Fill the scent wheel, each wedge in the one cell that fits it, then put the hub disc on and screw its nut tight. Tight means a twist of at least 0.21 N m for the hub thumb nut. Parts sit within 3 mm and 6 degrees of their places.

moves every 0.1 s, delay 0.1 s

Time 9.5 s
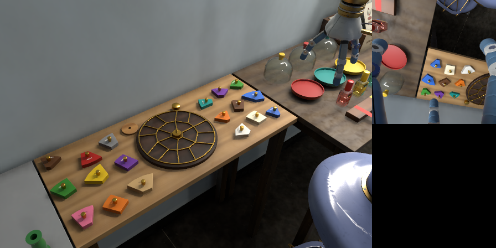C542 R602616447501600500407501464142t500418647i571541647m429541647e626532373

hold
B500502500
B501508500
B503517500
B504525500
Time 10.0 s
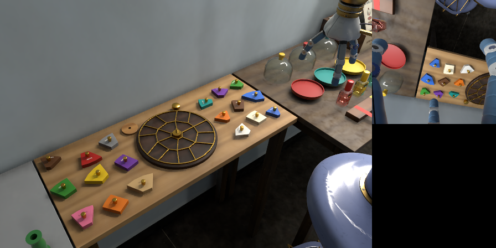C542 R600616447501600500407501464142t500418647i571541647m429541647e625532372

B504531500
B505538500
B506545500
B507549499
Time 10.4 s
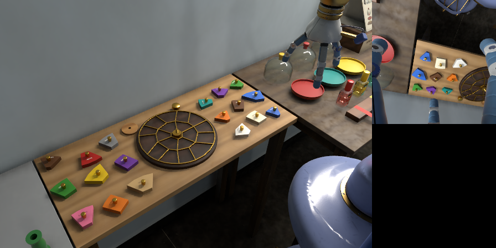C542 R585616443501600500407501464142t500418647i571541647m429541647e611532369

B508552499
B508555500
B508555500
B508556500
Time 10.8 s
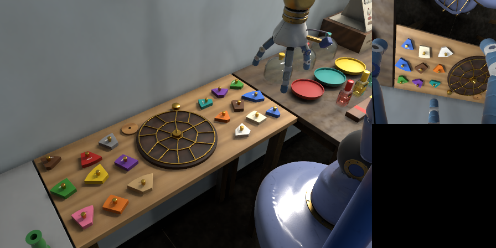C542 R562616438501600500407501464142t500418647i571541647m429541647e589532364

B507553500
B507551500
B506546500
B506542499
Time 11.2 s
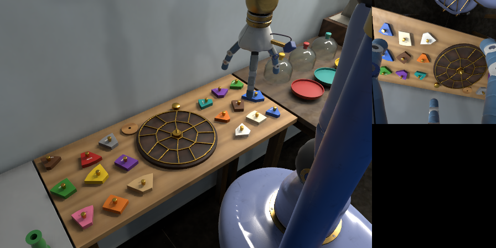C542 R539616433501600500407501464142t500418647i571541647m429541647e566532359

B505535500
B504528500
B503521500
B502512500
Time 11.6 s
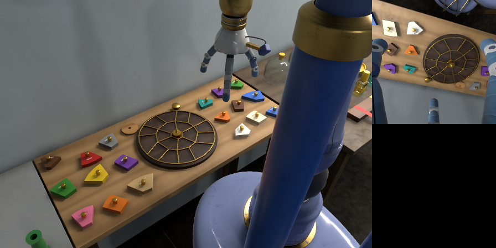C542 R525616429501600500407501464142t500418647i571541647m429541647e551532355

hold
hold
hold
hold
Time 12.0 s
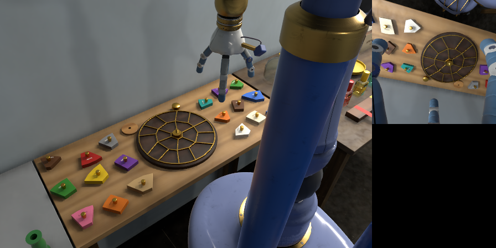C542 R524616429501600500407501464142t500418647i571541647m429541647e548532354

R501501500t500504500i497498500m503498500
R502503500t500509500i492495500m508495500
R503506501t500512500i490494500m510494500
R504509502t500510500i491495500m509495500
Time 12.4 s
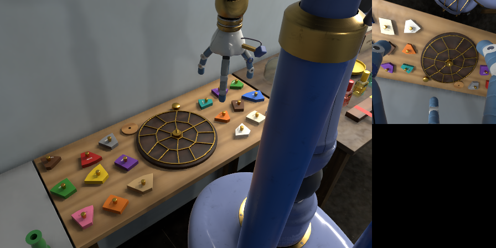C542 R524617429501600500407501464138t500423647i567538647m433538647e548532354

R506513504t500507500i491495500m509495500
R508517505t500505500i491495500m509495500
R510520505t500505500i491495500m509495500
R510522506t500506500i491495500m509495500
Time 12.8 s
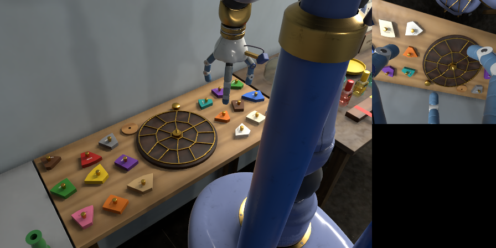C542 R527624431501600500407501464109t500435647i553531647m447531647e546532357

R510522506t500507500i491495500m509495500
R511522506t500508500i491495500m509495500
R511523505t500508500i490495500m510495500
R510523505t500508500i490494500m510494500
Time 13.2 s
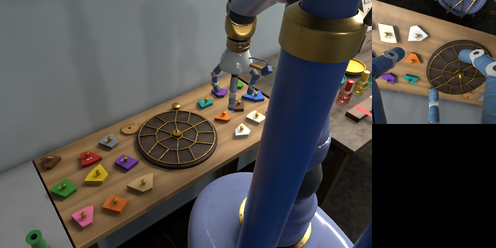C542 R532633434501600500407501464087t500444647i543525647m457525647e543533362

R510522505t500508500i490494500m510494500
R510521505t500508500i489494500m511494500
R511521504t500511500i489494500m511494500
R511521504t500512499i489493499m511493499
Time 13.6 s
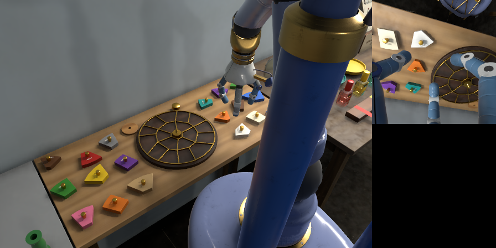C542 R536643436501600500407501464061t500454647i530518647m470518647e539534368

R510521504t500513499i490494499m510494499
R509521505t500513500i495497500m505497500
R509521505t500512500i496498500m504498500
R508521504t500506500i499500500m501500500
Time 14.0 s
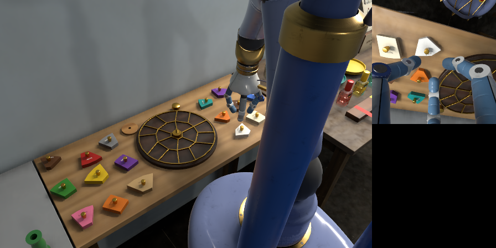C542 R540653438501600500407501464035t500471647i520512647m480512647e537537376

R506519504t500505498i489494496m511494496
R505515504t500502500i499499500m501499500
R503511502t500503499i496498498m504498498
R501509500t500511496i489494494m511494494
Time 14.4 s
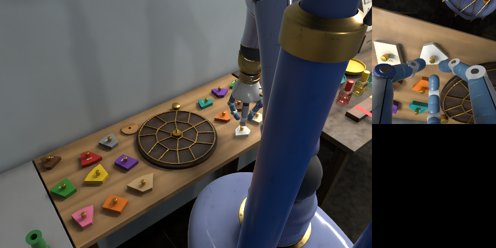C542 R543661439501600500407501464023t500477646i515509645m485509645e535540383

R500508499t500502501i503502501m497502501
R500507500t500502499i498498499m502498499
R500504501t500496503i508505504m492505504
R500501500
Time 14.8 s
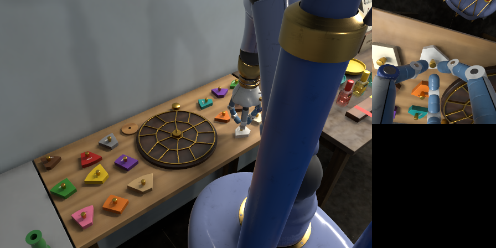C542 R543664439501600500407501464016t500482645i513508644m487508644e535541385

hold
Rt500499500
R500501500t500503499i498499500m502499500
R501507501t500506500i496497500m504497500
R501513502t500505500
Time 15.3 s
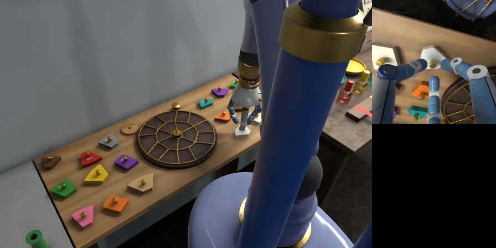C542 R543664439501600500407501464025t500479647i517511646m483511646e535541386

R501511502t500504500i496497500m504497500
R500507501t500505500i496498500m504498500
R500503500i496498500m504498500
Rt500501499i498499499m502499499
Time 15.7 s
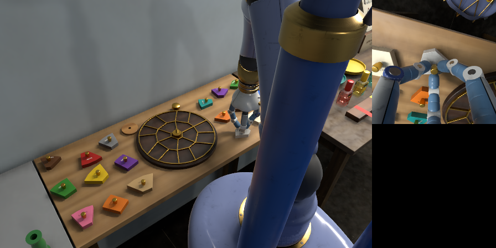C542 R543669440501600500407501464012t500486646i512507647m488507647e534543390

Rt500504497i493496496m506496496
Rt500508495i489493493m511493493
R500496500t500510495i487492492m513493492
R500492500i488493493m512494493
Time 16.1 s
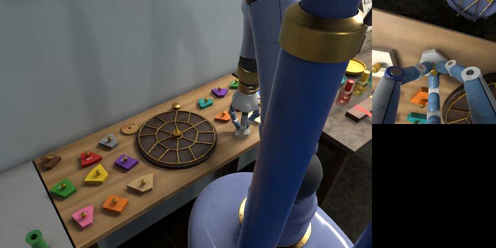C542 R543669440501600500407501464008t500488646i510506646m489506646e534543390

R500486500e498495490
R499481500
R498479499500502500500
R497481499500505500500
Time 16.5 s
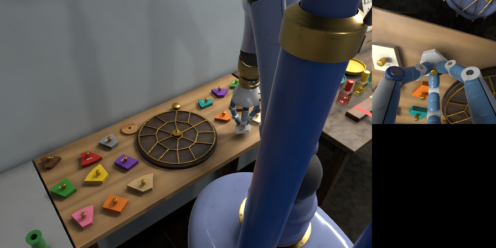C542 R543665440501600501407501464007t500489645i510506646m490506645e534541385

R494485499500512500500
R489489498499519500500
R485492498499527500500
R481496499500534500500
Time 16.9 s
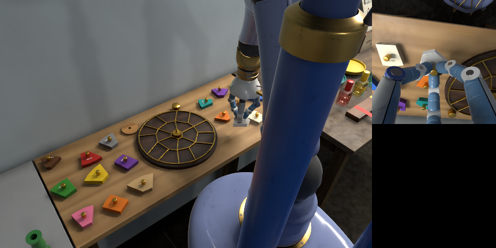C542 R540657439501600500402501481007t500489645i510506646m490506645e534539380

R479499498500540500500
R477500497500543500500
R476500497500544500500e480503495
R475501497500544500500e478504495
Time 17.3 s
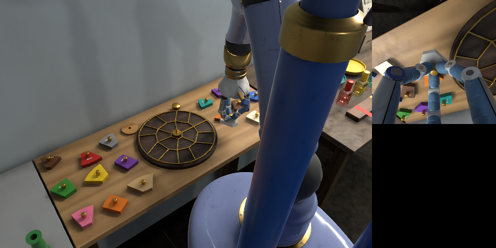C542 R531656438501600500407501538007t500489645i510506646m490506645e529539378

R475501497500544501500e480504494
R476500497500545501500
R476499496500545500500
R477499496500545500500
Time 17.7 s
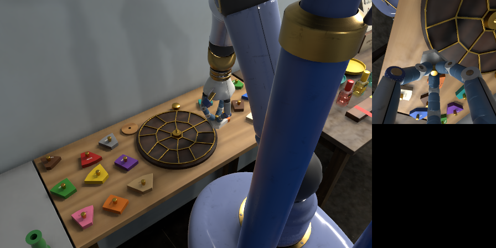C542 R521656436501600499451501587007t500489645i510506646m490506645e519541375

R476499497500545500500
R476500498500544500500i488492493m511493494
R478500499500541501500e478509491
R481500498500537501500
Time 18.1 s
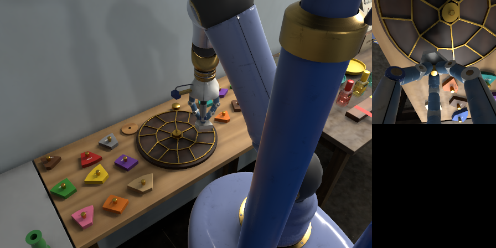C542 R510656435501600499517501599007t500489645i510506646m490506645e510544371

R484503498500530500500
R488507497500523500500
R493511499500514500500
R497512500500507500500
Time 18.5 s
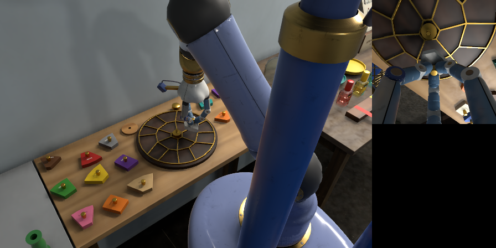C542 R502657434500600499560501580007t500489645i510505646m490505646e502548368

R499508500
hold
R500500500501500501500
hold
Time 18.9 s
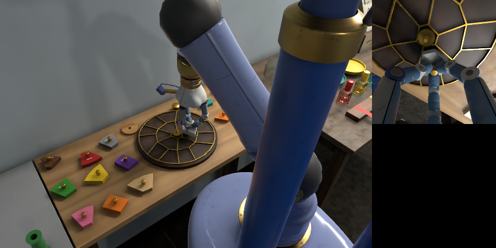C542 R501661434500600499565501576007t500489645i510505646m490505646e500550370

R500499500500500500500
hold
hold
R501504499501501499500
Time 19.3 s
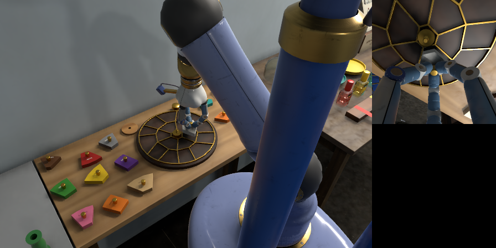C542 R501661434499600499565501576007t500489645i510505646m490505646e500549369

R501507499502502499500
R500508499
R500508500
R500507500
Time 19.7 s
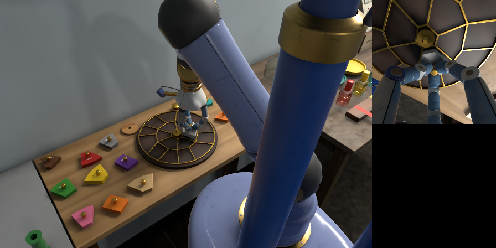C542 R501663433500600501566499575007t500489645i510505646m490505646e499550370

R500506499
R500504500
R500503501
hold
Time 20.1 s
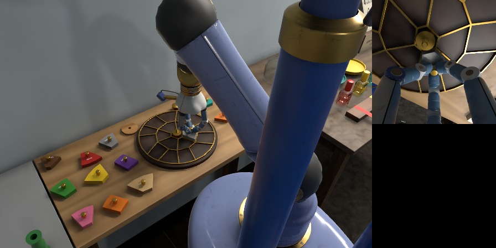C542 R501666433500600501566499575007t500489645i510505646m490505646e498551371

hold
hold
Rt500504498i494496497m506496497
R501500499t500499500i499500500m501500500
Ri501500500m499500500
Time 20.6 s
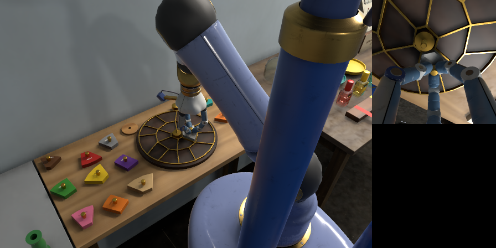C542 R501666434500600501566499575008t500488646i510506646m490506646e498552371

R501499499t500499500i501501500m499501500
R500497500t500498500i502501500m498501500
R500493500500499500500t500497500m498501500
R502487502500498500500t500494500i505503500m494503500
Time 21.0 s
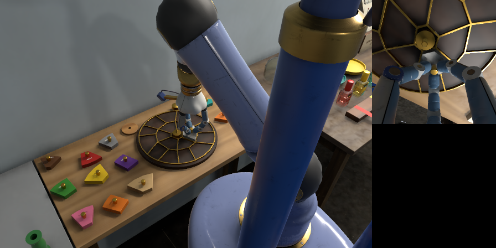C542 R501666433500600501566499575011t500486646i512507646m488507646e499551371

R506483505500496500500i505503500m495503500
R512486510500491500500t500496500m496503500
R519491517499485500500t500498501
R528496525499478499500e511502523
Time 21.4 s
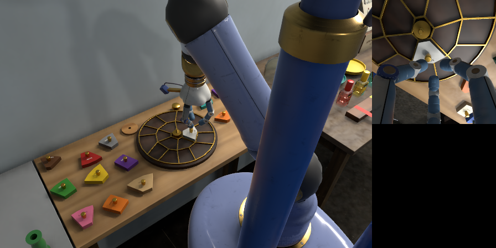C542 R505659437500600501558499582024t500480646i517509646m483510646e502548370

R536499531499473500500i501501500e513504530
R539501533499470500500
R538503532500471500500m499500501
R531506526500476500500
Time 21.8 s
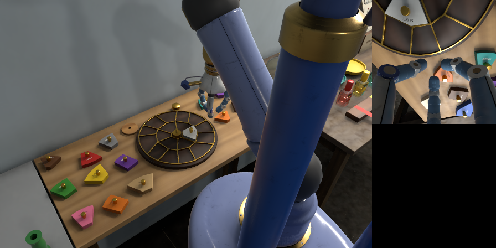C542 R519659448500600499526501597025t500479647i518510646m483510646e508550383

R523509519500482500500
R515510512500488500500
R509508506501494500500
R504505502501498500500
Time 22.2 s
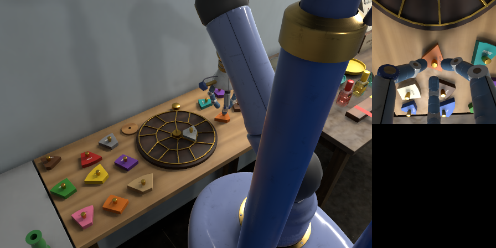C542 R530663457500600499496501600026t500479647i518510646m481510647e514553394

hold
hold
hold
hold
R498506500t500503500i498499501m503498500
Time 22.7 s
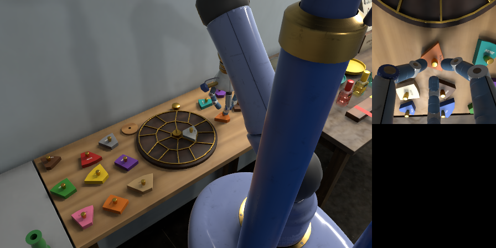C542 R530664458500600499495501600026t500479647i518510646m482510647e515553395

R498512500t500505500i496498501m505497500
R499511501t500505500i496498500m505497500
R500507500t500505500i494497500m506497500
R500503500t500505500i495497500m506497500
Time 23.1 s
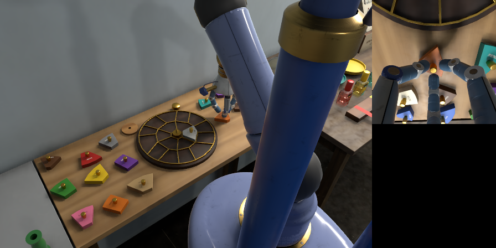C542 R530668458500600499495501600017t500484647i515509647m486508647e514555396

Rt500505500i495497500
R500500500t500503498i495497497m505497497
Rt500506496i492495494m509495494
R499497500
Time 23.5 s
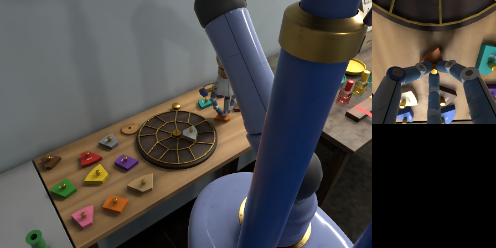C542 R530669458500600499495501600009t500488647i511506647m490506648e514556397

R500492501t500507497i492496496m508495495
R500486501i492496496m508495495
R500482500
R498481499500502500500m509495495
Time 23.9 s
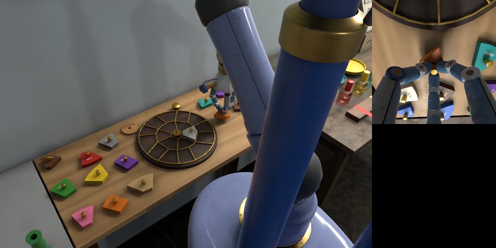C542 R530664458500600499495501600007t500488646i511506646m490506646e514554395

R495483498499505500500
R489486496499510500500
R482489493500516500500e487498486
R475494489500523500500
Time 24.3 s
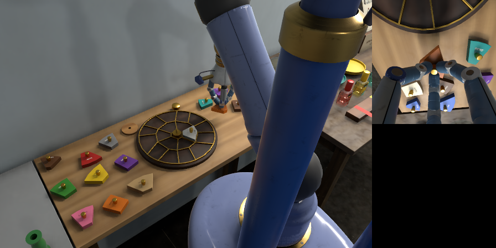C542 R526657457500600499507501600007t500489646i511506646m491506646e514551391

R469497487500530500500t500508496i490494495m510494494
R464499486500534500500t500509496i489494494m511493494
R460501484500537500500t500510495i488493493m512492492
R461501483500536500500
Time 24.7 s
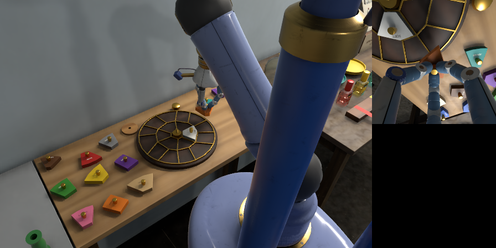C542 R511656451500600499551501586007t500489646i510506646m491506646e506552383

R466501484500533500500e476509480
R473503487500527500500
R480506491500519500500
R488510494499512501500
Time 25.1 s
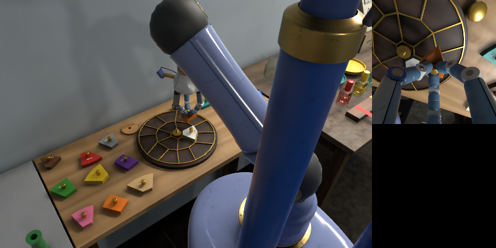C542 R497657445500600500583500555007t500489646i510506646m491505646e495555374

R494511496500507501500
R498507498500503500500
hold
R500500500
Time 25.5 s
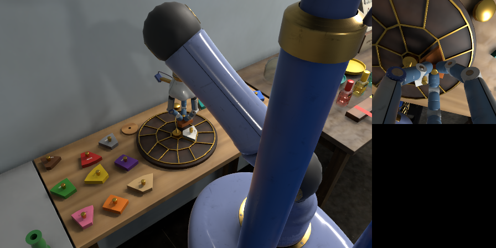C542 R495661443500600499588501547007t500489646i510506646m491505646e492557374

hold
R500500500
R501503500500499501500
R501506499
R500507500
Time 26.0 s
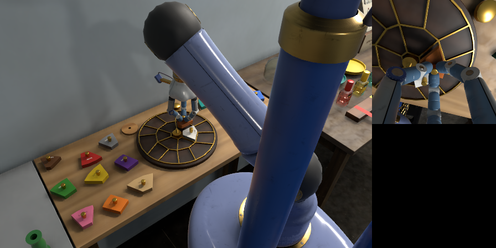C542 R495662443499600499588501548007t500489646i510506646m491505646e493557374

R500507500500500501500
R500506500
R501505500
R500504500
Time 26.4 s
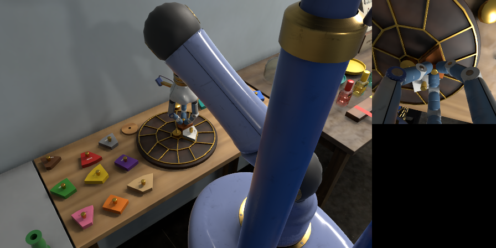C542 R495665443498600499588502548007t500489646i510506646m491505646e492558375

R500503500
hold
hold
R500501500t500508496i491495495m509495495
R500501500500499500500t500503499i497498499m503498499
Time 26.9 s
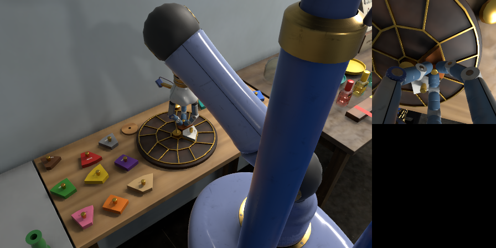C542 R495666443498600499588502548007t500489646i510506646m491505646e492559376

Rt500499500i501500500m499500500
R500500500t500498500i501501500m499500500
R500497500t500498500i502501500m499501500
R500493500t500498500i502501500m498501500
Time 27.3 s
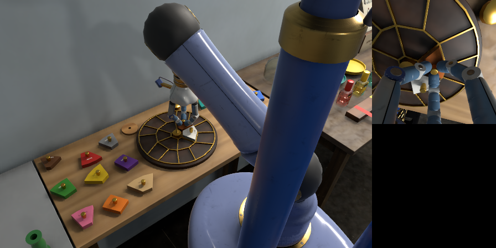C542 R495666443498600499587502549010t500487646i512507646m489506646e492559376

R501487502500499500500t500495500i505503500m495503500
R503483506500497500500t500494500i505503500m494504500
R508487514500494499500t500495500m495503500
R513493522500490499500t500497500
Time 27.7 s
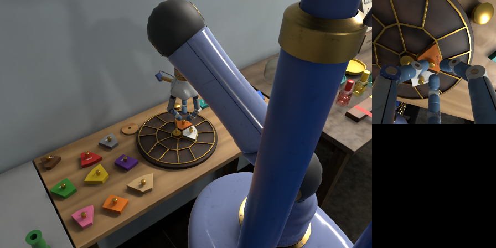C542 R496661444498600499586502551019t500482646i516509646m485508646e494557375

R521498533500485500500m498501500
R527501542500481500500e510513537
R529504546500480500500e512517540
R528505544501480500500i501500500e515517538
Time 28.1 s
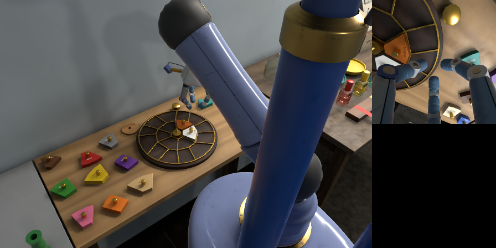C542 R504659458499600499573502568025t500479646i518510646m482510646e498560387

R524506536501483500500
R517507526501487500500
R509508516501492500500
R505507509501496500500
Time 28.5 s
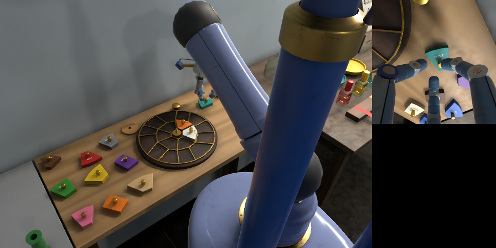C542 R515663474500600498553502585026t500479646i518510646m482510646e503567401

R503505504
hold
hold
hold
hold
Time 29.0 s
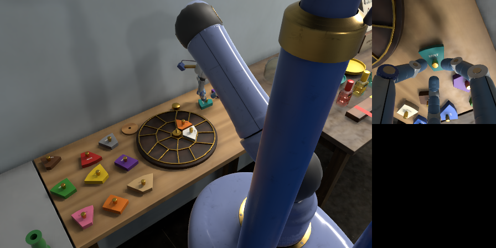C542 R516664476500600499551501586026t500479646i518510646m482510646e504569404

R500506501t500502500i498499500m502499500
R499512502t500504500i496498500m504498500
R499511502t500504500i496498500
R500507501t500504500i496498500m504498500
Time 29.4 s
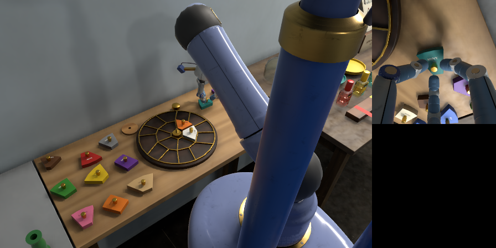C542 R515668477500600499551501586021t500482646i516509647m484509646e504570405

Rt500504500i496498500m504498500
Rt500504500i496498500m504498500
Rt500504500i496498500m504497500
Rt500502499i497499499m502498499
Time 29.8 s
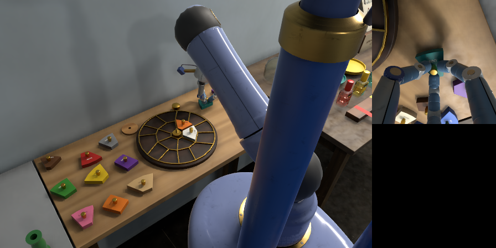C542 R515669477500600499551501586011t500487646i512507647m488507647e504571405

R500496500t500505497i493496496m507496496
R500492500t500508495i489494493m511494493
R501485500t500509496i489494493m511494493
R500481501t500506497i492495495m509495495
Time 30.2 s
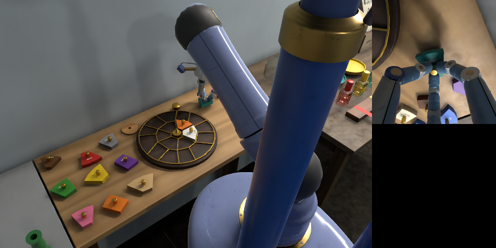C542 R515667477500600499551501586007t500488645i510506646m490506646e504570405

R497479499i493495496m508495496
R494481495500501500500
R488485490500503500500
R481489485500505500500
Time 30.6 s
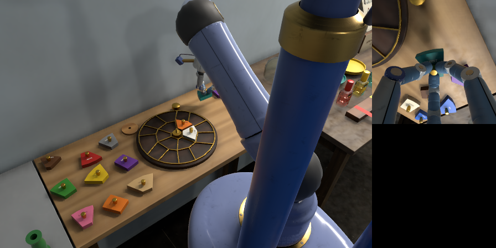C542 R514658476499600499552501586007t500488646i510505646m490506646e505566402

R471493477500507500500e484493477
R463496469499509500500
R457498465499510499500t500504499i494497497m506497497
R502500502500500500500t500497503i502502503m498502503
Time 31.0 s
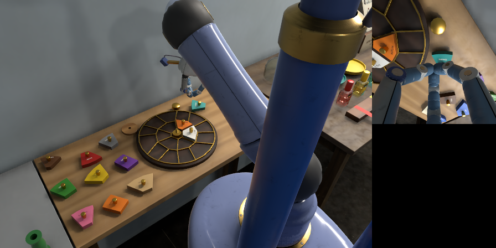C542 R500655465499600499561501579000t500492644i507503644m494503644e499562392

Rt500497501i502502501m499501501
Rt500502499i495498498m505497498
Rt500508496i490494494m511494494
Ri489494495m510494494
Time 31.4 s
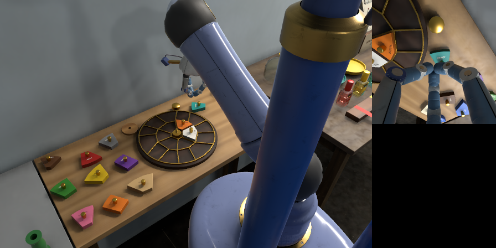C542 R502656467499600499560501580000t500491645i507503645m494503645e500562392

Rt500507497i490495495
R503506501500499500500t500504498i494497496m506497496
R505515501t500496500i502502499m498502499
R510517506t500489501i510507501m490507501
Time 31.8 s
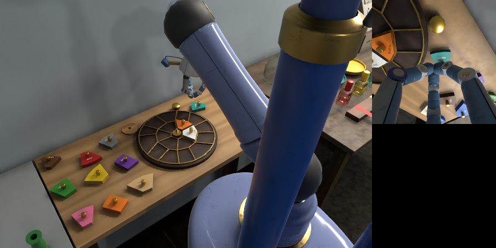C542 R503658467499600499559501581000t500491645i506503645m494503645e500563393

R515512509t500488502i511508502m488507502
R515509509e502508511
R509508506i505503501
R504506503
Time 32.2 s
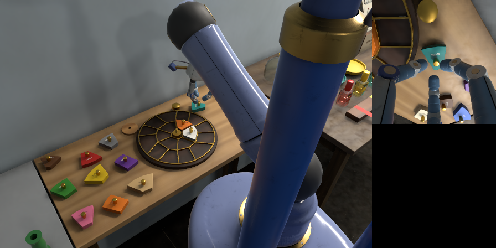C542 R508663470499600499559501581023t500480647i516510646m484509646e501566397

hold
hold
hold
R499506500500501500500t500505500i497498500m504498500
R498512500t500506500i496497500m505498500
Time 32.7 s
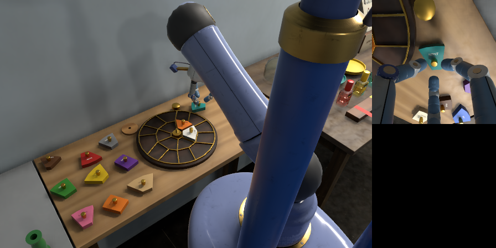C542 R509664471499600499559501581026t500479647i518511646m482510647e501567399

R498511501t500506500m505498500
R499507501t500506500i496497500m505497500
R500503500t500506500i496498500m505497500
Ri496498500m504497500
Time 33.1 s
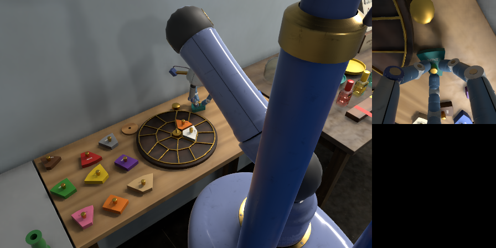C542 R509669471499600499560501580014t500486647i514508647m487508647e500569400

Rt500501499i499500499m501499499
Rt500505497i494497497m506496496
R500497500t500508495i490494494m511494493
R501492501t500510495i488493493m513492492
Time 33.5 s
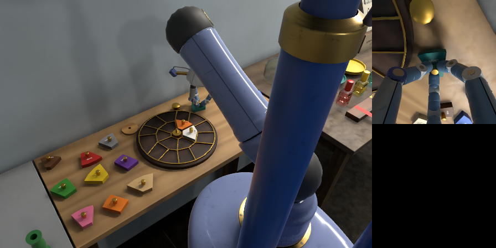C542 R509669471499600499560501580009t500489647i512507646m489506647e500569400

R501486501t500510495i488493493
R501482500
R498480497
R494481495
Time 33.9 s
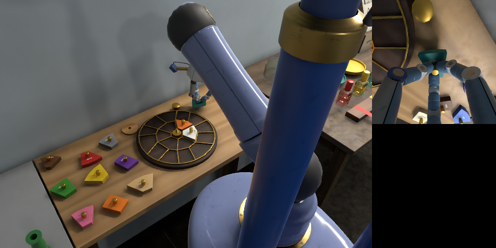C542 R509663471499600499560501580007t500490646i511506646m490506646e501567398

R486484490500502499500
R478487484499503499500
R469492476499504500500e486494476
R462495469500505500500
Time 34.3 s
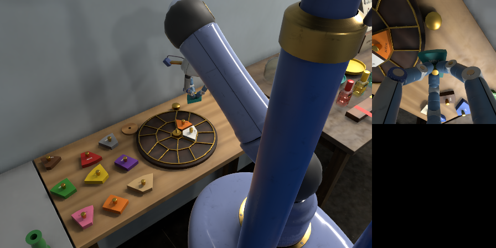C542 R503656467500600499562501579007t500490646i511506646m490506646e499563392

R456497462500506500500
R454499458500507500500
R455500461499507500500
R459501466499506500500e486501472
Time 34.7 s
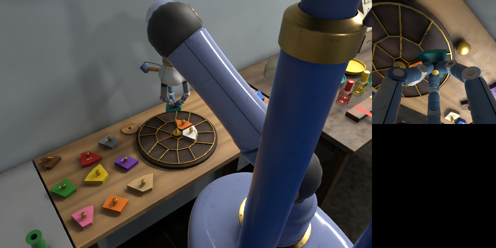C542 R487655454500600500568500574007t500490646i511506646m490506646e493559378

R467504473500505500500
R475507479500503500500
R484511487499502501500
R491513493i488492493m513494493
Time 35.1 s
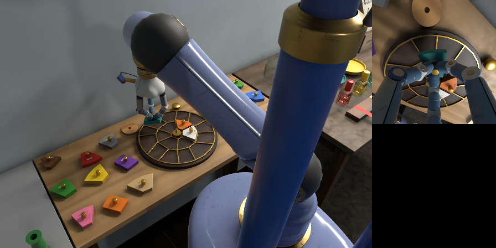C542 R470657439500600500574500567007t500490646i511506646m490505646e488560367

R497509497
hold
R500500500t500506497i492495495m508496495
hold
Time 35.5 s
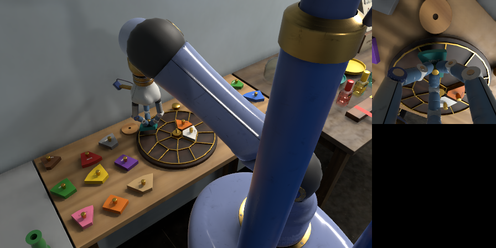C542 R467661437499600499574501567006t500490646i511506646m491506646e486561367

R500500500
R500503500
R499507500
R500508500
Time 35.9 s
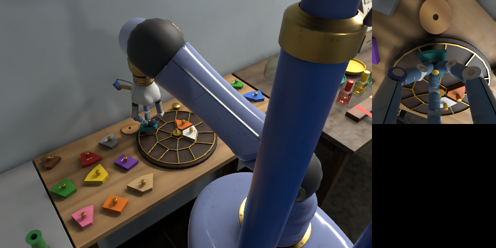C542 R467661437499600499574501567007t500490646i511506646m490506646e486562367

R501508500
R500507501
R499506501
R499505500501499500500
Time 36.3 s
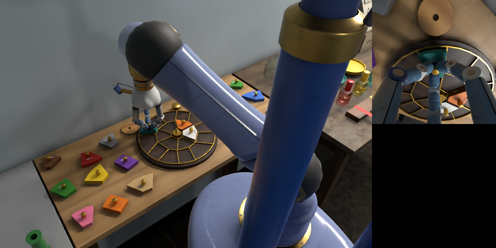C542 R467665437499600499574501567007t500490646i511506646m490506646e485563369

R500503500
R500502500t500508497i490494495m509495496
Rt500506497i491495495m508496496
Rt500507497i491494495m509495496
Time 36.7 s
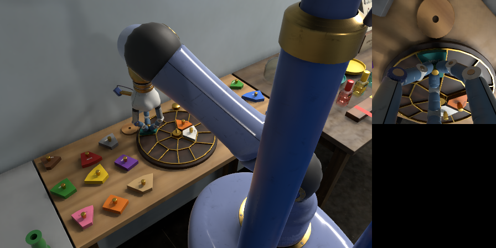C542 R467666437499600500574501567007t500490646i511506645m490506646e485564369

Rt500508496i490493494m511494494
Rt500506497i492495496m509496496
Rt500502499i497498499m503499499
Rt500499500i500501500m499500500
Rt500499500i501501500m499501500
R500500500t500498500i502501500m498501500
R499497500t500498500i502501500m498501500
R499493499t500493500i505503500m495503500
R497487499500498500500t500492500i505503500m494503500
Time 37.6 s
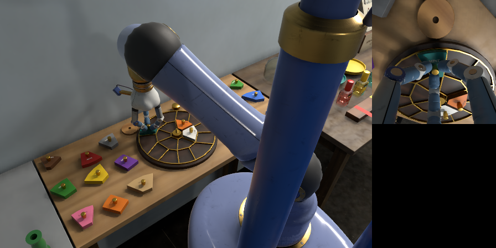C542 R467665437499600500574501567013t500487646i514508646m487508646e485564369

R494484498500495500500
R488486497500490500500
R481492494500485500500
R472497491500477500500t500499500e495505496
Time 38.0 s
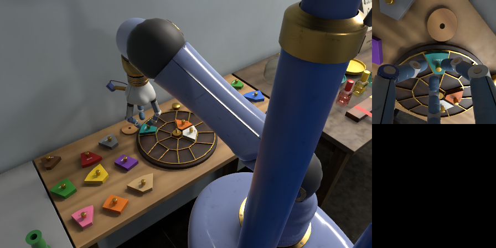C542 R463660436499600500566501575025t500480646i518511646m482510646e486561367

R465501488500470500500
R462504486500468500500
R463505486500469500500
R469507489500474500500
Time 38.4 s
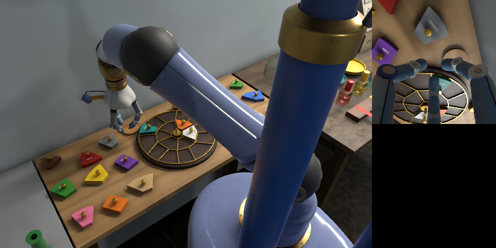C542 R450660431500600500533500594026t500479646i518511646m482510646e484564366

R476508492499481500500
R484508495499488501500
R491507497500494501500
R497504499
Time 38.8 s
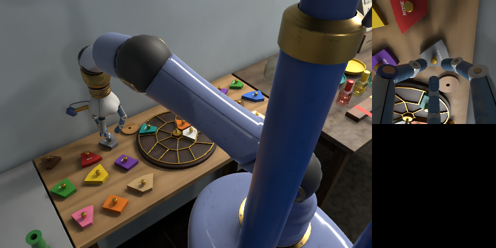C542 R438664427501600499502501600026t500479646i518511646m482510646e481568367

hold
hold
hold
R498506500t500504500i497498500m504498500
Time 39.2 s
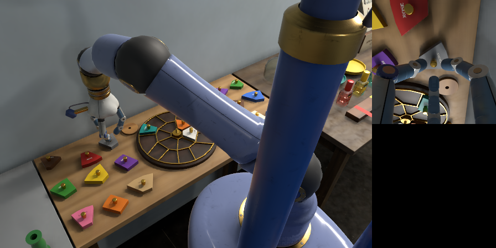C542 R438665427500600499501501600026t500479646i518511646m482510646e481569367

R497511499
R498511499t500504500m504498500
R499507499t500504500i497498500m504497500
R500503500t500504500i497498500m504498500
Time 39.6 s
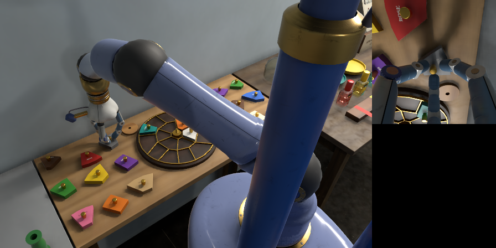C542 R437668426500600499501501600019t500483646i516509646m485509647e479571367

Rt500504500i497498500m504497500
Rt500504500i496498500m504498500
Rt500499500m501500500
R500496500t500499500i496498501
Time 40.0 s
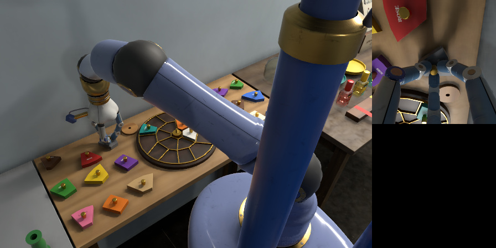C542 R437669426500600499501501600011t500487647i512507646m489507647e479571368

R500491500t500504498i497498498m506496497
R500485500t500509496i492496495m511493494
R500481501t500509496i492496494
R503480501500502500500
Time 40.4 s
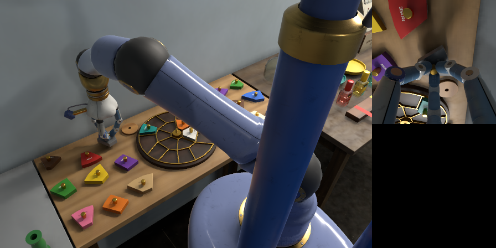C542 R437664426500600499501501600007t500488646i510506646m491506647e480569367

R508481501500505500500i493496496e505491495
R517485502500512500500e506490494
R525489504500519500500e507489495
R535492507499528500500e509488495
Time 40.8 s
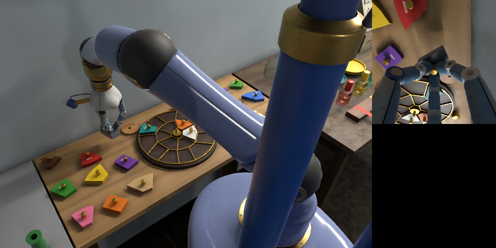C542 R442657427500600499514501599007t500488646i510506645m491506647e483565365

R543495508499536500500
R551498511500542499500m510493494
R556499513500545499500t500509496i491495495m512493493
R558501512500546499500t500510495i490494494m513492492
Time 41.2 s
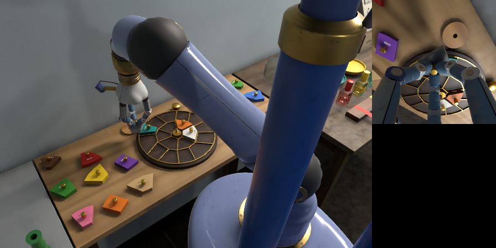C542 R462656432499600499565501576007t500488646i510506645m491506646e487559363

R558501511500546499500t500511495e503497502
R557501512500546499500e500501505
R557502513500546499500t500510495e500502509
R557502510500543499500m513491491e500503511
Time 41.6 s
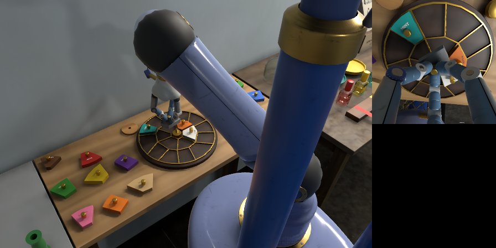C542 R487656437498600500599502515007t500489646i510506645m491506646e490557365

R553502507500539499500
R540504506500531499500
R529506506500524499500
R518510504500515499500
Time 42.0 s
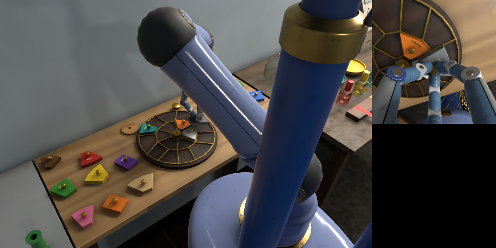C542 R505657440498600500594502466006t500489646i510506645m492506646e490558370

R509512503500508499500t500509495i491495495m511492493
R504508502t500507497i494496497m509494495
hold
hold
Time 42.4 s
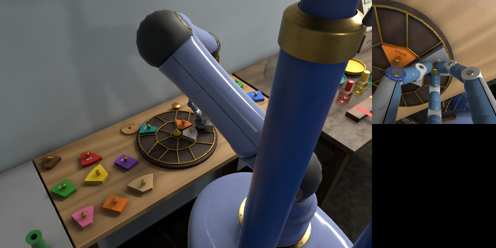C542 R511662442499600500588501452007t500488646i510506646m492506646e489561374

hold
R500501499501498500500
R500504498502496500500
R500506498
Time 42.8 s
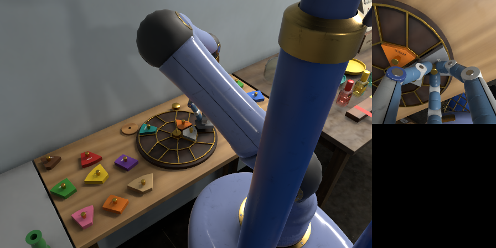C542 R511662442499600501589501454007t500488646i511506646m492506646e489560374

R500507499
R500507500
R500506500
R500503500500500501500
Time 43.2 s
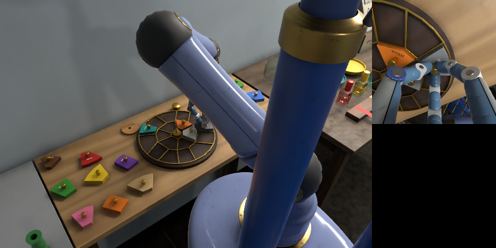C542 R511665441499600502589501455007t500488646i511506646m492506646e489561374

R499501500
Rt501508496i493497497
R500500500
hold
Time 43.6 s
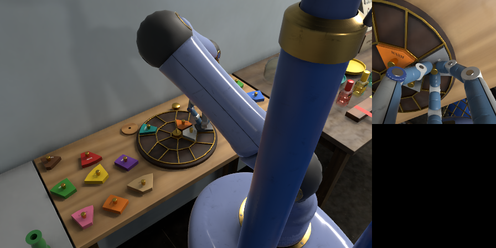C542 R510666442499600502589502455007t500488646i511506646m492507646e489561375

R500500500
Rt501506497i495497497m507495496
Rt500502499i498499499m502498499
R500499500500499500500t500499500i501500500m499500500
Rt500499500i501501500m499501500
R500498500t500498500i502501500m499501500
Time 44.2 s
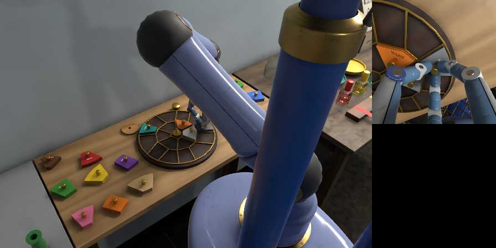C542 R511666442499600502589502455008t500488646i511507646m491507647e489561375

R500496500t500498500i502501500m498501500
R500492500t500495500i505503500m494503500
R502488501500498500500t500493500m493503500
R505486504500496500500i504502500m494502500
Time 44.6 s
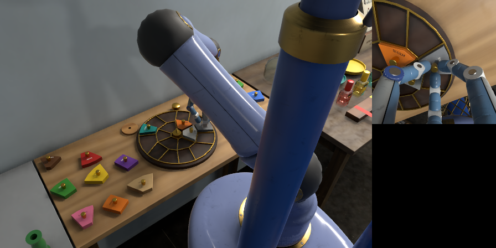C542 R510665442499600502590502456013t500485647i513508646m489508647e490560374

R510489510500491500500
R516494516500485499500m498500500
R525498524499478499500e512502527
R532500531499471499500e518504535
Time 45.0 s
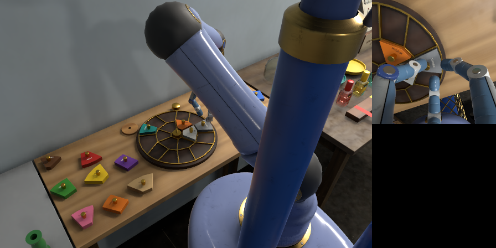C542 R514660444498600502594502466025t500479647i518510646m483511647e493558377

R537500537500467500500e525505539
R539499538500465500500e528506539
R537501535500466500500e527507536
R533503531500469500500
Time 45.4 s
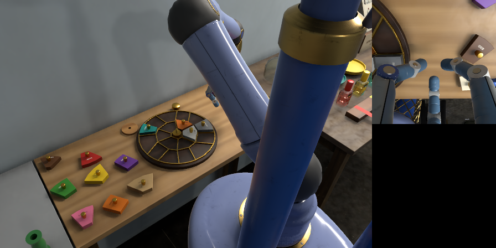C542 R528660458499600500600501510026t500479647i518510646m482511647e503561394

R528506524501475500500
R521508518501482500500
R512509511501489500500
R506508506501494500500
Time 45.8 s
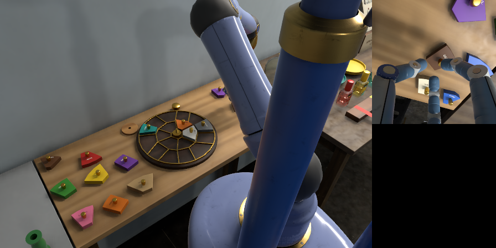C542 R542662471499600499585501552026t500479647i518510646m482511647e513564405

R502504502501497500500
hold
R500500500500500500500
hold
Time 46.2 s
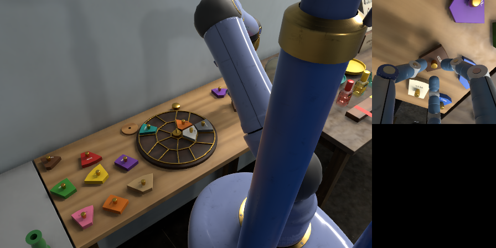C542 R544664473499600499582501557026t500479647i518510646m482511647e514565407

R500501500t500503500i498499500m503498500
R500506500t500505500i496498500m505497500
R501512500t500505500
R501511500t500505500i496498500m505497500
R500506499t500505500i496498500m505497500
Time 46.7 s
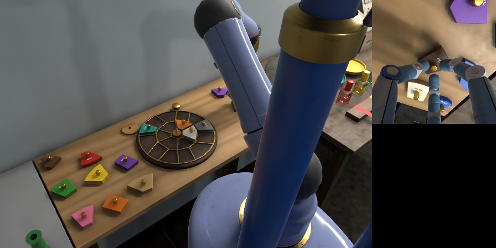C542 R544666473499600499582501557019t500483647i516509646m485509647e514567408

R500502499t500505500i496498500
Ri496497500
Rt500502498i497498498m504498497
Rt500505497i493496496m509495495
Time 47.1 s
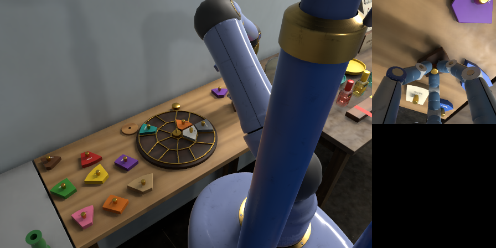C542 R544669473499600499582501557009t500488647i512507647m489506647e514567409

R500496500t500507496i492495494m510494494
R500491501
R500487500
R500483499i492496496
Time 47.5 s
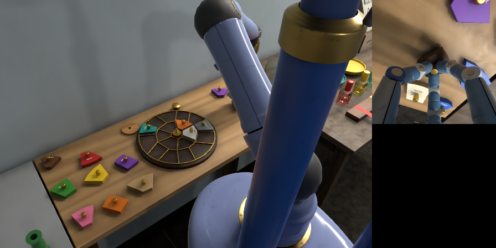C542 R544667473499600500582501557007t500488646i511506646m491505646e514567408

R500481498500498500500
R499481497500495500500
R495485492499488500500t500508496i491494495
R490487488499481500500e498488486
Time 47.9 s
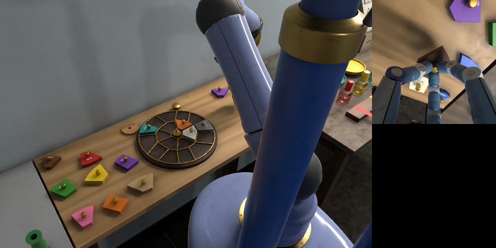C542 R544660472499600500581501559007t500488646i511507646m492505646e515562405

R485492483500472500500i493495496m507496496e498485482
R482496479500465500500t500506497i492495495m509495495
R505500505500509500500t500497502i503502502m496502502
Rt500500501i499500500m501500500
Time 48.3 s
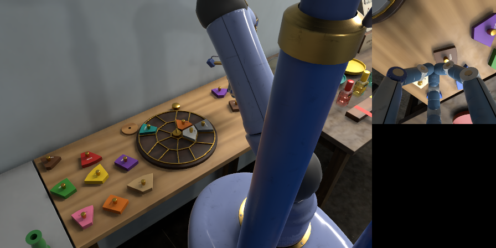C542 R538656465500600500549501587000t500492644i507504644m495503644e515555397

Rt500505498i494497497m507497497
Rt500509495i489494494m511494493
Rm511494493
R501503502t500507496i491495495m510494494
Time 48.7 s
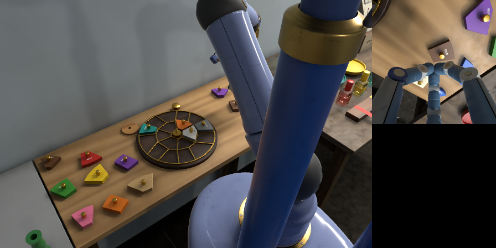C542 R541656469500600500567501574000t500492645i507504644m495503645e515559401

R500510502t500501499i497499498m503498498
R500515504t500492501i506504501m493504501
R502514508t500488502i511507502m488508502
R503510509t500489501m488507502
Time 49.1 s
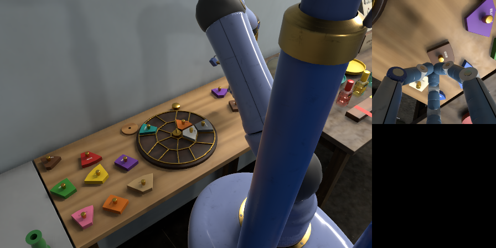C542 R541659469499600499567501574000t500491645i507504644m494503645e515561403

R502509506t500494501i507504502
R502508503500500500500
R501504501m499501500
R500501500
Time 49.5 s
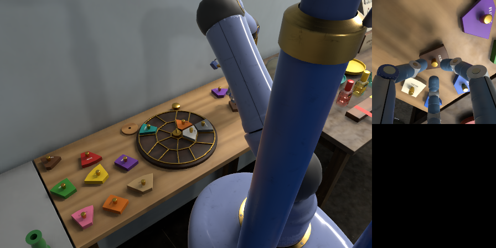C542 R542664473500600499568501574025t500479647i517510647m482510647e515564407

R500500500
hold
R500502500t500504500i496498500m503498500
R500508500t500505500i495497500m504498500
R500512500t500505500m504498500
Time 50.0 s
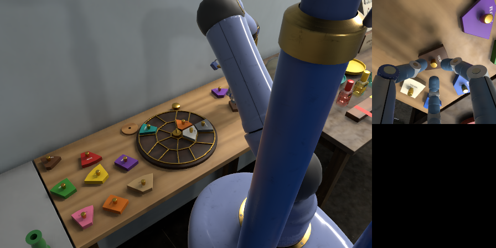C542 R543664473500600499568501574026t500479647i518510647m482511646e515564407

R500510501t500505500i495497500m504497500
R500506501t500505500i495497500m504497500
Rt500505500m504497500
Rt500501499i498499499m501500499
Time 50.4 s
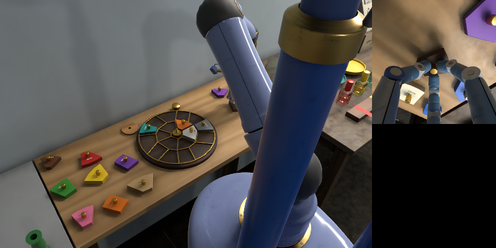C542 R542669473500600499568501574011t500487647i511506647m487507647e515566409

Rt500504497i494497496m505498497
R500499500t500507496i490494494m509495495
R500494499
R500489499t500507497m509495495
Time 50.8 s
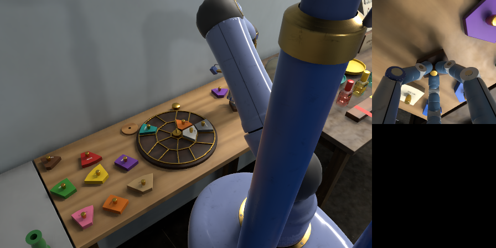C542 R542669473500600499568501574008t500488646i510506646m488507646e515566408

R500484500
R499481500e498494494
R498481498500497500500
R496483495500493500500
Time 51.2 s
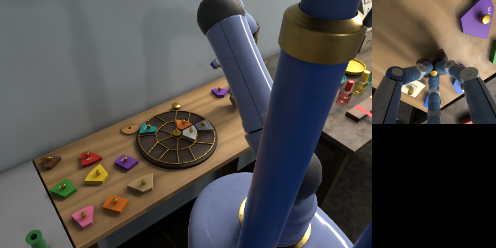C542 R542663473499600499568501574007t500489646i509505646m489506646e515564406

R494487490500486500500
R490490484500478500500i490495495m509494495
R485494478499468500500t500508496i489494494m510494494
R481497474499460500500t500509496i488494493m511493494
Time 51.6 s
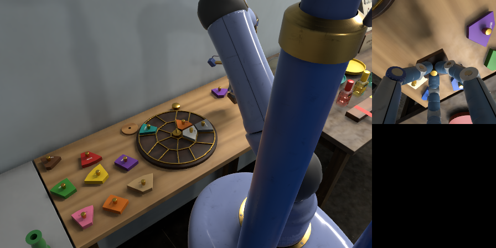C542 R539657469500600500551500586007t500489646i509505646m489506646e516558400

R479498471500455500500t500510495i487493492m512492493
R479498469500452500500e507481475
R478499468499451500500
R477500468499451500500
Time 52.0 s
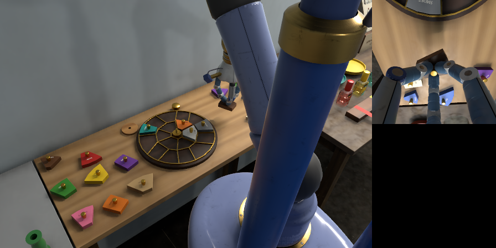C542 R531656456500600500486500599007t500489646i509505646m489506646e519548390

R477500468499451500500
R476500468499452500500
R475500468500451500500
R475499468500451500500
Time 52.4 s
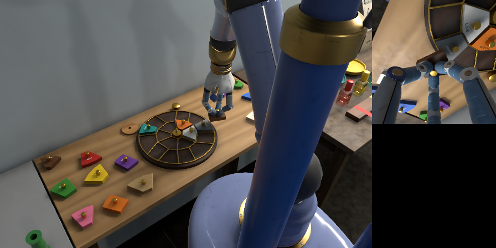C542 R521656442501600500423501564007t500489646i509505646m489506646e524542380

R475499469499451500500
R475500471499452500500
R475501470499451500500
R477500468500452500500
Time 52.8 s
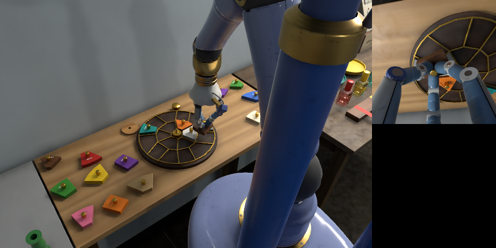C542 R510656429501600500400501494007t500489646i509505646m489506646e528538373

R480499469500456500500
R482499474499461500500
R485502480499469500500
R489506486499478500500
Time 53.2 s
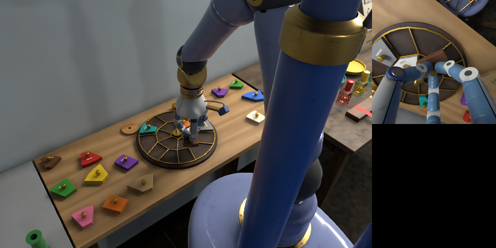C542 R501656416501600501426501432007t500489646i509505646m489506646e531536367

R494511490499486500500e491502501
R497513494500493501500
R499507498500497501500
R500501500
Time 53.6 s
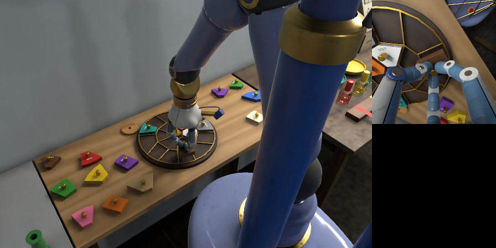C542 R497660411500600501445501417007t500489646i509505646m489506646e528536368

R500500500
hold
R501501500500501500500
R501504500500504500500
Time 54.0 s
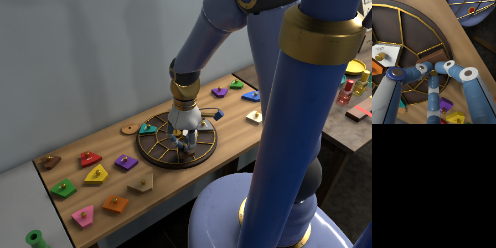C542 R497661411500600501445501416007t500489646i509505646m489506646e528537368

R501507500500505501500
R500508500
R500508500
R500507500
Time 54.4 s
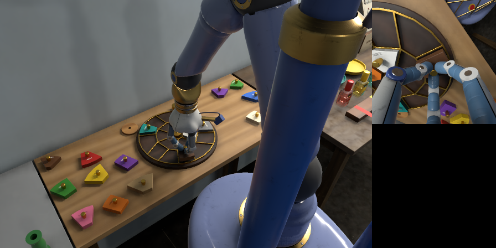C542 R498664411499600501441500419007t500489646i509505646m489506646e526537369

R500505500
R500503500
R500502500
Ri488494493m513493493
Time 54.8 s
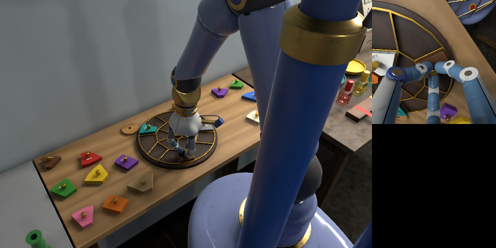C542 R497666411499600501441500419007t500489646i509505646m489506646e525538371

hold
hold
R500500501500501500500t500506497i492496496m509495495
Rt500501499i498499499m502499499
R499500500t500499500i501500500m499500500
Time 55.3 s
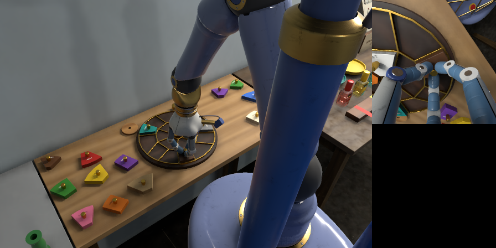C542 R497666411499600501441500419007t500489646i509505646m489506646e524538371

R499499499t500499500i501501500m499501500
R499497500t500498500i501501500m498501500
R499495500t500498500i502501500m498501500
R497489498t500493500i507504500m494503500
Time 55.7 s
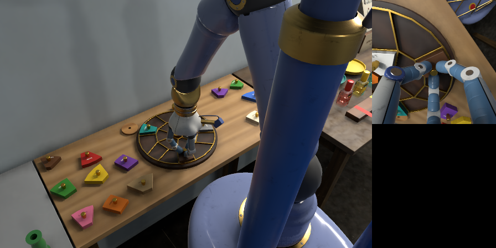C542 R497666412499600501441500419011t500487646i511506647m487507646e525538371

R494484494m496503500
R488486488500501500500t500495500
R481491482500502500500m499501500
R472496474499503499500
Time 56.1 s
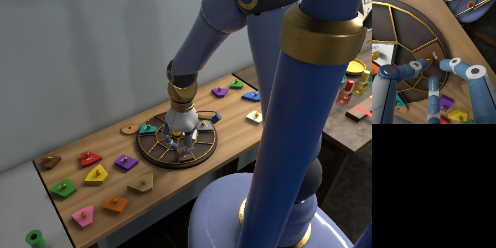C542 R494660409499600501440500420024t500480646i517510646m483510646e527536367

R466499467499503499500
R461502465500503500500
R462505466500504500500
R469508472
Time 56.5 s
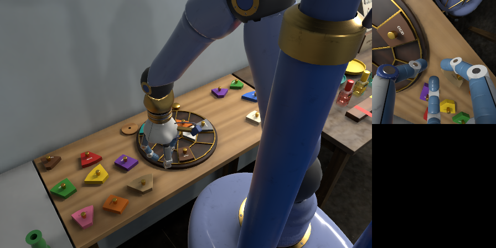C542 R480660396501600501437501423025t500479646i518510647m482510646e523537362

R477508479500502501500
R486508487
R492508493
R497505498499501500500
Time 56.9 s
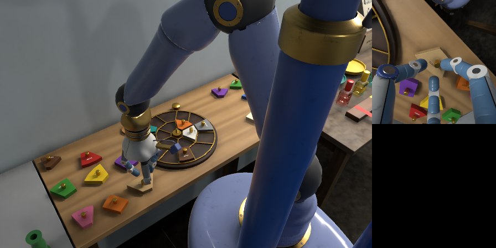C542 R469663386501600501434502425025t500479646i518510647m482510646e516539361

hold
hold
R500500500
R500501500t500502500i498499500m502499500
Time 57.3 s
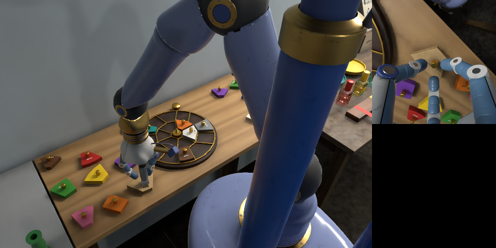C542 R469664385501600501433501425025t500479646i518510647m482510646e515540361

R501506499t500504500i496498500m504498500
R501511499t500504500i496498500
R501510499500499501500t500504500i496498500m504498500
R500506499t500504500i496497500m504498500
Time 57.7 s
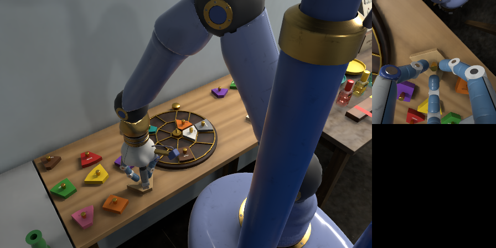C542 R469667385501600501433501425019t500483646i515509647m485509646e513541362

R500503499500500500500t500504500i496497500m504498500
Rt500504500i496498500m504498500
Rt500502499i497499498m502498498
R500498500t500504497i493496496m506496496
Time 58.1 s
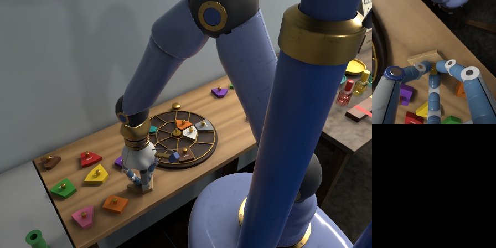C542 R469669385500600501434501425010t500487647i511506647m489507647e512541363

R501495500t500508495i489494493m510494493
R501491500m511494494
R501486500
R500481501t500505498i493496496m508495496
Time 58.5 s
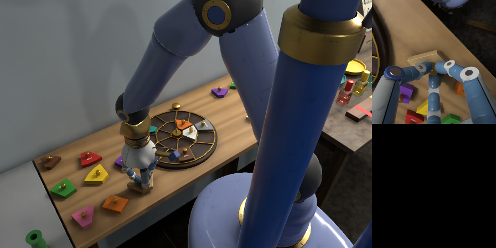C542 R469667385500600501434501425007t500488645i509505646m490506645e513540362

R501480502500502500500
R503481503500506500500
R505484505500513500500
R508488509500520500500
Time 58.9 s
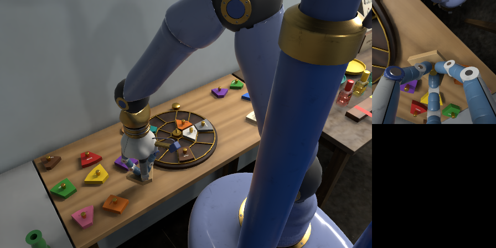C542 R469660385500600501432500427007t500488646i509505646m490506646e520537360

R513494513500529499500e505497496
R518498516500537499500
R520500517500543500500t500508496i491495495m510494495
R522501519500546500500t500509496i490494494m511494494
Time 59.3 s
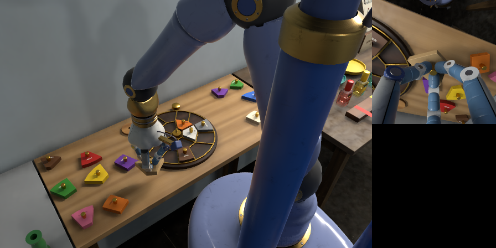C542 R475656390501600500407501463007t500488646i509505646m490506646e523536358

R522500519500547500500i489494493m512493493
R522499520500547500500i489494494
R522499519500547499500m511493493
R523499519500548499500
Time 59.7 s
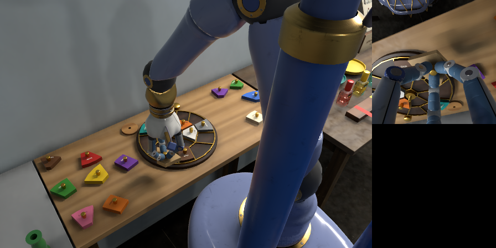C542 R485656399500600500405500532007t500488646i509505645m490506646e526535359

R523499520500548500500
R523499521500547500500
R523500520500547499500e497501502
R522501519500547499500e495502501
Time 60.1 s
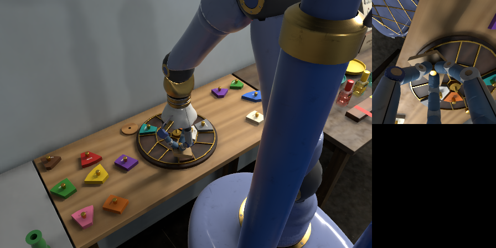C542 R495655407500600499451501587007t500488646i509505646m490506646e527535361

R520500517501545500500e496502503
R518500516501541500500e497501504
R515503513500532499500
R512507510500523499500
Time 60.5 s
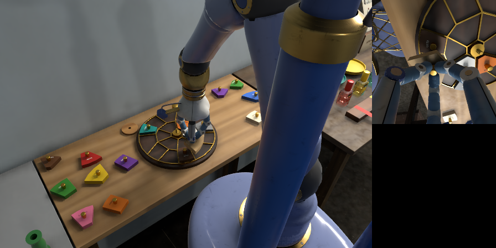C542 R503655414499600499510501600007t500488646i509505646m490506646e526536362

R508511507501515500500
R505513504501508500500
R502509501500503500500
hold
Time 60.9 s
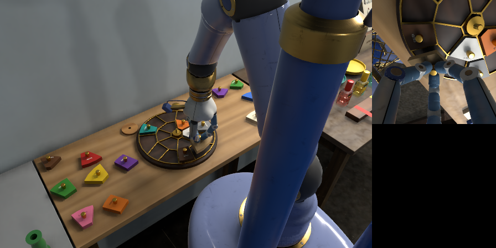C542 R507659418499600499540501591007t500488646i509505646m490506646e521538366

hold
R500499500
R500500500
R499503500499502498500
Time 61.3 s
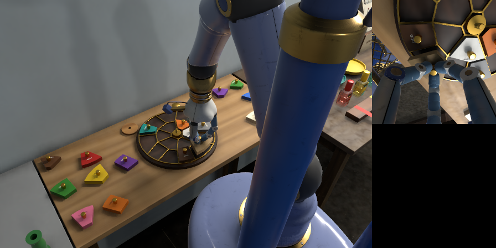C542 R507661418499600499542501591007t500488646i509505646m490506646e521538366

R498506500497503497500
R498508501498502498500
R500508500
R500507500
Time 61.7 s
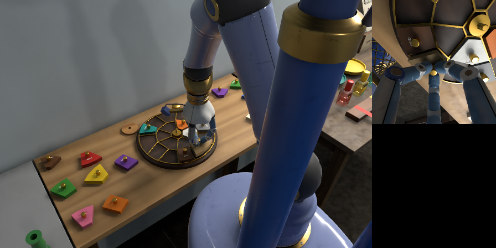C542 R507664418502600497544502590007t500488646i509505646m490506646e517540368

R500507500
R500505500t500509495i489495494m511492493
R500502500
hold
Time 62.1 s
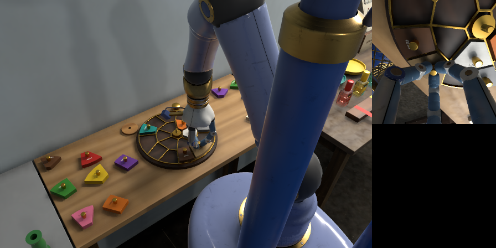C542 R507666418502600497544502590007t500488646i509505646m490506646e515541369

hold
Rt500505498i495497497m506496497
Rt500500501i499500500m501500500
Rt500499500i501500500m499500500
R500499500t500499500i501501500m499501500
R499496500t500498499i502501499m498501499
R499493499t500497499i502501499m498501499
R496488499499498500500t500494500i506504500m494503500
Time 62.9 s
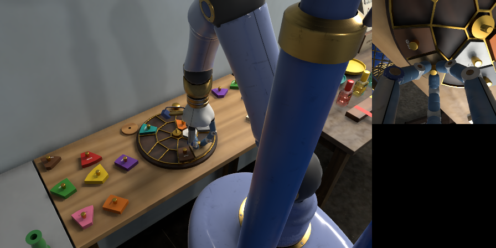C542 R506665418502600497544502590011t500486646i511506646m488507646e515541369

R491485499499494500500i506504501
R482488497500487500500t500496501m496502501
R474493495500480501500
R461497493500471501500
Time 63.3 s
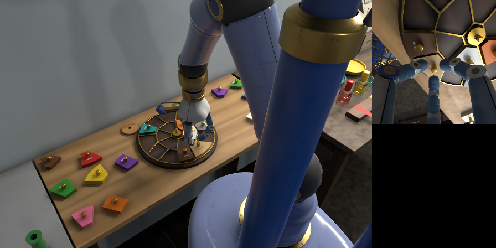C542 R502660417503600496535502594023t500480646i517509646m483510646e518539366

R450500491500463502500
R442500485500457502500
R440499481500454502500e482508495
R441501481500455502500
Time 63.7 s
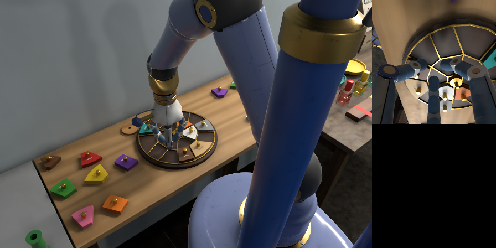C542 R482660413503600498482503598025t500480646i517510646m482510646e513541365

R444505484500459502500
R456507489500468502500
R468508492500476502500
R480508496500485502500
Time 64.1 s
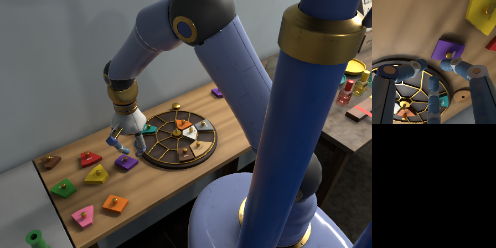C542 R459661406502600499429502571025t500479646i517510646m482510646e503546365

R489508499500492501500
R496505500500496501500
hold
hold
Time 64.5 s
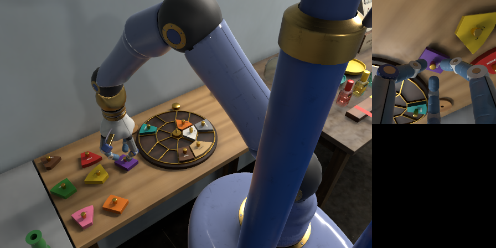C542 R453664405501600500419501559025t500479646i517510646m482510646e500549366

hold
hold
R501506501t500505500i496498500m504498500
R502511502
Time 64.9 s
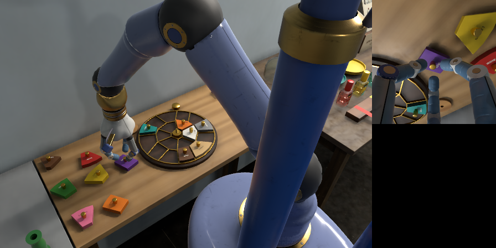C542 R453664405501600500419501559025t500479646i517510646m482510646e500549366

R501511502t500505500m504498500
R501507501t500505500i496498500m504498500
Rt500505500i496498500m504498500
R500501500t500504500i496498500m504498500
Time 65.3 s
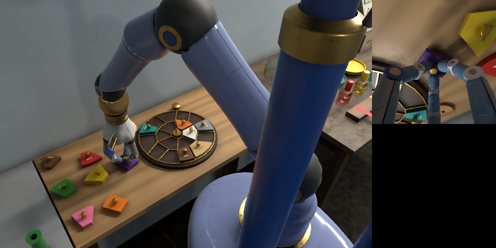C542 R453669406501600499419501559013t500487647i513507646m487507647e498551368

Rt500501500i499499500m501499500
R500499500t500504498i494497497m506497497
R500496500t500508495i490494493m511494493
R501492500t500510494i487492492m513493492
R501486501i488493493
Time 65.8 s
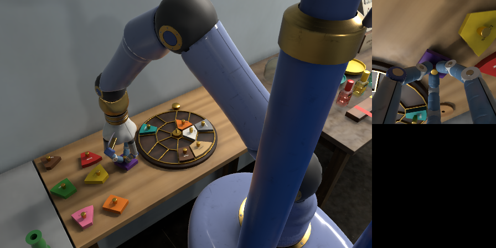C542 R453668406501600499419501559007t500489646i510506646m490506646e499550368

R501482501
R502480501500498500500t500509496
R503481501500495499500
R506485502500489499500
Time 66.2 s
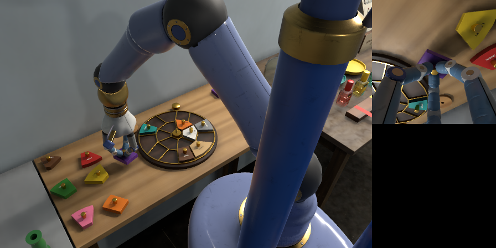C542 R454661406500600500418500558007t500490645i510506646m490506646e502547366

R510489503500483500500
R515493506500474500500
R518496508500467500500
R519498508500462500500
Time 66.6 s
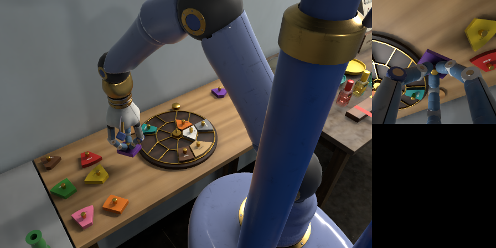C542 R458656408501600500406501534007t500490646i510506646m490506646e508544367

R520499507500459500500
R521499507500459499500e512496505
R520499508500459499500e512496504
R520500507500460500500e512496506
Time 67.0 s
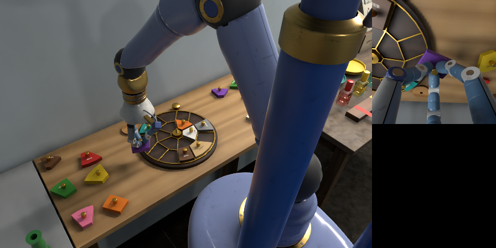C542 R466655411500600500402500483007t500490646i510506646m490506646e514542370

R519501507500464500500e512497506
R515504505500471499500e507499506
R511508504500479499500e503501506
R506511502500487500500e499503506
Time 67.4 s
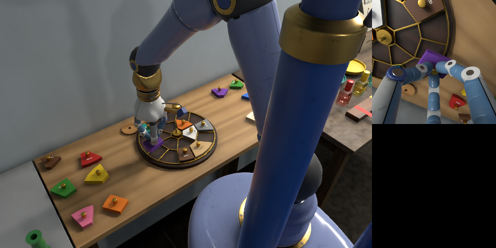C542 R475656414500600501430501429007t500490646i510506646m490506646e519540373

R503512501500493500500
R502508500500497500500
hold
hold
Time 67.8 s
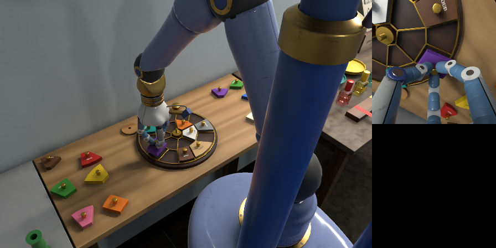C542 R476661415501600501440501420007t500490646i510506646m490506646e518542375

hold
R499503501500500499500
R499505502499500498500
R500507502
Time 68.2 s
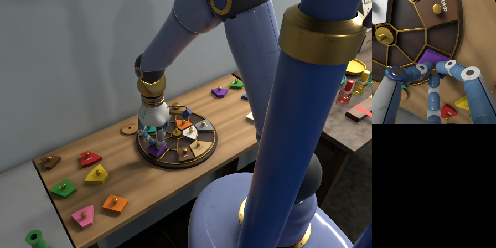C542 R476661415501600501440501420007t500490646i510506646m490506646e518542375

R501508502
R501507501
R500506500
R500504500
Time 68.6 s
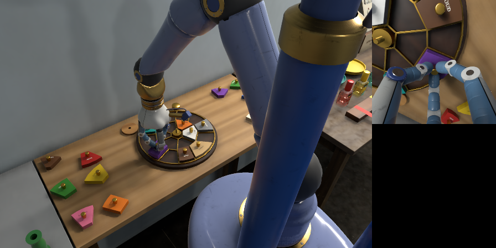C542 R476664416502600500440501420007t500490646i510506646m490506646e516544378

R501502500
hold
hold
R500500500500499500500t500507496i491494495m509495495
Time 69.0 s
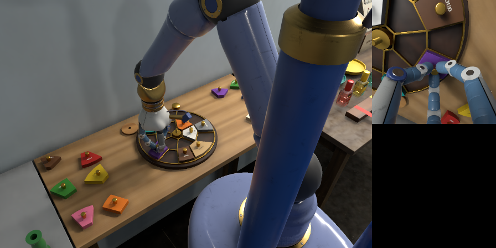C542 R477666416502600500440501420007t500490646i510506646m490506646e515544378

Rt500502499i497498499m503498499
Rt500499500i501500500m499500500
R500499500t500499500i501501500m499501500
R499497500t500498500i501501500m499501500
R499494500t500498500i502501500m498501500
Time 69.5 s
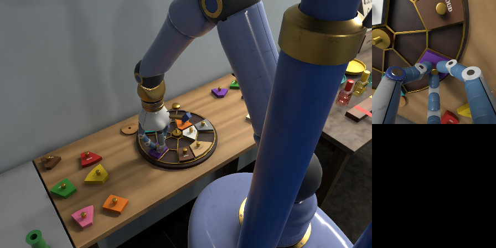C542 R477666416502600500441501419010t500488646i512507646m488507646e516544378

R498488499500499500500t500494500i505503500m495503500
R495485497500497500500t500493500i505503500m495503500
R487487493500494500500t500494500i504502500m496502500
R479492489500490500500m497501500
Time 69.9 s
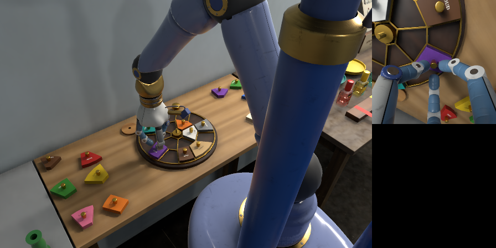C542 R475661415502600500442501418020t500483646i516509646m485509646e517543376

R471496484500486500500
R462498480500482501500i501500500
R456498476500479501500
R454498474500477501500
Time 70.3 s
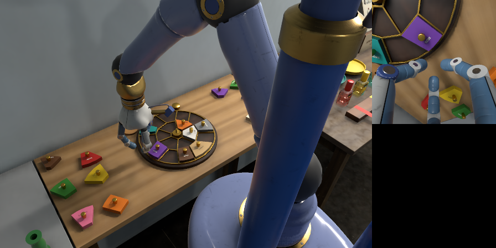C542 R465659410502600501457501410025t500480646i517510646m482510646e513544375

R455501475500477501500
R460505479500480501500e477513498
R468508483500484502500
R476509485500488502500
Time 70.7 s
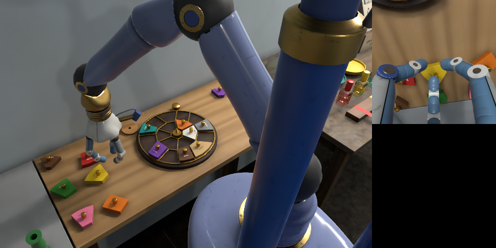C542 R443659398501600501493501400025t500480646i518510646m482510646e504549374

R485508490500493501500
R491508494500496501500
hold
hold
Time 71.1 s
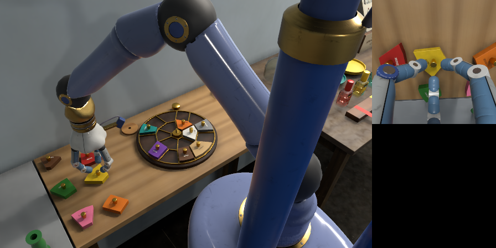C542 R435663393500600501506501400025t500480646i518510646m482510646e498553374

hold
R500500500
R500501500t500502500i498499500m502499500
R500507500t500504500i496498500m504498500
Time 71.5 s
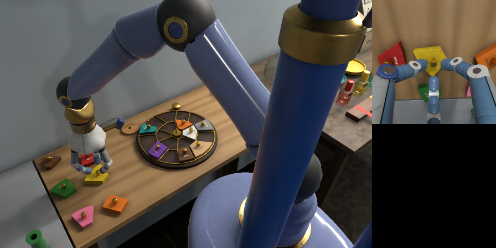C542 R435664393499600501506501400025t500480646i518510646m482510646e498553374

R501514500
R500513501t500504500i496498500m504498500
R500507501t500504500i496498500m504498500
R501503500t500504500i496498500m504498500
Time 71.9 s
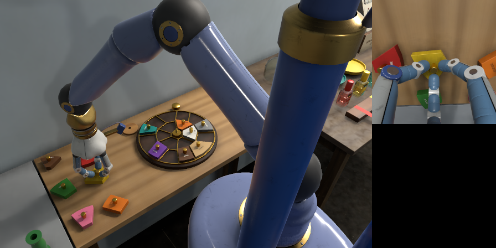C542 R435668393499600501506501400017t500484646i514508646m486508646e497555375

Rt500504500i496498500m504498500
Rt500501500i499499500m501500500
R500499500t500504498i494497497m505497497
R500496500t500507496i489494494m510494494
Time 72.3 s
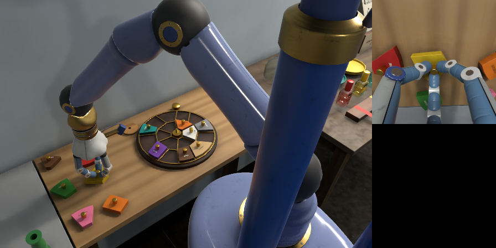C542 R435669393499600501506501400010t500487647i511507647m489507647e496555375

R500492500t500509495i487493492m513492492
R500486500m512493493
R501482500i489493493
R502480501500501499500
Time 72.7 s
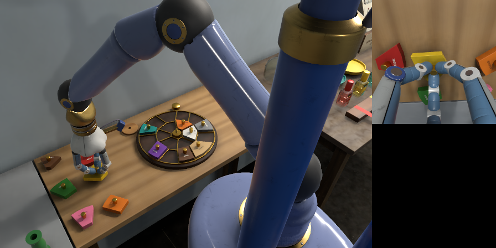C542 R435666393499600501506501400007t500489645i509506646m490506646e498554375

R505481505499502499500
R509484513500504500500
R515488520500507500500
R522492529500511500500
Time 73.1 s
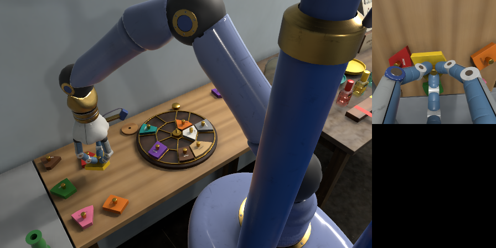C542 R439657397500600501501501400007t500489646i509505646m490506646e502550374

R529495538500514500500
R534496544500515500500
R536497546500516499500
R535499547500517499500e510500512
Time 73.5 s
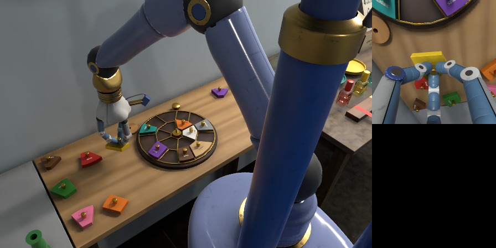C542 R452655414500600501480501402007t500489646i509505646m490506646e509547378

R535499548500518500500e509501513
R536501548500517500500e509503516
R538503549500517499500
R536502545500516499500
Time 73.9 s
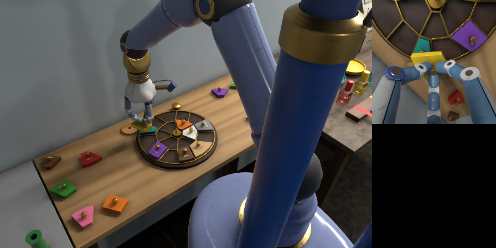C542 R467655435500600500455500411007t500489646i509505646m490506646e514548385

R532500539501515500500
R525502532501512500500
R517506525501509500500
R511512516501505500500
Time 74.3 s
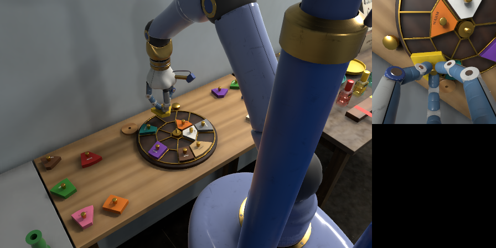C542 R480656451500600500438500422007t500489646i509505646m490506646e517551392

R507514509500503500500
R504509504
R501503501
hold
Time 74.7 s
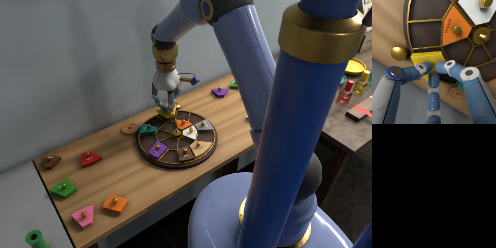C542 R483661455500600500435500424007t500489646i509505646m490506646e517554396

R499499499501500500500
hold
hold
R501503500501499500500
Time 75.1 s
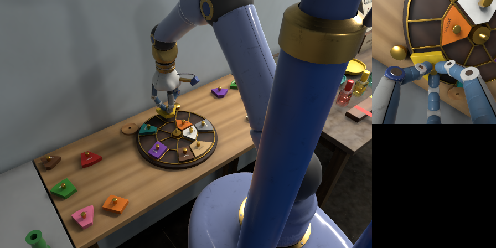C542 R482661455500600501435501424007t500489646i509505646m490506646e517554396

R501507500
R499509500501499500500
R499508500
R500507500
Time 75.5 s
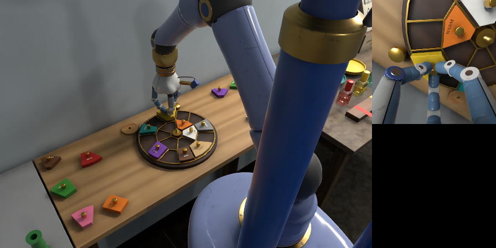C542 R482664455500600502436502423007t500489646i509505646m490506646e516554397

R500505500
R501503500
R501502500
hold
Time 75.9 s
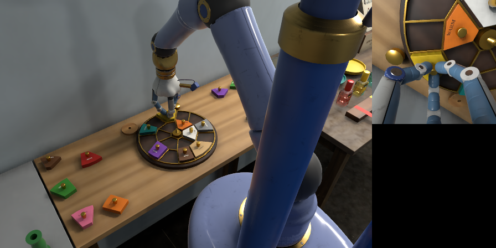C542 R482666455500600502436502423007t500488646i509505646m490506646e516555397

hold
Rt500506497i492495495m508494495
Rt500502499i497498499m503498499
R500500500500501500500t500499500i501500500m500501500
R501499500t500499500i501501500m499501500
R500496500t500498500i501501500m498501500
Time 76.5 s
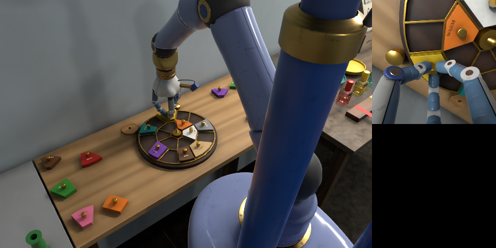C542 R483666455500600502435502424009t500487646i511506646m489506646e516555397

R500493501t500498500i502501500
R502488502500502500500t500495500i505503500m495503500
R505485504500505500500t500495500i506504500m495503500
R510487509500512500500t500495500
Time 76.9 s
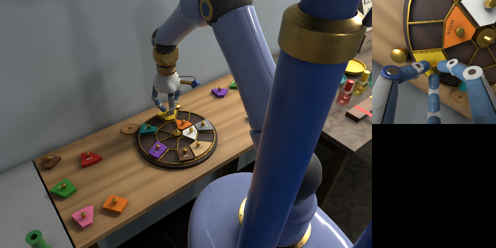C542 R483662456500600502433502426017t500483646i514508646m486508646e517554397

R515492513500519500500m497502500
R522496520500528500500t500498501
R528499525500536500500e500507508
R533500528500541501500i501500500e500509511
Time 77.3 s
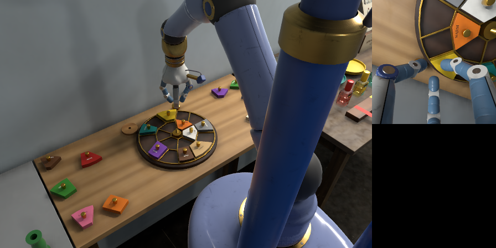C542 R490659461501600502416502446025t500479646i517510646m482510646e518554397

R536499529500544501500
R539498531500546500500
R538499531499546500500
R536500532500546500500
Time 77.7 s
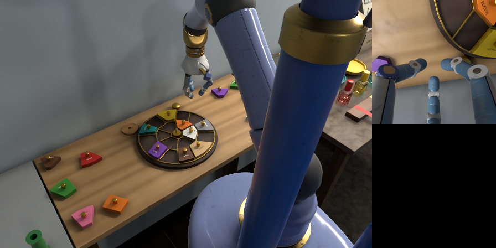C542 R507659475501600500402501518026t500479647i518510646m482511646e519558403

R536500532500545500500
R534502529500542500500
R532505526501539500500
R524507521501532500500
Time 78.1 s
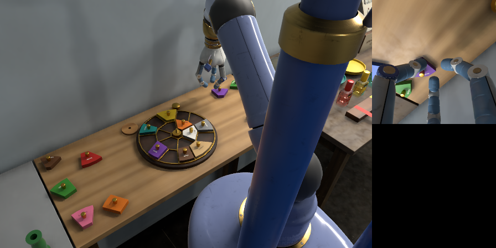C542 R522659488501600499434502575026t500479647i518510646m482511646e522567412

R517508517501523500500
R511509510500514500500
R506508505500507500500
R502504502501503500500
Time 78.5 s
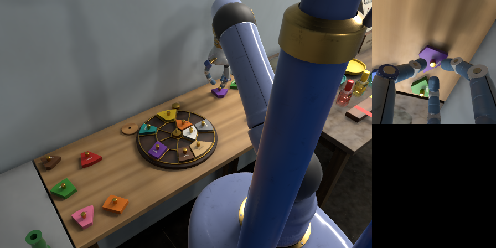C542 R529663494501600498460502592026t500479647i518510646m482511646e524574418

hold
R500500500
hold
R500501500t500503500i498499501m501499501
R500508499t500506500i496498501m503498501
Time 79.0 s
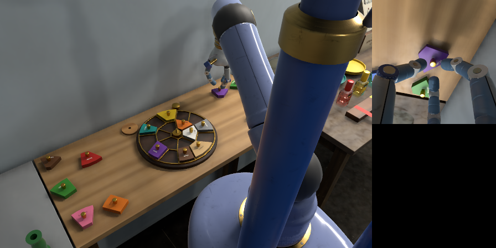C542 R529664495501600499461501592026t500479647i518510646m482511646e525575418

R501515499i496498500m504498500e496507503
R501513500t500506500i495497500m505497500
R500507500t500506500i495497500m505497500
R500504499i495497500m505497500
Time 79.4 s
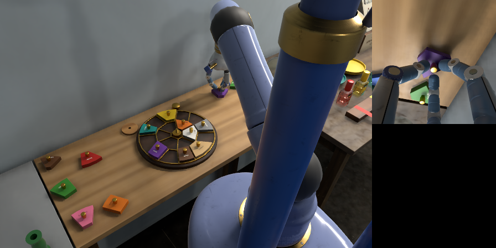C542 R529668494501600499461501592016t500485647i514508647m485508647e524577419

Rt500501499i498499499m502499499
Rt500504498i495497497m505497497
R500500500t500508496i490494494m510495494
R500496500t500511494i487492492m513493492
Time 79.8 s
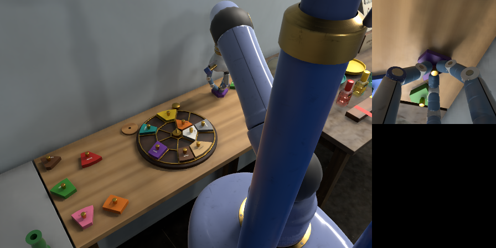C542 R529669494500600499461501592009t500488646i511506647m488507647e524577419

R500491500
R500485500t500509495m512493493
R500481500
R499479498500498500500
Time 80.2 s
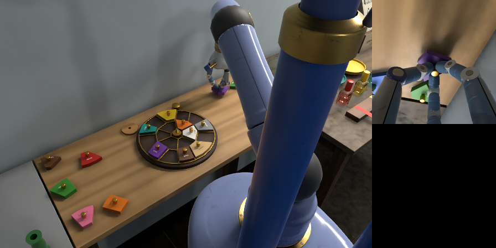C542 R529667494500600499461501592007t500490646i510506646m489506646e524576419

R497481495500494500500
R492485488500487500500
R487489480499480500500
R481491470499470500500
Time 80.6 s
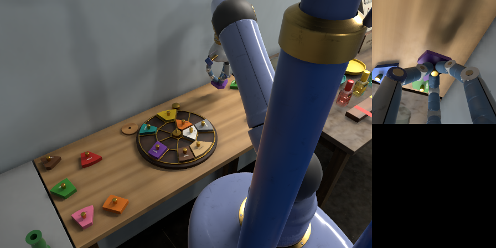C542 R528658492500600500452501588007t500490646i510506646m489506646e524570415

R476494462500462500500
R473497455500456500500
R471499450499452500500
R471499449499451500500e500475469
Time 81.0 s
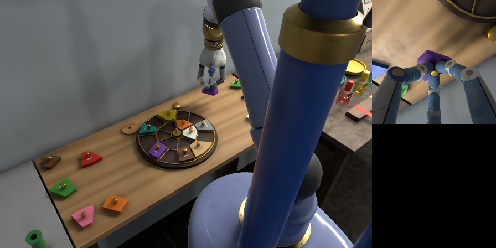C542 R518656476501600500413500550007t500490646i510506646m489506646e523557403

R471498451499452500500
R470498452499451499500
R471498455499451499500
R471498454499451500500
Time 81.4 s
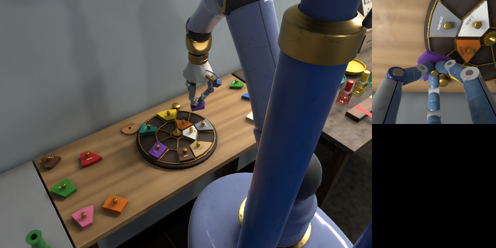C542 R505655455501600501402501478007t500490646i510506646m489506646e524547390

R472499453499452500500
R474500456499455500500
R475500461499458500500
R480503468499467500500
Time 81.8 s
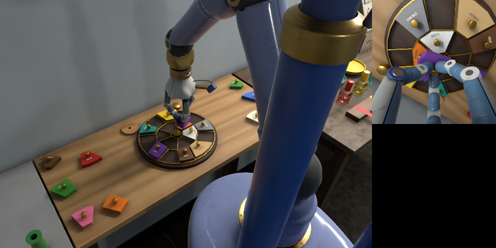C542 R493655435501600501442501419007t500490646i510505646m489506646e526541381

R484507475499476501500
R489512485499485501500
R495513493500492500500
R498509497500496500500i487494493m511492493
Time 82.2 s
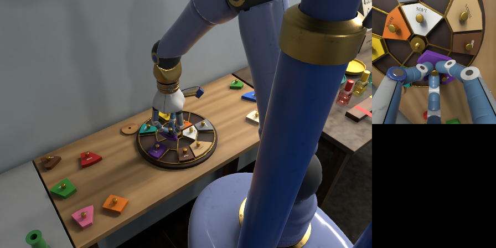C542 R485658424500600501478501403007t500490646i510505646m489506646e525541379

hold
hold
hold
R501504501
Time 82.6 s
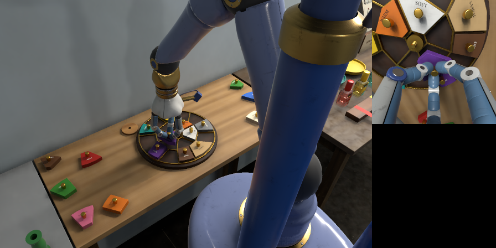C542 R485660423500600501481501402007t500490646i510506646m489506646e524541380

R502508502499501500500
R501509502
R500508501500500500500
R500507500
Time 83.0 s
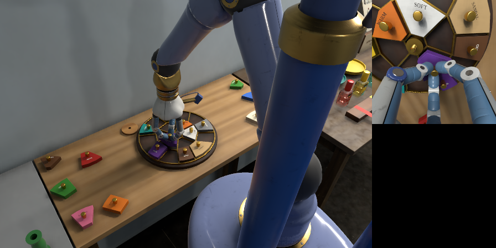C542 R485663424500600500480500402007t500490646i510506646m489506646e523543382

R500507500
R500505500
R500503500
hold
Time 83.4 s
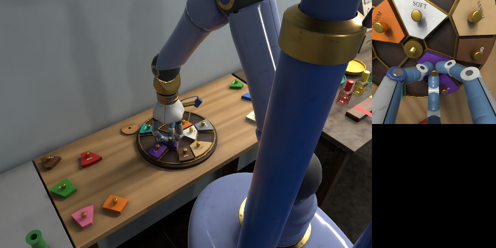C542 R485666424500600500481500402007t500490646i510506646m489506646e522544383

hold
Rt500506497i491495495m509494495
R500500500500501500500t500502499i497498498m503498498
R501500500t500499500i501500500m499500500
Rt500499500i501501500m499501500
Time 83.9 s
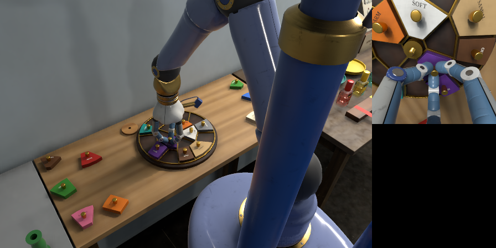C542 R485667424500600500480500402007t500490646i510506646m489506646e522544383

R501497501t500498500i501501500m499501500e498499496
R500494501t500498500i502501500m498501500e499497495
R496488499500502500500t500494500i505503500m495503500
R493484499500506500500t500493500i506503500m494503500
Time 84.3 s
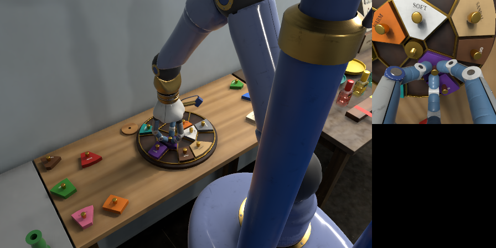C542 R485666424500600500480500402011t500488646i512507646m487507646e522543382

R489486497500512500500t500494500i505503500m497502500
R484490496500520500500m499501500
R476495495500529500500
R469499493500537500500t500499500
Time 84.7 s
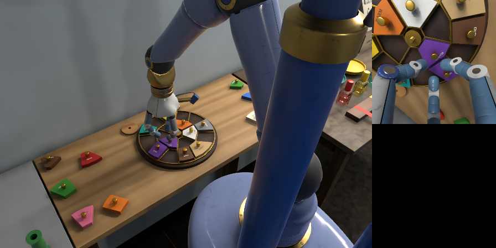C542 R481659423500600500462500407024t500480646i518510646m482510646e521542379

R464500492500544500500
R461501492500547500500m499500500
R459501491500548500500
R458500491500548500500
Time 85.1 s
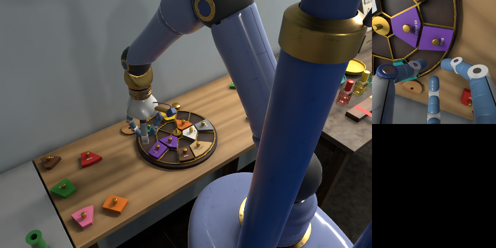C542 R468659420501600500420501441025t500479646i518510646m482510646e511545377

R458499492500548500500e470515487
R459499493500548500500
R460499493501549501500
R463500493501548501500
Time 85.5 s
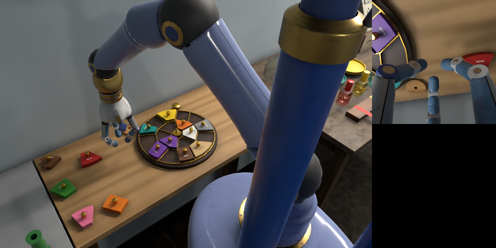C542 R447659415502600499402502519026t500479646i518510646m482510646e498552372

R465503492500545501500
R467505493500541500500
R473506495500533500500
R480508496501524501500
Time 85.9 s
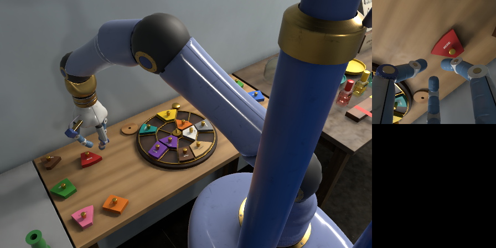C542 R432660412502600499436502576026t500479646i518510646m482510646e487561367

R487509498501515501500
R493508499500509501500
R497505499
hold
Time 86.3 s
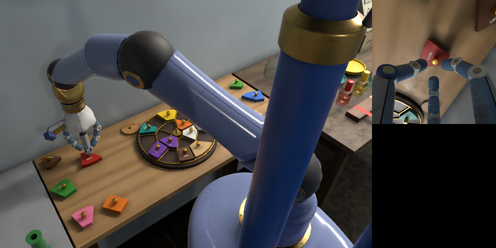C542 R425664411501600499458501591026t500479646i518510646m482510646e482566366

hold
hold
R499507499t500504500i496498500m504498500
R498513498
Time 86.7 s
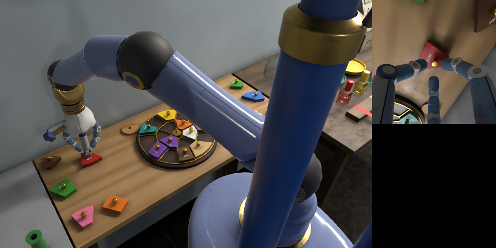C542 R425664410500600499458501591026t500479646i518510646m482510646e482566366

R498512499
R500507500t500504500i496498500m504498500
R500503500i496498500m504498500
Rt500504500i496498500m504498500
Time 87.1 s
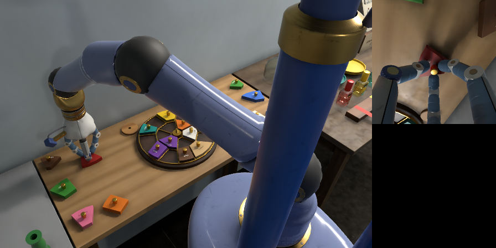C542 R424669410500600499458501591015t500485646i513508646m486508646e481569366

Rt500504500i496498500m504498500
Ri497498500
R500496500t500502498i496497497m505497497
R500491500t500506496i491494494m509495494
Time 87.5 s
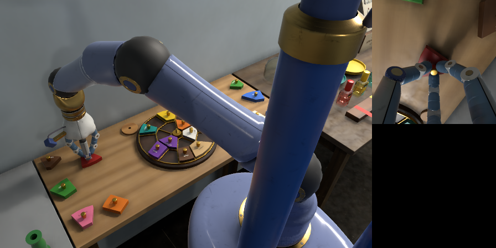C542 R424669410500600499458501591009t500488647i511506647m489506647e480569366

R500485500t500509495i487493492m513493492
R501482500i488494493m512494493e504493494
R503480501500498500500m511494493
R507481503500496500500
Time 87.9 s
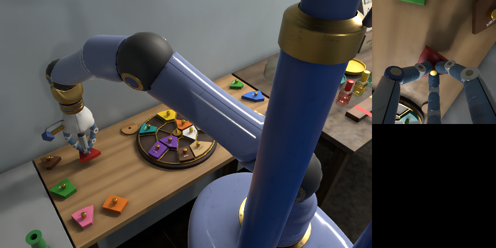C542 R424662410500600499458501591007t500488645i510505646m490506646e482566365

R516485508500491499500
R524489512500485499500
R533492516500478500500
R542495520500472500500
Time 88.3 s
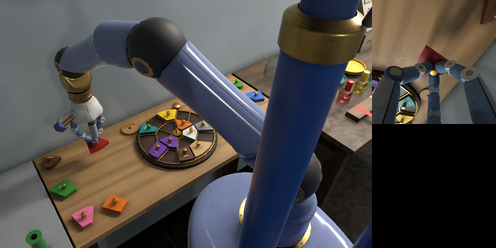C542 R432656414501600499442501582007t500488645i510506646m490506645e487560366

R550498524500467500500
R554501527500465499500
R553501528500464499500
R551500529500464499500
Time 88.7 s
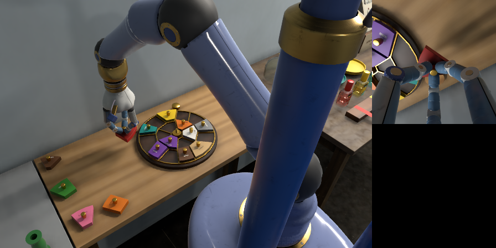C542 R454656425500600500410500544007t500488645i510505646m490506645e499552373

R553499528500464499500
R553499525500464499500e526492514
R554499525500464500500e525493513
R553500525500464500500
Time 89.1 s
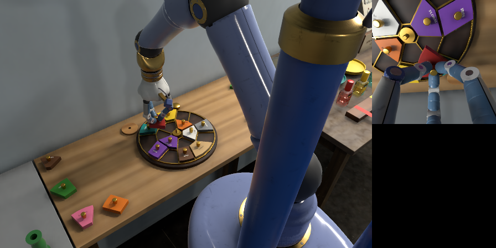C542 R475656436501600500400501497007t500488645i510505646m490506645e512547381

R551500526500466499500
R545501524500469499500m510493494
R536503519500475499500
R528505514500481499500
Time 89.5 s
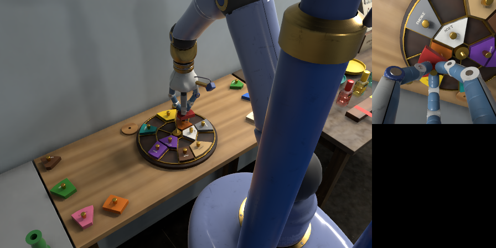C542 R496656447500600500414500449007t500488645i510505646m490505645e522546387

R517508508500488500500
R509512504501494500500
R504509501
hold
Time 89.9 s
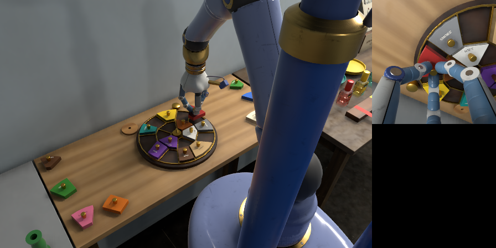C542 R505661452500600501426501432007t500488645i509505646m490505646e526547392

R500499500
hold
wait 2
R499504499500499499500
R499508499501498498500
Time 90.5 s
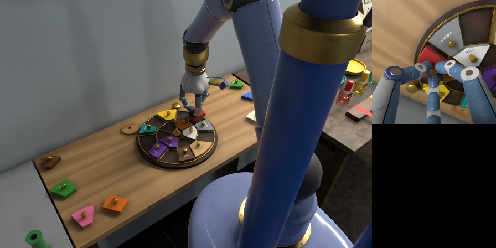C542 R505661452501600501426501432007t500488645i509505646m490505646e526547392

R500509499501498499500
R500508500
R500508501
R500506501
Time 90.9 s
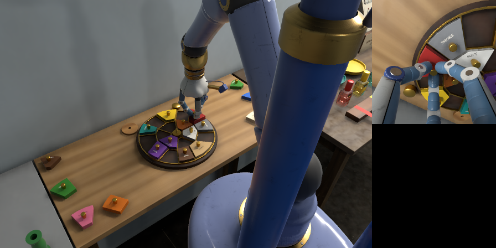C542 R505664451502600502428503431007t500488645i509505646m490505646e524548393

R501504499
R501503499
hold
hold
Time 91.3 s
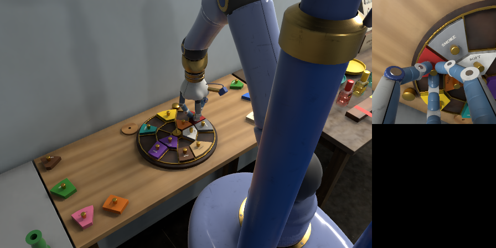C542 R505666451502600502428503431007t500488645i509505645m490505645e524549394

Rt500504498i495496497m505496497
Rt500501500i499500500m501500500
R500500500t500499500i501501500m499500500
R500499500t500498500i501501500m499501500
R499497499t500498500i502501500m498501500
R499493499t500497500i502501500m498501500
R502487501500501500500t500494500i506503500m495503500
R507484502500502500500m495503500
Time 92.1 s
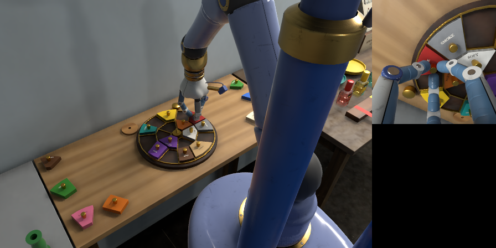C542 R505664451502600502428503431014t500484646i512507646m487507646e524548393

R517486502500504500500t500496501i505503501
R527491503499506500500
R539496504499509500500m499501501
R550499505500511500500
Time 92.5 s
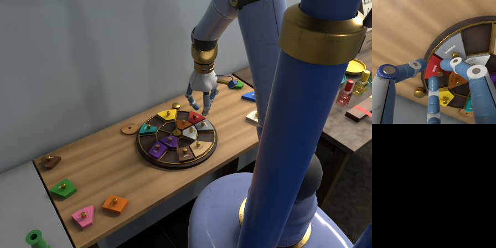C542 R514659452502600501423502436025t500479647i518510647m483510646e529546391

R558500506500512500500e517497502
R562500506500513500500e518500504
R561502507500513501500e520502507
R556504506500512501500
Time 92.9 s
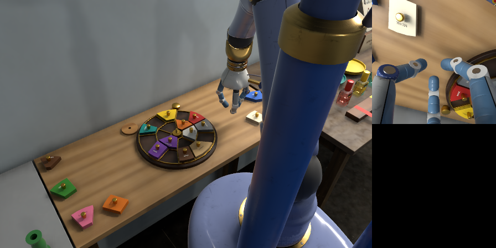C542 R539659455501600501412501452026t500479647i518510647m482510647e537545392

R545507505500510500500
R532509504500507499500
R519509502500504499500
R510508501500503500500
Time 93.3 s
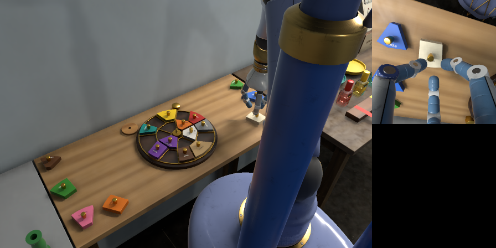C542 R557663457501600500407501464026t500479647i518510647m482510647e544547396

R504505500
R501502500500500499500
hold
hold
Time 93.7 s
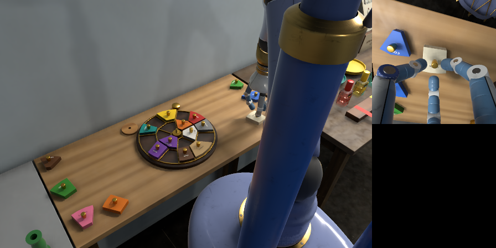C542 R559665457501600500406501466026t500479647i518510647m482510647e545548398

R500506499t500503500i497499500m503498500
R499512498t500505500i495497500m505497500
R499511499t500506500m505497500
R500506501t500506500i495497500m505497500
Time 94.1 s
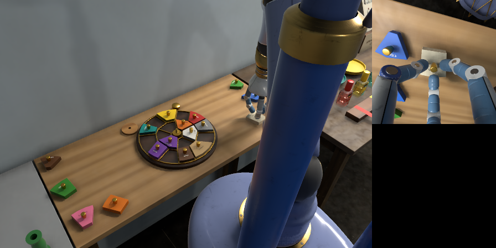C542 R558668457501600500406501466019t500483647i515509647m485508647e545549399

R500503500t500505500i495497500m505497500
R500501500t500501499i499499499m502499499
Rt500505498i494497497m506497497
R500499500t500509496i490494494m511494494
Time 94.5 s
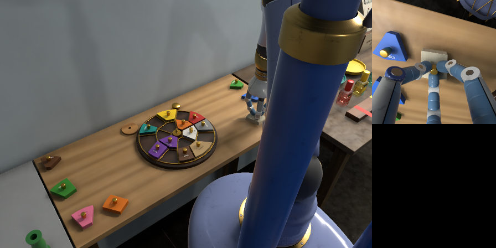C542 R558669457501600500406501466010t500487647i511507647m489506647e545550400

R500496500t500511495i486492492m514492492
R500492500
R500486500
R499481500
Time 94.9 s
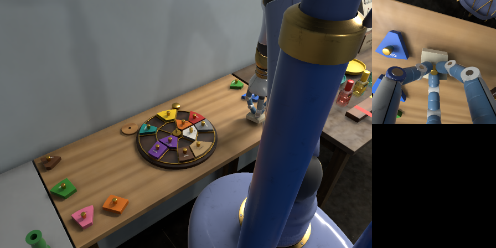C542 R558667457501600500406501466007t500489646i510506646m490505646e545549399

R498480499500502500500
R497481498500506500500
R493484496500512500500
R488488493500519500500
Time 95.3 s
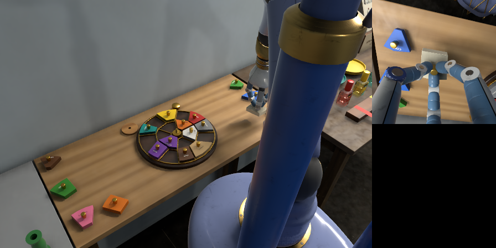C542 R558659457501600501405501470007t500489646i510506646m490505646e544545394

R482492489499529500500
R477494486499537500500
R473497484500542500500
R469498484500545500500e480495485
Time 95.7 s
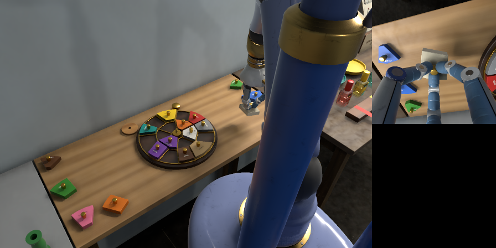C542 R550655452501600500401501511007t500489646i510506646m490505646e539542389

R468500483500546500500e480496486
R468500483500547501500e483496485
R469499482500547501500
R468499482499547500500
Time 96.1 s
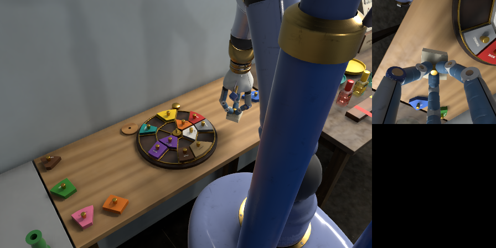C542 R535655443501600500438501578007t500489646i510506646m490505646e531540382

R469500483499547500500
R471502484500547500500
R473501485500544500500
R475501485500540501500
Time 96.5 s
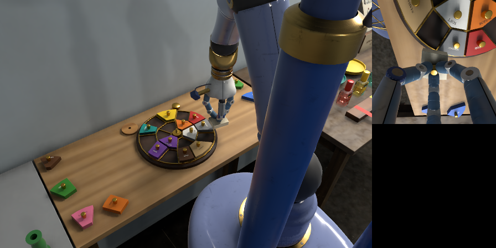C542 R521655435501600499503501600007t500489646i510506646m490505646e525539375

R480504488500533501500
R486507491500524500500
R492511494500515500500
R496513495500508500500
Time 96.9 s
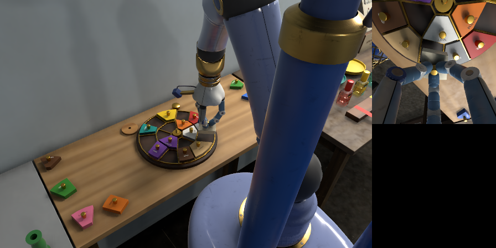C542 R513658430500600499545501589007t500489646i510506646m490505646e520540372

R498509497500504501500
Re496502500
hold
hold
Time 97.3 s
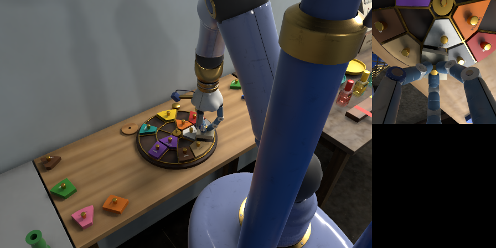C542 R512661429500600499550501586007t500489646i510506646m490505646e517541373

R501503500500499500500i488492493
R501506500500498499500
R500508500
R500508500500499500500
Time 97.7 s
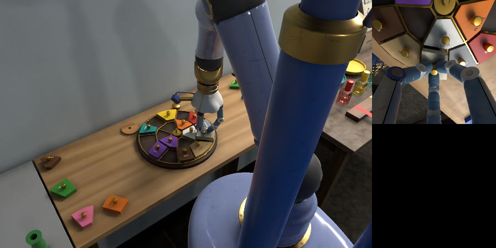C542 R513662429500600499549501587007t500489646i510506646m490505646e516542373

R501507500
R501506500
R500505500
hold
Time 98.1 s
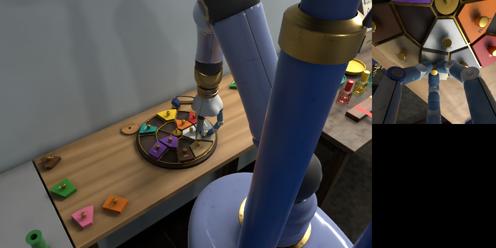C542 R513666429500600499548501588007t500489646i510506646m491505646e515543375

R500501500
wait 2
Rt500508496i491495495m509494495
Rt500503499i497498499m503498499
R500499500t500499500i501500500m499500500
R500499500500501500500t500499500i501500500m499501500
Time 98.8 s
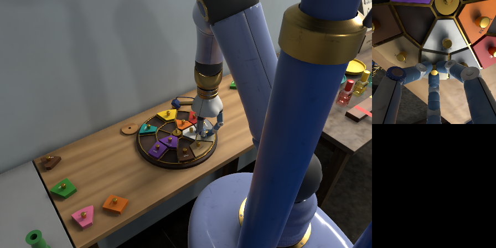C542 R513666429500600499548501588007t500489646i511506646m490505646e515544376

R501497500t500498499i501501499m499501499
R501493500t500498499i502501499m498501499
R503488501500501500500t500494500i505503500m495503500
R507485504500504500500t500493501i506503501m494504501
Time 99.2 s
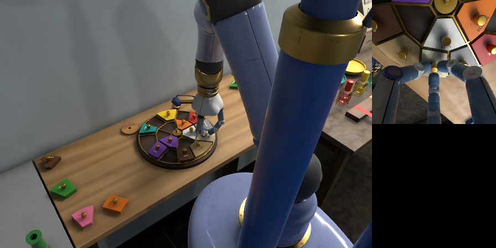C542 R513665429500600499549501587012t500486646i512507646m488507646e515543375

R515488509500510500500
R524492514500516500500m497502500
R536496520500523500500i501501500
R546497526500529500500
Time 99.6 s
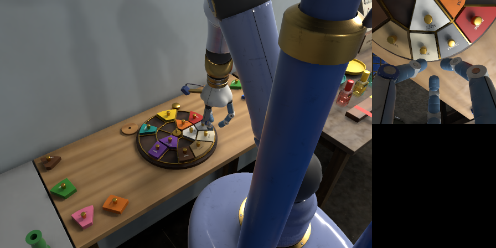C542 R519660433500600499561501579025t500479647i518510647m483510647e518542375

R552500530500533500500
R554501532500535499500
R557500533500537499500
R557499532501537500500e505522537
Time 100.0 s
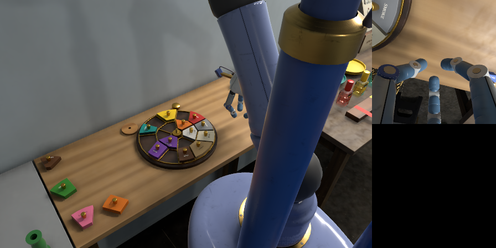C542 R541659446499600499591501541026t500479647i518510647m482511646e519547387

R556500529501535500500
R551502526501531499500
R541506521501525499500
R530509516501518499500
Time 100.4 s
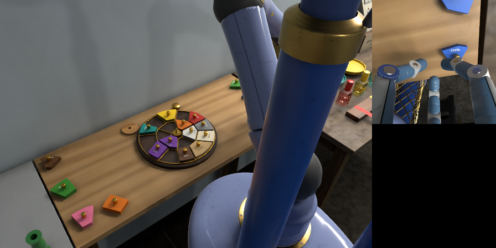C542 R567660460499600499599501485026t500479647i518510647m482511646e523557403

R519510511501512499500
R510509505501506500500
R504505502501502500500
hold
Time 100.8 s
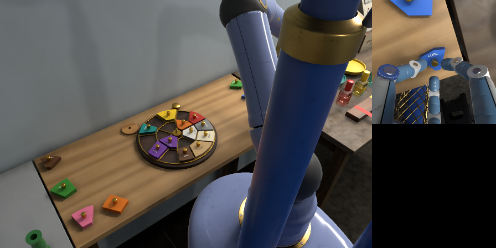C542 R574664464499600500595501470026t500479647i518510647m482511646e527563411

R499500500
R499500500500500500500
R500501500t500503500i497499500m502499500
R500508500t500506500i495498500m504498500
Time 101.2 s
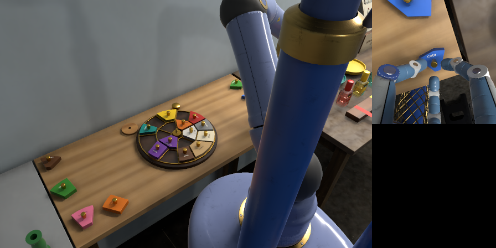C542 R574664465499600500595501470026t500479647i518510647m482511646e527563411

R500514500m504497500
R500512501t500506500i495497500m504497500
R500506501t500506500i496497500m504497500
Ri495497500m504498500
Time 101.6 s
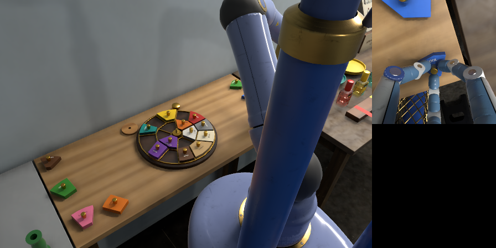C542 R574669465499600500595501470014t500486647i513508647m486508647e528565413

R500501500t500501500i498499500
Rt500504498i495497497m505497497
R500500500t500508495i490494493m510494494
R500496500t500510495i488493493m511494493
R500492499t500510495i488493493m512494493
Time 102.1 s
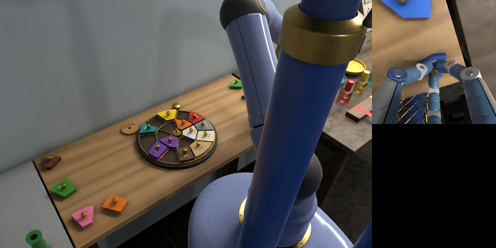C542 R574669465499600500595501470008t500490646i510506646m489506646e528566413

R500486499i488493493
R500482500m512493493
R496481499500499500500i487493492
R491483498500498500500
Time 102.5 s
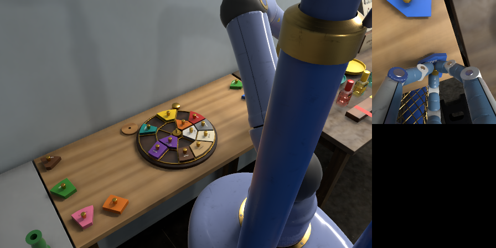C542 R574664465499600500595501470006t500491646i511505646m489506646e528563411

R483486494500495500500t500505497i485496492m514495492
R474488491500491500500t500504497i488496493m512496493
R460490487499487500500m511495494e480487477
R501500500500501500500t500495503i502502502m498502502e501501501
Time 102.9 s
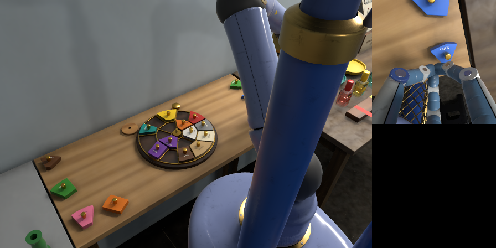C542 R567657462499600501597501477000t500495643i507503644m492503644e524557404

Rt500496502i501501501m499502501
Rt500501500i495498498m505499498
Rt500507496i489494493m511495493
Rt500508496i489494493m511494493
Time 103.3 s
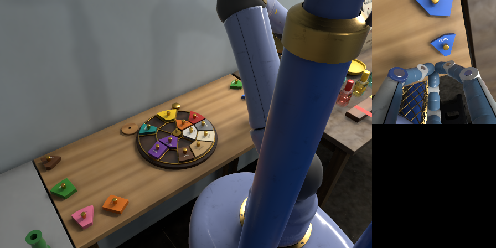C542 R568657463499600501597501477002t500492645i508504645m491505645e524557404

Ri490494494
R502504502t500504498i493496496m506496496
R503510505t500495500i502501499m498501500
R506512511t500487502i510505502m490506502
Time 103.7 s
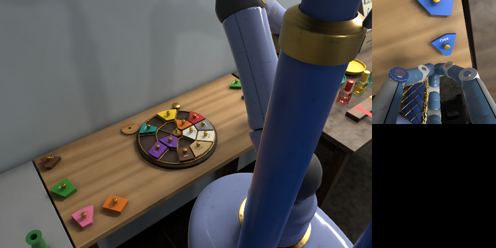C542 R567658463499600501597501477000t500494644i506504644m493504644e525558405

R510509518500500500500t500487502i512507502m489507502
R510509516
R507510510i505503501m496502501
R503507504m498501501
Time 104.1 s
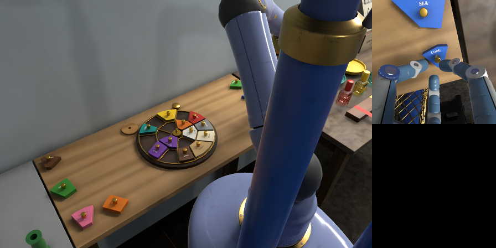C542 R571663469499600500597501477023t500480646i517510646m484510646e527564411

hold
hold
R500500500
Rt500501500m501499500
R500504500t500505500i496498500m504497500
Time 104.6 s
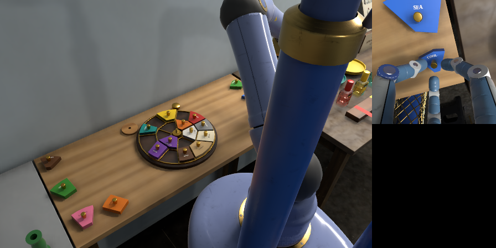C542 R572665470499600500597501477026t500479647i518511646m482511647e528565413

R501509500
R501510500t500505500i496498500m504498500
R500508499t500505500i496498500m505498500
R500505499t500505500i496498500m505498500
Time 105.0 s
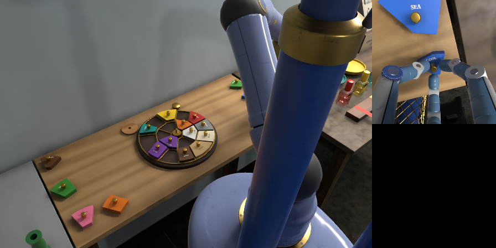C542 R572667470499600500597501477018t500484647i515509646m485508647e528566414

Rt500504500i496497500m505497500
Rt500501500i498498500m501499500
Rt500504498i495497497m505497497
R499497500t500508495i490494493m510494493
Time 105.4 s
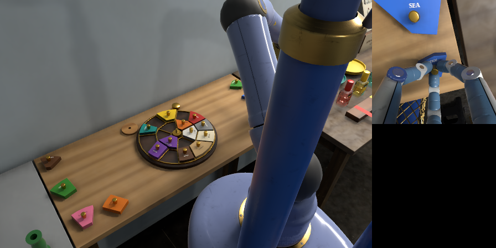C542 R572669470499600500597501477010t500488647i512507647m489506647e528567414

R499493500t500510494i487493492m513492491
R500486500
R501480500m512493493
R499479499499499500500
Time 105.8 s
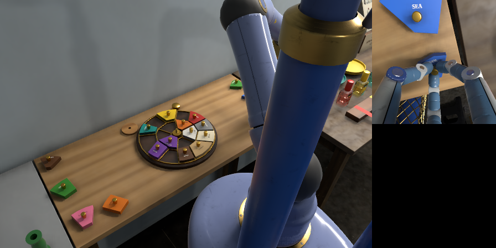C542 R572666470499600501597501477007t500490646i511506646m490505646e528565413

R494481498499498500500
R486485495500496500500
R477489490500494500500
R465493486500490500500e481487479
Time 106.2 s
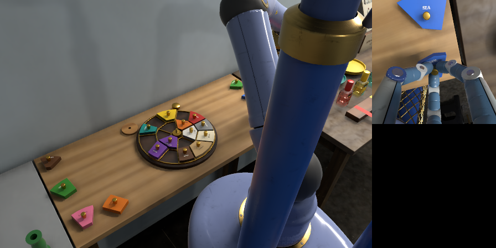C542 R570658469499600500598501479007t500490646i511506646m490505646e527561408

R452496483500486500500
R444498479499483500500
R441499475499481500500
R439500474499481500500
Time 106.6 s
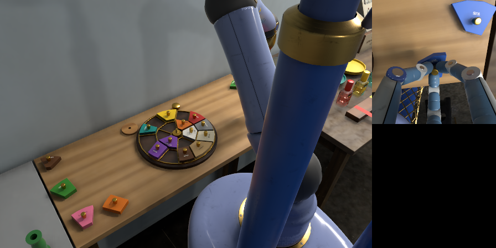C542 R549656461499600501600501500007t500490646i511506646m490505646e518554397

R440499474499481500500
R440499475499481501500
R439500476499481501500e486494473
R440500476500481500500e485496475
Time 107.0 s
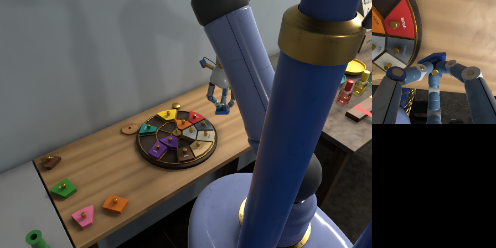C542 R523655449500600500596500528007t500490646i511506646m490505646e512548383

R442500475500481500500
R444499476499482501500
R446499478499483501500
R455501482500486501500
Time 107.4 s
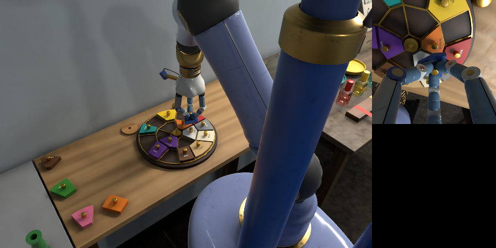C542 R497655438500600500584500555007t500490646i511506646m490505646e506547373

R465505486500490501500
R477510491499493500500
R487514495500496500500
R494511498500498501500
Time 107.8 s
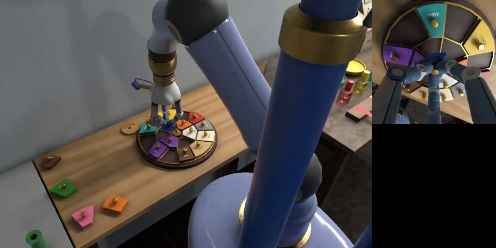C542 R481658432500600499573500568007t500490646i511506646m490505646e502549369

R498504499
hold
hold
R499498501500501500500
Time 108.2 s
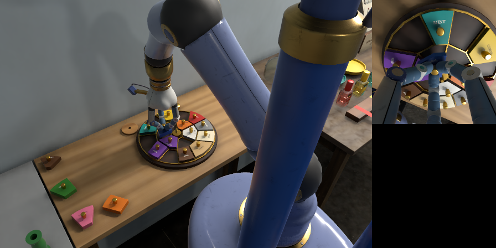C542 R480661431499600499572501569007t500490646i511506646m490505646e500550370

R498497502
R497500502500501501500
R498502502500501501500
R499502501
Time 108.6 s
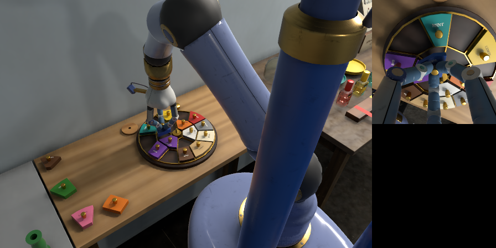C542 R479660432499600499573501568007t500490646i511506646m490505646e500550370

hold
hold
hold
R499503501500501500500i488492493m512494494
R499506501500502500500
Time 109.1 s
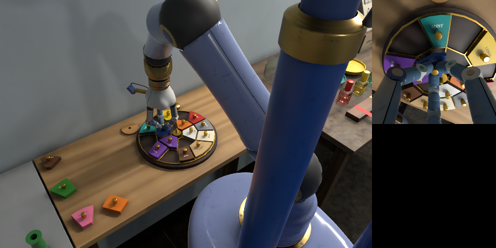C542 R478661432499600499573502568007t500490646i511506646m490505646e500550371

R499507500
R500508499
R501507500
R501506500
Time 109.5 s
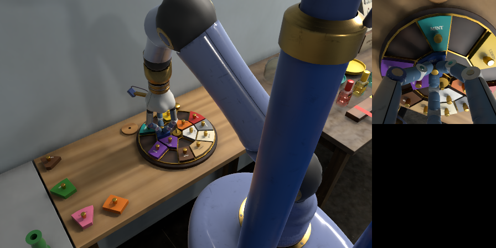C542 R478664432499600499574501567007t500490646i511506646m491505646e498552372

R500504500
R500502501
R500501501
hold
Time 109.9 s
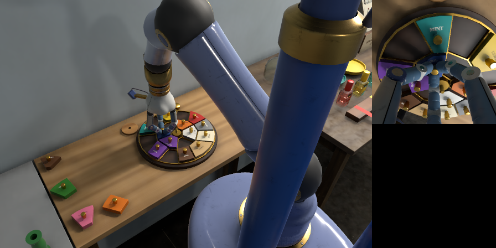C542 R478666433499600499574502567007t500490646i511506646m491505646e498553373

hold
Rt500507497i491494495m509495495
R500499500500499500500t500502499i497498498m503498498
Rt500499500i501500500m499500500
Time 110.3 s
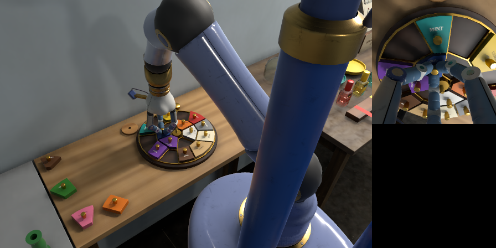C542 R478666432499600499574501567007t500489646i511506646m491505646e498553373

R500498500t500499500i501501500m499501500
R500496500t500499500i501501500m499501500
R500494499t500498500i502501500m498501500
R499489497500498500500t500494500i505503500m494503500
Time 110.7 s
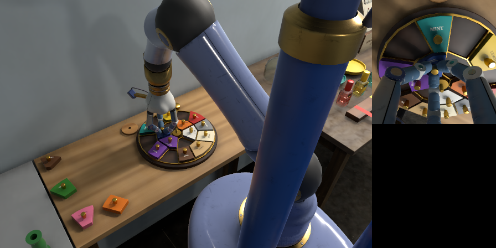C542 R478665432499600499574501567011t500487646i513507646m489506646e498552372

R496485493500495500500t500493500i505503500m494504500
R493487484500488500500t500494500m495503500
R490490475500481500500e508489482
R485493464500472500500
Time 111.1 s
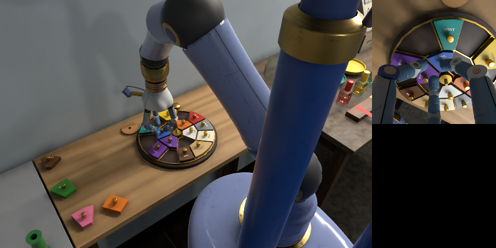C542 R476660427498600499564501577024t500480646i518510646m483510646e501549369

R479496455500465499500
R477499447500459499500
R477502442500456500500
R476502441500455500500
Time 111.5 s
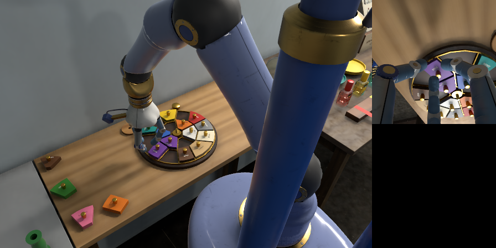C542 R469658410500600500522500597025t500479646i518510646m482510646e506544360

R474501442499455499500
R475502444499458499500
R478504449499462500500
R482507458499469500500
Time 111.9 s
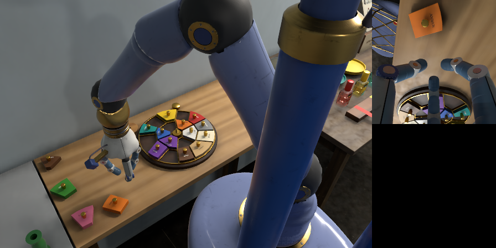C542 R457659382501600500450500587025t500479646i518510646m482510646e508542352

R486508469499477500500
R491509482499486500500
R496509490499493501500
R498505496500497501500
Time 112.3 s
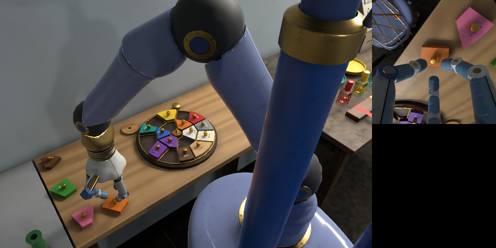C542 R452663370501600500426501567025t500479646i518510646m482510646e505543349

hold
hold
hold
R501506501t500504500i496498500m504498500
R501512501499500500500
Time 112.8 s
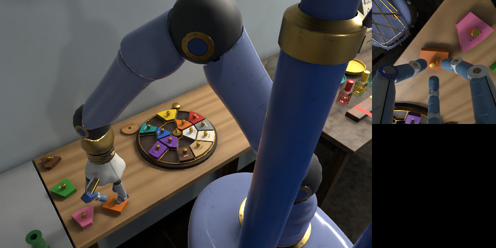C542 R452664369500600500425500566025t500479646i518510646m482510646e505544349

R501511501t500504500m504498500
R501507501t500504500i496498500m504498500
R501503500t500504500i496498500m504498500
R500501500t500504500i496498500m504497500
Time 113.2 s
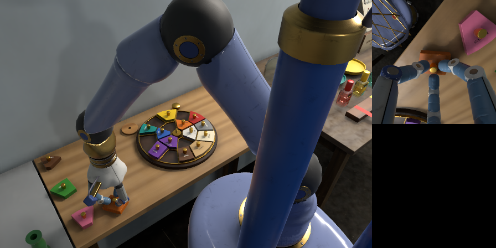C542 R452668370501600499425501566016t500484646i514508646m486508647e502545350

Rt500504500i496498500m504498500
Rt500502499i496497498m504498498
R500496500t500505497i493495495m507496495
R500492500t500506496i491494494m509495494e504497495
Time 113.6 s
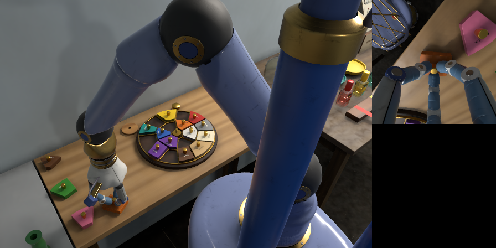C542 R452669370500600499425501566009t500487647i511507647m490506647e502545350

R501486500t500507496
R501481501
R502479504500502500500
R503481508500504500500
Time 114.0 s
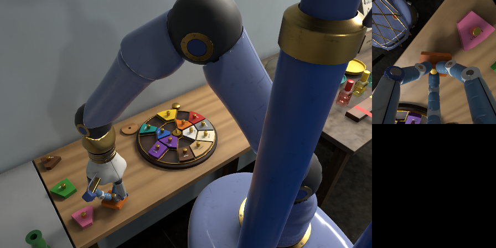C542 R452663370500600499425501566007t500488646i510506646m491505646e505543349

R507485515500507499500m508495495
R512490524500510499500t500507497i491494495
R517494535500516500500
R522497545500521500500i490494494m509495495
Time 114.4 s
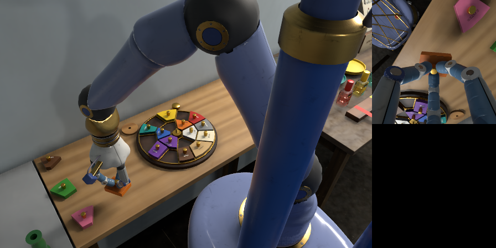C542 R454657375501600499430501572007t500488646i510506646m491505645e510541351

R525498553500524500500t500508496
R526499557500525499500
R526500557501526499500
R526500554501526500500t500509495i489493493m510494494
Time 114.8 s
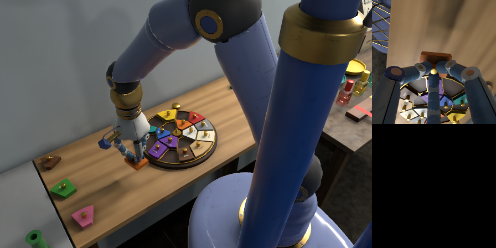C542 R464655395500600498457501590007t500488646i510506646m491505645e511541358

R528499555501526500500
R529499556501526499500
R528499557501526500500e489513523
R529499557501526500500
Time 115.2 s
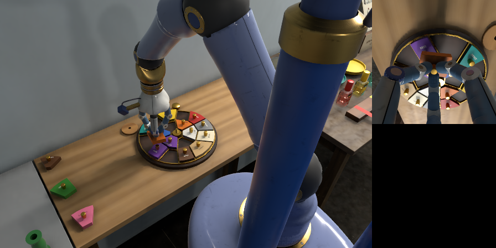C542 R477655423500600498500502600007t500488645i510506645m491505645e509544367

R527500554501525500500
R525502549500523500500
R520504539501517500500
R514506529501512500500
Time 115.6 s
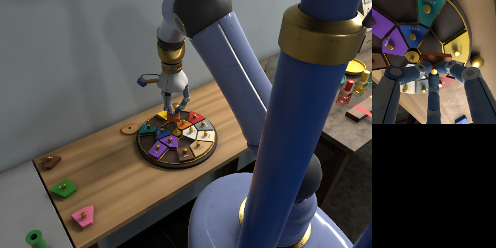C542 R487655444500600498534502594007t500488645i510506645m491505645e505551380

R509511518501508500500
R505514511501505500500
R502509505
hold
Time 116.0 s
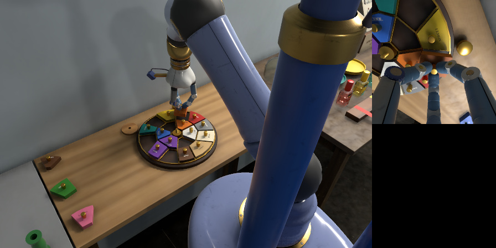C542 R493660456500600499550501587007t500488645i510506645m491505645e503556387

hold
hold
R502503499500498501500
R503505497500496501500
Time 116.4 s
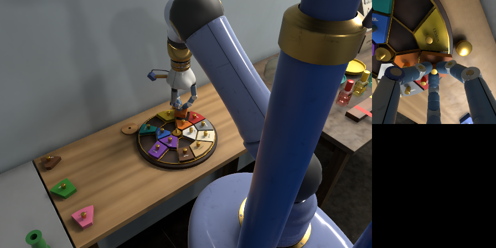C542 R493661456500600499550501587007t500488645i510506645m491505645e503556387

R503507498i489492493m511495494
R501507499
R500507499
R500506499
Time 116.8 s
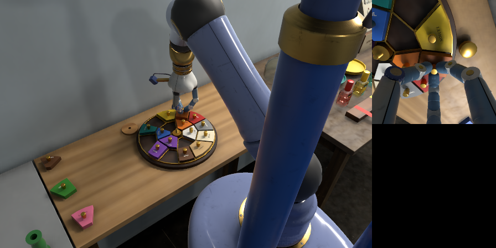C542 R494663455499600499547501588007t500488645i510506646m491505645e503557388

R501504500
R501503500
hold
hold
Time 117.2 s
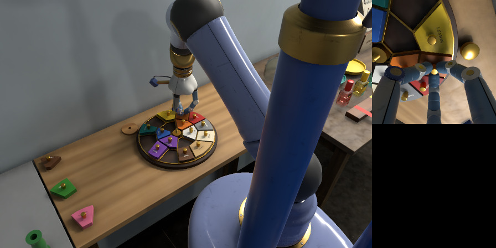C542 R494666455499600499547502588007t500489645i510506646m491505645e503557389

R500500500
hold
Rt500506497i492493495m508496496
Rt500502499i497498498m503499499
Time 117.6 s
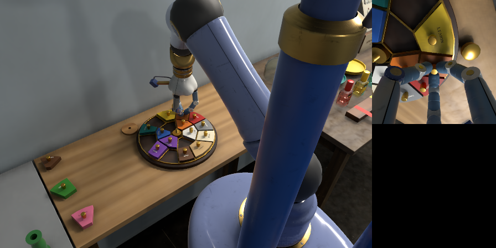C542 R494666455499600499547501588007t500489645i510506646m491505645e503558389

R500500500500499500500t500499500i500501500m499500500
R501500500t500499500i501501500m499501500
R501499500t500498500i502501500m498501500
R501497500t500498500i502501500m498501500
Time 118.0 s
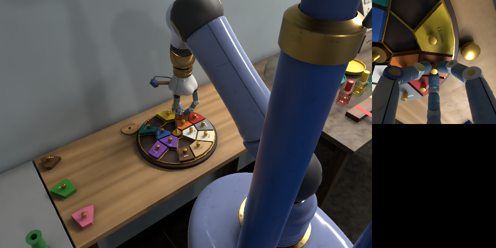C542 R494666455499600499546501589010t500487646i511507646m490506646e503557389

R501493500t500495500i505502500m494503500
R502488502500499500500t500495500i505502500m494504500
R505484504500498500500t500496501m495503501
R511486511500496500500t500497501i502501501m497502501
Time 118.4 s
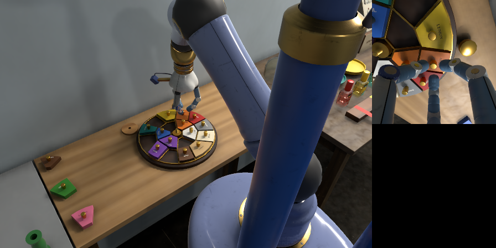C542 R495662456499600499545501589021t500481646i516509646m484509646e504556388

R517492518500493500500
R525498526500489500500
R533501532500486500500i501500500
R539501536500484500500
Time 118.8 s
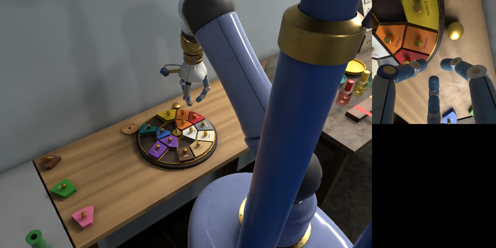C542 R502659463499600499536501593025t500479646i518510647m482510646e508557393

R541500538501483500500e518516530
R540499540501483500500
R539500540501482499500
R541501541501482499500
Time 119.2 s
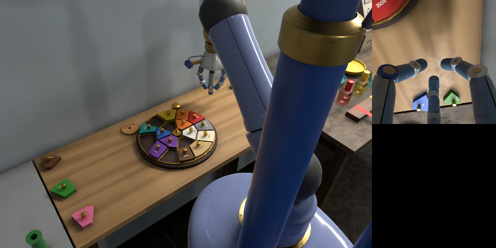C542 R522659482499600499508502600026t500479647i518510647m482510647e517563406

R541502540501482500500
R540504535501483500500
R536506530501485500500
R527507526501488500500
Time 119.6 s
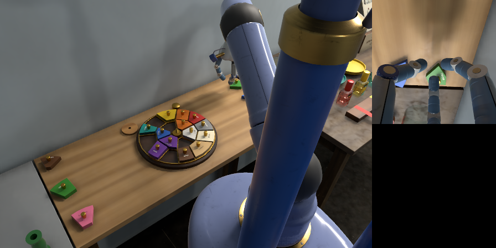C542 R540660498500600498481502598026t500479647i518510647m482510647e529575420

R518508521501492500500
R511508514501495500500
R506508508501497500500
R502505503
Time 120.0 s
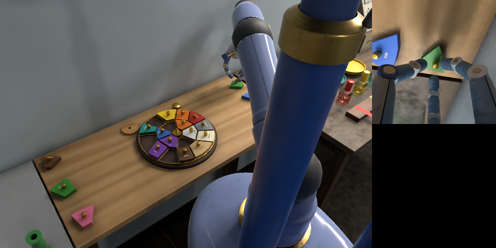C542 R547664506500600499470501595026t500479647i518510647m482510647e538586427

R500502501
hold
hold
R499505501t500505500i495498500m504498500
R498510502
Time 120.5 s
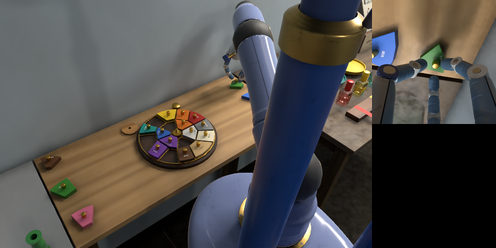C542 R547665507500600499470501595026t500479647i518510647m482510647e538588427

R499510502t500505500i495498500m504498500
R500507500t500505500i495497500m504497500
R500503500t500505500i495497500m504497500
Rt500505500m505497500
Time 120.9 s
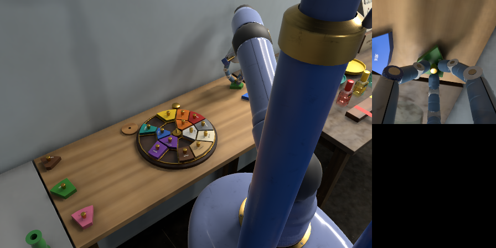C542 R547669507500600499470501595016t500485647i514508647m486508647e538590428

Rt500503499i496498498m504498498
R500499500t500505497i492495495m507496496
R500495500t500506496i491494494m508496495
R499490500
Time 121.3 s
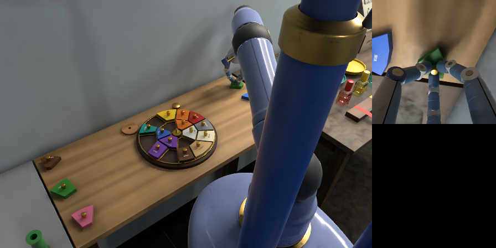C542 R547669507500600499470501595009t500488647i511507647m490506647e538590428

R500485500
R500481499t500506497
R498480498
R495481495
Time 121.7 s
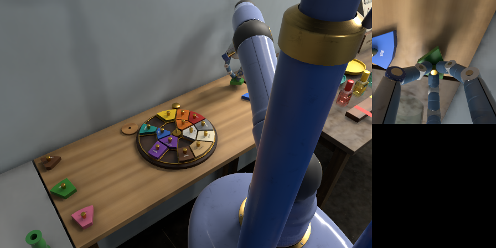C542 R547664507500600499470501595007t500488646i510506646m490505646e538588427

R489485489500502500500
R481488482500503500500
R472492474499504500500e474471480
R466495467499506500500t500507496i491493494m508496495
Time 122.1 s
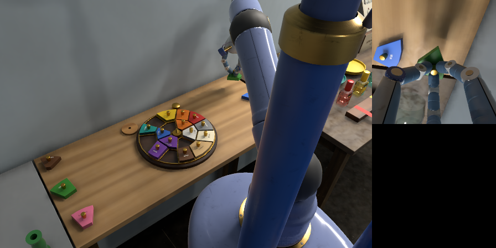C542 R542656502500600500472500596007t500488646i510506646m490505646e534579423

R462497461500507500500t500508495i490493493m510495494
R461497457500507500500t500509495i488492492m511494493
R460498454499507500500i488492493
R460499453498507500500
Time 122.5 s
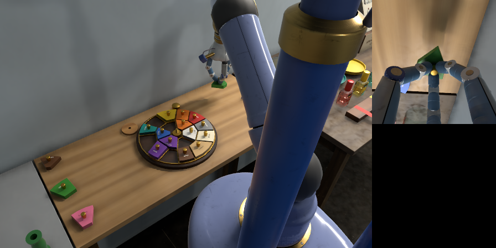C542 R528655488500600500480500598007t500488645i510506646m490505646e522564410

R459500454499507500500
R458499455499507500500
R456499456499507500500
R457499459499507500500e482490469
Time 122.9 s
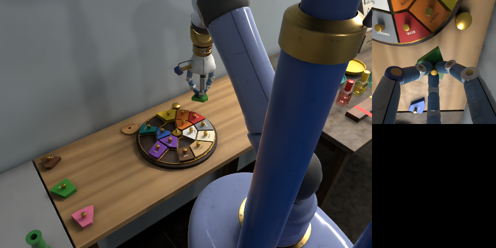C542 R508655466500600500492500600007t500488645i510506646m490505645e514554394

R460500461499506500500
R464501463499506500500
R472503471499505500500t500508497i490493494m508496496
R480505480499503500500t500506497i492494495m506498497
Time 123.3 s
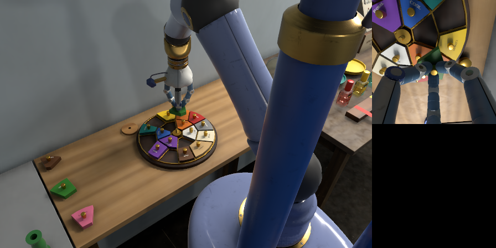C542 R492655450500600500501500600007t500488645i510506646m490505645e508550382

R488510488499502500500
R494513494
R497510498t500506497
hold
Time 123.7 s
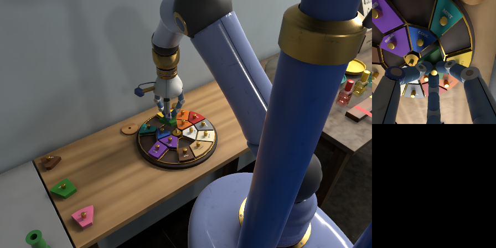C542 R484659442500600499506501600007t500488646i510506646m490505646e505550379

hold
R501499500
hold
hold
R500504501501499500500
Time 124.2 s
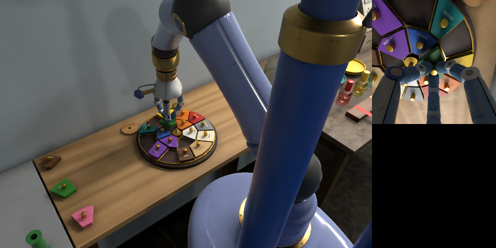C542 R484660442500600499506501600007t500488646i510506646m490505646e505551380

R500508501501497500500
R500509501
R501509501
R501508500
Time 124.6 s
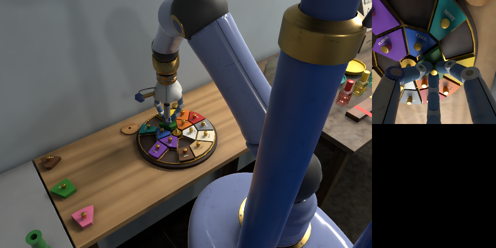C542 R484663442500600500503500600007t500488646i510506646m490505646e504552381

R500506500
R500504500
R500503500
R501502500t500508496i489493493m508496496
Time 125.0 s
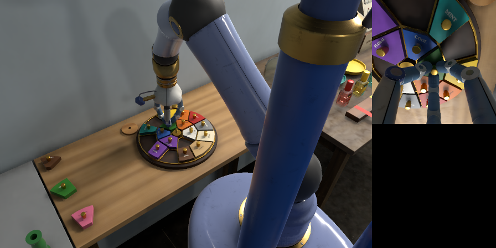C542 R484666442500600500503500600007t500488646i511506646m491505645e503553382

Rt500507497i491493495m507497497
Rt500506497i492494495m506497497
hold
Rt500505498i494495496m505498497
R500500500t500502499i498498499m502499499
R500500500500499500500t500499500i501500500m499500500
Rt500499500i501501500m499501500
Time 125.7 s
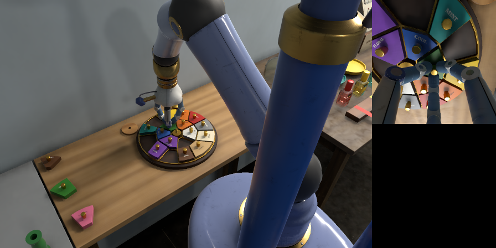C542 R484666442500600500503500600008t500488646i511506646m490505646e503553382

R499499500t500498500i502501500m498501500
R499497500t500498500i502501500m498501500
R500494500t500494500i505503500m495503500
R503488501t500494500i505503500m495504500
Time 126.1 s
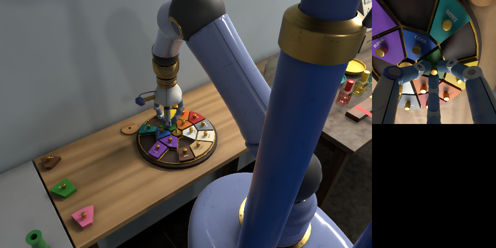C542 R484666442500600500502500600013t500486646i513507646m488506646e503553382

R506484503500499500500
R514486507500496500500m497502501
R522491512500493500500t500499501
R533495518500490499500
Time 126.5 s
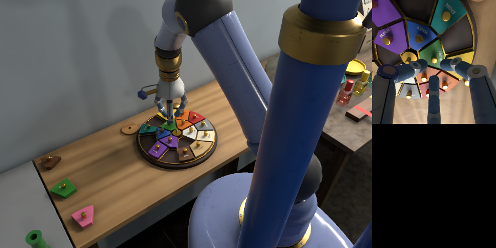C542 R487660444500600500499500600024t500480646i518510646m483510646e506550381

R541497524500487499500
R548499528500485500500
R553502530500484500500
R553502530500484500500e519506524
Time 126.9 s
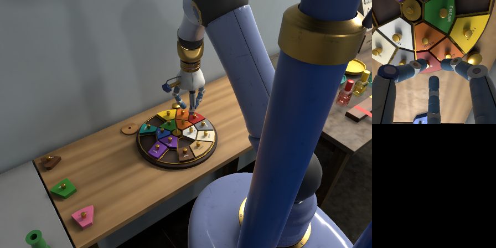C542 R504659454500600500481500598025t500479647i518510646m482510647e514550388

R552500528500484500500
R550499527500484499500
R551500527500483499500
R551500527501483500500
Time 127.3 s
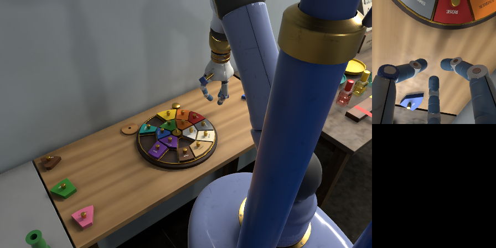C542 R524659465500600499460501592025t500479647i518510646m482510647e523553399

R551500525501484500500
R549502525500485500500
R544505523500486500500
R535508520501489500500
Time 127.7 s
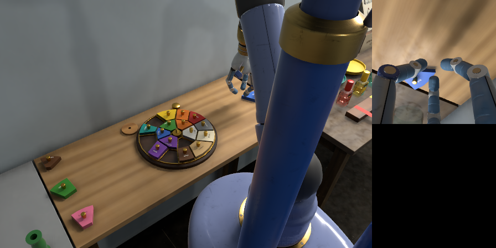C542 R549660478500600499437501577025t500479647i518510646m482510647e535558409

R527508516501492499500
R517508510501495499500
R510507506
R505504502500499500500
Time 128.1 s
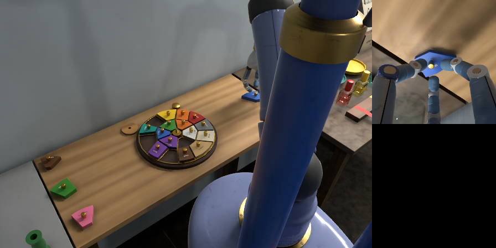C542 R561663485501600499427501568025t500479647i518510646m482510647e543564415

hold
hold
hold
hold
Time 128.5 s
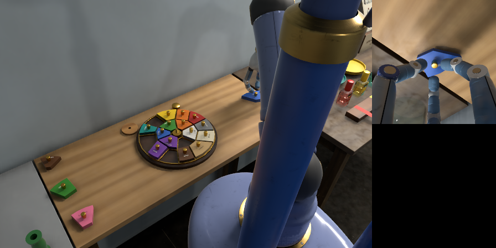C542 R563664486501600499426501567025t500479647i518510646m482510647e544565416

R499507501t500506500i496498500m504498500
R499513502
R500512502t500506499i496498500m505497500e496507504
R500506501t500506500i496498500m505497500
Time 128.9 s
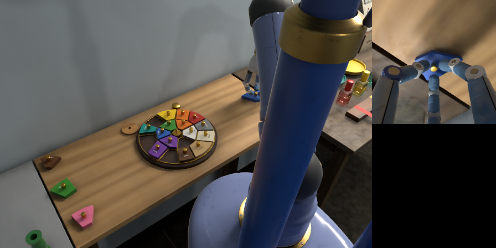C542 R562668486501600499426501567017t500485647i515508646m485509647e544567417

Rt500505500i496498500m505497500
R500501500i496498500m504498500
Rt500502499i498499499m502499499
R500500499t500505497i494496496m506497496
R500496499t500508496i490494494m510494494
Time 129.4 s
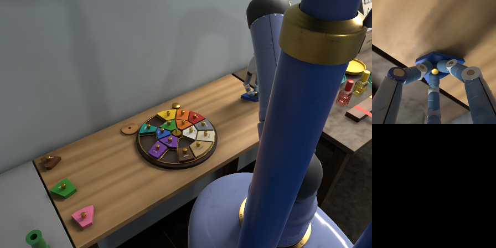C542 R562669486501600499426501567009t500489647i512507647m490506647e543568418

R500491500t500507496i491494495m508495495
R499484500
R499480500
R497479498500499500500
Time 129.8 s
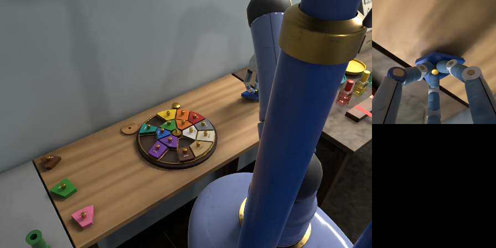C542 R562665486501600499426501567007t500490646i512507646m491505646e543566417

R493482496500497500500
R485485491500493500500
R477488486500489500500
R467491479500484500500
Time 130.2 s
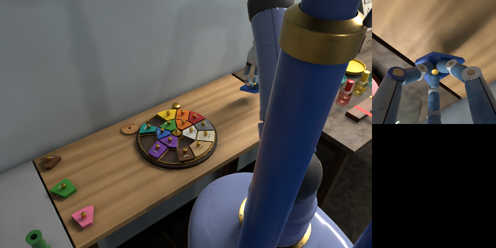C542 R559657484501600500423501563007t500490646i512507646m491505646e541561412

R457495474500480500500
R450499469499477500500i491494494m508496495
R447501466499475500500t500508496i489493494m510495495
R447503464499474500500t500509496i488492493m511494494
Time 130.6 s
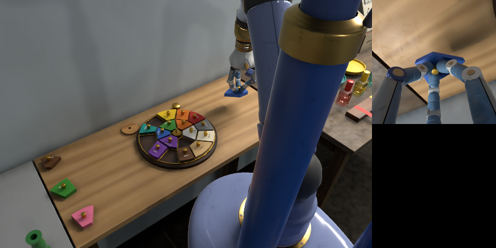C542 R541655473501600500408501538007t500490646i511507646m491505646e536553403

R448503462499474500500t500510495m512494493
R449502462499474500500t500509495i489493493m510495494
R448500463499474500500t500510495i487492492m511494493e486491479
R448498465499474500500e486493481
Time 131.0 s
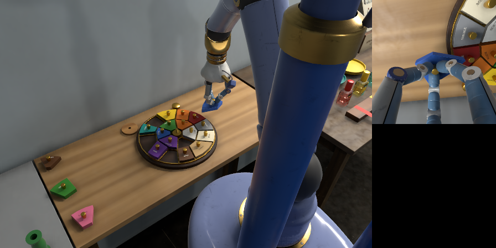C542 R518656457501600501400501500007t500490646i512506646m491505646e530546393

R448496467499475501500t500509495e488494483
R447497466499475501500t500508496i489494494m509495495
R447499465500475500500t500507497i490494495m508496496
R448499467500476500500t500506497i491495495m507496496
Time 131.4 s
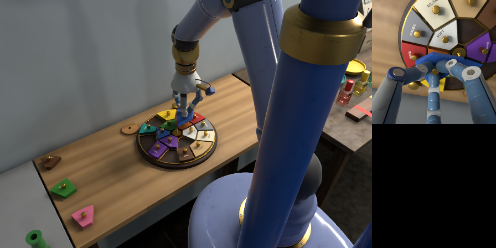C542 R495655442501600501408501462007t500490646i511506646m491505646e524544385

R452498471499478501500
R461501477499482501500
R473506482500487500500
R484511489500492500500
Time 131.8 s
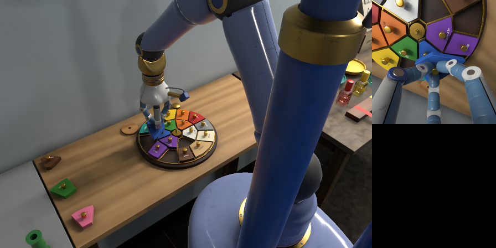C542 R476655431501600501424501436007t500490646i511507646m490506646e518544381

R491513494500496501500m508496496
R496508498500498501500
R499502499
hold
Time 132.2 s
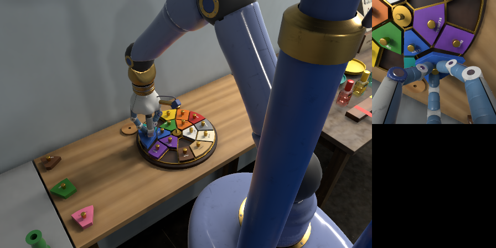C542 R469660426501600501431501427007t500490646i511507646m490506646e515546382

R500500500
hold
R500503501500503500500
R501507503499505499500
R500509502
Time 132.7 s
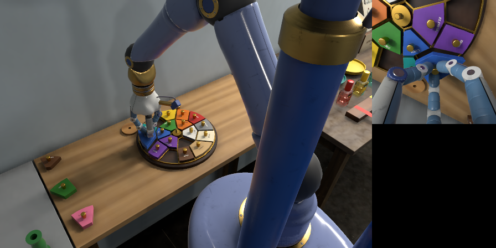C542 R469661426501600501430501429007t500490646i511507646m490506646e515547383

R500508501
R501507500
R501506500
R500505500
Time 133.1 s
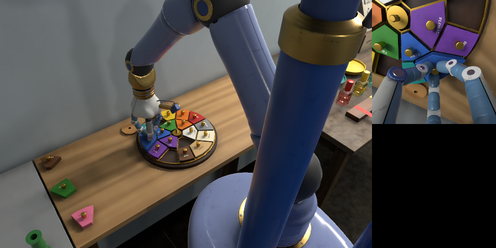C542 R469664427502600500428501430007t500490646i511507646m490506646e513549385

R500503500i490494494m509495495
R501502500t500507496i489493493m510494494
Rt500506498i491495495m508496496
R500500500t500506497
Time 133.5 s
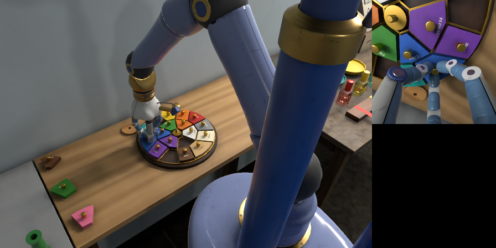C542 R469666427502600500428501430007t500490646i511507646m490506646e512549385

hold
Rt500505498i493496497m506497497
Rt500501499i498499499m502499499
Rt500499500i501500500m499500500
Rt500499500i501501500m499501500
R500500500t500498500i501501500m498501500
R500497500t500498500i502501500m498501500
R499493499t500493500i505503500m495503500
R497489497500499500500t500492500i506503500m494503500
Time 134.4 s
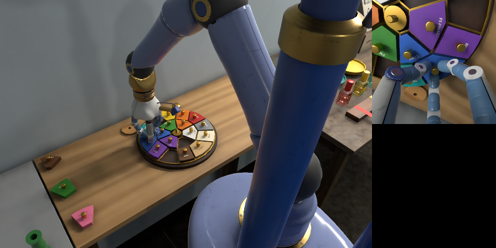C542 R469666427502600500428501430012t500487646i514508646m488507646e512549385

R494486494i504502500m495503500
R487488488500498500500i501501500
R478492482500497500500
R467497474500496500500
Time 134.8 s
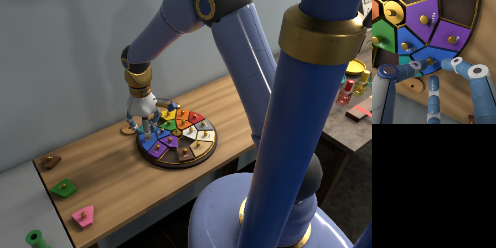C542 R466661424501600500429501429025t500480646i518510646m483510646e513547382

R459501468500496500500
R454500462500495500500
R452498459500494501500e476508484
R452498459500494501500
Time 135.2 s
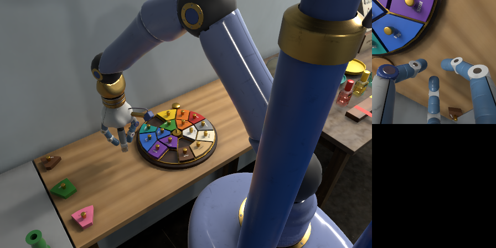C542 R449660410502600501434502425026t500479646i518511646m482510646e505549378

R451500460500494501500
R452504463500494501500
R456506467500495501500
R465507472500496501500
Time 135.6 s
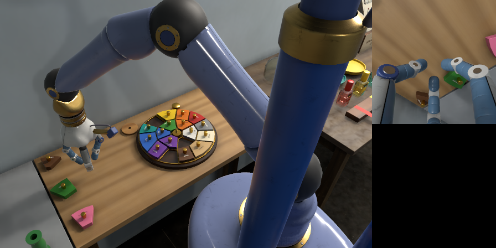C542 R428660393501600501441502419026t500479646i518511646m482510646e494556372

R474508478500497501500
R483509486500498501500
R490508492
R496504496
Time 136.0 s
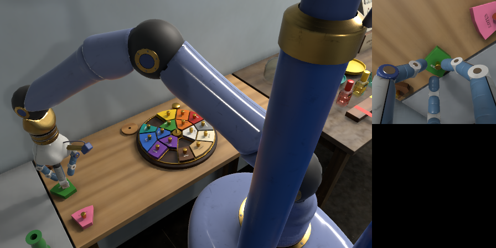C542 R416663384501600501445502416026t500479646i518511646m482510646e485563369

hold
hold
hold
hold
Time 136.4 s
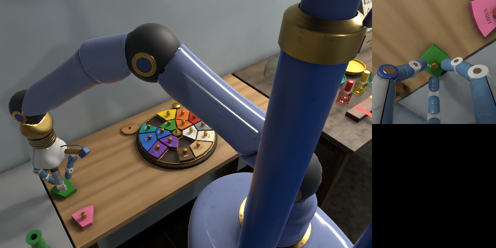C542 R415665382501600501445501416026t500479646i518511646m482510646e485564368

R500505501t500502500i499499500m502499500
R500510501t500504500i497498500m504498500
R500510500t500504500
R500507499t500504500i497498500m504498500
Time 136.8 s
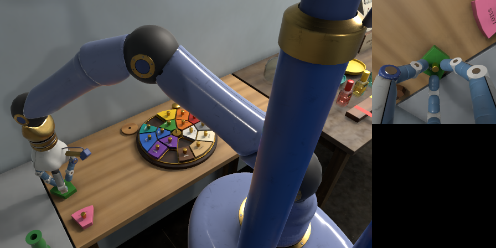C542 R415668382501600501445501416021t500482646i516510646m484509646e484565369

Rt500504500i497498500m504498500
Rt500504500i497498500m504498500
Rt500504500i496498500m504498500
Rt500503500i496498500m503498500
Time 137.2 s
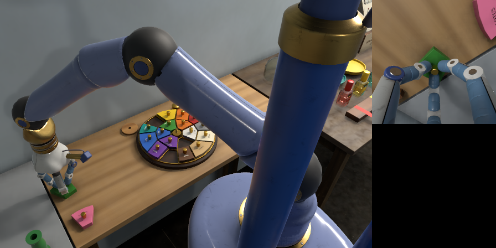C542 R415669382501600501445501416013t500487646i514508646m488507646e483566369

R500496500i496498500
R500491500t500503498i496498497m504497497
R501485500t500507496i491495494m510494494
R501481500t500511494i488493492m514492491
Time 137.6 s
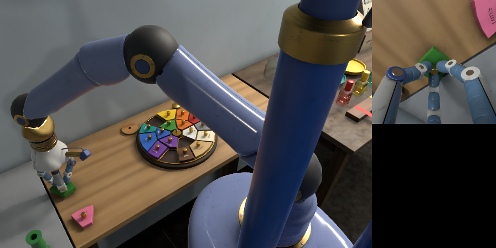C542 R415667382501600501445501416009t500488647i511507647m489506647e484565369

R503481502t500510495m513493492
R505482505
R510486511
R516489518
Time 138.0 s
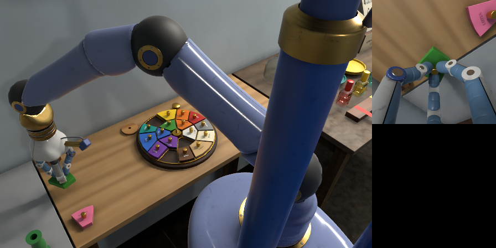C542 R416659383500600501445501416007t500490646i511506646m491505646e487561368

R524494527500499500500
R530496535
R535496540e520487512
R539496543e521488512
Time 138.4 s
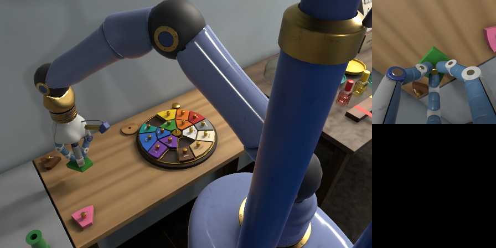C542 R426656394500600501446501416007t500490646i511506646m491506646e494556373

R540498544
R540501545
R538502544
R538502543500499499500
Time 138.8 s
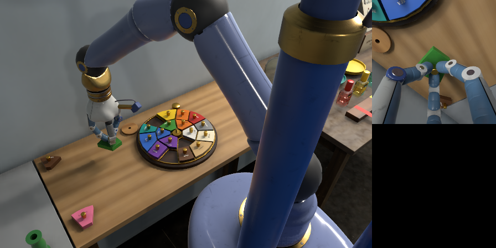C542 R445656416500600501446501416007t500490646i511506646m491506646e504551379

R538501542
R539499541
R536498540
R532498538
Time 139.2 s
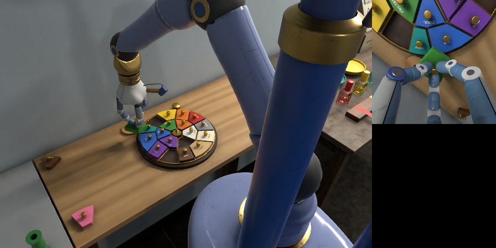C542 R459656432500600501447501415007t500490646i511506646m491506646e511550387

R526501532
R519506524
R511511515
R506513508
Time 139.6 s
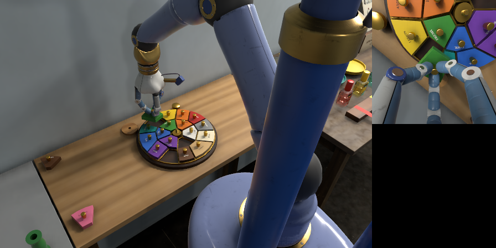C542 R471657447500600501447501415007t500490646i511506646m491506646e516552393

R503509503
hold
hold
hold
R499503500500502500500
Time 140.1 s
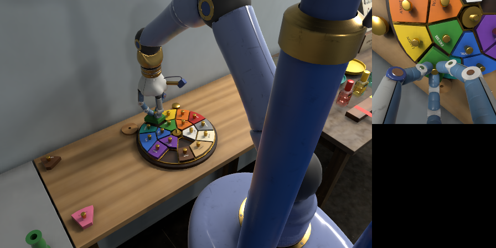C542 R472661448501600501447501415007t500490646i511506646m491506646e516554396

R499506500501503500500
R499508500
R500508499
R500507500
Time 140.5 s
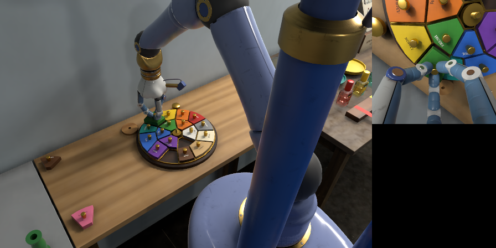C542 R472662448501600502445502417007t500490646i511506646m491506646e515555396

R500506500
R500504500
R500503500
hold
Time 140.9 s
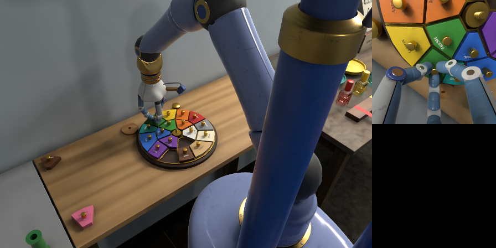C542 R472666448501600502445502417007t500490646i511506646m491506646e514556397

hold
Rt500507497i491495495m509495495
Rt500502499i497498499m503498499
R501499500t500499500i501500500m499500500
Rt500499500i501501500m499501500
R500497500t500498499i501501499m499501499
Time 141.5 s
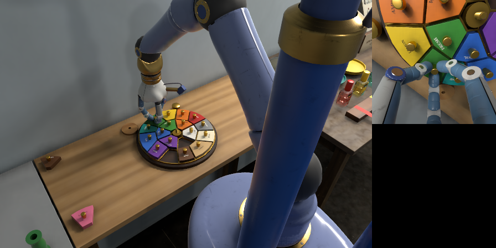C542 R472666448501600502445502417009t500488646i512507646m490506646e514556397

R500493500t500498500i502501500m498501500
R497487498t500494500i505503500m495503500e500495493
R493483496t500493501m494503501e499494491
R484486490500499500500e495496491
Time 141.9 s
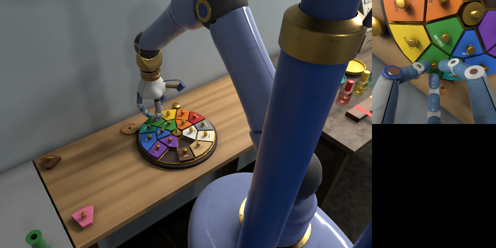C542 R472663448500600502445502417015t500485646i514508646m487508646e514554395

R475491484m497502500e491499491
R463496478500499501500t500499500i501501501m498501500e484502490
R454499473500498501500t500499500
R446500470501498501500
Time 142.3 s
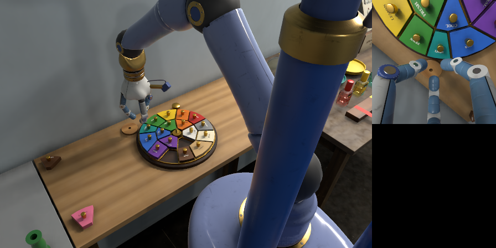C542 R458659440500600502446502416025t500480647i518510646m482510646e510554391

R441500468501498501500
R440500468501498501500
R439501468501497501500
R440500469
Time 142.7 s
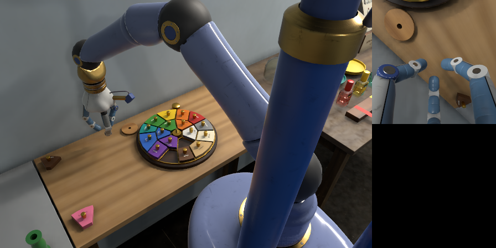C542 R433659426499600503449503414026t500479647i518511647m482510646e498560387

R442500470501498501500
R445502470501497502500
R450505470
R462508477501499501500
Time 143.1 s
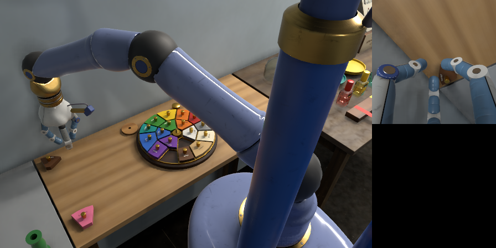C542 R410659414499600504452503412026t500479647i518511647m482510646e483573382

R473511484501499501500
R483510492
R489508497
R495505499
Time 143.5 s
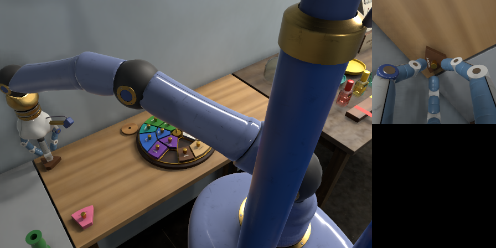C542 R397663406498600505453504412026t500479647i518511647m482510646e475586378

R499502500
hold
hold
R500506501t500503500i497498500m502499500
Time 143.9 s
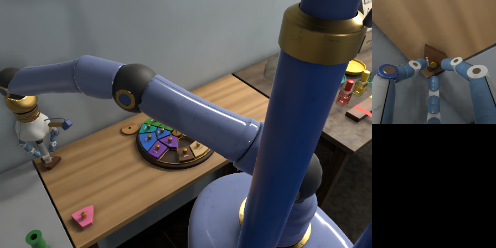C542 R396664406498600505453503412026t500479647i518511647m482510646e474588378

R500512501t500505500i495497500m504498500
R500511501t500505500
R500507501t500505500i495497500m504498500
Rt500505500i495497500m504497500
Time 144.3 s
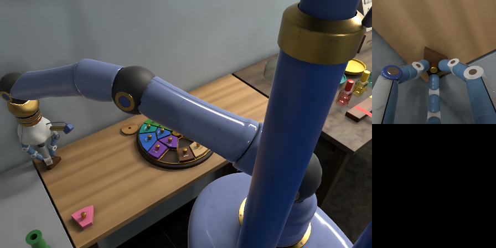C542 R396668406497600505453503412017t500484647i514508647m485509647e473590378

Rt500505500i495497500m504497500
Rm504497500
Rt500503498i495497497m503498498
R500496500t500506496i491494494m507496495
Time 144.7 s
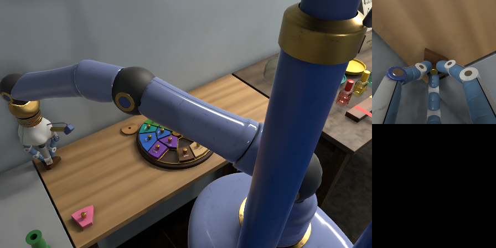C542 R396669407497600505453503412009t500488647i511507648m489506647e473590378

R500491501
R500485501t500506497m507497496
R501481500
R504480499500502500500t500507497
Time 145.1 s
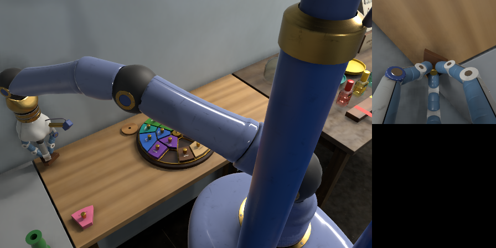C542 R396664407497600505453503412007t500488646i509506647m489506646e474589378

R509481500499505500500
R516484502499512500500
R525488504499519500500
R536492506498528500500i491494494m508496496e521462496
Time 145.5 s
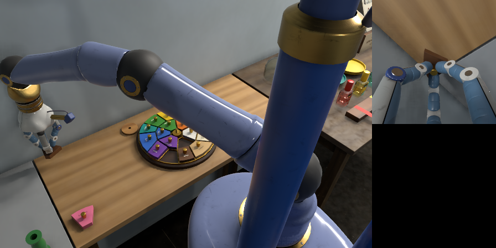C542 R401657407497600505442502419007t500489646i510506647m489506646e477581378

R545496509498536500500t500508496i489493493m509495495
R553498511498542500500t500509495i488492492m511494494
R558498512498545499500
R561499512498546499500i488492492
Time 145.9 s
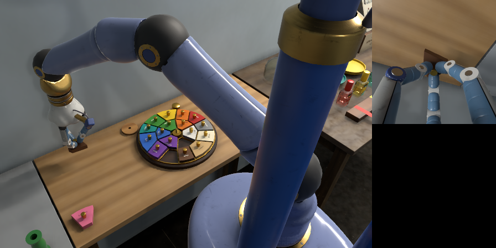C542 R419656411498600503411500455007t500489646i509506646m489506646e488563376

R562499511498546499500
R564499510498547498500
R563499509498546498500
R560499509499546498500
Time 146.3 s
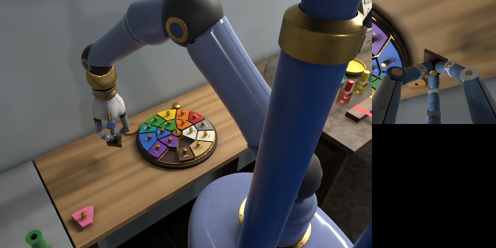C542 R450655415501600501405500532007t500489646i509505646m489506646e501550373

R557499510499546497500e517487491
R556501509499546497500
R555501509500545497500
R553499509500543497500
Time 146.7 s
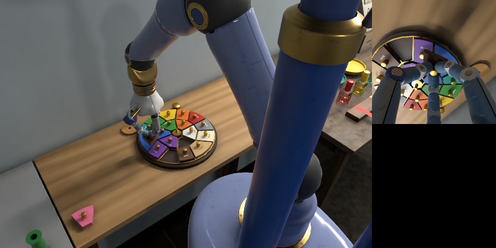C542 R472656419502600498441502581007t500489646i509505646m489506646e510543369

R547499509500539497500
R537503508500531497500
R528507507500523498500
R517512504500515499500t500507496i490494494m509495495
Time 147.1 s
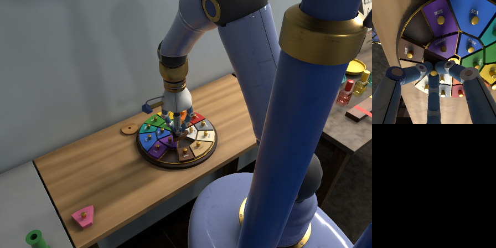C542 R493656422504600496499504600007t500489646i509505646m489506646e516541369

R509514502500508499500t500506497i492495495m507496496
R504509501
hold
hold
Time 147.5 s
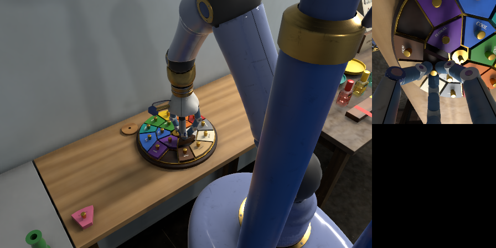C542 R497661423504600496511504599007t500489646i509505646m489506646e514542371

hold
R499503500
R498506499
R497507499
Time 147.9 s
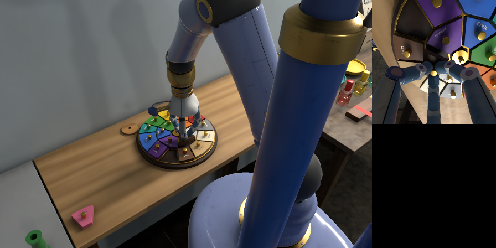C542 R497661423504600496510504599007t500489646i509505646m489506646e514542371

R498507500
R499507501
R500507501
R500505500
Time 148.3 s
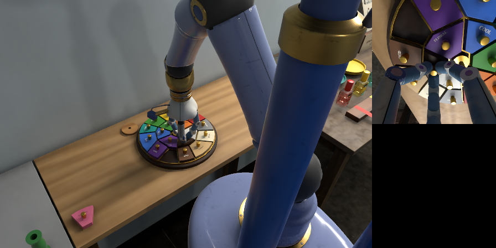C542 R496665423504600496510504599007t500489646i509505646m489506646e512544373

hold
hold
R501500500
hold
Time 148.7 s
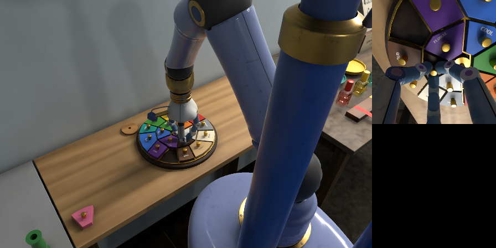C542 R496666423504600496510504599007t500489646i509505646m489506646e511544373

R500500500
Rt500505498i494496497m506497497
Rt500502499i498499499m502499499
Rt500499500i501500500m499500500
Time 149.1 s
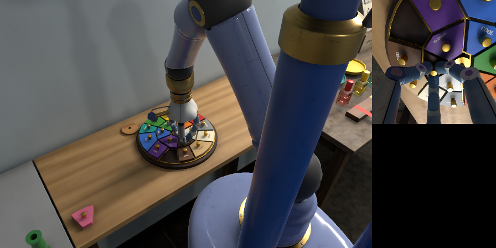C542 R496666423504600496510504599008t500488646i510505646m489506646e511544374

Rt500499500i501501500m499501500
R499499500t500498500i501501500m499501500
R500496500t500498500i502501500m498501500
R500493500t500494500i506503500m495503500
R499489498500499500500t500494500i506503500m495503500
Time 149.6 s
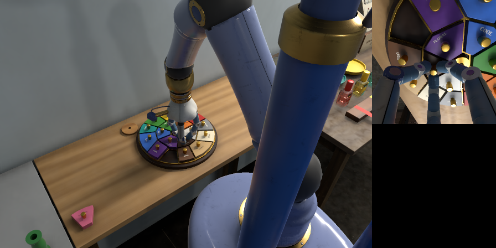C542 R496665423504600496510504599012t500486646i511507646m487507646e512544373

R496485495500498500500t500495500i505503500
R489487488500495501500
R482492481500492501500
R473497473500488501500
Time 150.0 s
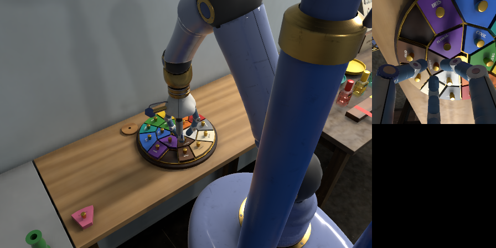C542 R494660420504600496506503600024t500480646i517510646m482510646e515541369

R467500467500485501500
R462500460499483501500
R460499457499481501500e493500481
R459498456500481501500
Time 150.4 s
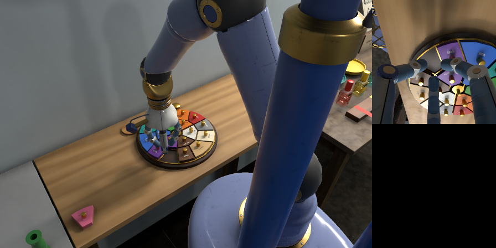C542 R480660406503600497485503599025t500479646i518510646m482510646e514540363

R459498457500481501500
R459499458499481502500
R458500456499481502500
R458500457500481502500
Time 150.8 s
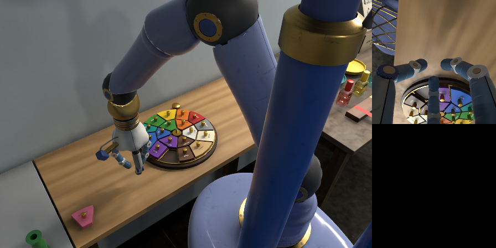C542 R462659387503600498457503590025t500479646i518510646m482510646e510541356

R458500459500481502500
R460502462500482501500
R464505465500484501500
R473507472500487502500
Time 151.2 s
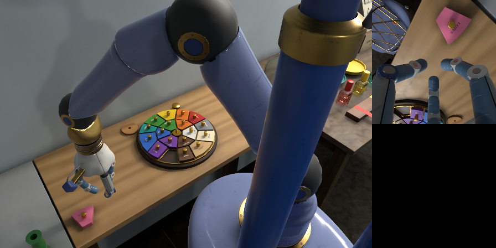C542 R444659369502600500433502574025t500479646i518510646m482510646e502545350

R480507479500490502500
R488508488499494501500
R493507493499497501500
R497504498
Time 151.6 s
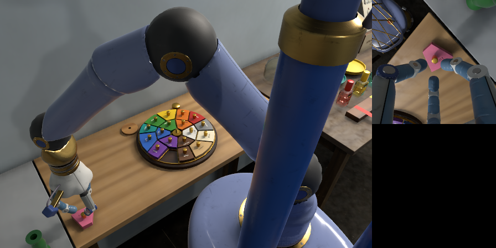C542 R435662360501600500423501563025t500479646i518510646m482510646e496550347

R499501499
R500500500500500500500
hold
R500501500t500502500i498499500m502500500
R501507500t500504500i496498500m503498500
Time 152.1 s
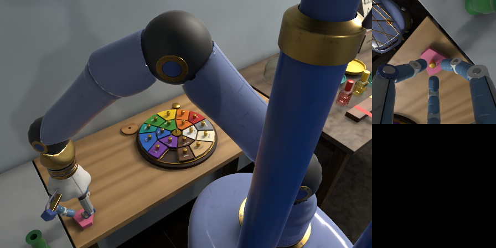C542 R434664359501600499422501562025t500479646i518510646m482510646e495550347

R502513500
R502512501t500504500i496498500m503498500
R501508501t500504500i496498500m504498500
Rt500504500i496498500
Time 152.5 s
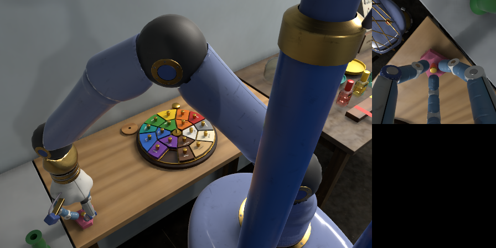C542 R434668359501600499422501562018t500483646i515509646m485508646e493552347

R500501500t500504500i496497500m504498500
Rt500504500m504498500
R501499500t500501500i498499499m501500500
R501496500t500503498i494496496m505497497
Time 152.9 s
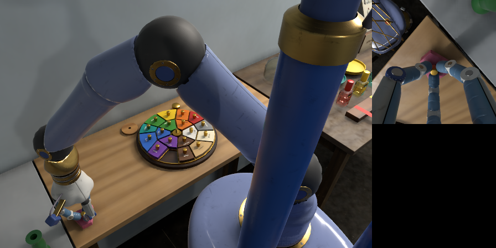C542 R434669359501600499422501562009t500488647i511507647m489506647e493552348

R501492499t500506496i490494494m508495495
R501485500
R502481501t500506497i492495495e510492496
R503480502500498500500
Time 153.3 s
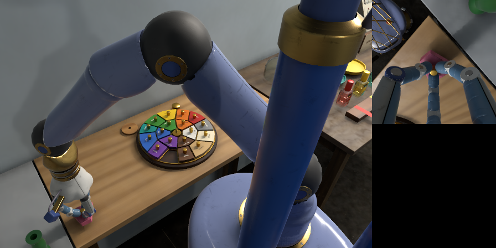C542 R435664359501600499422501562007t500488646i510506646m489506646e495551347

R504482503500494500500
R509485508500488500500
R514489514500481500500
R520493521500472499500
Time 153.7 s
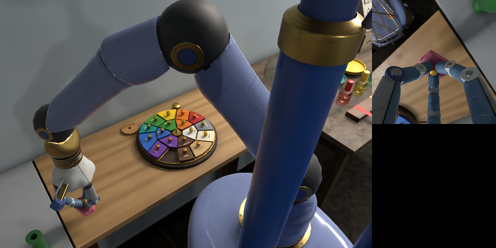C542 R438657362500600499414500551007t500488646i510506646m489506646e500547348

R526496527500464499500t500508496i490494494m510495494
R531498530500459500500i489493493m511494493
R534498532501456500500t500509495
R535498534501454500500i488493493
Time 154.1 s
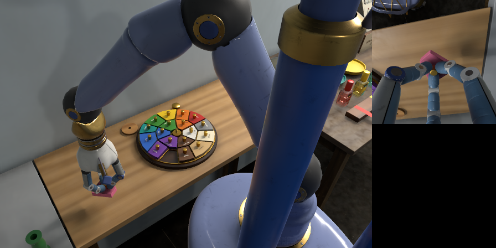C542 R450656374500600500400500497007t500488646i510505646m490505645e508542355

R535498535500454499500
R534500536500454499500
R534502536501454499500
R534502535501454499500
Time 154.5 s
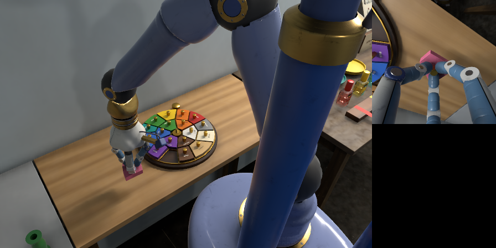C542 R465656390500600500425500433007t500489645i509506646m490505645e518539363

R534500534500454499500
R533498533500456500500
R530498529501461500500
R524501522501468500500e507499505
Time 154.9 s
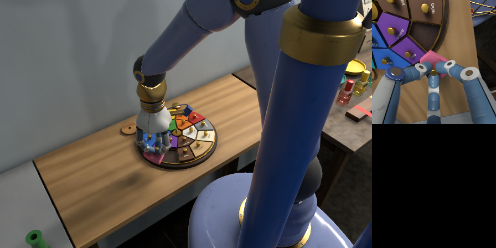C542 R479656404499600500482500402007t500489645i509506646m490505645e525537368

R518505516501476499500
R511511510501485499500
R507514506500492500500
R503509502t500507497i491494495m509495495
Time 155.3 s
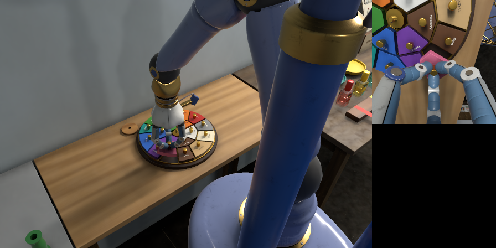C542 R486659411499600501514501401007t500489645i509506646m490505645e527538372

Rt500505498i493495496m507497497
R500500499
Rt500506497
Rm507496496
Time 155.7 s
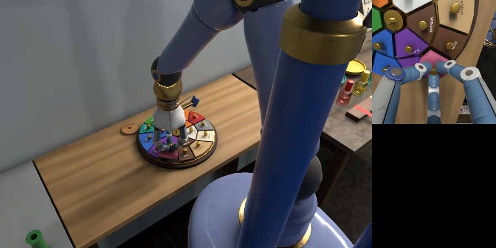C542 R486661411499600501515501401007t500488646i510505646m490506646e526538373

R500503500502501499500
R500506499
R499508499502501499500
R500508500
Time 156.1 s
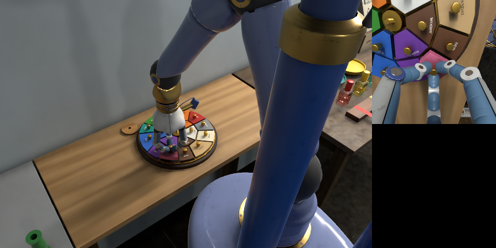C542 R486662411500600502515502401007t500488646i510505646m490506646e525539373

R500507500
R500506499
R500504499
R500502500
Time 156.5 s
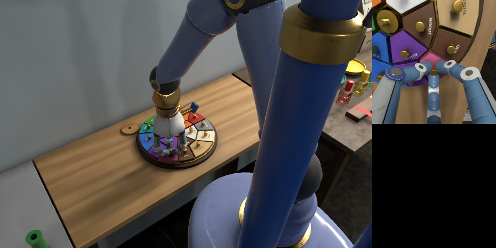C542 R486666411501600503514503401007t500488646i510505646m490506646e523540375

R500501501
hold
hold
R500500500500501500500t500505498i494497497m505497497
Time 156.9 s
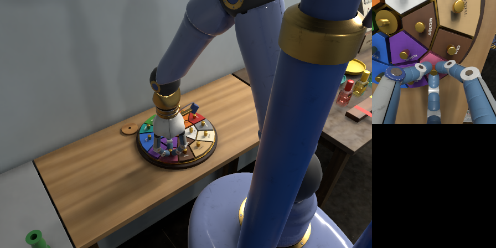C542 R486666411501600504514503401007t500488646i510505646m490506646e523540375

Rt500502499i498499499m502499499
Rt500499500i501500500m499500500
R500499500t500499500i501500500m499501500
R500496500t500498500i502501500m498501500
R499493501t500498500m498501500
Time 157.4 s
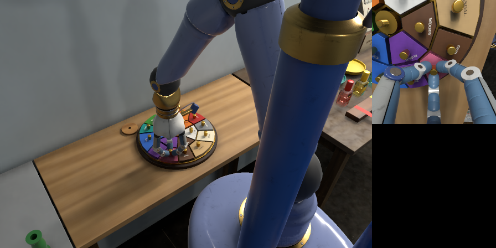C542 R486666411501600503513503401010t500487646i511506646m488506646e523540375

R498487502500501500500t500494500i505503500m495503500
R495484504499503500500t500494500i506503500
R489487509499507501500i505503500
R481492515500511501500m498502501
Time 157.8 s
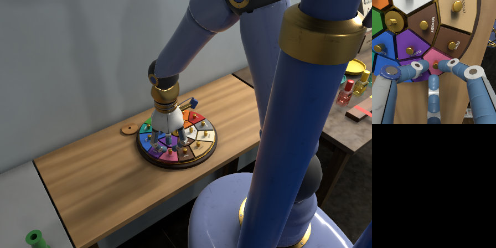C542 R485661412501600503511503401020t500481646i515508646m484509646e525539373

R471496523500515500500
R464498528499519500500
R459499532499523501500
R456500533500525501500m499500500
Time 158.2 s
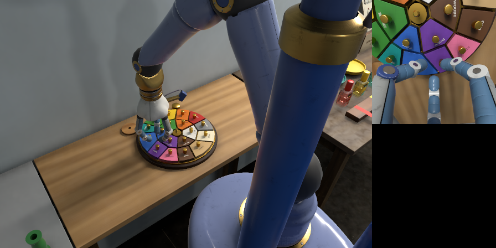C542 R473659421501600502489502401025t500480646i518510646m483510647e518543379

R457505532500524501500
R461511530500522501500e468530516
R470512525501517501500
R478510518501512501500
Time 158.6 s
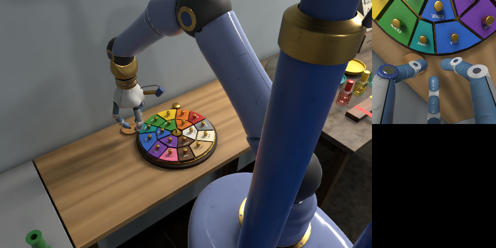C542 R455661435501600500454501411025t500480646i518510646m482510647e504555387

R486508511501508501500
R492508506501505501500
R497505502
hold
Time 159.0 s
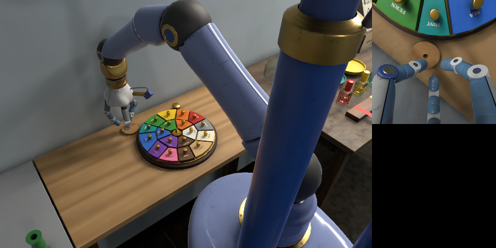C542 R448665440501600501443501418025t500480646i518510646m482510647e498563391

hold
hold
R500506500
R500512499
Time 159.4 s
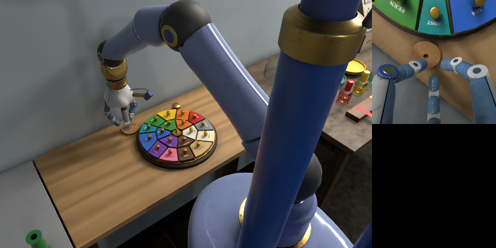C542 R448665440500600501442501418025t500480646i518510646m482510647e498563391

R501513500
R502510500
R501506500
R499503499
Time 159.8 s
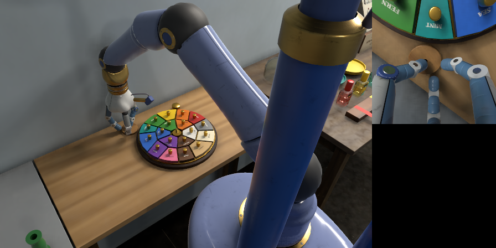C542 R448670440501600501442501418025t500480646i518510646m482510647e497565392

R499501497
R498501496t500499501
R497501494
R497501493
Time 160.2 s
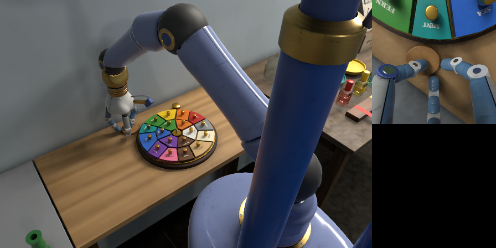C542 R448671440500600501442501418026t500479646i518510646m482510647e497565391

R497501494
R497501495
R498501496
hold
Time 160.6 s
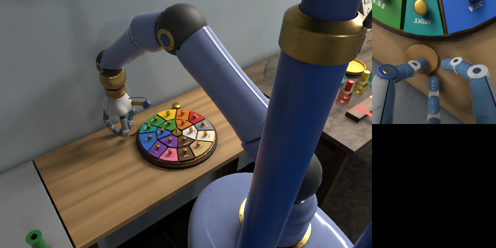C542 R446671437501600502442502418027t500478647i518510646m482510647e496564390

R499500498t500502499
R499498499
R500495500
R500492500
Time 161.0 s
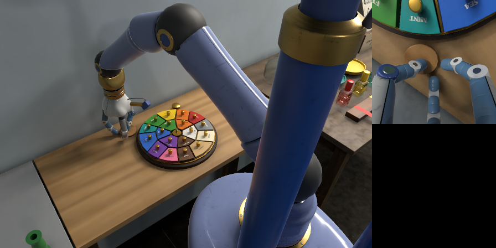C542 R446671436501600501443501418026t500479646i518510646m482510647e496564390

Rt500499500
hold
hold
R500494500
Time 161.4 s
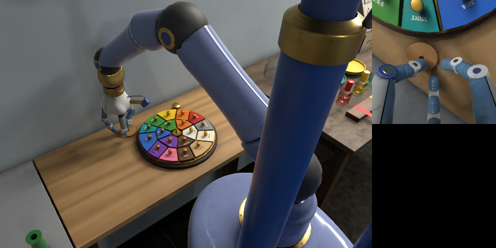C542 R446669436500600501443501418026t500479646i518510646m482510647e497563389

R500489500
R500486500
R500485500
R501487501
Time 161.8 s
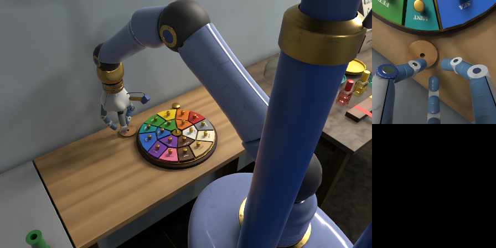C542 R446666436500600501442501418026t500479646i518510646m482510647e498561389

R502489500
R504490500
R505490499
R504493500
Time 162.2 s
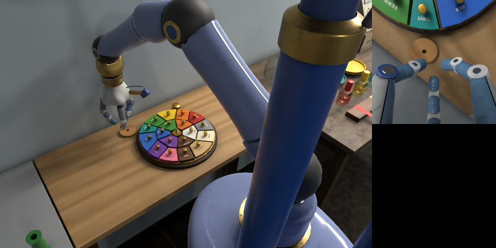C542 R446660437500600501443501418026t500479646i518510646m482510647e500559388

R502497500
hold
R501500500
hold
hold
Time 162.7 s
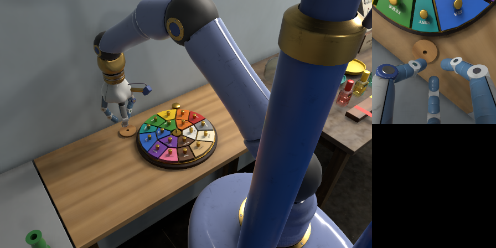C542 R448658437500600501443501418026t500479646i518510646m482510647e501558387

hold
Rt500492503i508505503m493505503
Rt500472506i525515506m476514506
Rt500456504i540523503m460523503
Rt500454498i543525497m457525497
Rt500468494i530518494m469518494
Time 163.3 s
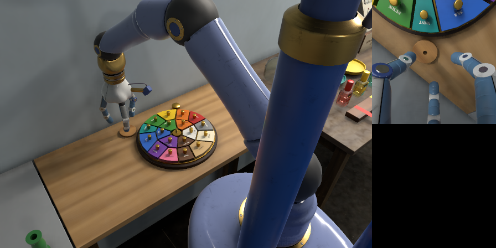C542 R448658437500600501443501418079t500451652i541523652m460523653e501558387

Rt500482495
hold
Rm498501499
Ri501500500
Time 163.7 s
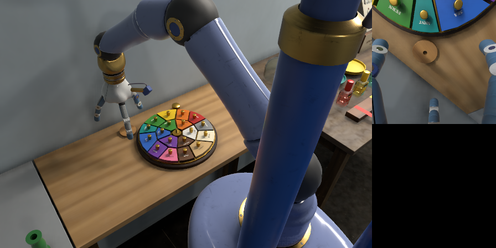C542 R448658437500600501443501418142t500418647i570541647m430541647e501558387

Rt500510500i496497500m504498500
R500500501500501500500t500513500i491494500m509495500
R500501501t500512500i490494500m510494500
R501502501t500508500i490494500m509495500
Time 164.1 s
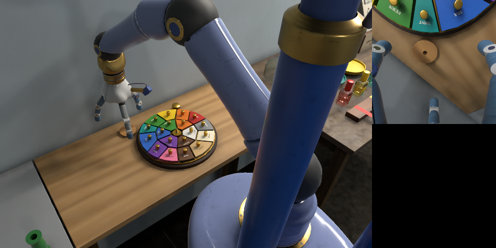C542 R448658437500600501442501419135t500426647i565538647m434538647e501558387

R501503502t500506500i490494500m509495500
R501502504t500505500i490494500m509495500
R501501504t500505500i490494500m509495500
R501500504t500506500i490494500m509495500
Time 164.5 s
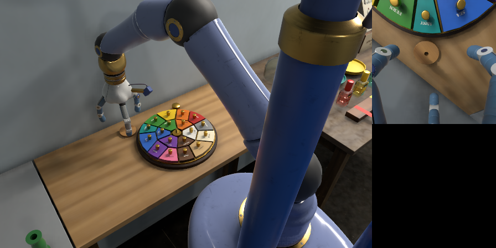C542 R448659438500600501442501419109t500436647i553530647m446531647e501559388

R501500504t500507500i490494500m509494500
R502500504t500508500i490494498m509494500
R502501503t500508500i490495494m510494498
R501505503t500508500i496498498m510495494
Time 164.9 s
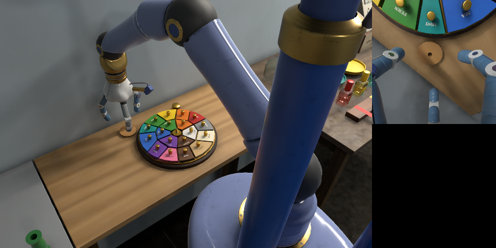C542 R449659439500600501442501419086t500444647i541523646m457525647e501559389

R500508503t500508499i497498496m504498497
R500508502t500510496m503498496
R500508500t500501500i497498499m502499499
R500509500t500505500i494497498m507496496
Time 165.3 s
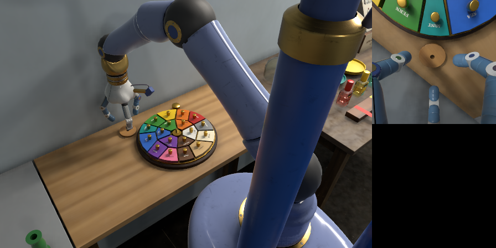C542 R449662441501600501442501419067t500455646i534519641m465520643e500561390

R500508501t500504496i500501500m500500499
R500504500t500505499i498499499m502499500
Rt500507498i494496498m506497499
Rt500500499i502501500m498501500
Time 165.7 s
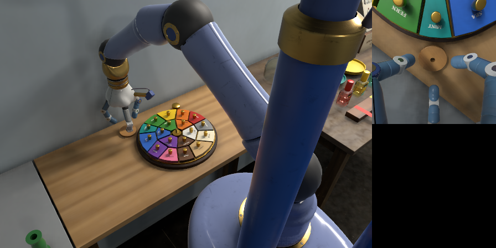C542 R449665441501600501442501419059t500460643i531518640m469518640e499562391

Rt500501499i499499500m501499499
Rt500497499i505503502m495503501
Rt500499499
hold
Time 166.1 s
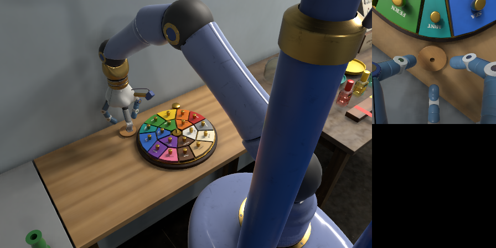C542 R449665441500600501442501419056t500462642i531518640m469518640e499562391

Rt500500499i502501500
hold
R501502501
R502509502
R502514503
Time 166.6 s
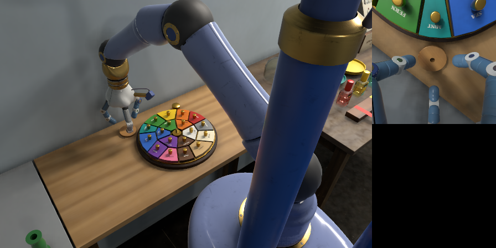C542 R449665441500600501442501419062t500461641i534519641m467519641e499562391

R501515502
R500514501
R500512500e494506501
R500508500
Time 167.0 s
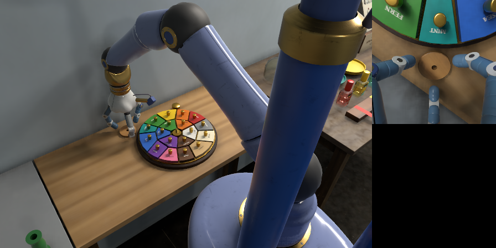C542 R449672442501600501442501419062t500461641i534520641m467519641e498565393

R501505500
R501503500
hold
hold
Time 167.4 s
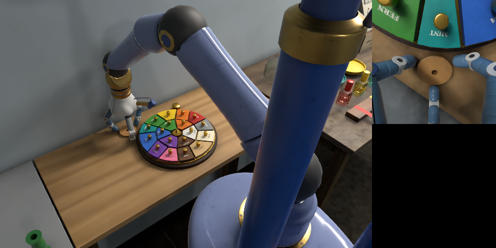C542 R449674442500600501442501419062t500461641i534520641m466520641e497566393

hold
R500502500t500502497i496498495m503498495
Rt500508493i492495492m508495492
R500502500t500511493i490494493m510494493
Rt500509495i491494496m509495496
R500500500t500502502i500500501m500500501
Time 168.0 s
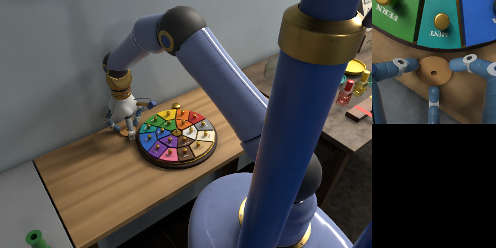C542 R449675442500600501442501419048t500468635i528516634m472516634e496567393

Rt500496505i497498499m503499499
R500500500t500498504i496498498m504497498
Rt500498503i497498499m502498499
R500499500t500501500
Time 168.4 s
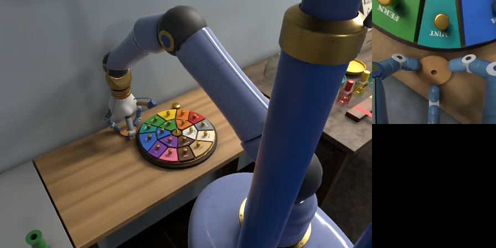C542 R449674442501600501442501419048t500467638i527515635m473516635e496566393

Rt500503499m503498499
R500499500t500507494i494496495m506496495
R500498500i493496495m507496495
R500498499m507495495
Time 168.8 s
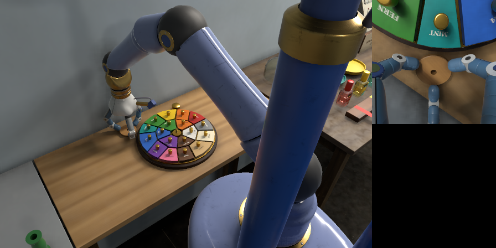C542 R449674442501600501442501419047t500468637i527515634m473515634e497566393

R500497499
R500495500m506495497
R500493500
R500487501
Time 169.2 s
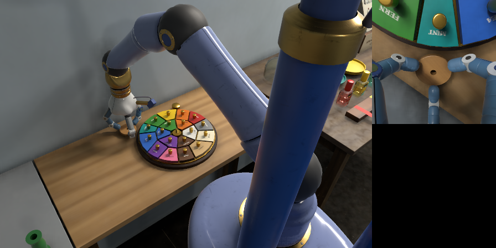C542 R449673441500600501442501419047t500467635i528514633m473515633e497565393

R501481501
R504479500499501500500
R507481498499502500500
R516485496500505500500
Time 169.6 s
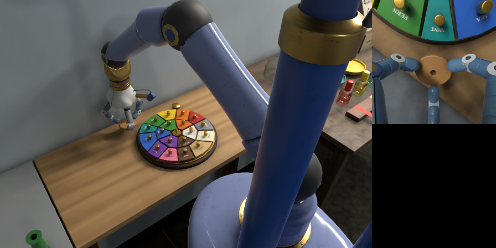C542 R450667442500600501442501419047t500467635i528514633m473515633e499562392

R527490495500507500500
R542495493500510500500
R553499491499514500500t500507497i493497497m505495497
R557500489499515500500
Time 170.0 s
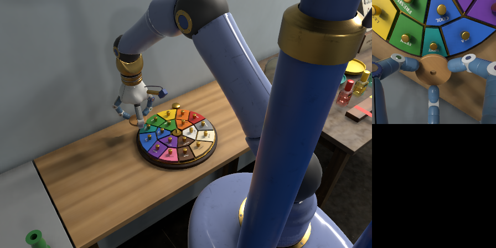C542 R462661439500600501433501426047t500467635i528514633m473515633e507554388

R555500488499514500500e524480487
R545500490499512500500e518486489
R533501493499509500500
R520503497499506499500
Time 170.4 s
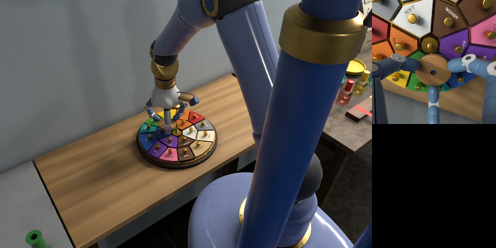C542 R485662435499600500419499441047t500467635i527515633m473515633e517545383

R511503499499503499500
R504502499
hold
R500500500
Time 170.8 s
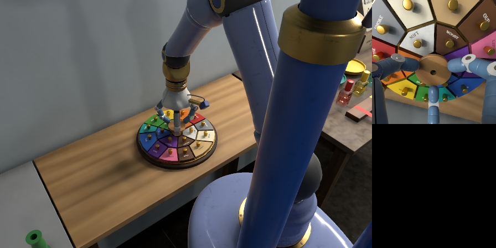C542 R491663434499600500416499446047t500467635i527515633m473515633e520544382

hold
R500500500500500499500
R499501499501500497500
R498501499502500495500
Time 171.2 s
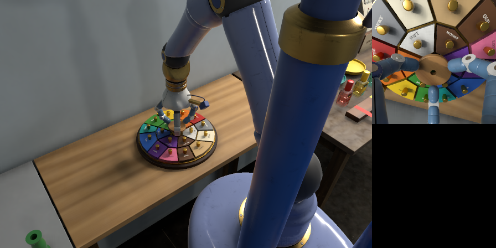C542 R491663434500600499416499446047t500467635i527515633m473515633e519544382

R498501500
R499501500501500499500i494497498m505494498
hold
hold
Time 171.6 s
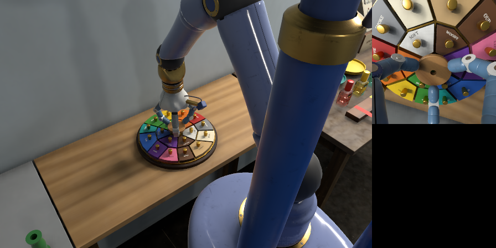C542 R490663433504600501416504446047t500467635i527515633m473515633e517545382

hold
R501501501500500501500
hold
R501502500500500501500
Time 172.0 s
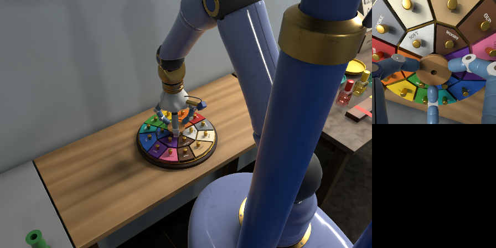C542 R490664434503600502416504446047t500468635i528515634m472514634e517545382

R500504499
R500505500
R501506501
R500506500
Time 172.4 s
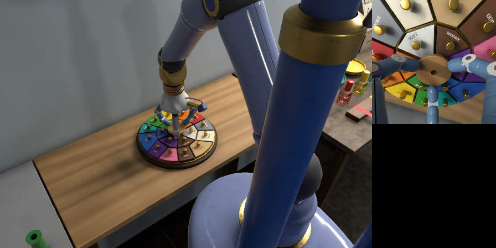C542 R490665434503600502416503446047t500468635i528515634m472514634e517545383

R499505499i494496497m506496497
R499504500
R500503500
hold
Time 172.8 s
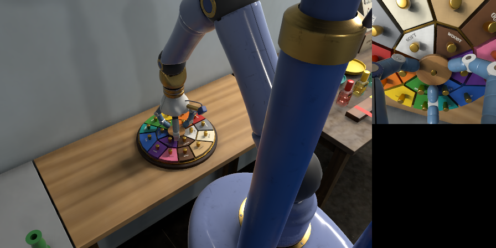C542 R490668434503600502416503446046t500469635i528514634m473514633e516546384

R500500500
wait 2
Rt500503498i497498499m503499499
Rt500500501i499500500m501500500
R500500500500501500500t500499501i501500501m499500500
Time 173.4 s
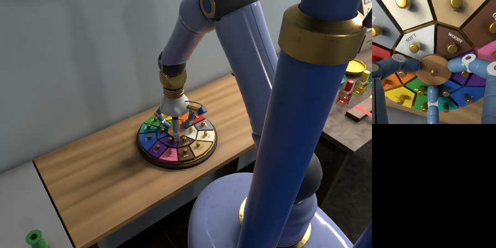C542 R490668434503600502416503446047t500468635i528515634m472514633e516547384

R500499500t500498503i502501503m498501500
R501496500i503501504m497502501
R501493500t500499501i501501502
R500488503500502500500t500500499i500501500m497503503
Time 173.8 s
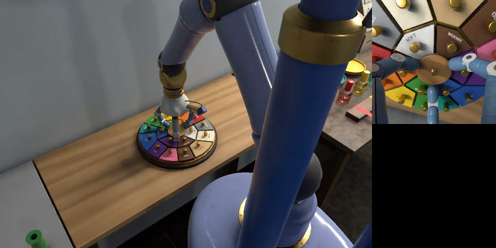C542 R490667434503600502415503447050t500467637i530516636m471515634e516546384

R499484507500506500500t500499499i500501500m499502503
R499481517499512501500t500499499i501501500
R500481524499517502500t500499500i501501500
R500489520500515501500t500499501
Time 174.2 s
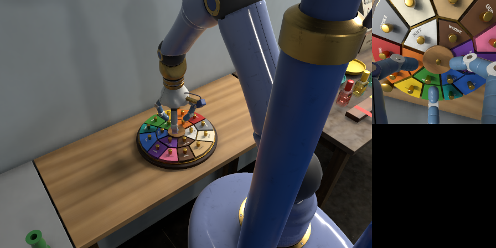C542 R490661437502600501411502455054t500466636i530517637m469517637e518545383

R500497510500509501500
R500500504t500499500i500501500
R500500502500501500500
R500500500
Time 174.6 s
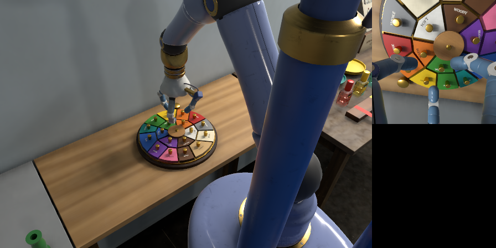C542 R490658443501600500405501469055t500465637i531517637m469517637e518546385

hold
hold
hold
Rt500498502i502501501m499502501
Rt500487508i511506507m490507507
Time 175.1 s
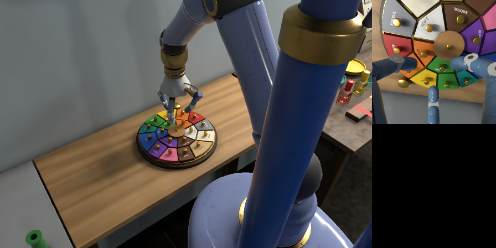C542 R490658443501600500405501470055t500465637i531518637m469517637e518546385

Rt500475511i525514511m475515511
Rt500465508i532518508m468518508
Rt500470502i528516502m472516502
Rt500482499i517510499m483510498
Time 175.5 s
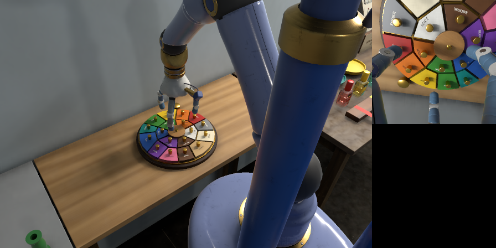C542 R490658443501600500405501470120t500432649i559534648m441534648e518546385

Rt500491499
Rt500494499
hold
Rt500504500i498499500m502498500
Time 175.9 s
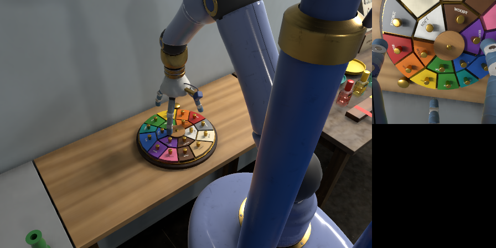C542 R490658443501600500405501470142t500417647i571541647m429541646e518546385

R500500501500501500500t500513500i493496500m507496500
R500500503500502500500t500512500i490494500m511494500
R500501508501505501500t500509500i491495500m510494500
R500502512501508501500t500506500i491495500m510494500
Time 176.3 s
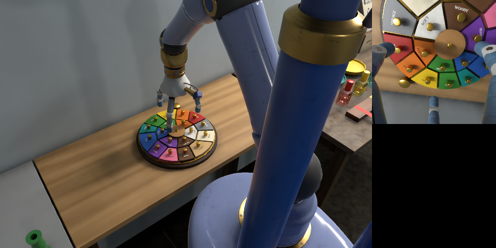C542 R490658444501600501404501472126t500430647i562536647m439536647e517546385

R500502516501513501500t500505500i491495500m510494500
R500501520502516502500t500505500i491495500m510494500
R500501524503519503500t500506500i491495500m510494500
R499500525503520503500t500507500i491495500m510494500
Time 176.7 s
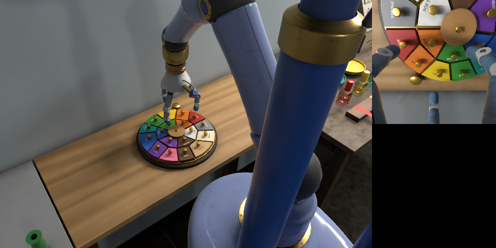C542 R490659452499600503400499493104t500437647i552530647m451529647e516549388

R499501526502521503500t500508500i491495500m510494500
R500501526502521503500t500508500i490494500m510494500e491511510
R500500524502519503500t500508500i490494500m510494500
R500500522502518503500t500508500i490494500m511494500
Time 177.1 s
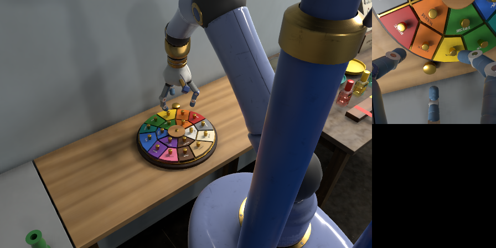C542 R489659463496600506403495524080t500446647i540523647m462522647e513553393

R501501517502515503500t500508500i489494500m511494500
R501502513501511502500t500511500i489494500m505497500
R500505509501506502500t500512500i495497500m504498500
R500507506501503501500t500513500i496497500m502499500
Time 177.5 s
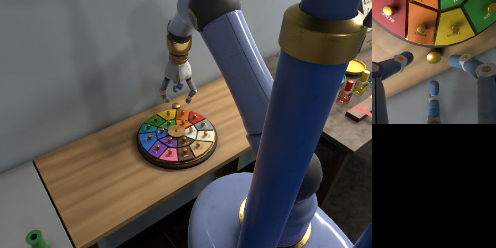C542 R490660470494599509410491543055t500458647i528516647m473516647e511557396

R499508504t500502499i496498499m504498499
R498509503t500504498i491495497m508495497
R499506502t500505500i499500500m501500500
Rt500506499i497498499m503498499
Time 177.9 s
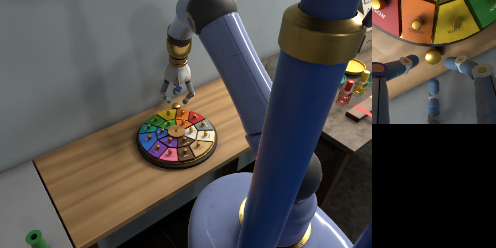C542 R489664472494599509411490544040t500467646i522513646m478513645e510559398

Rt500508498i493496497m507496498
Rt500501500i503501500m497502501
Ri505503502m495503502
hold
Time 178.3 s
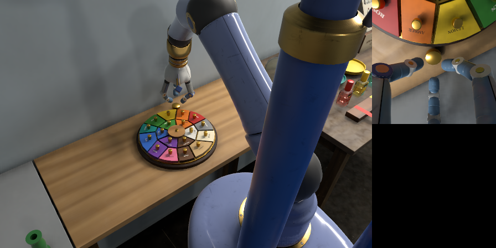C542 R489664472494599510411490544031t500473645i519511644m481511645e510560399

hold
hold
hold
R500505501
R501511501
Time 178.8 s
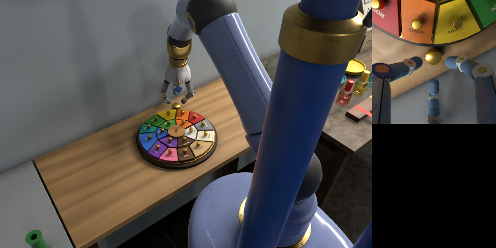C542 R489664472494599510411490544041t500471646i525514647m475514647e510559399

R500513500
R500512499
R500510499
R500508499
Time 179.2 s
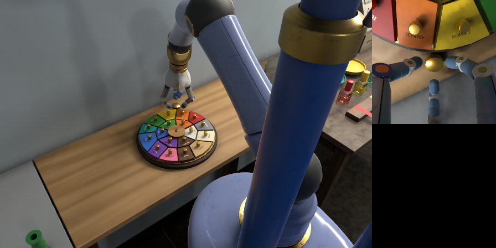C542 R489670472494599509411490544041t500471646i525514647m475514647e510562401

R499504499
R499502500
hold
hold
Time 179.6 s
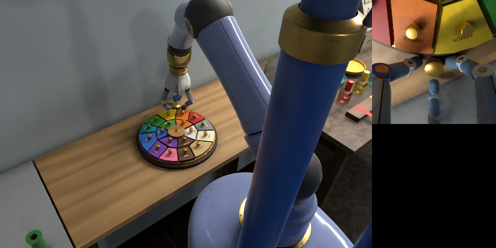C542 R489672472494599509411490544041t500471646i525514647m475514647e509563401

hold
Rt500505501i495497500m505497500
Rt500510501m509495500
Rt500507500i495497500m505497500
Ri495497500m505497500
R500500499t500504498i495496498m503498498
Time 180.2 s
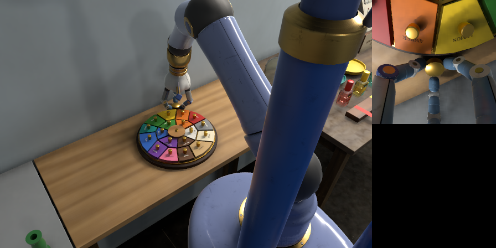C542 R489671472494599510411490544030t500478647i521513647m481511647e509563401

Rt500508497i490493495m508495496
Rt500512495i486491492m512493493
R500499500
R500496500t500510496i490492495m507496497
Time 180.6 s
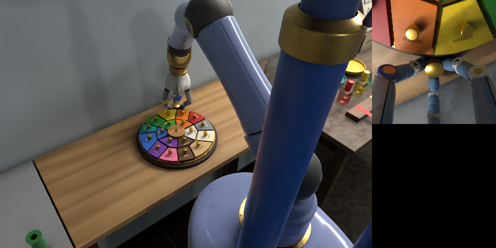C542 R489672471494599510411490544025t500479647i519512647m485509645e509563401

R499493500t500508496i492493496m505498498
R500488500i493492496
R501483500
R501480500i491491495m506497497
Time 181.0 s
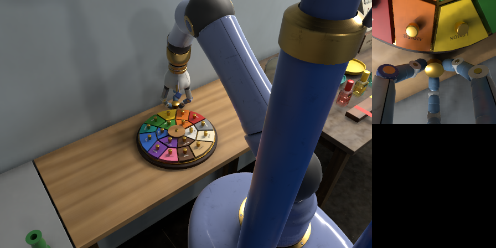C542 R489669472494599510411490544025t500479646i519512646m485509645e510561400

R500480500t500510496i490491494m507496496
R500483499500498500500t500511496i488490494m508495496
R501486497500495500500t500512495i488490493
R501492495500489499500
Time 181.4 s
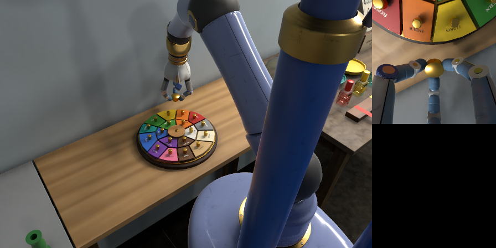C542 R489661471494599510410490543024t500479646i519512646m486509645e511558397

R500497493500482497500
R500499489500473496500e503496496
R500499485500465496500e505494495
R500499481500459496500
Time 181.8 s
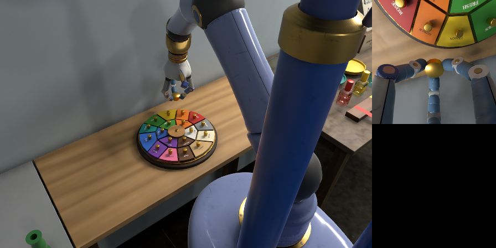C542 R489658469495599509403493523024t500479646i519512646m486509645e513555396

R501499479500456496500
R501500479500456496500
R501500479499455496500
R501499480499455496500i488489493
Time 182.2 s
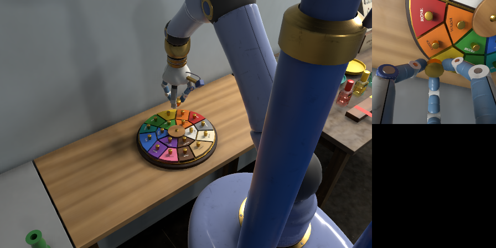C542 R489658461496600506408499462024t500479646i519512646m486509645e518551394

R501499481499455497500
R500500481498455497500
R500501481498455497500e506495496
R501501480498455498500e506495495
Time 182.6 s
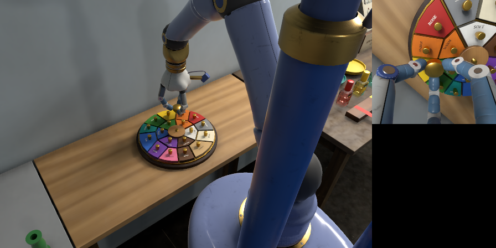C542 R489659451498600503461502408024t500479646i519511646m486509645e523549392

R501500479498456499500
R501500480497455499500i489488493
R500500481497455499500e514497503
R500500482497460500500e525500511
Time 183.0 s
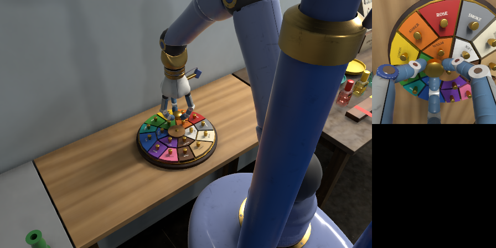C542 R489659443500600500520500402024t500479646i519511646m486509645e526546391

R501499483497464500500e539505522
R501499487497470500500m506495497e542511526
R500499491498477501500e536514525
R499501493498484501500e525513519
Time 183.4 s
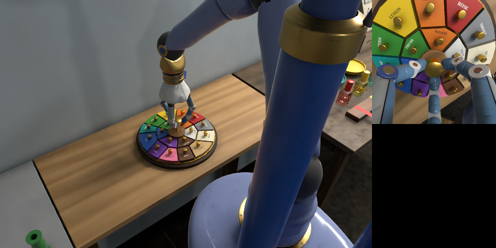C542 R489659435502600497571496430024t500479646i519511646m486509645e540548398

R499503495499491501500e514509512
R499503497e506505506
R500501498499499500500
R500500499
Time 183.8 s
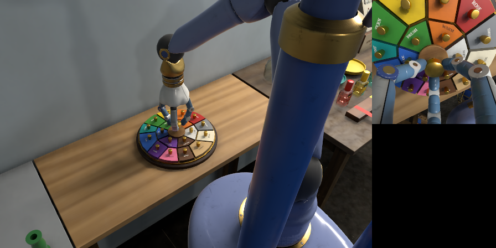C542 R489660433502600495584496446024t500479646i519511646m486508645e547552404

hold
hold
hold
R501500500501500500500e504502501
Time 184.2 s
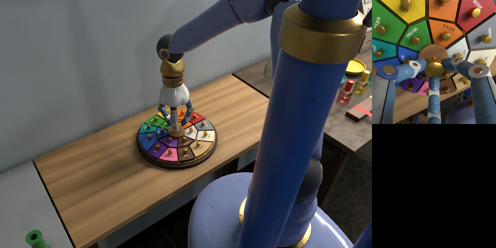C542 R489660432502600495584495447024t500479646i519511646m486508645e547553404

R501501501e506504503
R501502501e505504505
R500503500e504504506
R500504500e504505506
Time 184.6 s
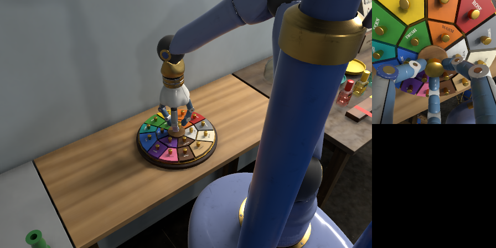C542 R490661433502600495584495447024t500479646i519511646m486508645e549554405

R500503500e504505505
R500503500m505495498e504505504
Re503503503
hold
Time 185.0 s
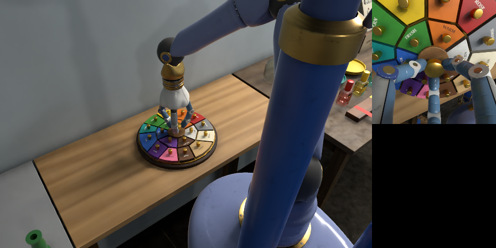C542 R489662432502600495584496446024t500479646i519511646m485508645e551556408

hold
hold
R500501501500506500500t500515494i486487492m508494496
R500501501500514500500t500516493i484485490m511492494
R500500501500524500500t500516492
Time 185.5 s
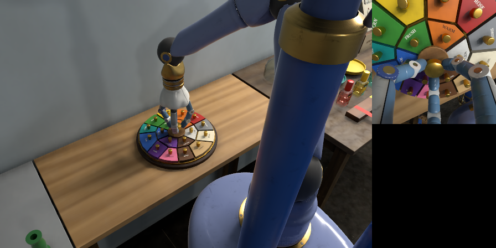C542 R489662432502600495584496446024t500479646i519511646m485508645e551556408

R499500501500533500500
R499500501500543500500
R499499501500552500500
R499499502500555500500
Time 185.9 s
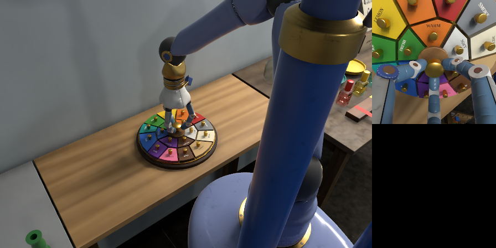C542 R489662433499600495547496412024t500479646i519511646m486509645e548553405

R500500502500554500500
R500500501500555500500
R501500501500555500500
R501499501500555500500
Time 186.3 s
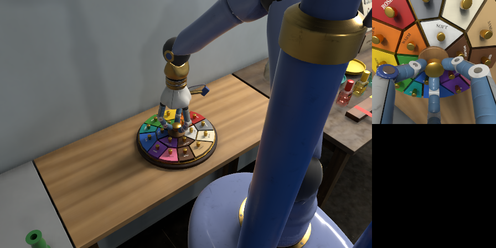C542 R489662434496600496476496403024t500479646i519510646m486508645e543549399

R502499500500555500500
R502500500500554500500
R502500501499555499500
R501499500499555500500t501516493i482486489
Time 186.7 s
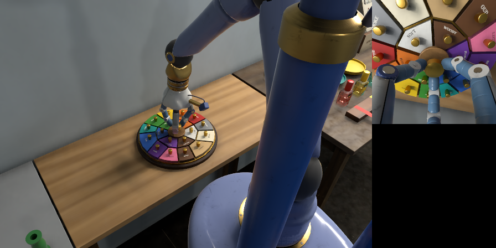C542 R490662434494600501412495452024t500479646i519510646m486508645e538545393

R501499500500555500500
R501499499500555500500
R501499498500555500500
R501499498500555500500
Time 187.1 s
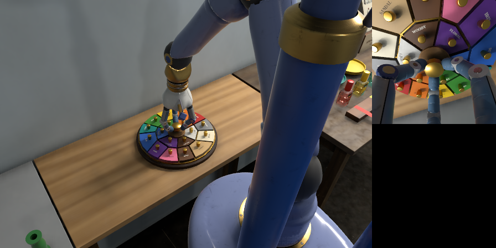C542 R491662434497600504406495533024t500479646i519510646m486508645e531543388

R501499498500555500500
R501499498500554500500
R500499498499554500500
R500499498499555500500
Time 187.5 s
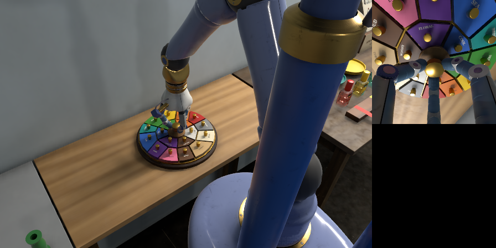C542 R491662433501600505471495596024t500479646i519511646m486508645e525543384

R500499498500555500500
R499499498500554499500
R499500498500555500500
R499500498500555500500
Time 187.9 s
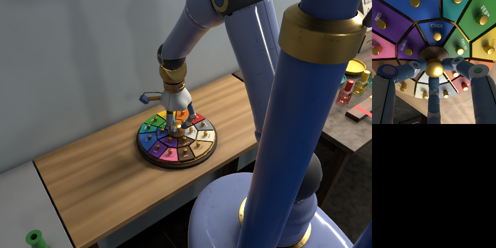C542 R491662432504600502551496586024t500479646i519511646m486508645e519544381

R499499498500555500500
R499500499500554500500
R499500499500554500500
R499500500500555499500
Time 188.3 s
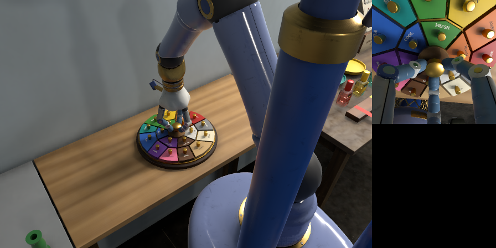C542 R490662432504600499596496529024t500479646i519511646m486508645e514545380

R499500500500555499500
R499500500500555500500
R499500501500553500500
R499500500500541500500
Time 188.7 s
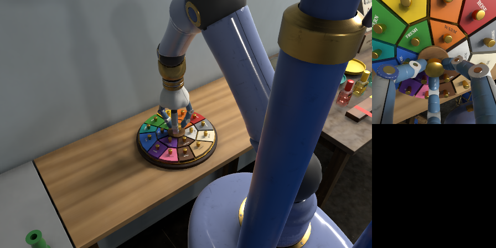C542 R489662432502600496586496449024t500479646i520510646m486508645e510547378

R500500500500526500500
R500500500500513500500
hold
hold
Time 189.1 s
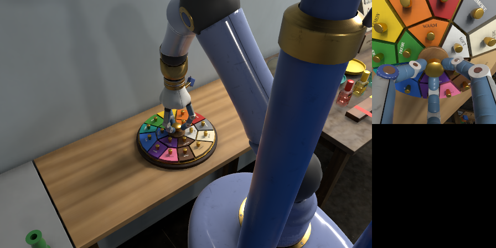C542 R489662433499600495547496412024t500479646i520510646m486508645e508547377

R501500500t501512495i486490493m508495496
R501500501t500504499i495496498m503498499
R501500502t500499500i501500500m499500500
R502500502t500499500i501500500m499500500
R502500502501497500500t500498500i502500500m499501500
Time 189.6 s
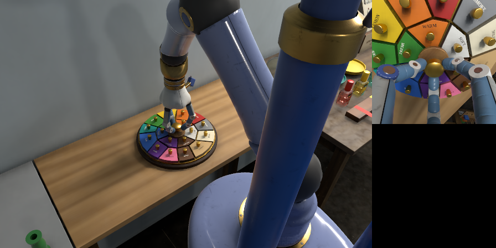C542 R489662433499600495547496412026t500478647i520511646m484508646e508548377

R501500501502491500500t500498500i502501500m499501500
R500500500502481500500t500496499i504502500m496503499
R500500500502470500500i502502500m495504500
R500500500502459501500t500498500m495504500
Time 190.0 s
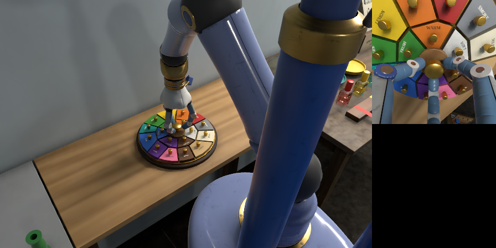C542 R489662433500600497560498420032t500475647i522512646m481510646e509547377

R501500500501450501500
R501500500501446501500
R500500500501446501500t500499500
R499499500501446501500
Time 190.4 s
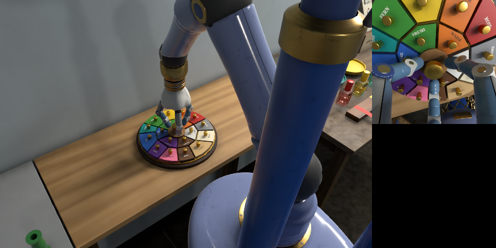C542 R490662433500600499597500478038t500473647i523513646m476514646e513545379

R500499500500446501500
R501500500500446501500
R500500500500446500500
R500500500500446500500
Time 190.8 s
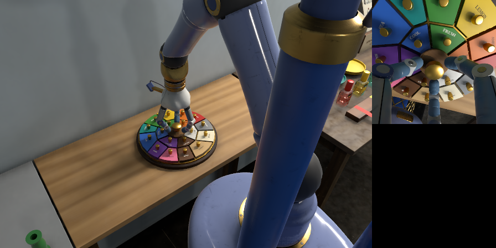C542 R490662433499600500588501548039t500472646i523513646m476514646e518544381

R501500500500445500500
R501500501500446500500
R500499500499446500500
R500500500499446500500
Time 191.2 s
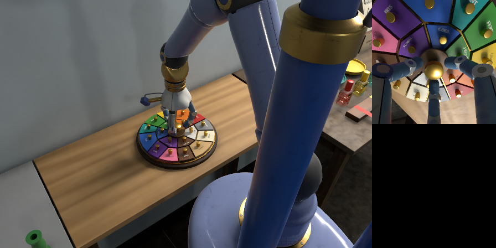C542 R490662433500600500515500599039t500472646i523513646m476514646e523544384

R500500500500446500500
R500500500500446500500
R500499500500446500500
R500499500500446500500
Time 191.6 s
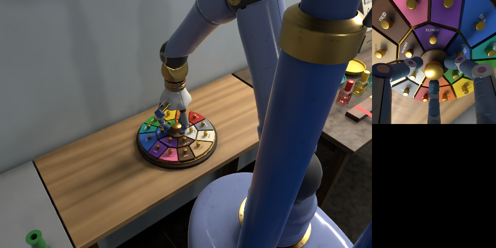C542 R490662433501600499446501584039t500472646i523513646m476514646e527544387

R500500499500446500500
R500500500500446500500
R500500500500446500500
R500500500500446500500
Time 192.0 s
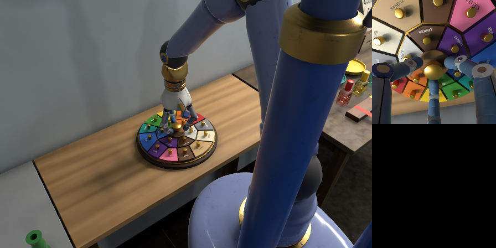C542 R490662433501600500400501507039t500472646i523513646m476514646e532545390

R501500500500446500500
R501500500500446500500
R500500500500446500500
R499500500500446500500
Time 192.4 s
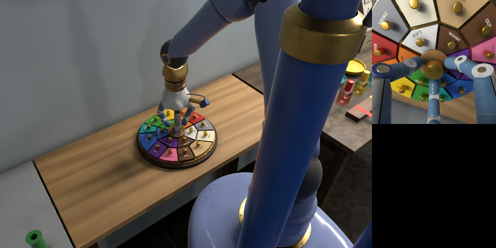C542 R490662434500600501427501432039t500472646i523513646m476514646e536546394

R500500500500446500500
R500500500500445500500
R500499500500446500500
R500500500500446500500
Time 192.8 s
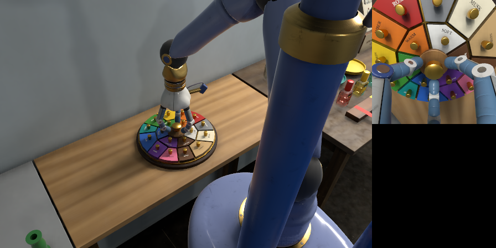C542 R490662434500600501501501400039t500472646i523513646m476514646e542548398

R500500500500449500500
R500500500500459500500
R500500501500473501500
R501500500500487500500
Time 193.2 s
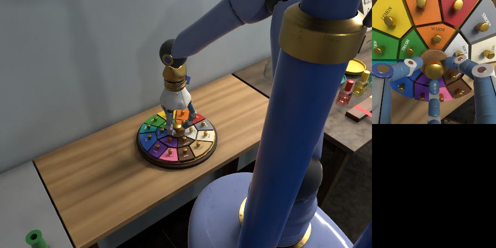C542 R489662433500600501568501427039t500472646i523513646m476514646e547551403

R501500500500496500500
hold
hold
Rt500505500i496498500m504498500
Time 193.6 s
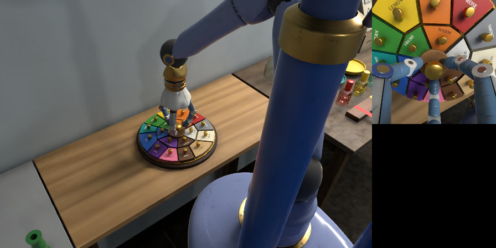C542 R489662433499600501576501435039t500472646i523513646m476514646e549552403

Rt500510500m508495500
Rt500505500i496498500
Rt500505500i496498500m503498500
Rt500499500i496498500m499501500
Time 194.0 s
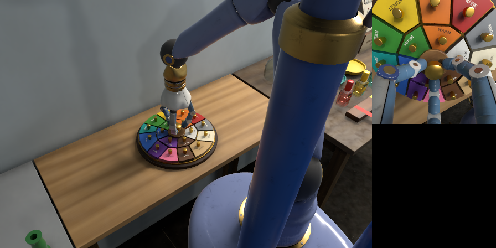C542 R489662433499600500576501435028t500479647i520511646m481511647e549552403

R500500500500502500500t500503499i497498499m504498499
R500500500500507500500t500508497i492495496m510494496
R500500499500514500500t500512495i488493493m515491493
R500500500500524500500
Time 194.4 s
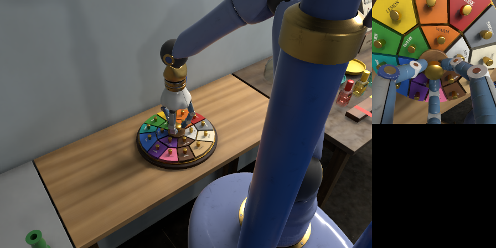C542 R489662433499600500571501430025t500480647i518510646m482511646e548552403

R500500500500534500500m512491493
R500499500500544500500i487495494m513490493
R500499500500553500500t500512495i484494493m514489492
R501500500500556500500t500514493i483493491m516488490
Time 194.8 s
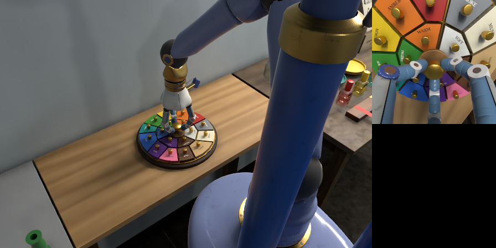C542 R490662434499600501521501402024t500481646i518509646m483511646e544549400

R501499500500557500500i482492491m517488490
R501499500500557500500t500514493
R500499500499557499500
R500499500499557500500
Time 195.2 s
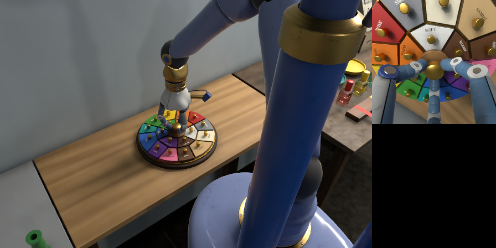C542 R490662434500600501440501420024t500481646i518510646m483511646e538546395

R500499499500558500500
R500499499500558500500
R499499499500557499500
R499499500500557499500
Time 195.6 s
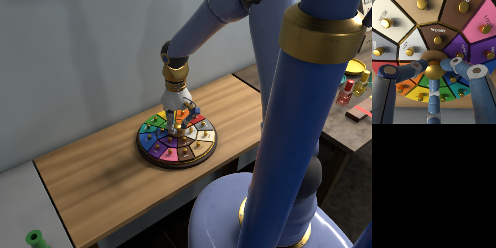C542 R491662433500600500401500484024t500481646i518510646m483511646e533545391

R499499500500557500500
R500499500500558500500
R500499500500557500500
R500499500500558500500i482493491m517487490
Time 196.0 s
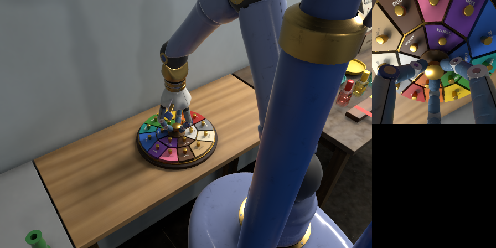C542 R491662433501600499432501574024t500481646i518509646m483510646e528544388

R500499500500557500500
R500499500500556500500
R500499500500556500500
R500499500500558500500
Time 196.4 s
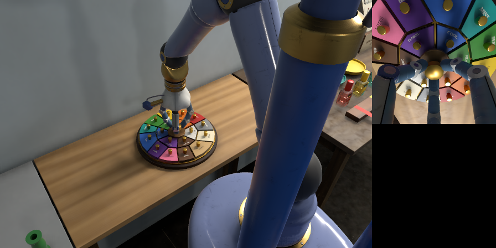C542 R490663432500600499512501599024t500481646i517510646m483510646e523544385

R500499500500557500500
R500500500500557500500
R500500500500557500500
R500500500500557499500
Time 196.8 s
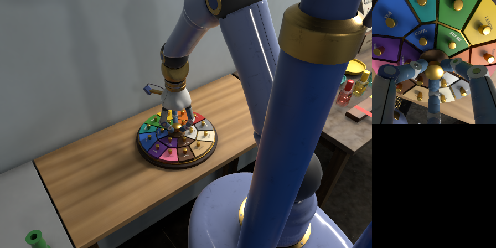C542 R490663433499600499584502554024t500481646i517510646m483510646e518544382

R500500500500557499500
R500500500501557500500
R500500500501558500500
R500500500500557500500e490503493
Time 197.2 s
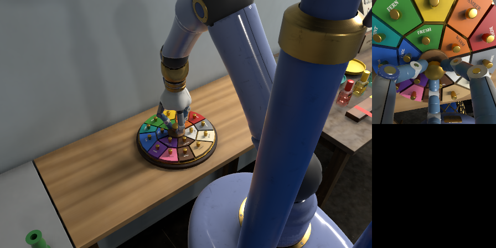C542 R489663433499600500596501471023t500481646i517510646m483510646e513545378

R500500499500555500500
R500499499500542500500
R500499500500528499500
R500499500500514500500
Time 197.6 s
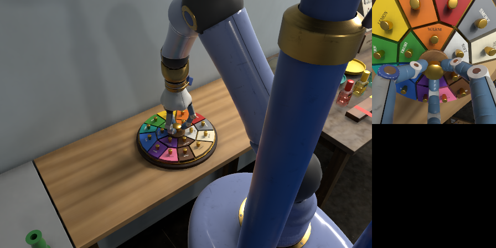C542 R490663434499600501553501415023t500481646i517510646m483510646e509546375

R500499500500504500500
Rt500509496i488495494m512491493
hold
hold
hold
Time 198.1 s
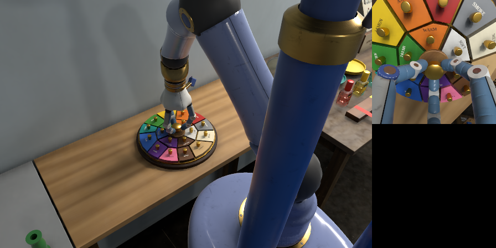C542 R490663434499600501546501411024t500481646i517510646m483510646e508547374

hold
R500499499
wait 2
R500498500t500505498i494497497m506495497e496501497
Rt500501500i499500500m501500500e494502496
Rt500499500i501501500m499500500
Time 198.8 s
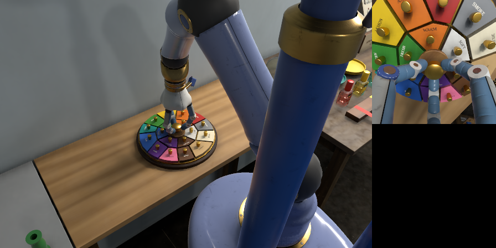C542 R490662434499600501547501411025t500480646i518510646m482510646e507547374

R500499500500499500500t500499500i501501500m499501500
R500499500500496500500t500498499i501501499m498501499
R500499500500492500500t500497500i502501500m498501500e499500500
R500500500500482500500t500495500i504502500m496502500
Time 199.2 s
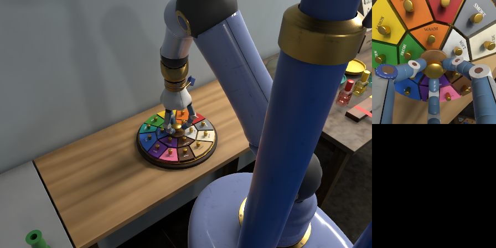C542 R490662434499600501549501413029t500478646i519512646m481511646e506547373

R500500500500470500500
R500500500500459500500m497502500
R500500500500451500500
R500499500500447500500
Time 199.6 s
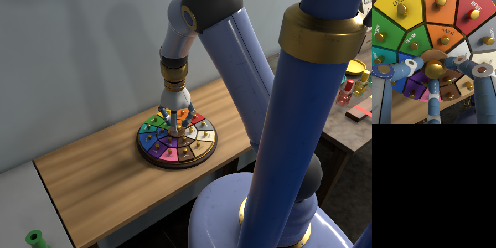C542 R489662433499600500581501441037t500473646i523513646m477513646e508546375

R500499500500446500500
R500500500500446500500
R500500500500446500500
R501499500500446501500
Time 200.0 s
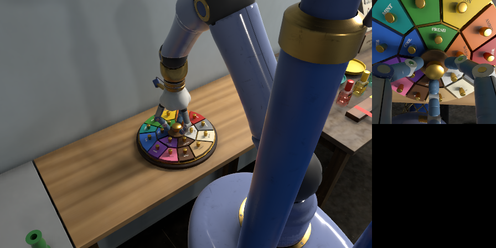C542 R489662433499600500598501519038t500473646i523513646m476514646e514545378

R501499500499446500500
R501500500500446500500
R500500500500446500500
R500499500500446500500
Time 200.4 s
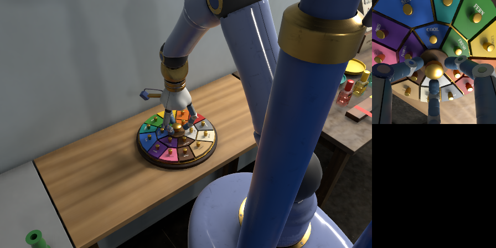C542 R490662432500600500544501590039t500473646i523513646m476514646e519544381

R500499500500447500500
R501500500499447500500
R501500500499446500500
R500500500500446500500
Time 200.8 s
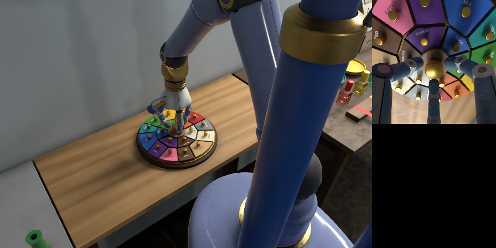C542 R490662433501600499474501597039t500473646i523513646m476514646e523544384

R500500500500446500500
R500501499500446500500
R500501500500446500500
R500500500500446500500
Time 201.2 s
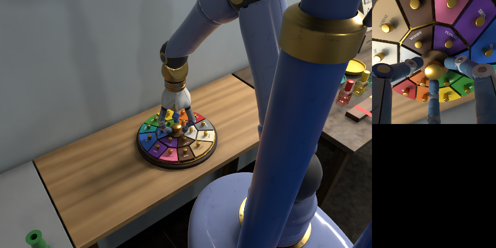C542 R491662433501600500407501537039t500473646i523513646m476514646e527544387

R500499500500446500500
R500500500500446500500
R500500500500446500500
R500500500499446500500
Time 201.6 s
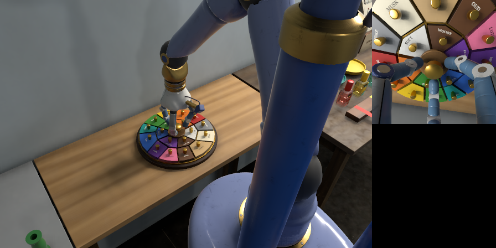C542 R491662433501600501406501466039t500473646i523513646m476514646e532545391

R501500500500447500500
R501500500500447500500
R500499500500446500500
R499500500500446500500
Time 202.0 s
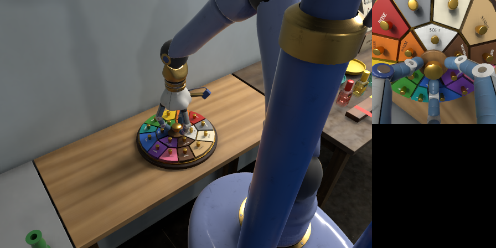C542 R490662434500600501460501408039t500473646i523513646m476514646e537546395

R500500500500446500500
R500500500500446500500
R499500500500448501500
R499500500500460501500
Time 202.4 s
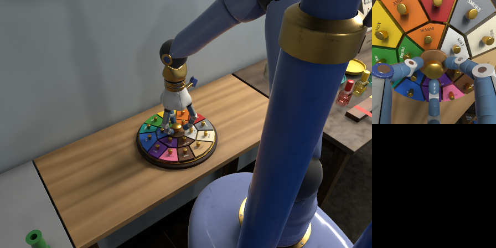C542 R490662433500600501550501413039t500473646i523513646m476514646e543548399

R500500500500473500500
R501500499500486500500
R500500500
hold
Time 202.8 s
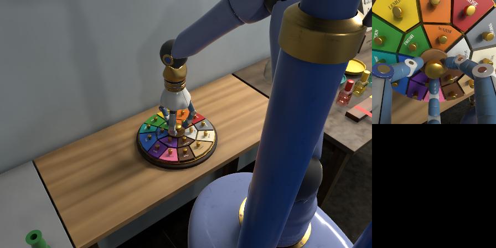C542 R489662433499600500576501435039t500473646i523513646m476514646e546550402

hold
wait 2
Rt500505500i496498500m504498500
Ri492496500m508495500
Rt500505500i497498500m504498500
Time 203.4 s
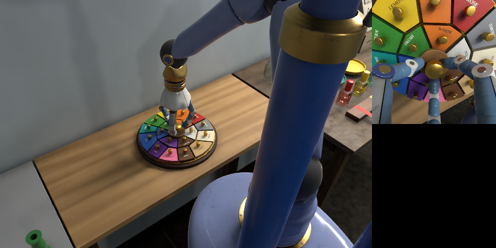C542 R489662433499600500576501435037t500474646i523513646m477513646e546550402

Rt500505500i496498500m504498500
R501500500t500501499i498499499m502499499
R501500500500501500500t500504498i493496497m507496497
R501499499500507500500t500508496i488493494m512493494
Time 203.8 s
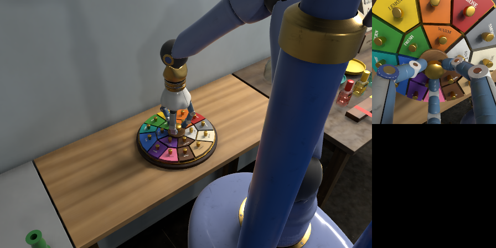C542 R489662433499600500576501435027t500479647i519511647m481511647e546550402

R500499499500514500500t500510496i487493494m513493494
R500499500500524500500
R501499500500534500500
R501499500500545500500m513493494
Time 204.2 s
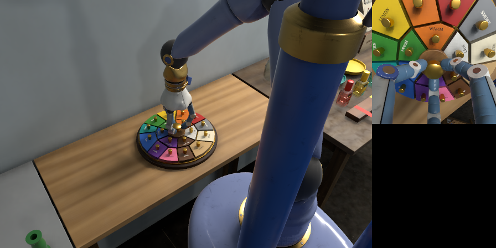C542 R490662433499600501555501416024t500480646i518510646m483510646e545549400

R501499500500553499500t500511495i485492493m515492492
R500499500500556499500t500513494i484491492m517491491
R500499499500557500500i483491491m518490490
R500499500500557500500t500513494m517490490
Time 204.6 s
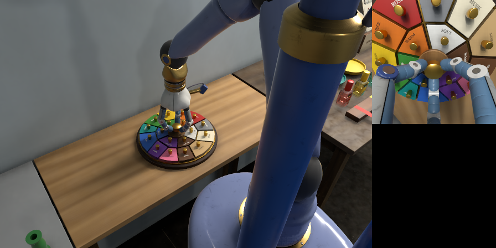C542 R490662434500600501478501402024t500480646i517509646m483510646e539547396

R500499500500557500500
R500499500500557500500
R500499500500558500500
R500499500500557500500
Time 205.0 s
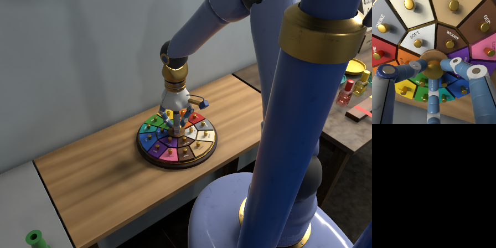C542 R490663434500600501417501444024t500480646i517510646m483509646e534545392

R500499500500557500500
R501499500500557500500
R501499500500557500500
R501499500500558500500
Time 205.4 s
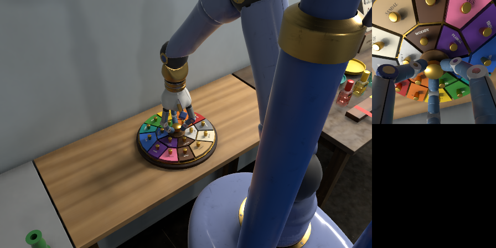C542 R491663433501600500407501538024t500480646i517510646m483509646e529544388

R501500500500557500500
R500500500500557500500
R500499499500557500500
R501499499500557500500
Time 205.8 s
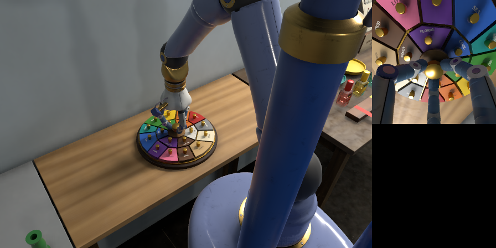C542 R490663433500600499459501591024t500480646i517510646m483509646e524544385

R501499499500557500500
R500499499500557500500
R500500499500557500500
R500499500500557500500
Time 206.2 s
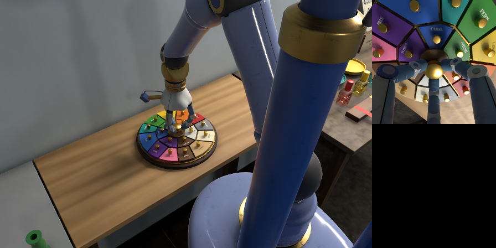C542 R490663433499600499553501585024t500480646i517510646m483510646e519544382

R500499500500557500500
R500499500500557500500
R500499500500557500500
R500499500500558500500
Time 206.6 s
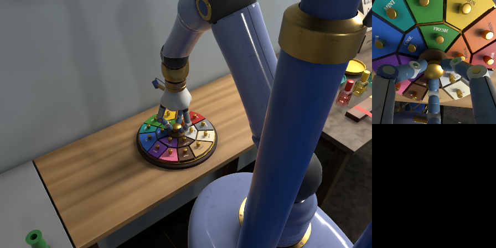C542 R490663433499600499597501525024t500480646i517510646m483509646e514545379

R500499500500558500500
R500499500500557499500
R500499500500555499500
R500499500500542500500
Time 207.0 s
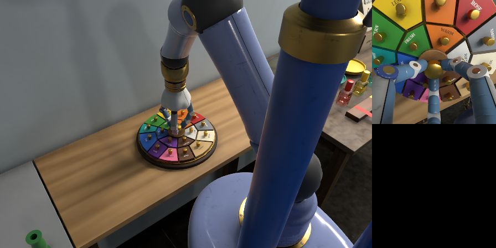C542 R490663433499600500581501442024t500480646i517510646m483509646e508546375

R500499500500528500500
R500499500500514500500
R500499500500504500500t500508496i489493494m511492494
hold
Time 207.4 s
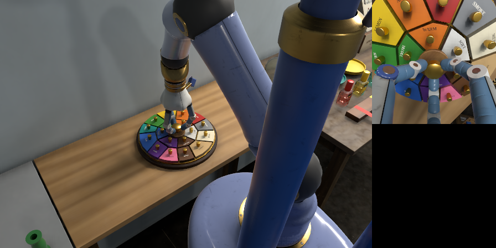C542 R490663433499600501547501412024t500480646i517510646m483509646e505548373

hold
R500500501t500505498i494497497m506496497
Rt500501500i499500500m501500500
Rt500499500i501500500m500501500
R501500500500499500500t500498500i501500500m499500500
R501500500500496500500t500498500i502501500m498500500
R501500499500492500500t500497500i502501500m498501500
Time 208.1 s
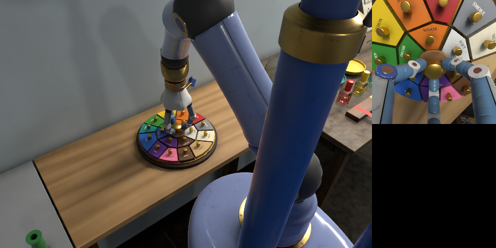C542 R490663434499600501547501412028t500478646i519510646m481511646e505548373

R500499499500481500500t500497500i503502500m497502499
R500499500500470500500i503502500
R500500500500459500500t500498500m497502500
R500500500500450500500i502501500
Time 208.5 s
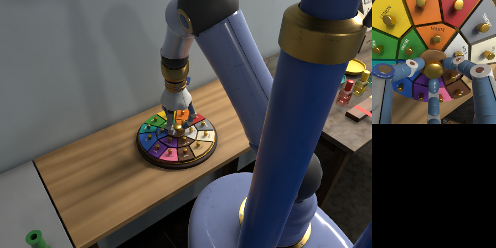C542 R490663433499600500569501428034t500475646i522512646m478512646e507547374

R500500500500447500500t500499501i501501500
R500500500500446500500
R500500500500446500500t500499500
R501500500500446501500
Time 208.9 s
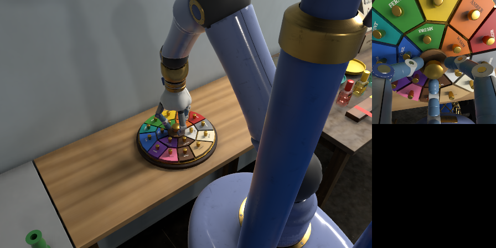C542 R490663433499600500599501487038t500473646i523513646m477513646e512545378

R501499500500446501500
R500499501500446500500
R500500500500446500500
R500500500500446500500
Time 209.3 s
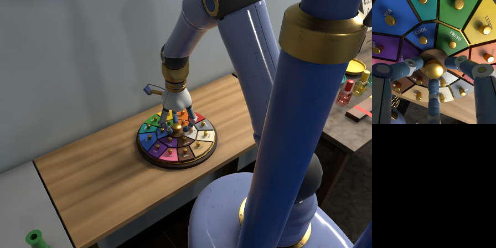C542 R490663433499600500569501572039t500472646i523514646m476513646e517544381

R500500500500446500500
R500500500500446500500
R500499500499447500500
R500499500499446500500
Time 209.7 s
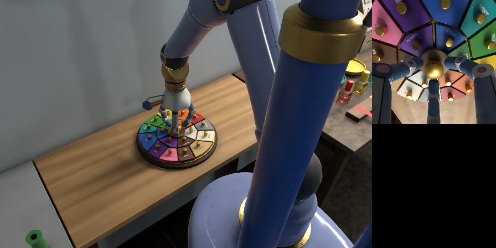C542 R490663433500600500494500600039t500472646i523514646m476513646e522544384

R500500500500446500500
R500500500500446500500
R500500499500446500500
R500500500500446500500
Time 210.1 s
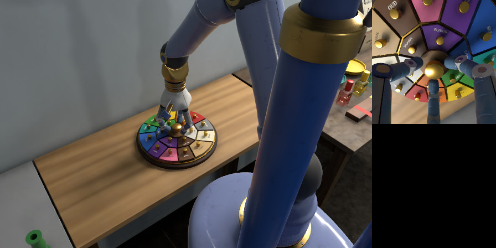C542 R491663433501600499423501563039t500472646i523514646m476513646e526544387

R500500500500446500500
R500500500500447500500
R500500500500447500500
R500499500500446500500
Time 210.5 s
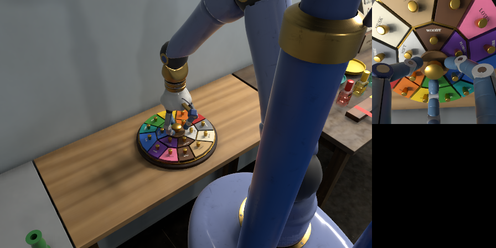C542 R491663433501600500401501486039t500472646i523514646m476513646e531545390

R501499500500446500500
R501500500500446500500
R500500500500447500500
R500500500500446500500
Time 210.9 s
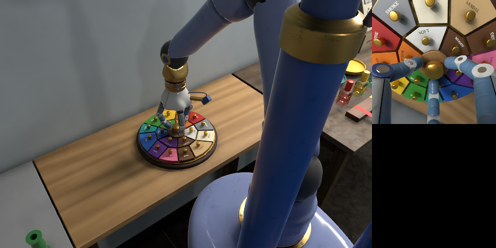C542 R491663434501600501442501418039t500472646i523514646m476513646e536546394

R500500500500446500500
R500500500500446500500
R500500500500446500500
R500500500500449500500
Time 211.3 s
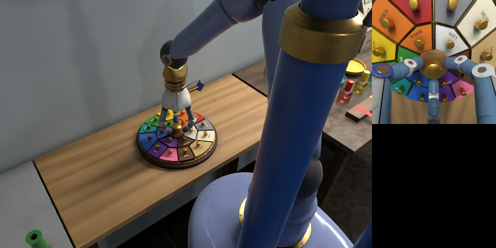C542 R490663434500600501511501401039t500472646i523514646m476513646e541548398

R500500500500460500500
R500500500500473501500
R500500500500487500500
R500500500500496500500
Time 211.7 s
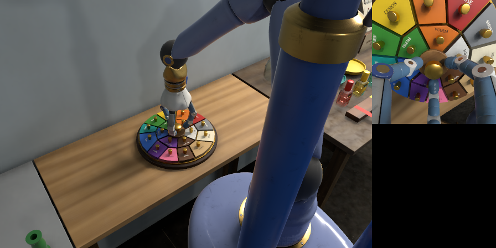C542 R490663433499600501574501433039t500472646i523514646m476513646e546550402

hold
hold
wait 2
Rt500505500i496498500m504498500
Rt500510500m508496500
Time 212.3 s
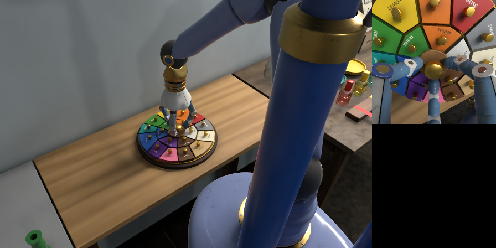C542 R490663433499600501576501435039t500472646i523514646m476513646e546551402

R500499500t500504500i496498500m504498500
Rt500504500i496498500m504498500
Rt500499500i496498500m499500500
R500500500500502500500t500501500i499499500m502499500
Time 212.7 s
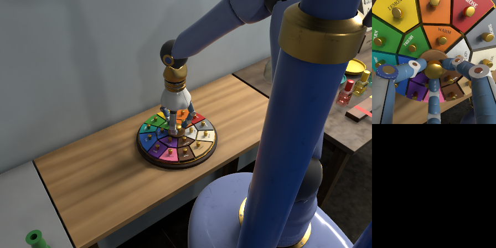C542 R489662433499600501576501435029t500478647i520512646m481511647e546551402

R500499500500507500500t500511495i488493493m514492493
R500499500500513500500t500519491i479488487m523487486
R500500500500523500500i479488487m522487486
R500499500500533500500i479489488
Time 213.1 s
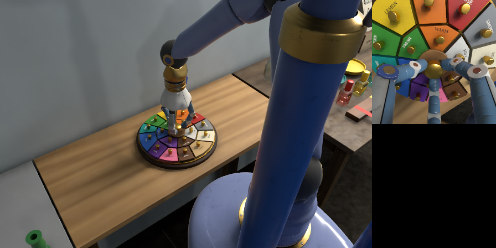C542 R490663433499600501569501428025t500480646i518510646m483511646e546550401

R500499500500543500500t500518491i477489487m522485486
R500499500500552500500t500521489i473488484m525483483
R500499500500555500500t500523488i471486481m528482480
R500499500500556500500t500524486i469485479m529481478
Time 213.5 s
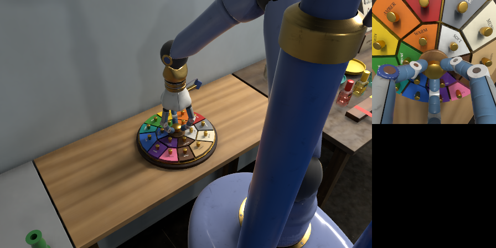C542 R490663434500600501513501401024t500481646i518509646m483511646e541548398

R500499500500556500500
R500499500500556500500t500523487m528481479
R500499500499556500500
R500500500499555500500
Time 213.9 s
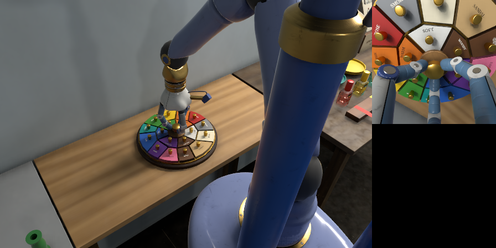C542 R490663434500600501434501425023t500481645i518509645m484511646e535546393

R500500500500556500500
R500499499500555500500
R500499499500555500500
R500500500500555499500
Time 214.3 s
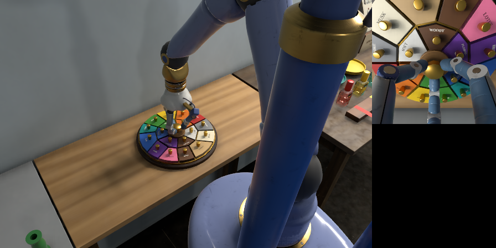C542 R491663433501600500401501489023t500481645i518509645m483511646e530545390

R499500500500555500500
R499500500500556500500i469486479m528480478
R500499500500555500500
R500499500500555500500
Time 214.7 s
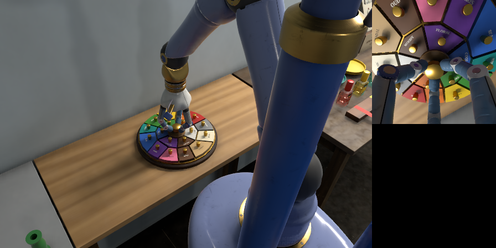C542 R491663433501600499433501574023t500481645i517510645m483510646e525544387

R500499500500556500500
R500499501500554500500
R500499501500545500500
R500499500500536500500
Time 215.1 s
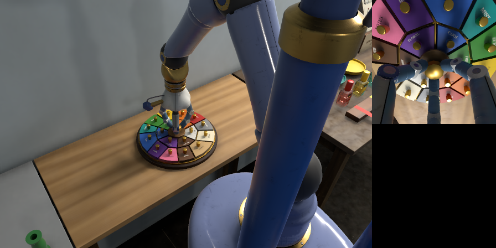C542 R490663432500600499510501600023t500481645i517510645m483510646e521544384

R500499500500532500500
R500499500500531500500
R500499500500531500500
R501499500500530500500
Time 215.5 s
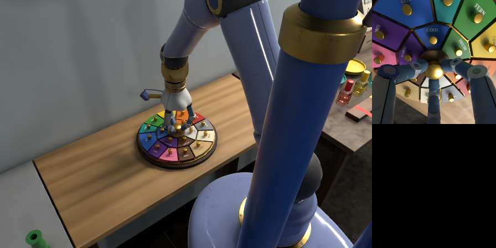C542 R490663433499600499558502581023t500481645i517510645m483510646e518544382

R501499500500530500500
R501499500500531499500
R501500500500531499500
R501500500500531500500
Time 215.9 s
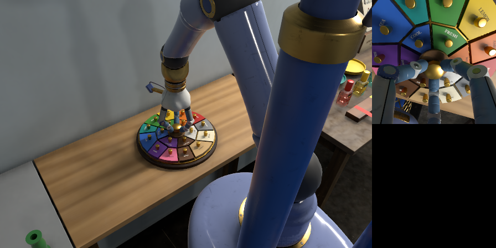C542 R490663433499600499589501546023t500481645i517510645m483510646e515545380

R501500500500531500500
R501500499500531500500
R501500499500531500500t500521488i473488482m526482481
R501500499500531500500t500520490i474489484m525483483
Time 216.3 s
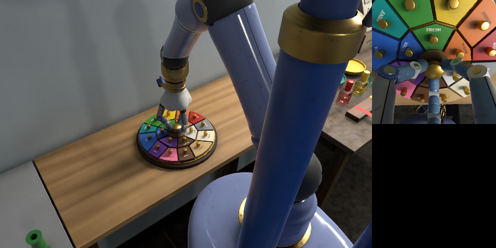C542 R489663433499600499600501501023t500481645i517510645m483510646e513545378

R500499499500531499500t500521488i472488482m526482481
R500499499500531499500t500524487i469487480m528480479
R500499500500531500500
R501499500500531500500i468488479
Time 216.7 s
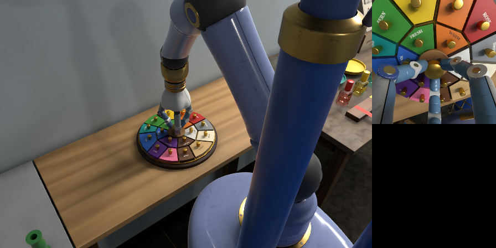C542 R489663433499600500589501455023t500481645i518508645m484511645e509546376

R501499501500531500500i467490479m525478479
R501499501500530500500
R501499500500523500500t500523487i466493480m522475480
R501499500500515500500i466495480m522473480
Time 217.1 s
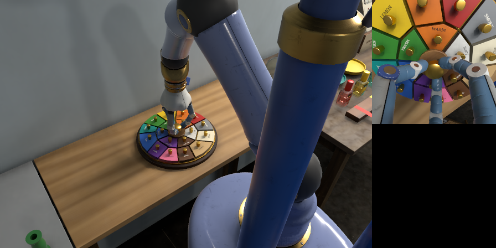C542 R489663434499600501560501420023t500481645i519505645m487514645e506547374

R500500500500499500500t500522488i466496481m520472480
Ri467498481m521471479
Rm521470479
Ri468498482
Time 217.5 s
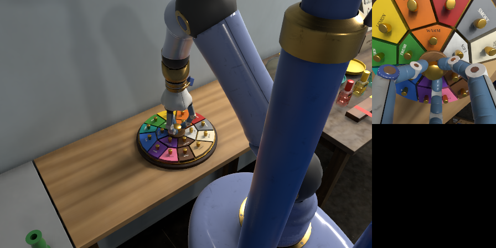C542 R490663434499600501555501417022t500481645i517505645m485514646e506547374

hold
Ri468500483m521469479
R499499499500504500500
R499499499500510500500t501522488i468501483m520468479
R498500499500513500500
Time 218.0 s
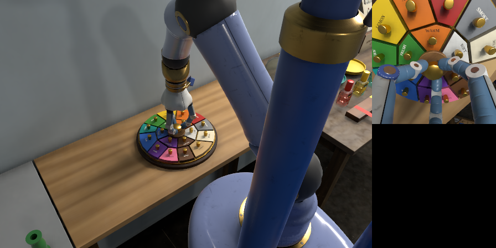C542 R490663434499600501552501414022t500481645i517506645m485514646e506547374

R498500499500514500500t501522488i469503484m518467479e489505494
R498500500500511500500
hold
Rt501521488i469505484m518466479
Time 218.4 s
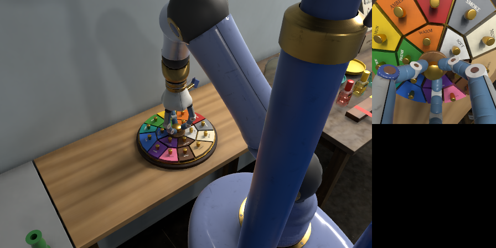C542 R490663434499600501537501407022t500481645i517506645m485514646e503549372

Rt501521488
R500500500500500500500t501521488
Rt501521488
R499500500t501521489
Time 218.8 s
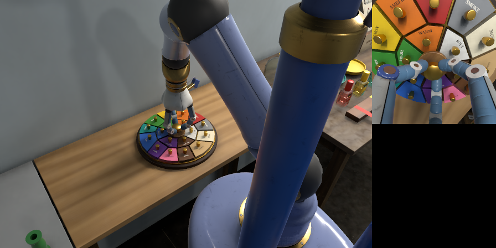C542 R490663434499600501538501408022t500481645i514510645m484514646e503549372

Rt501522488i480492488
Ri504488502
Rt500523487i511489506
Rt500515493i505497503m514481488
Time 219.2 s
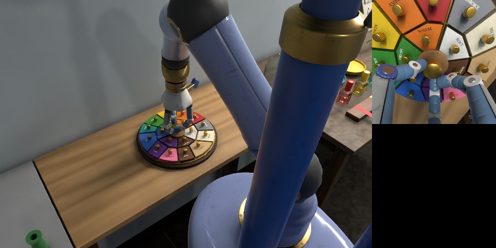C542 R490663433499600501538501407023t500479646i493517635m484511646e503549372

R500501501500501500500t500502499i500498500m505505500
R500501499t500497501i500498499m494524510e495502497
R500502498t500496501i501498499m492524510
R500502497500500500500t500496500m492523509
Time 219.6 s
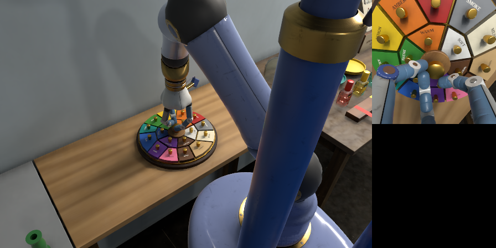C542 R489662434499600501536501407022t500480646i493520635m489489637e502549372

R501500497i502499500m491523509
R501497497t500496500i513501505m486528510e498500495
R502492497i523500509m484530510e498499492
R503486497i522498509m484522507e498498489
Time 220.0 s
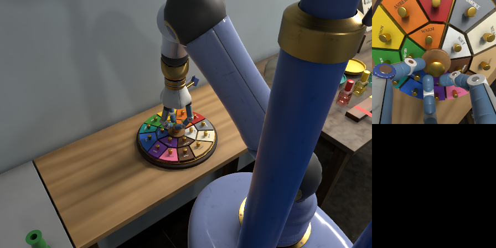C542 R489661434498600501535501406028t500475646i501520638m480507644e502549371

R502477497t500498501i515498506m495506502e502494485
R505469492t500498501i510495503m503497499e505491478
R511461483m506495498e507489466
R515459476i504497501e509489460
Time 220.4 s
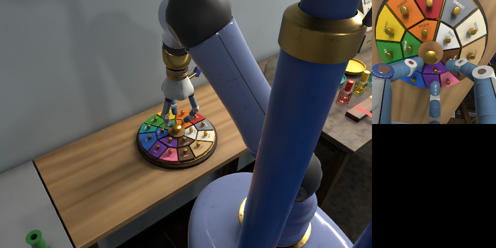C542 R492650431498600501536502407041t500473647i521516646m473517647e503546363

R516466475e508492462
R515477479m501499500e505496469
R511486485e501499479
R507493491e499501489
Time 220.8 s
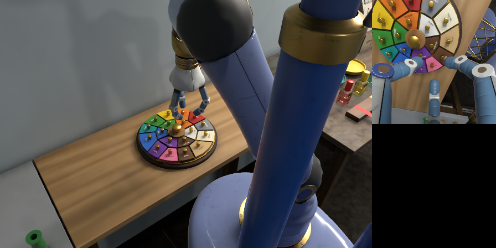C542 R497637422498600502536502407040t500472647i524514647m476515646e507542347

hold
R501500499
hold
hold
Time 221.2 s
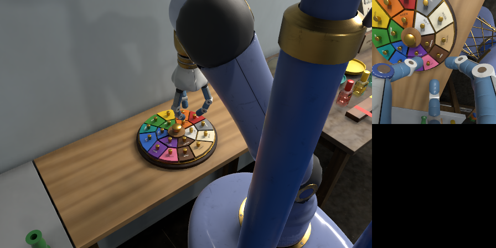C542 R499635420498600501536501407040t500472647i524514647m476515646e507542344

hold
hold
hold
hold
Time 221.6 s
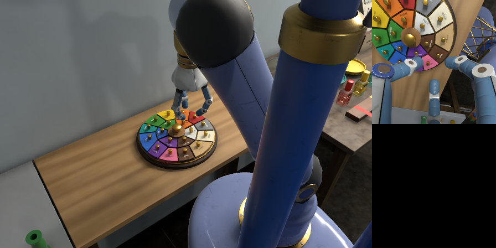C542 R499635420499600501536501407040t500472647i524514647m476515646e507542344

hold
hold
hold
hold
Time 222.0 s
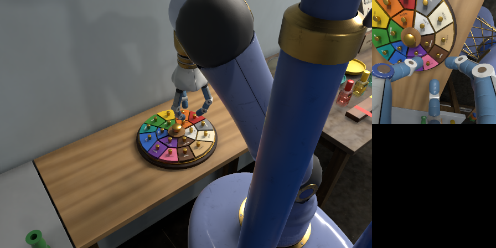C542 R499635420499600501536501407040t500472647i524514647m476515646e507542344

done
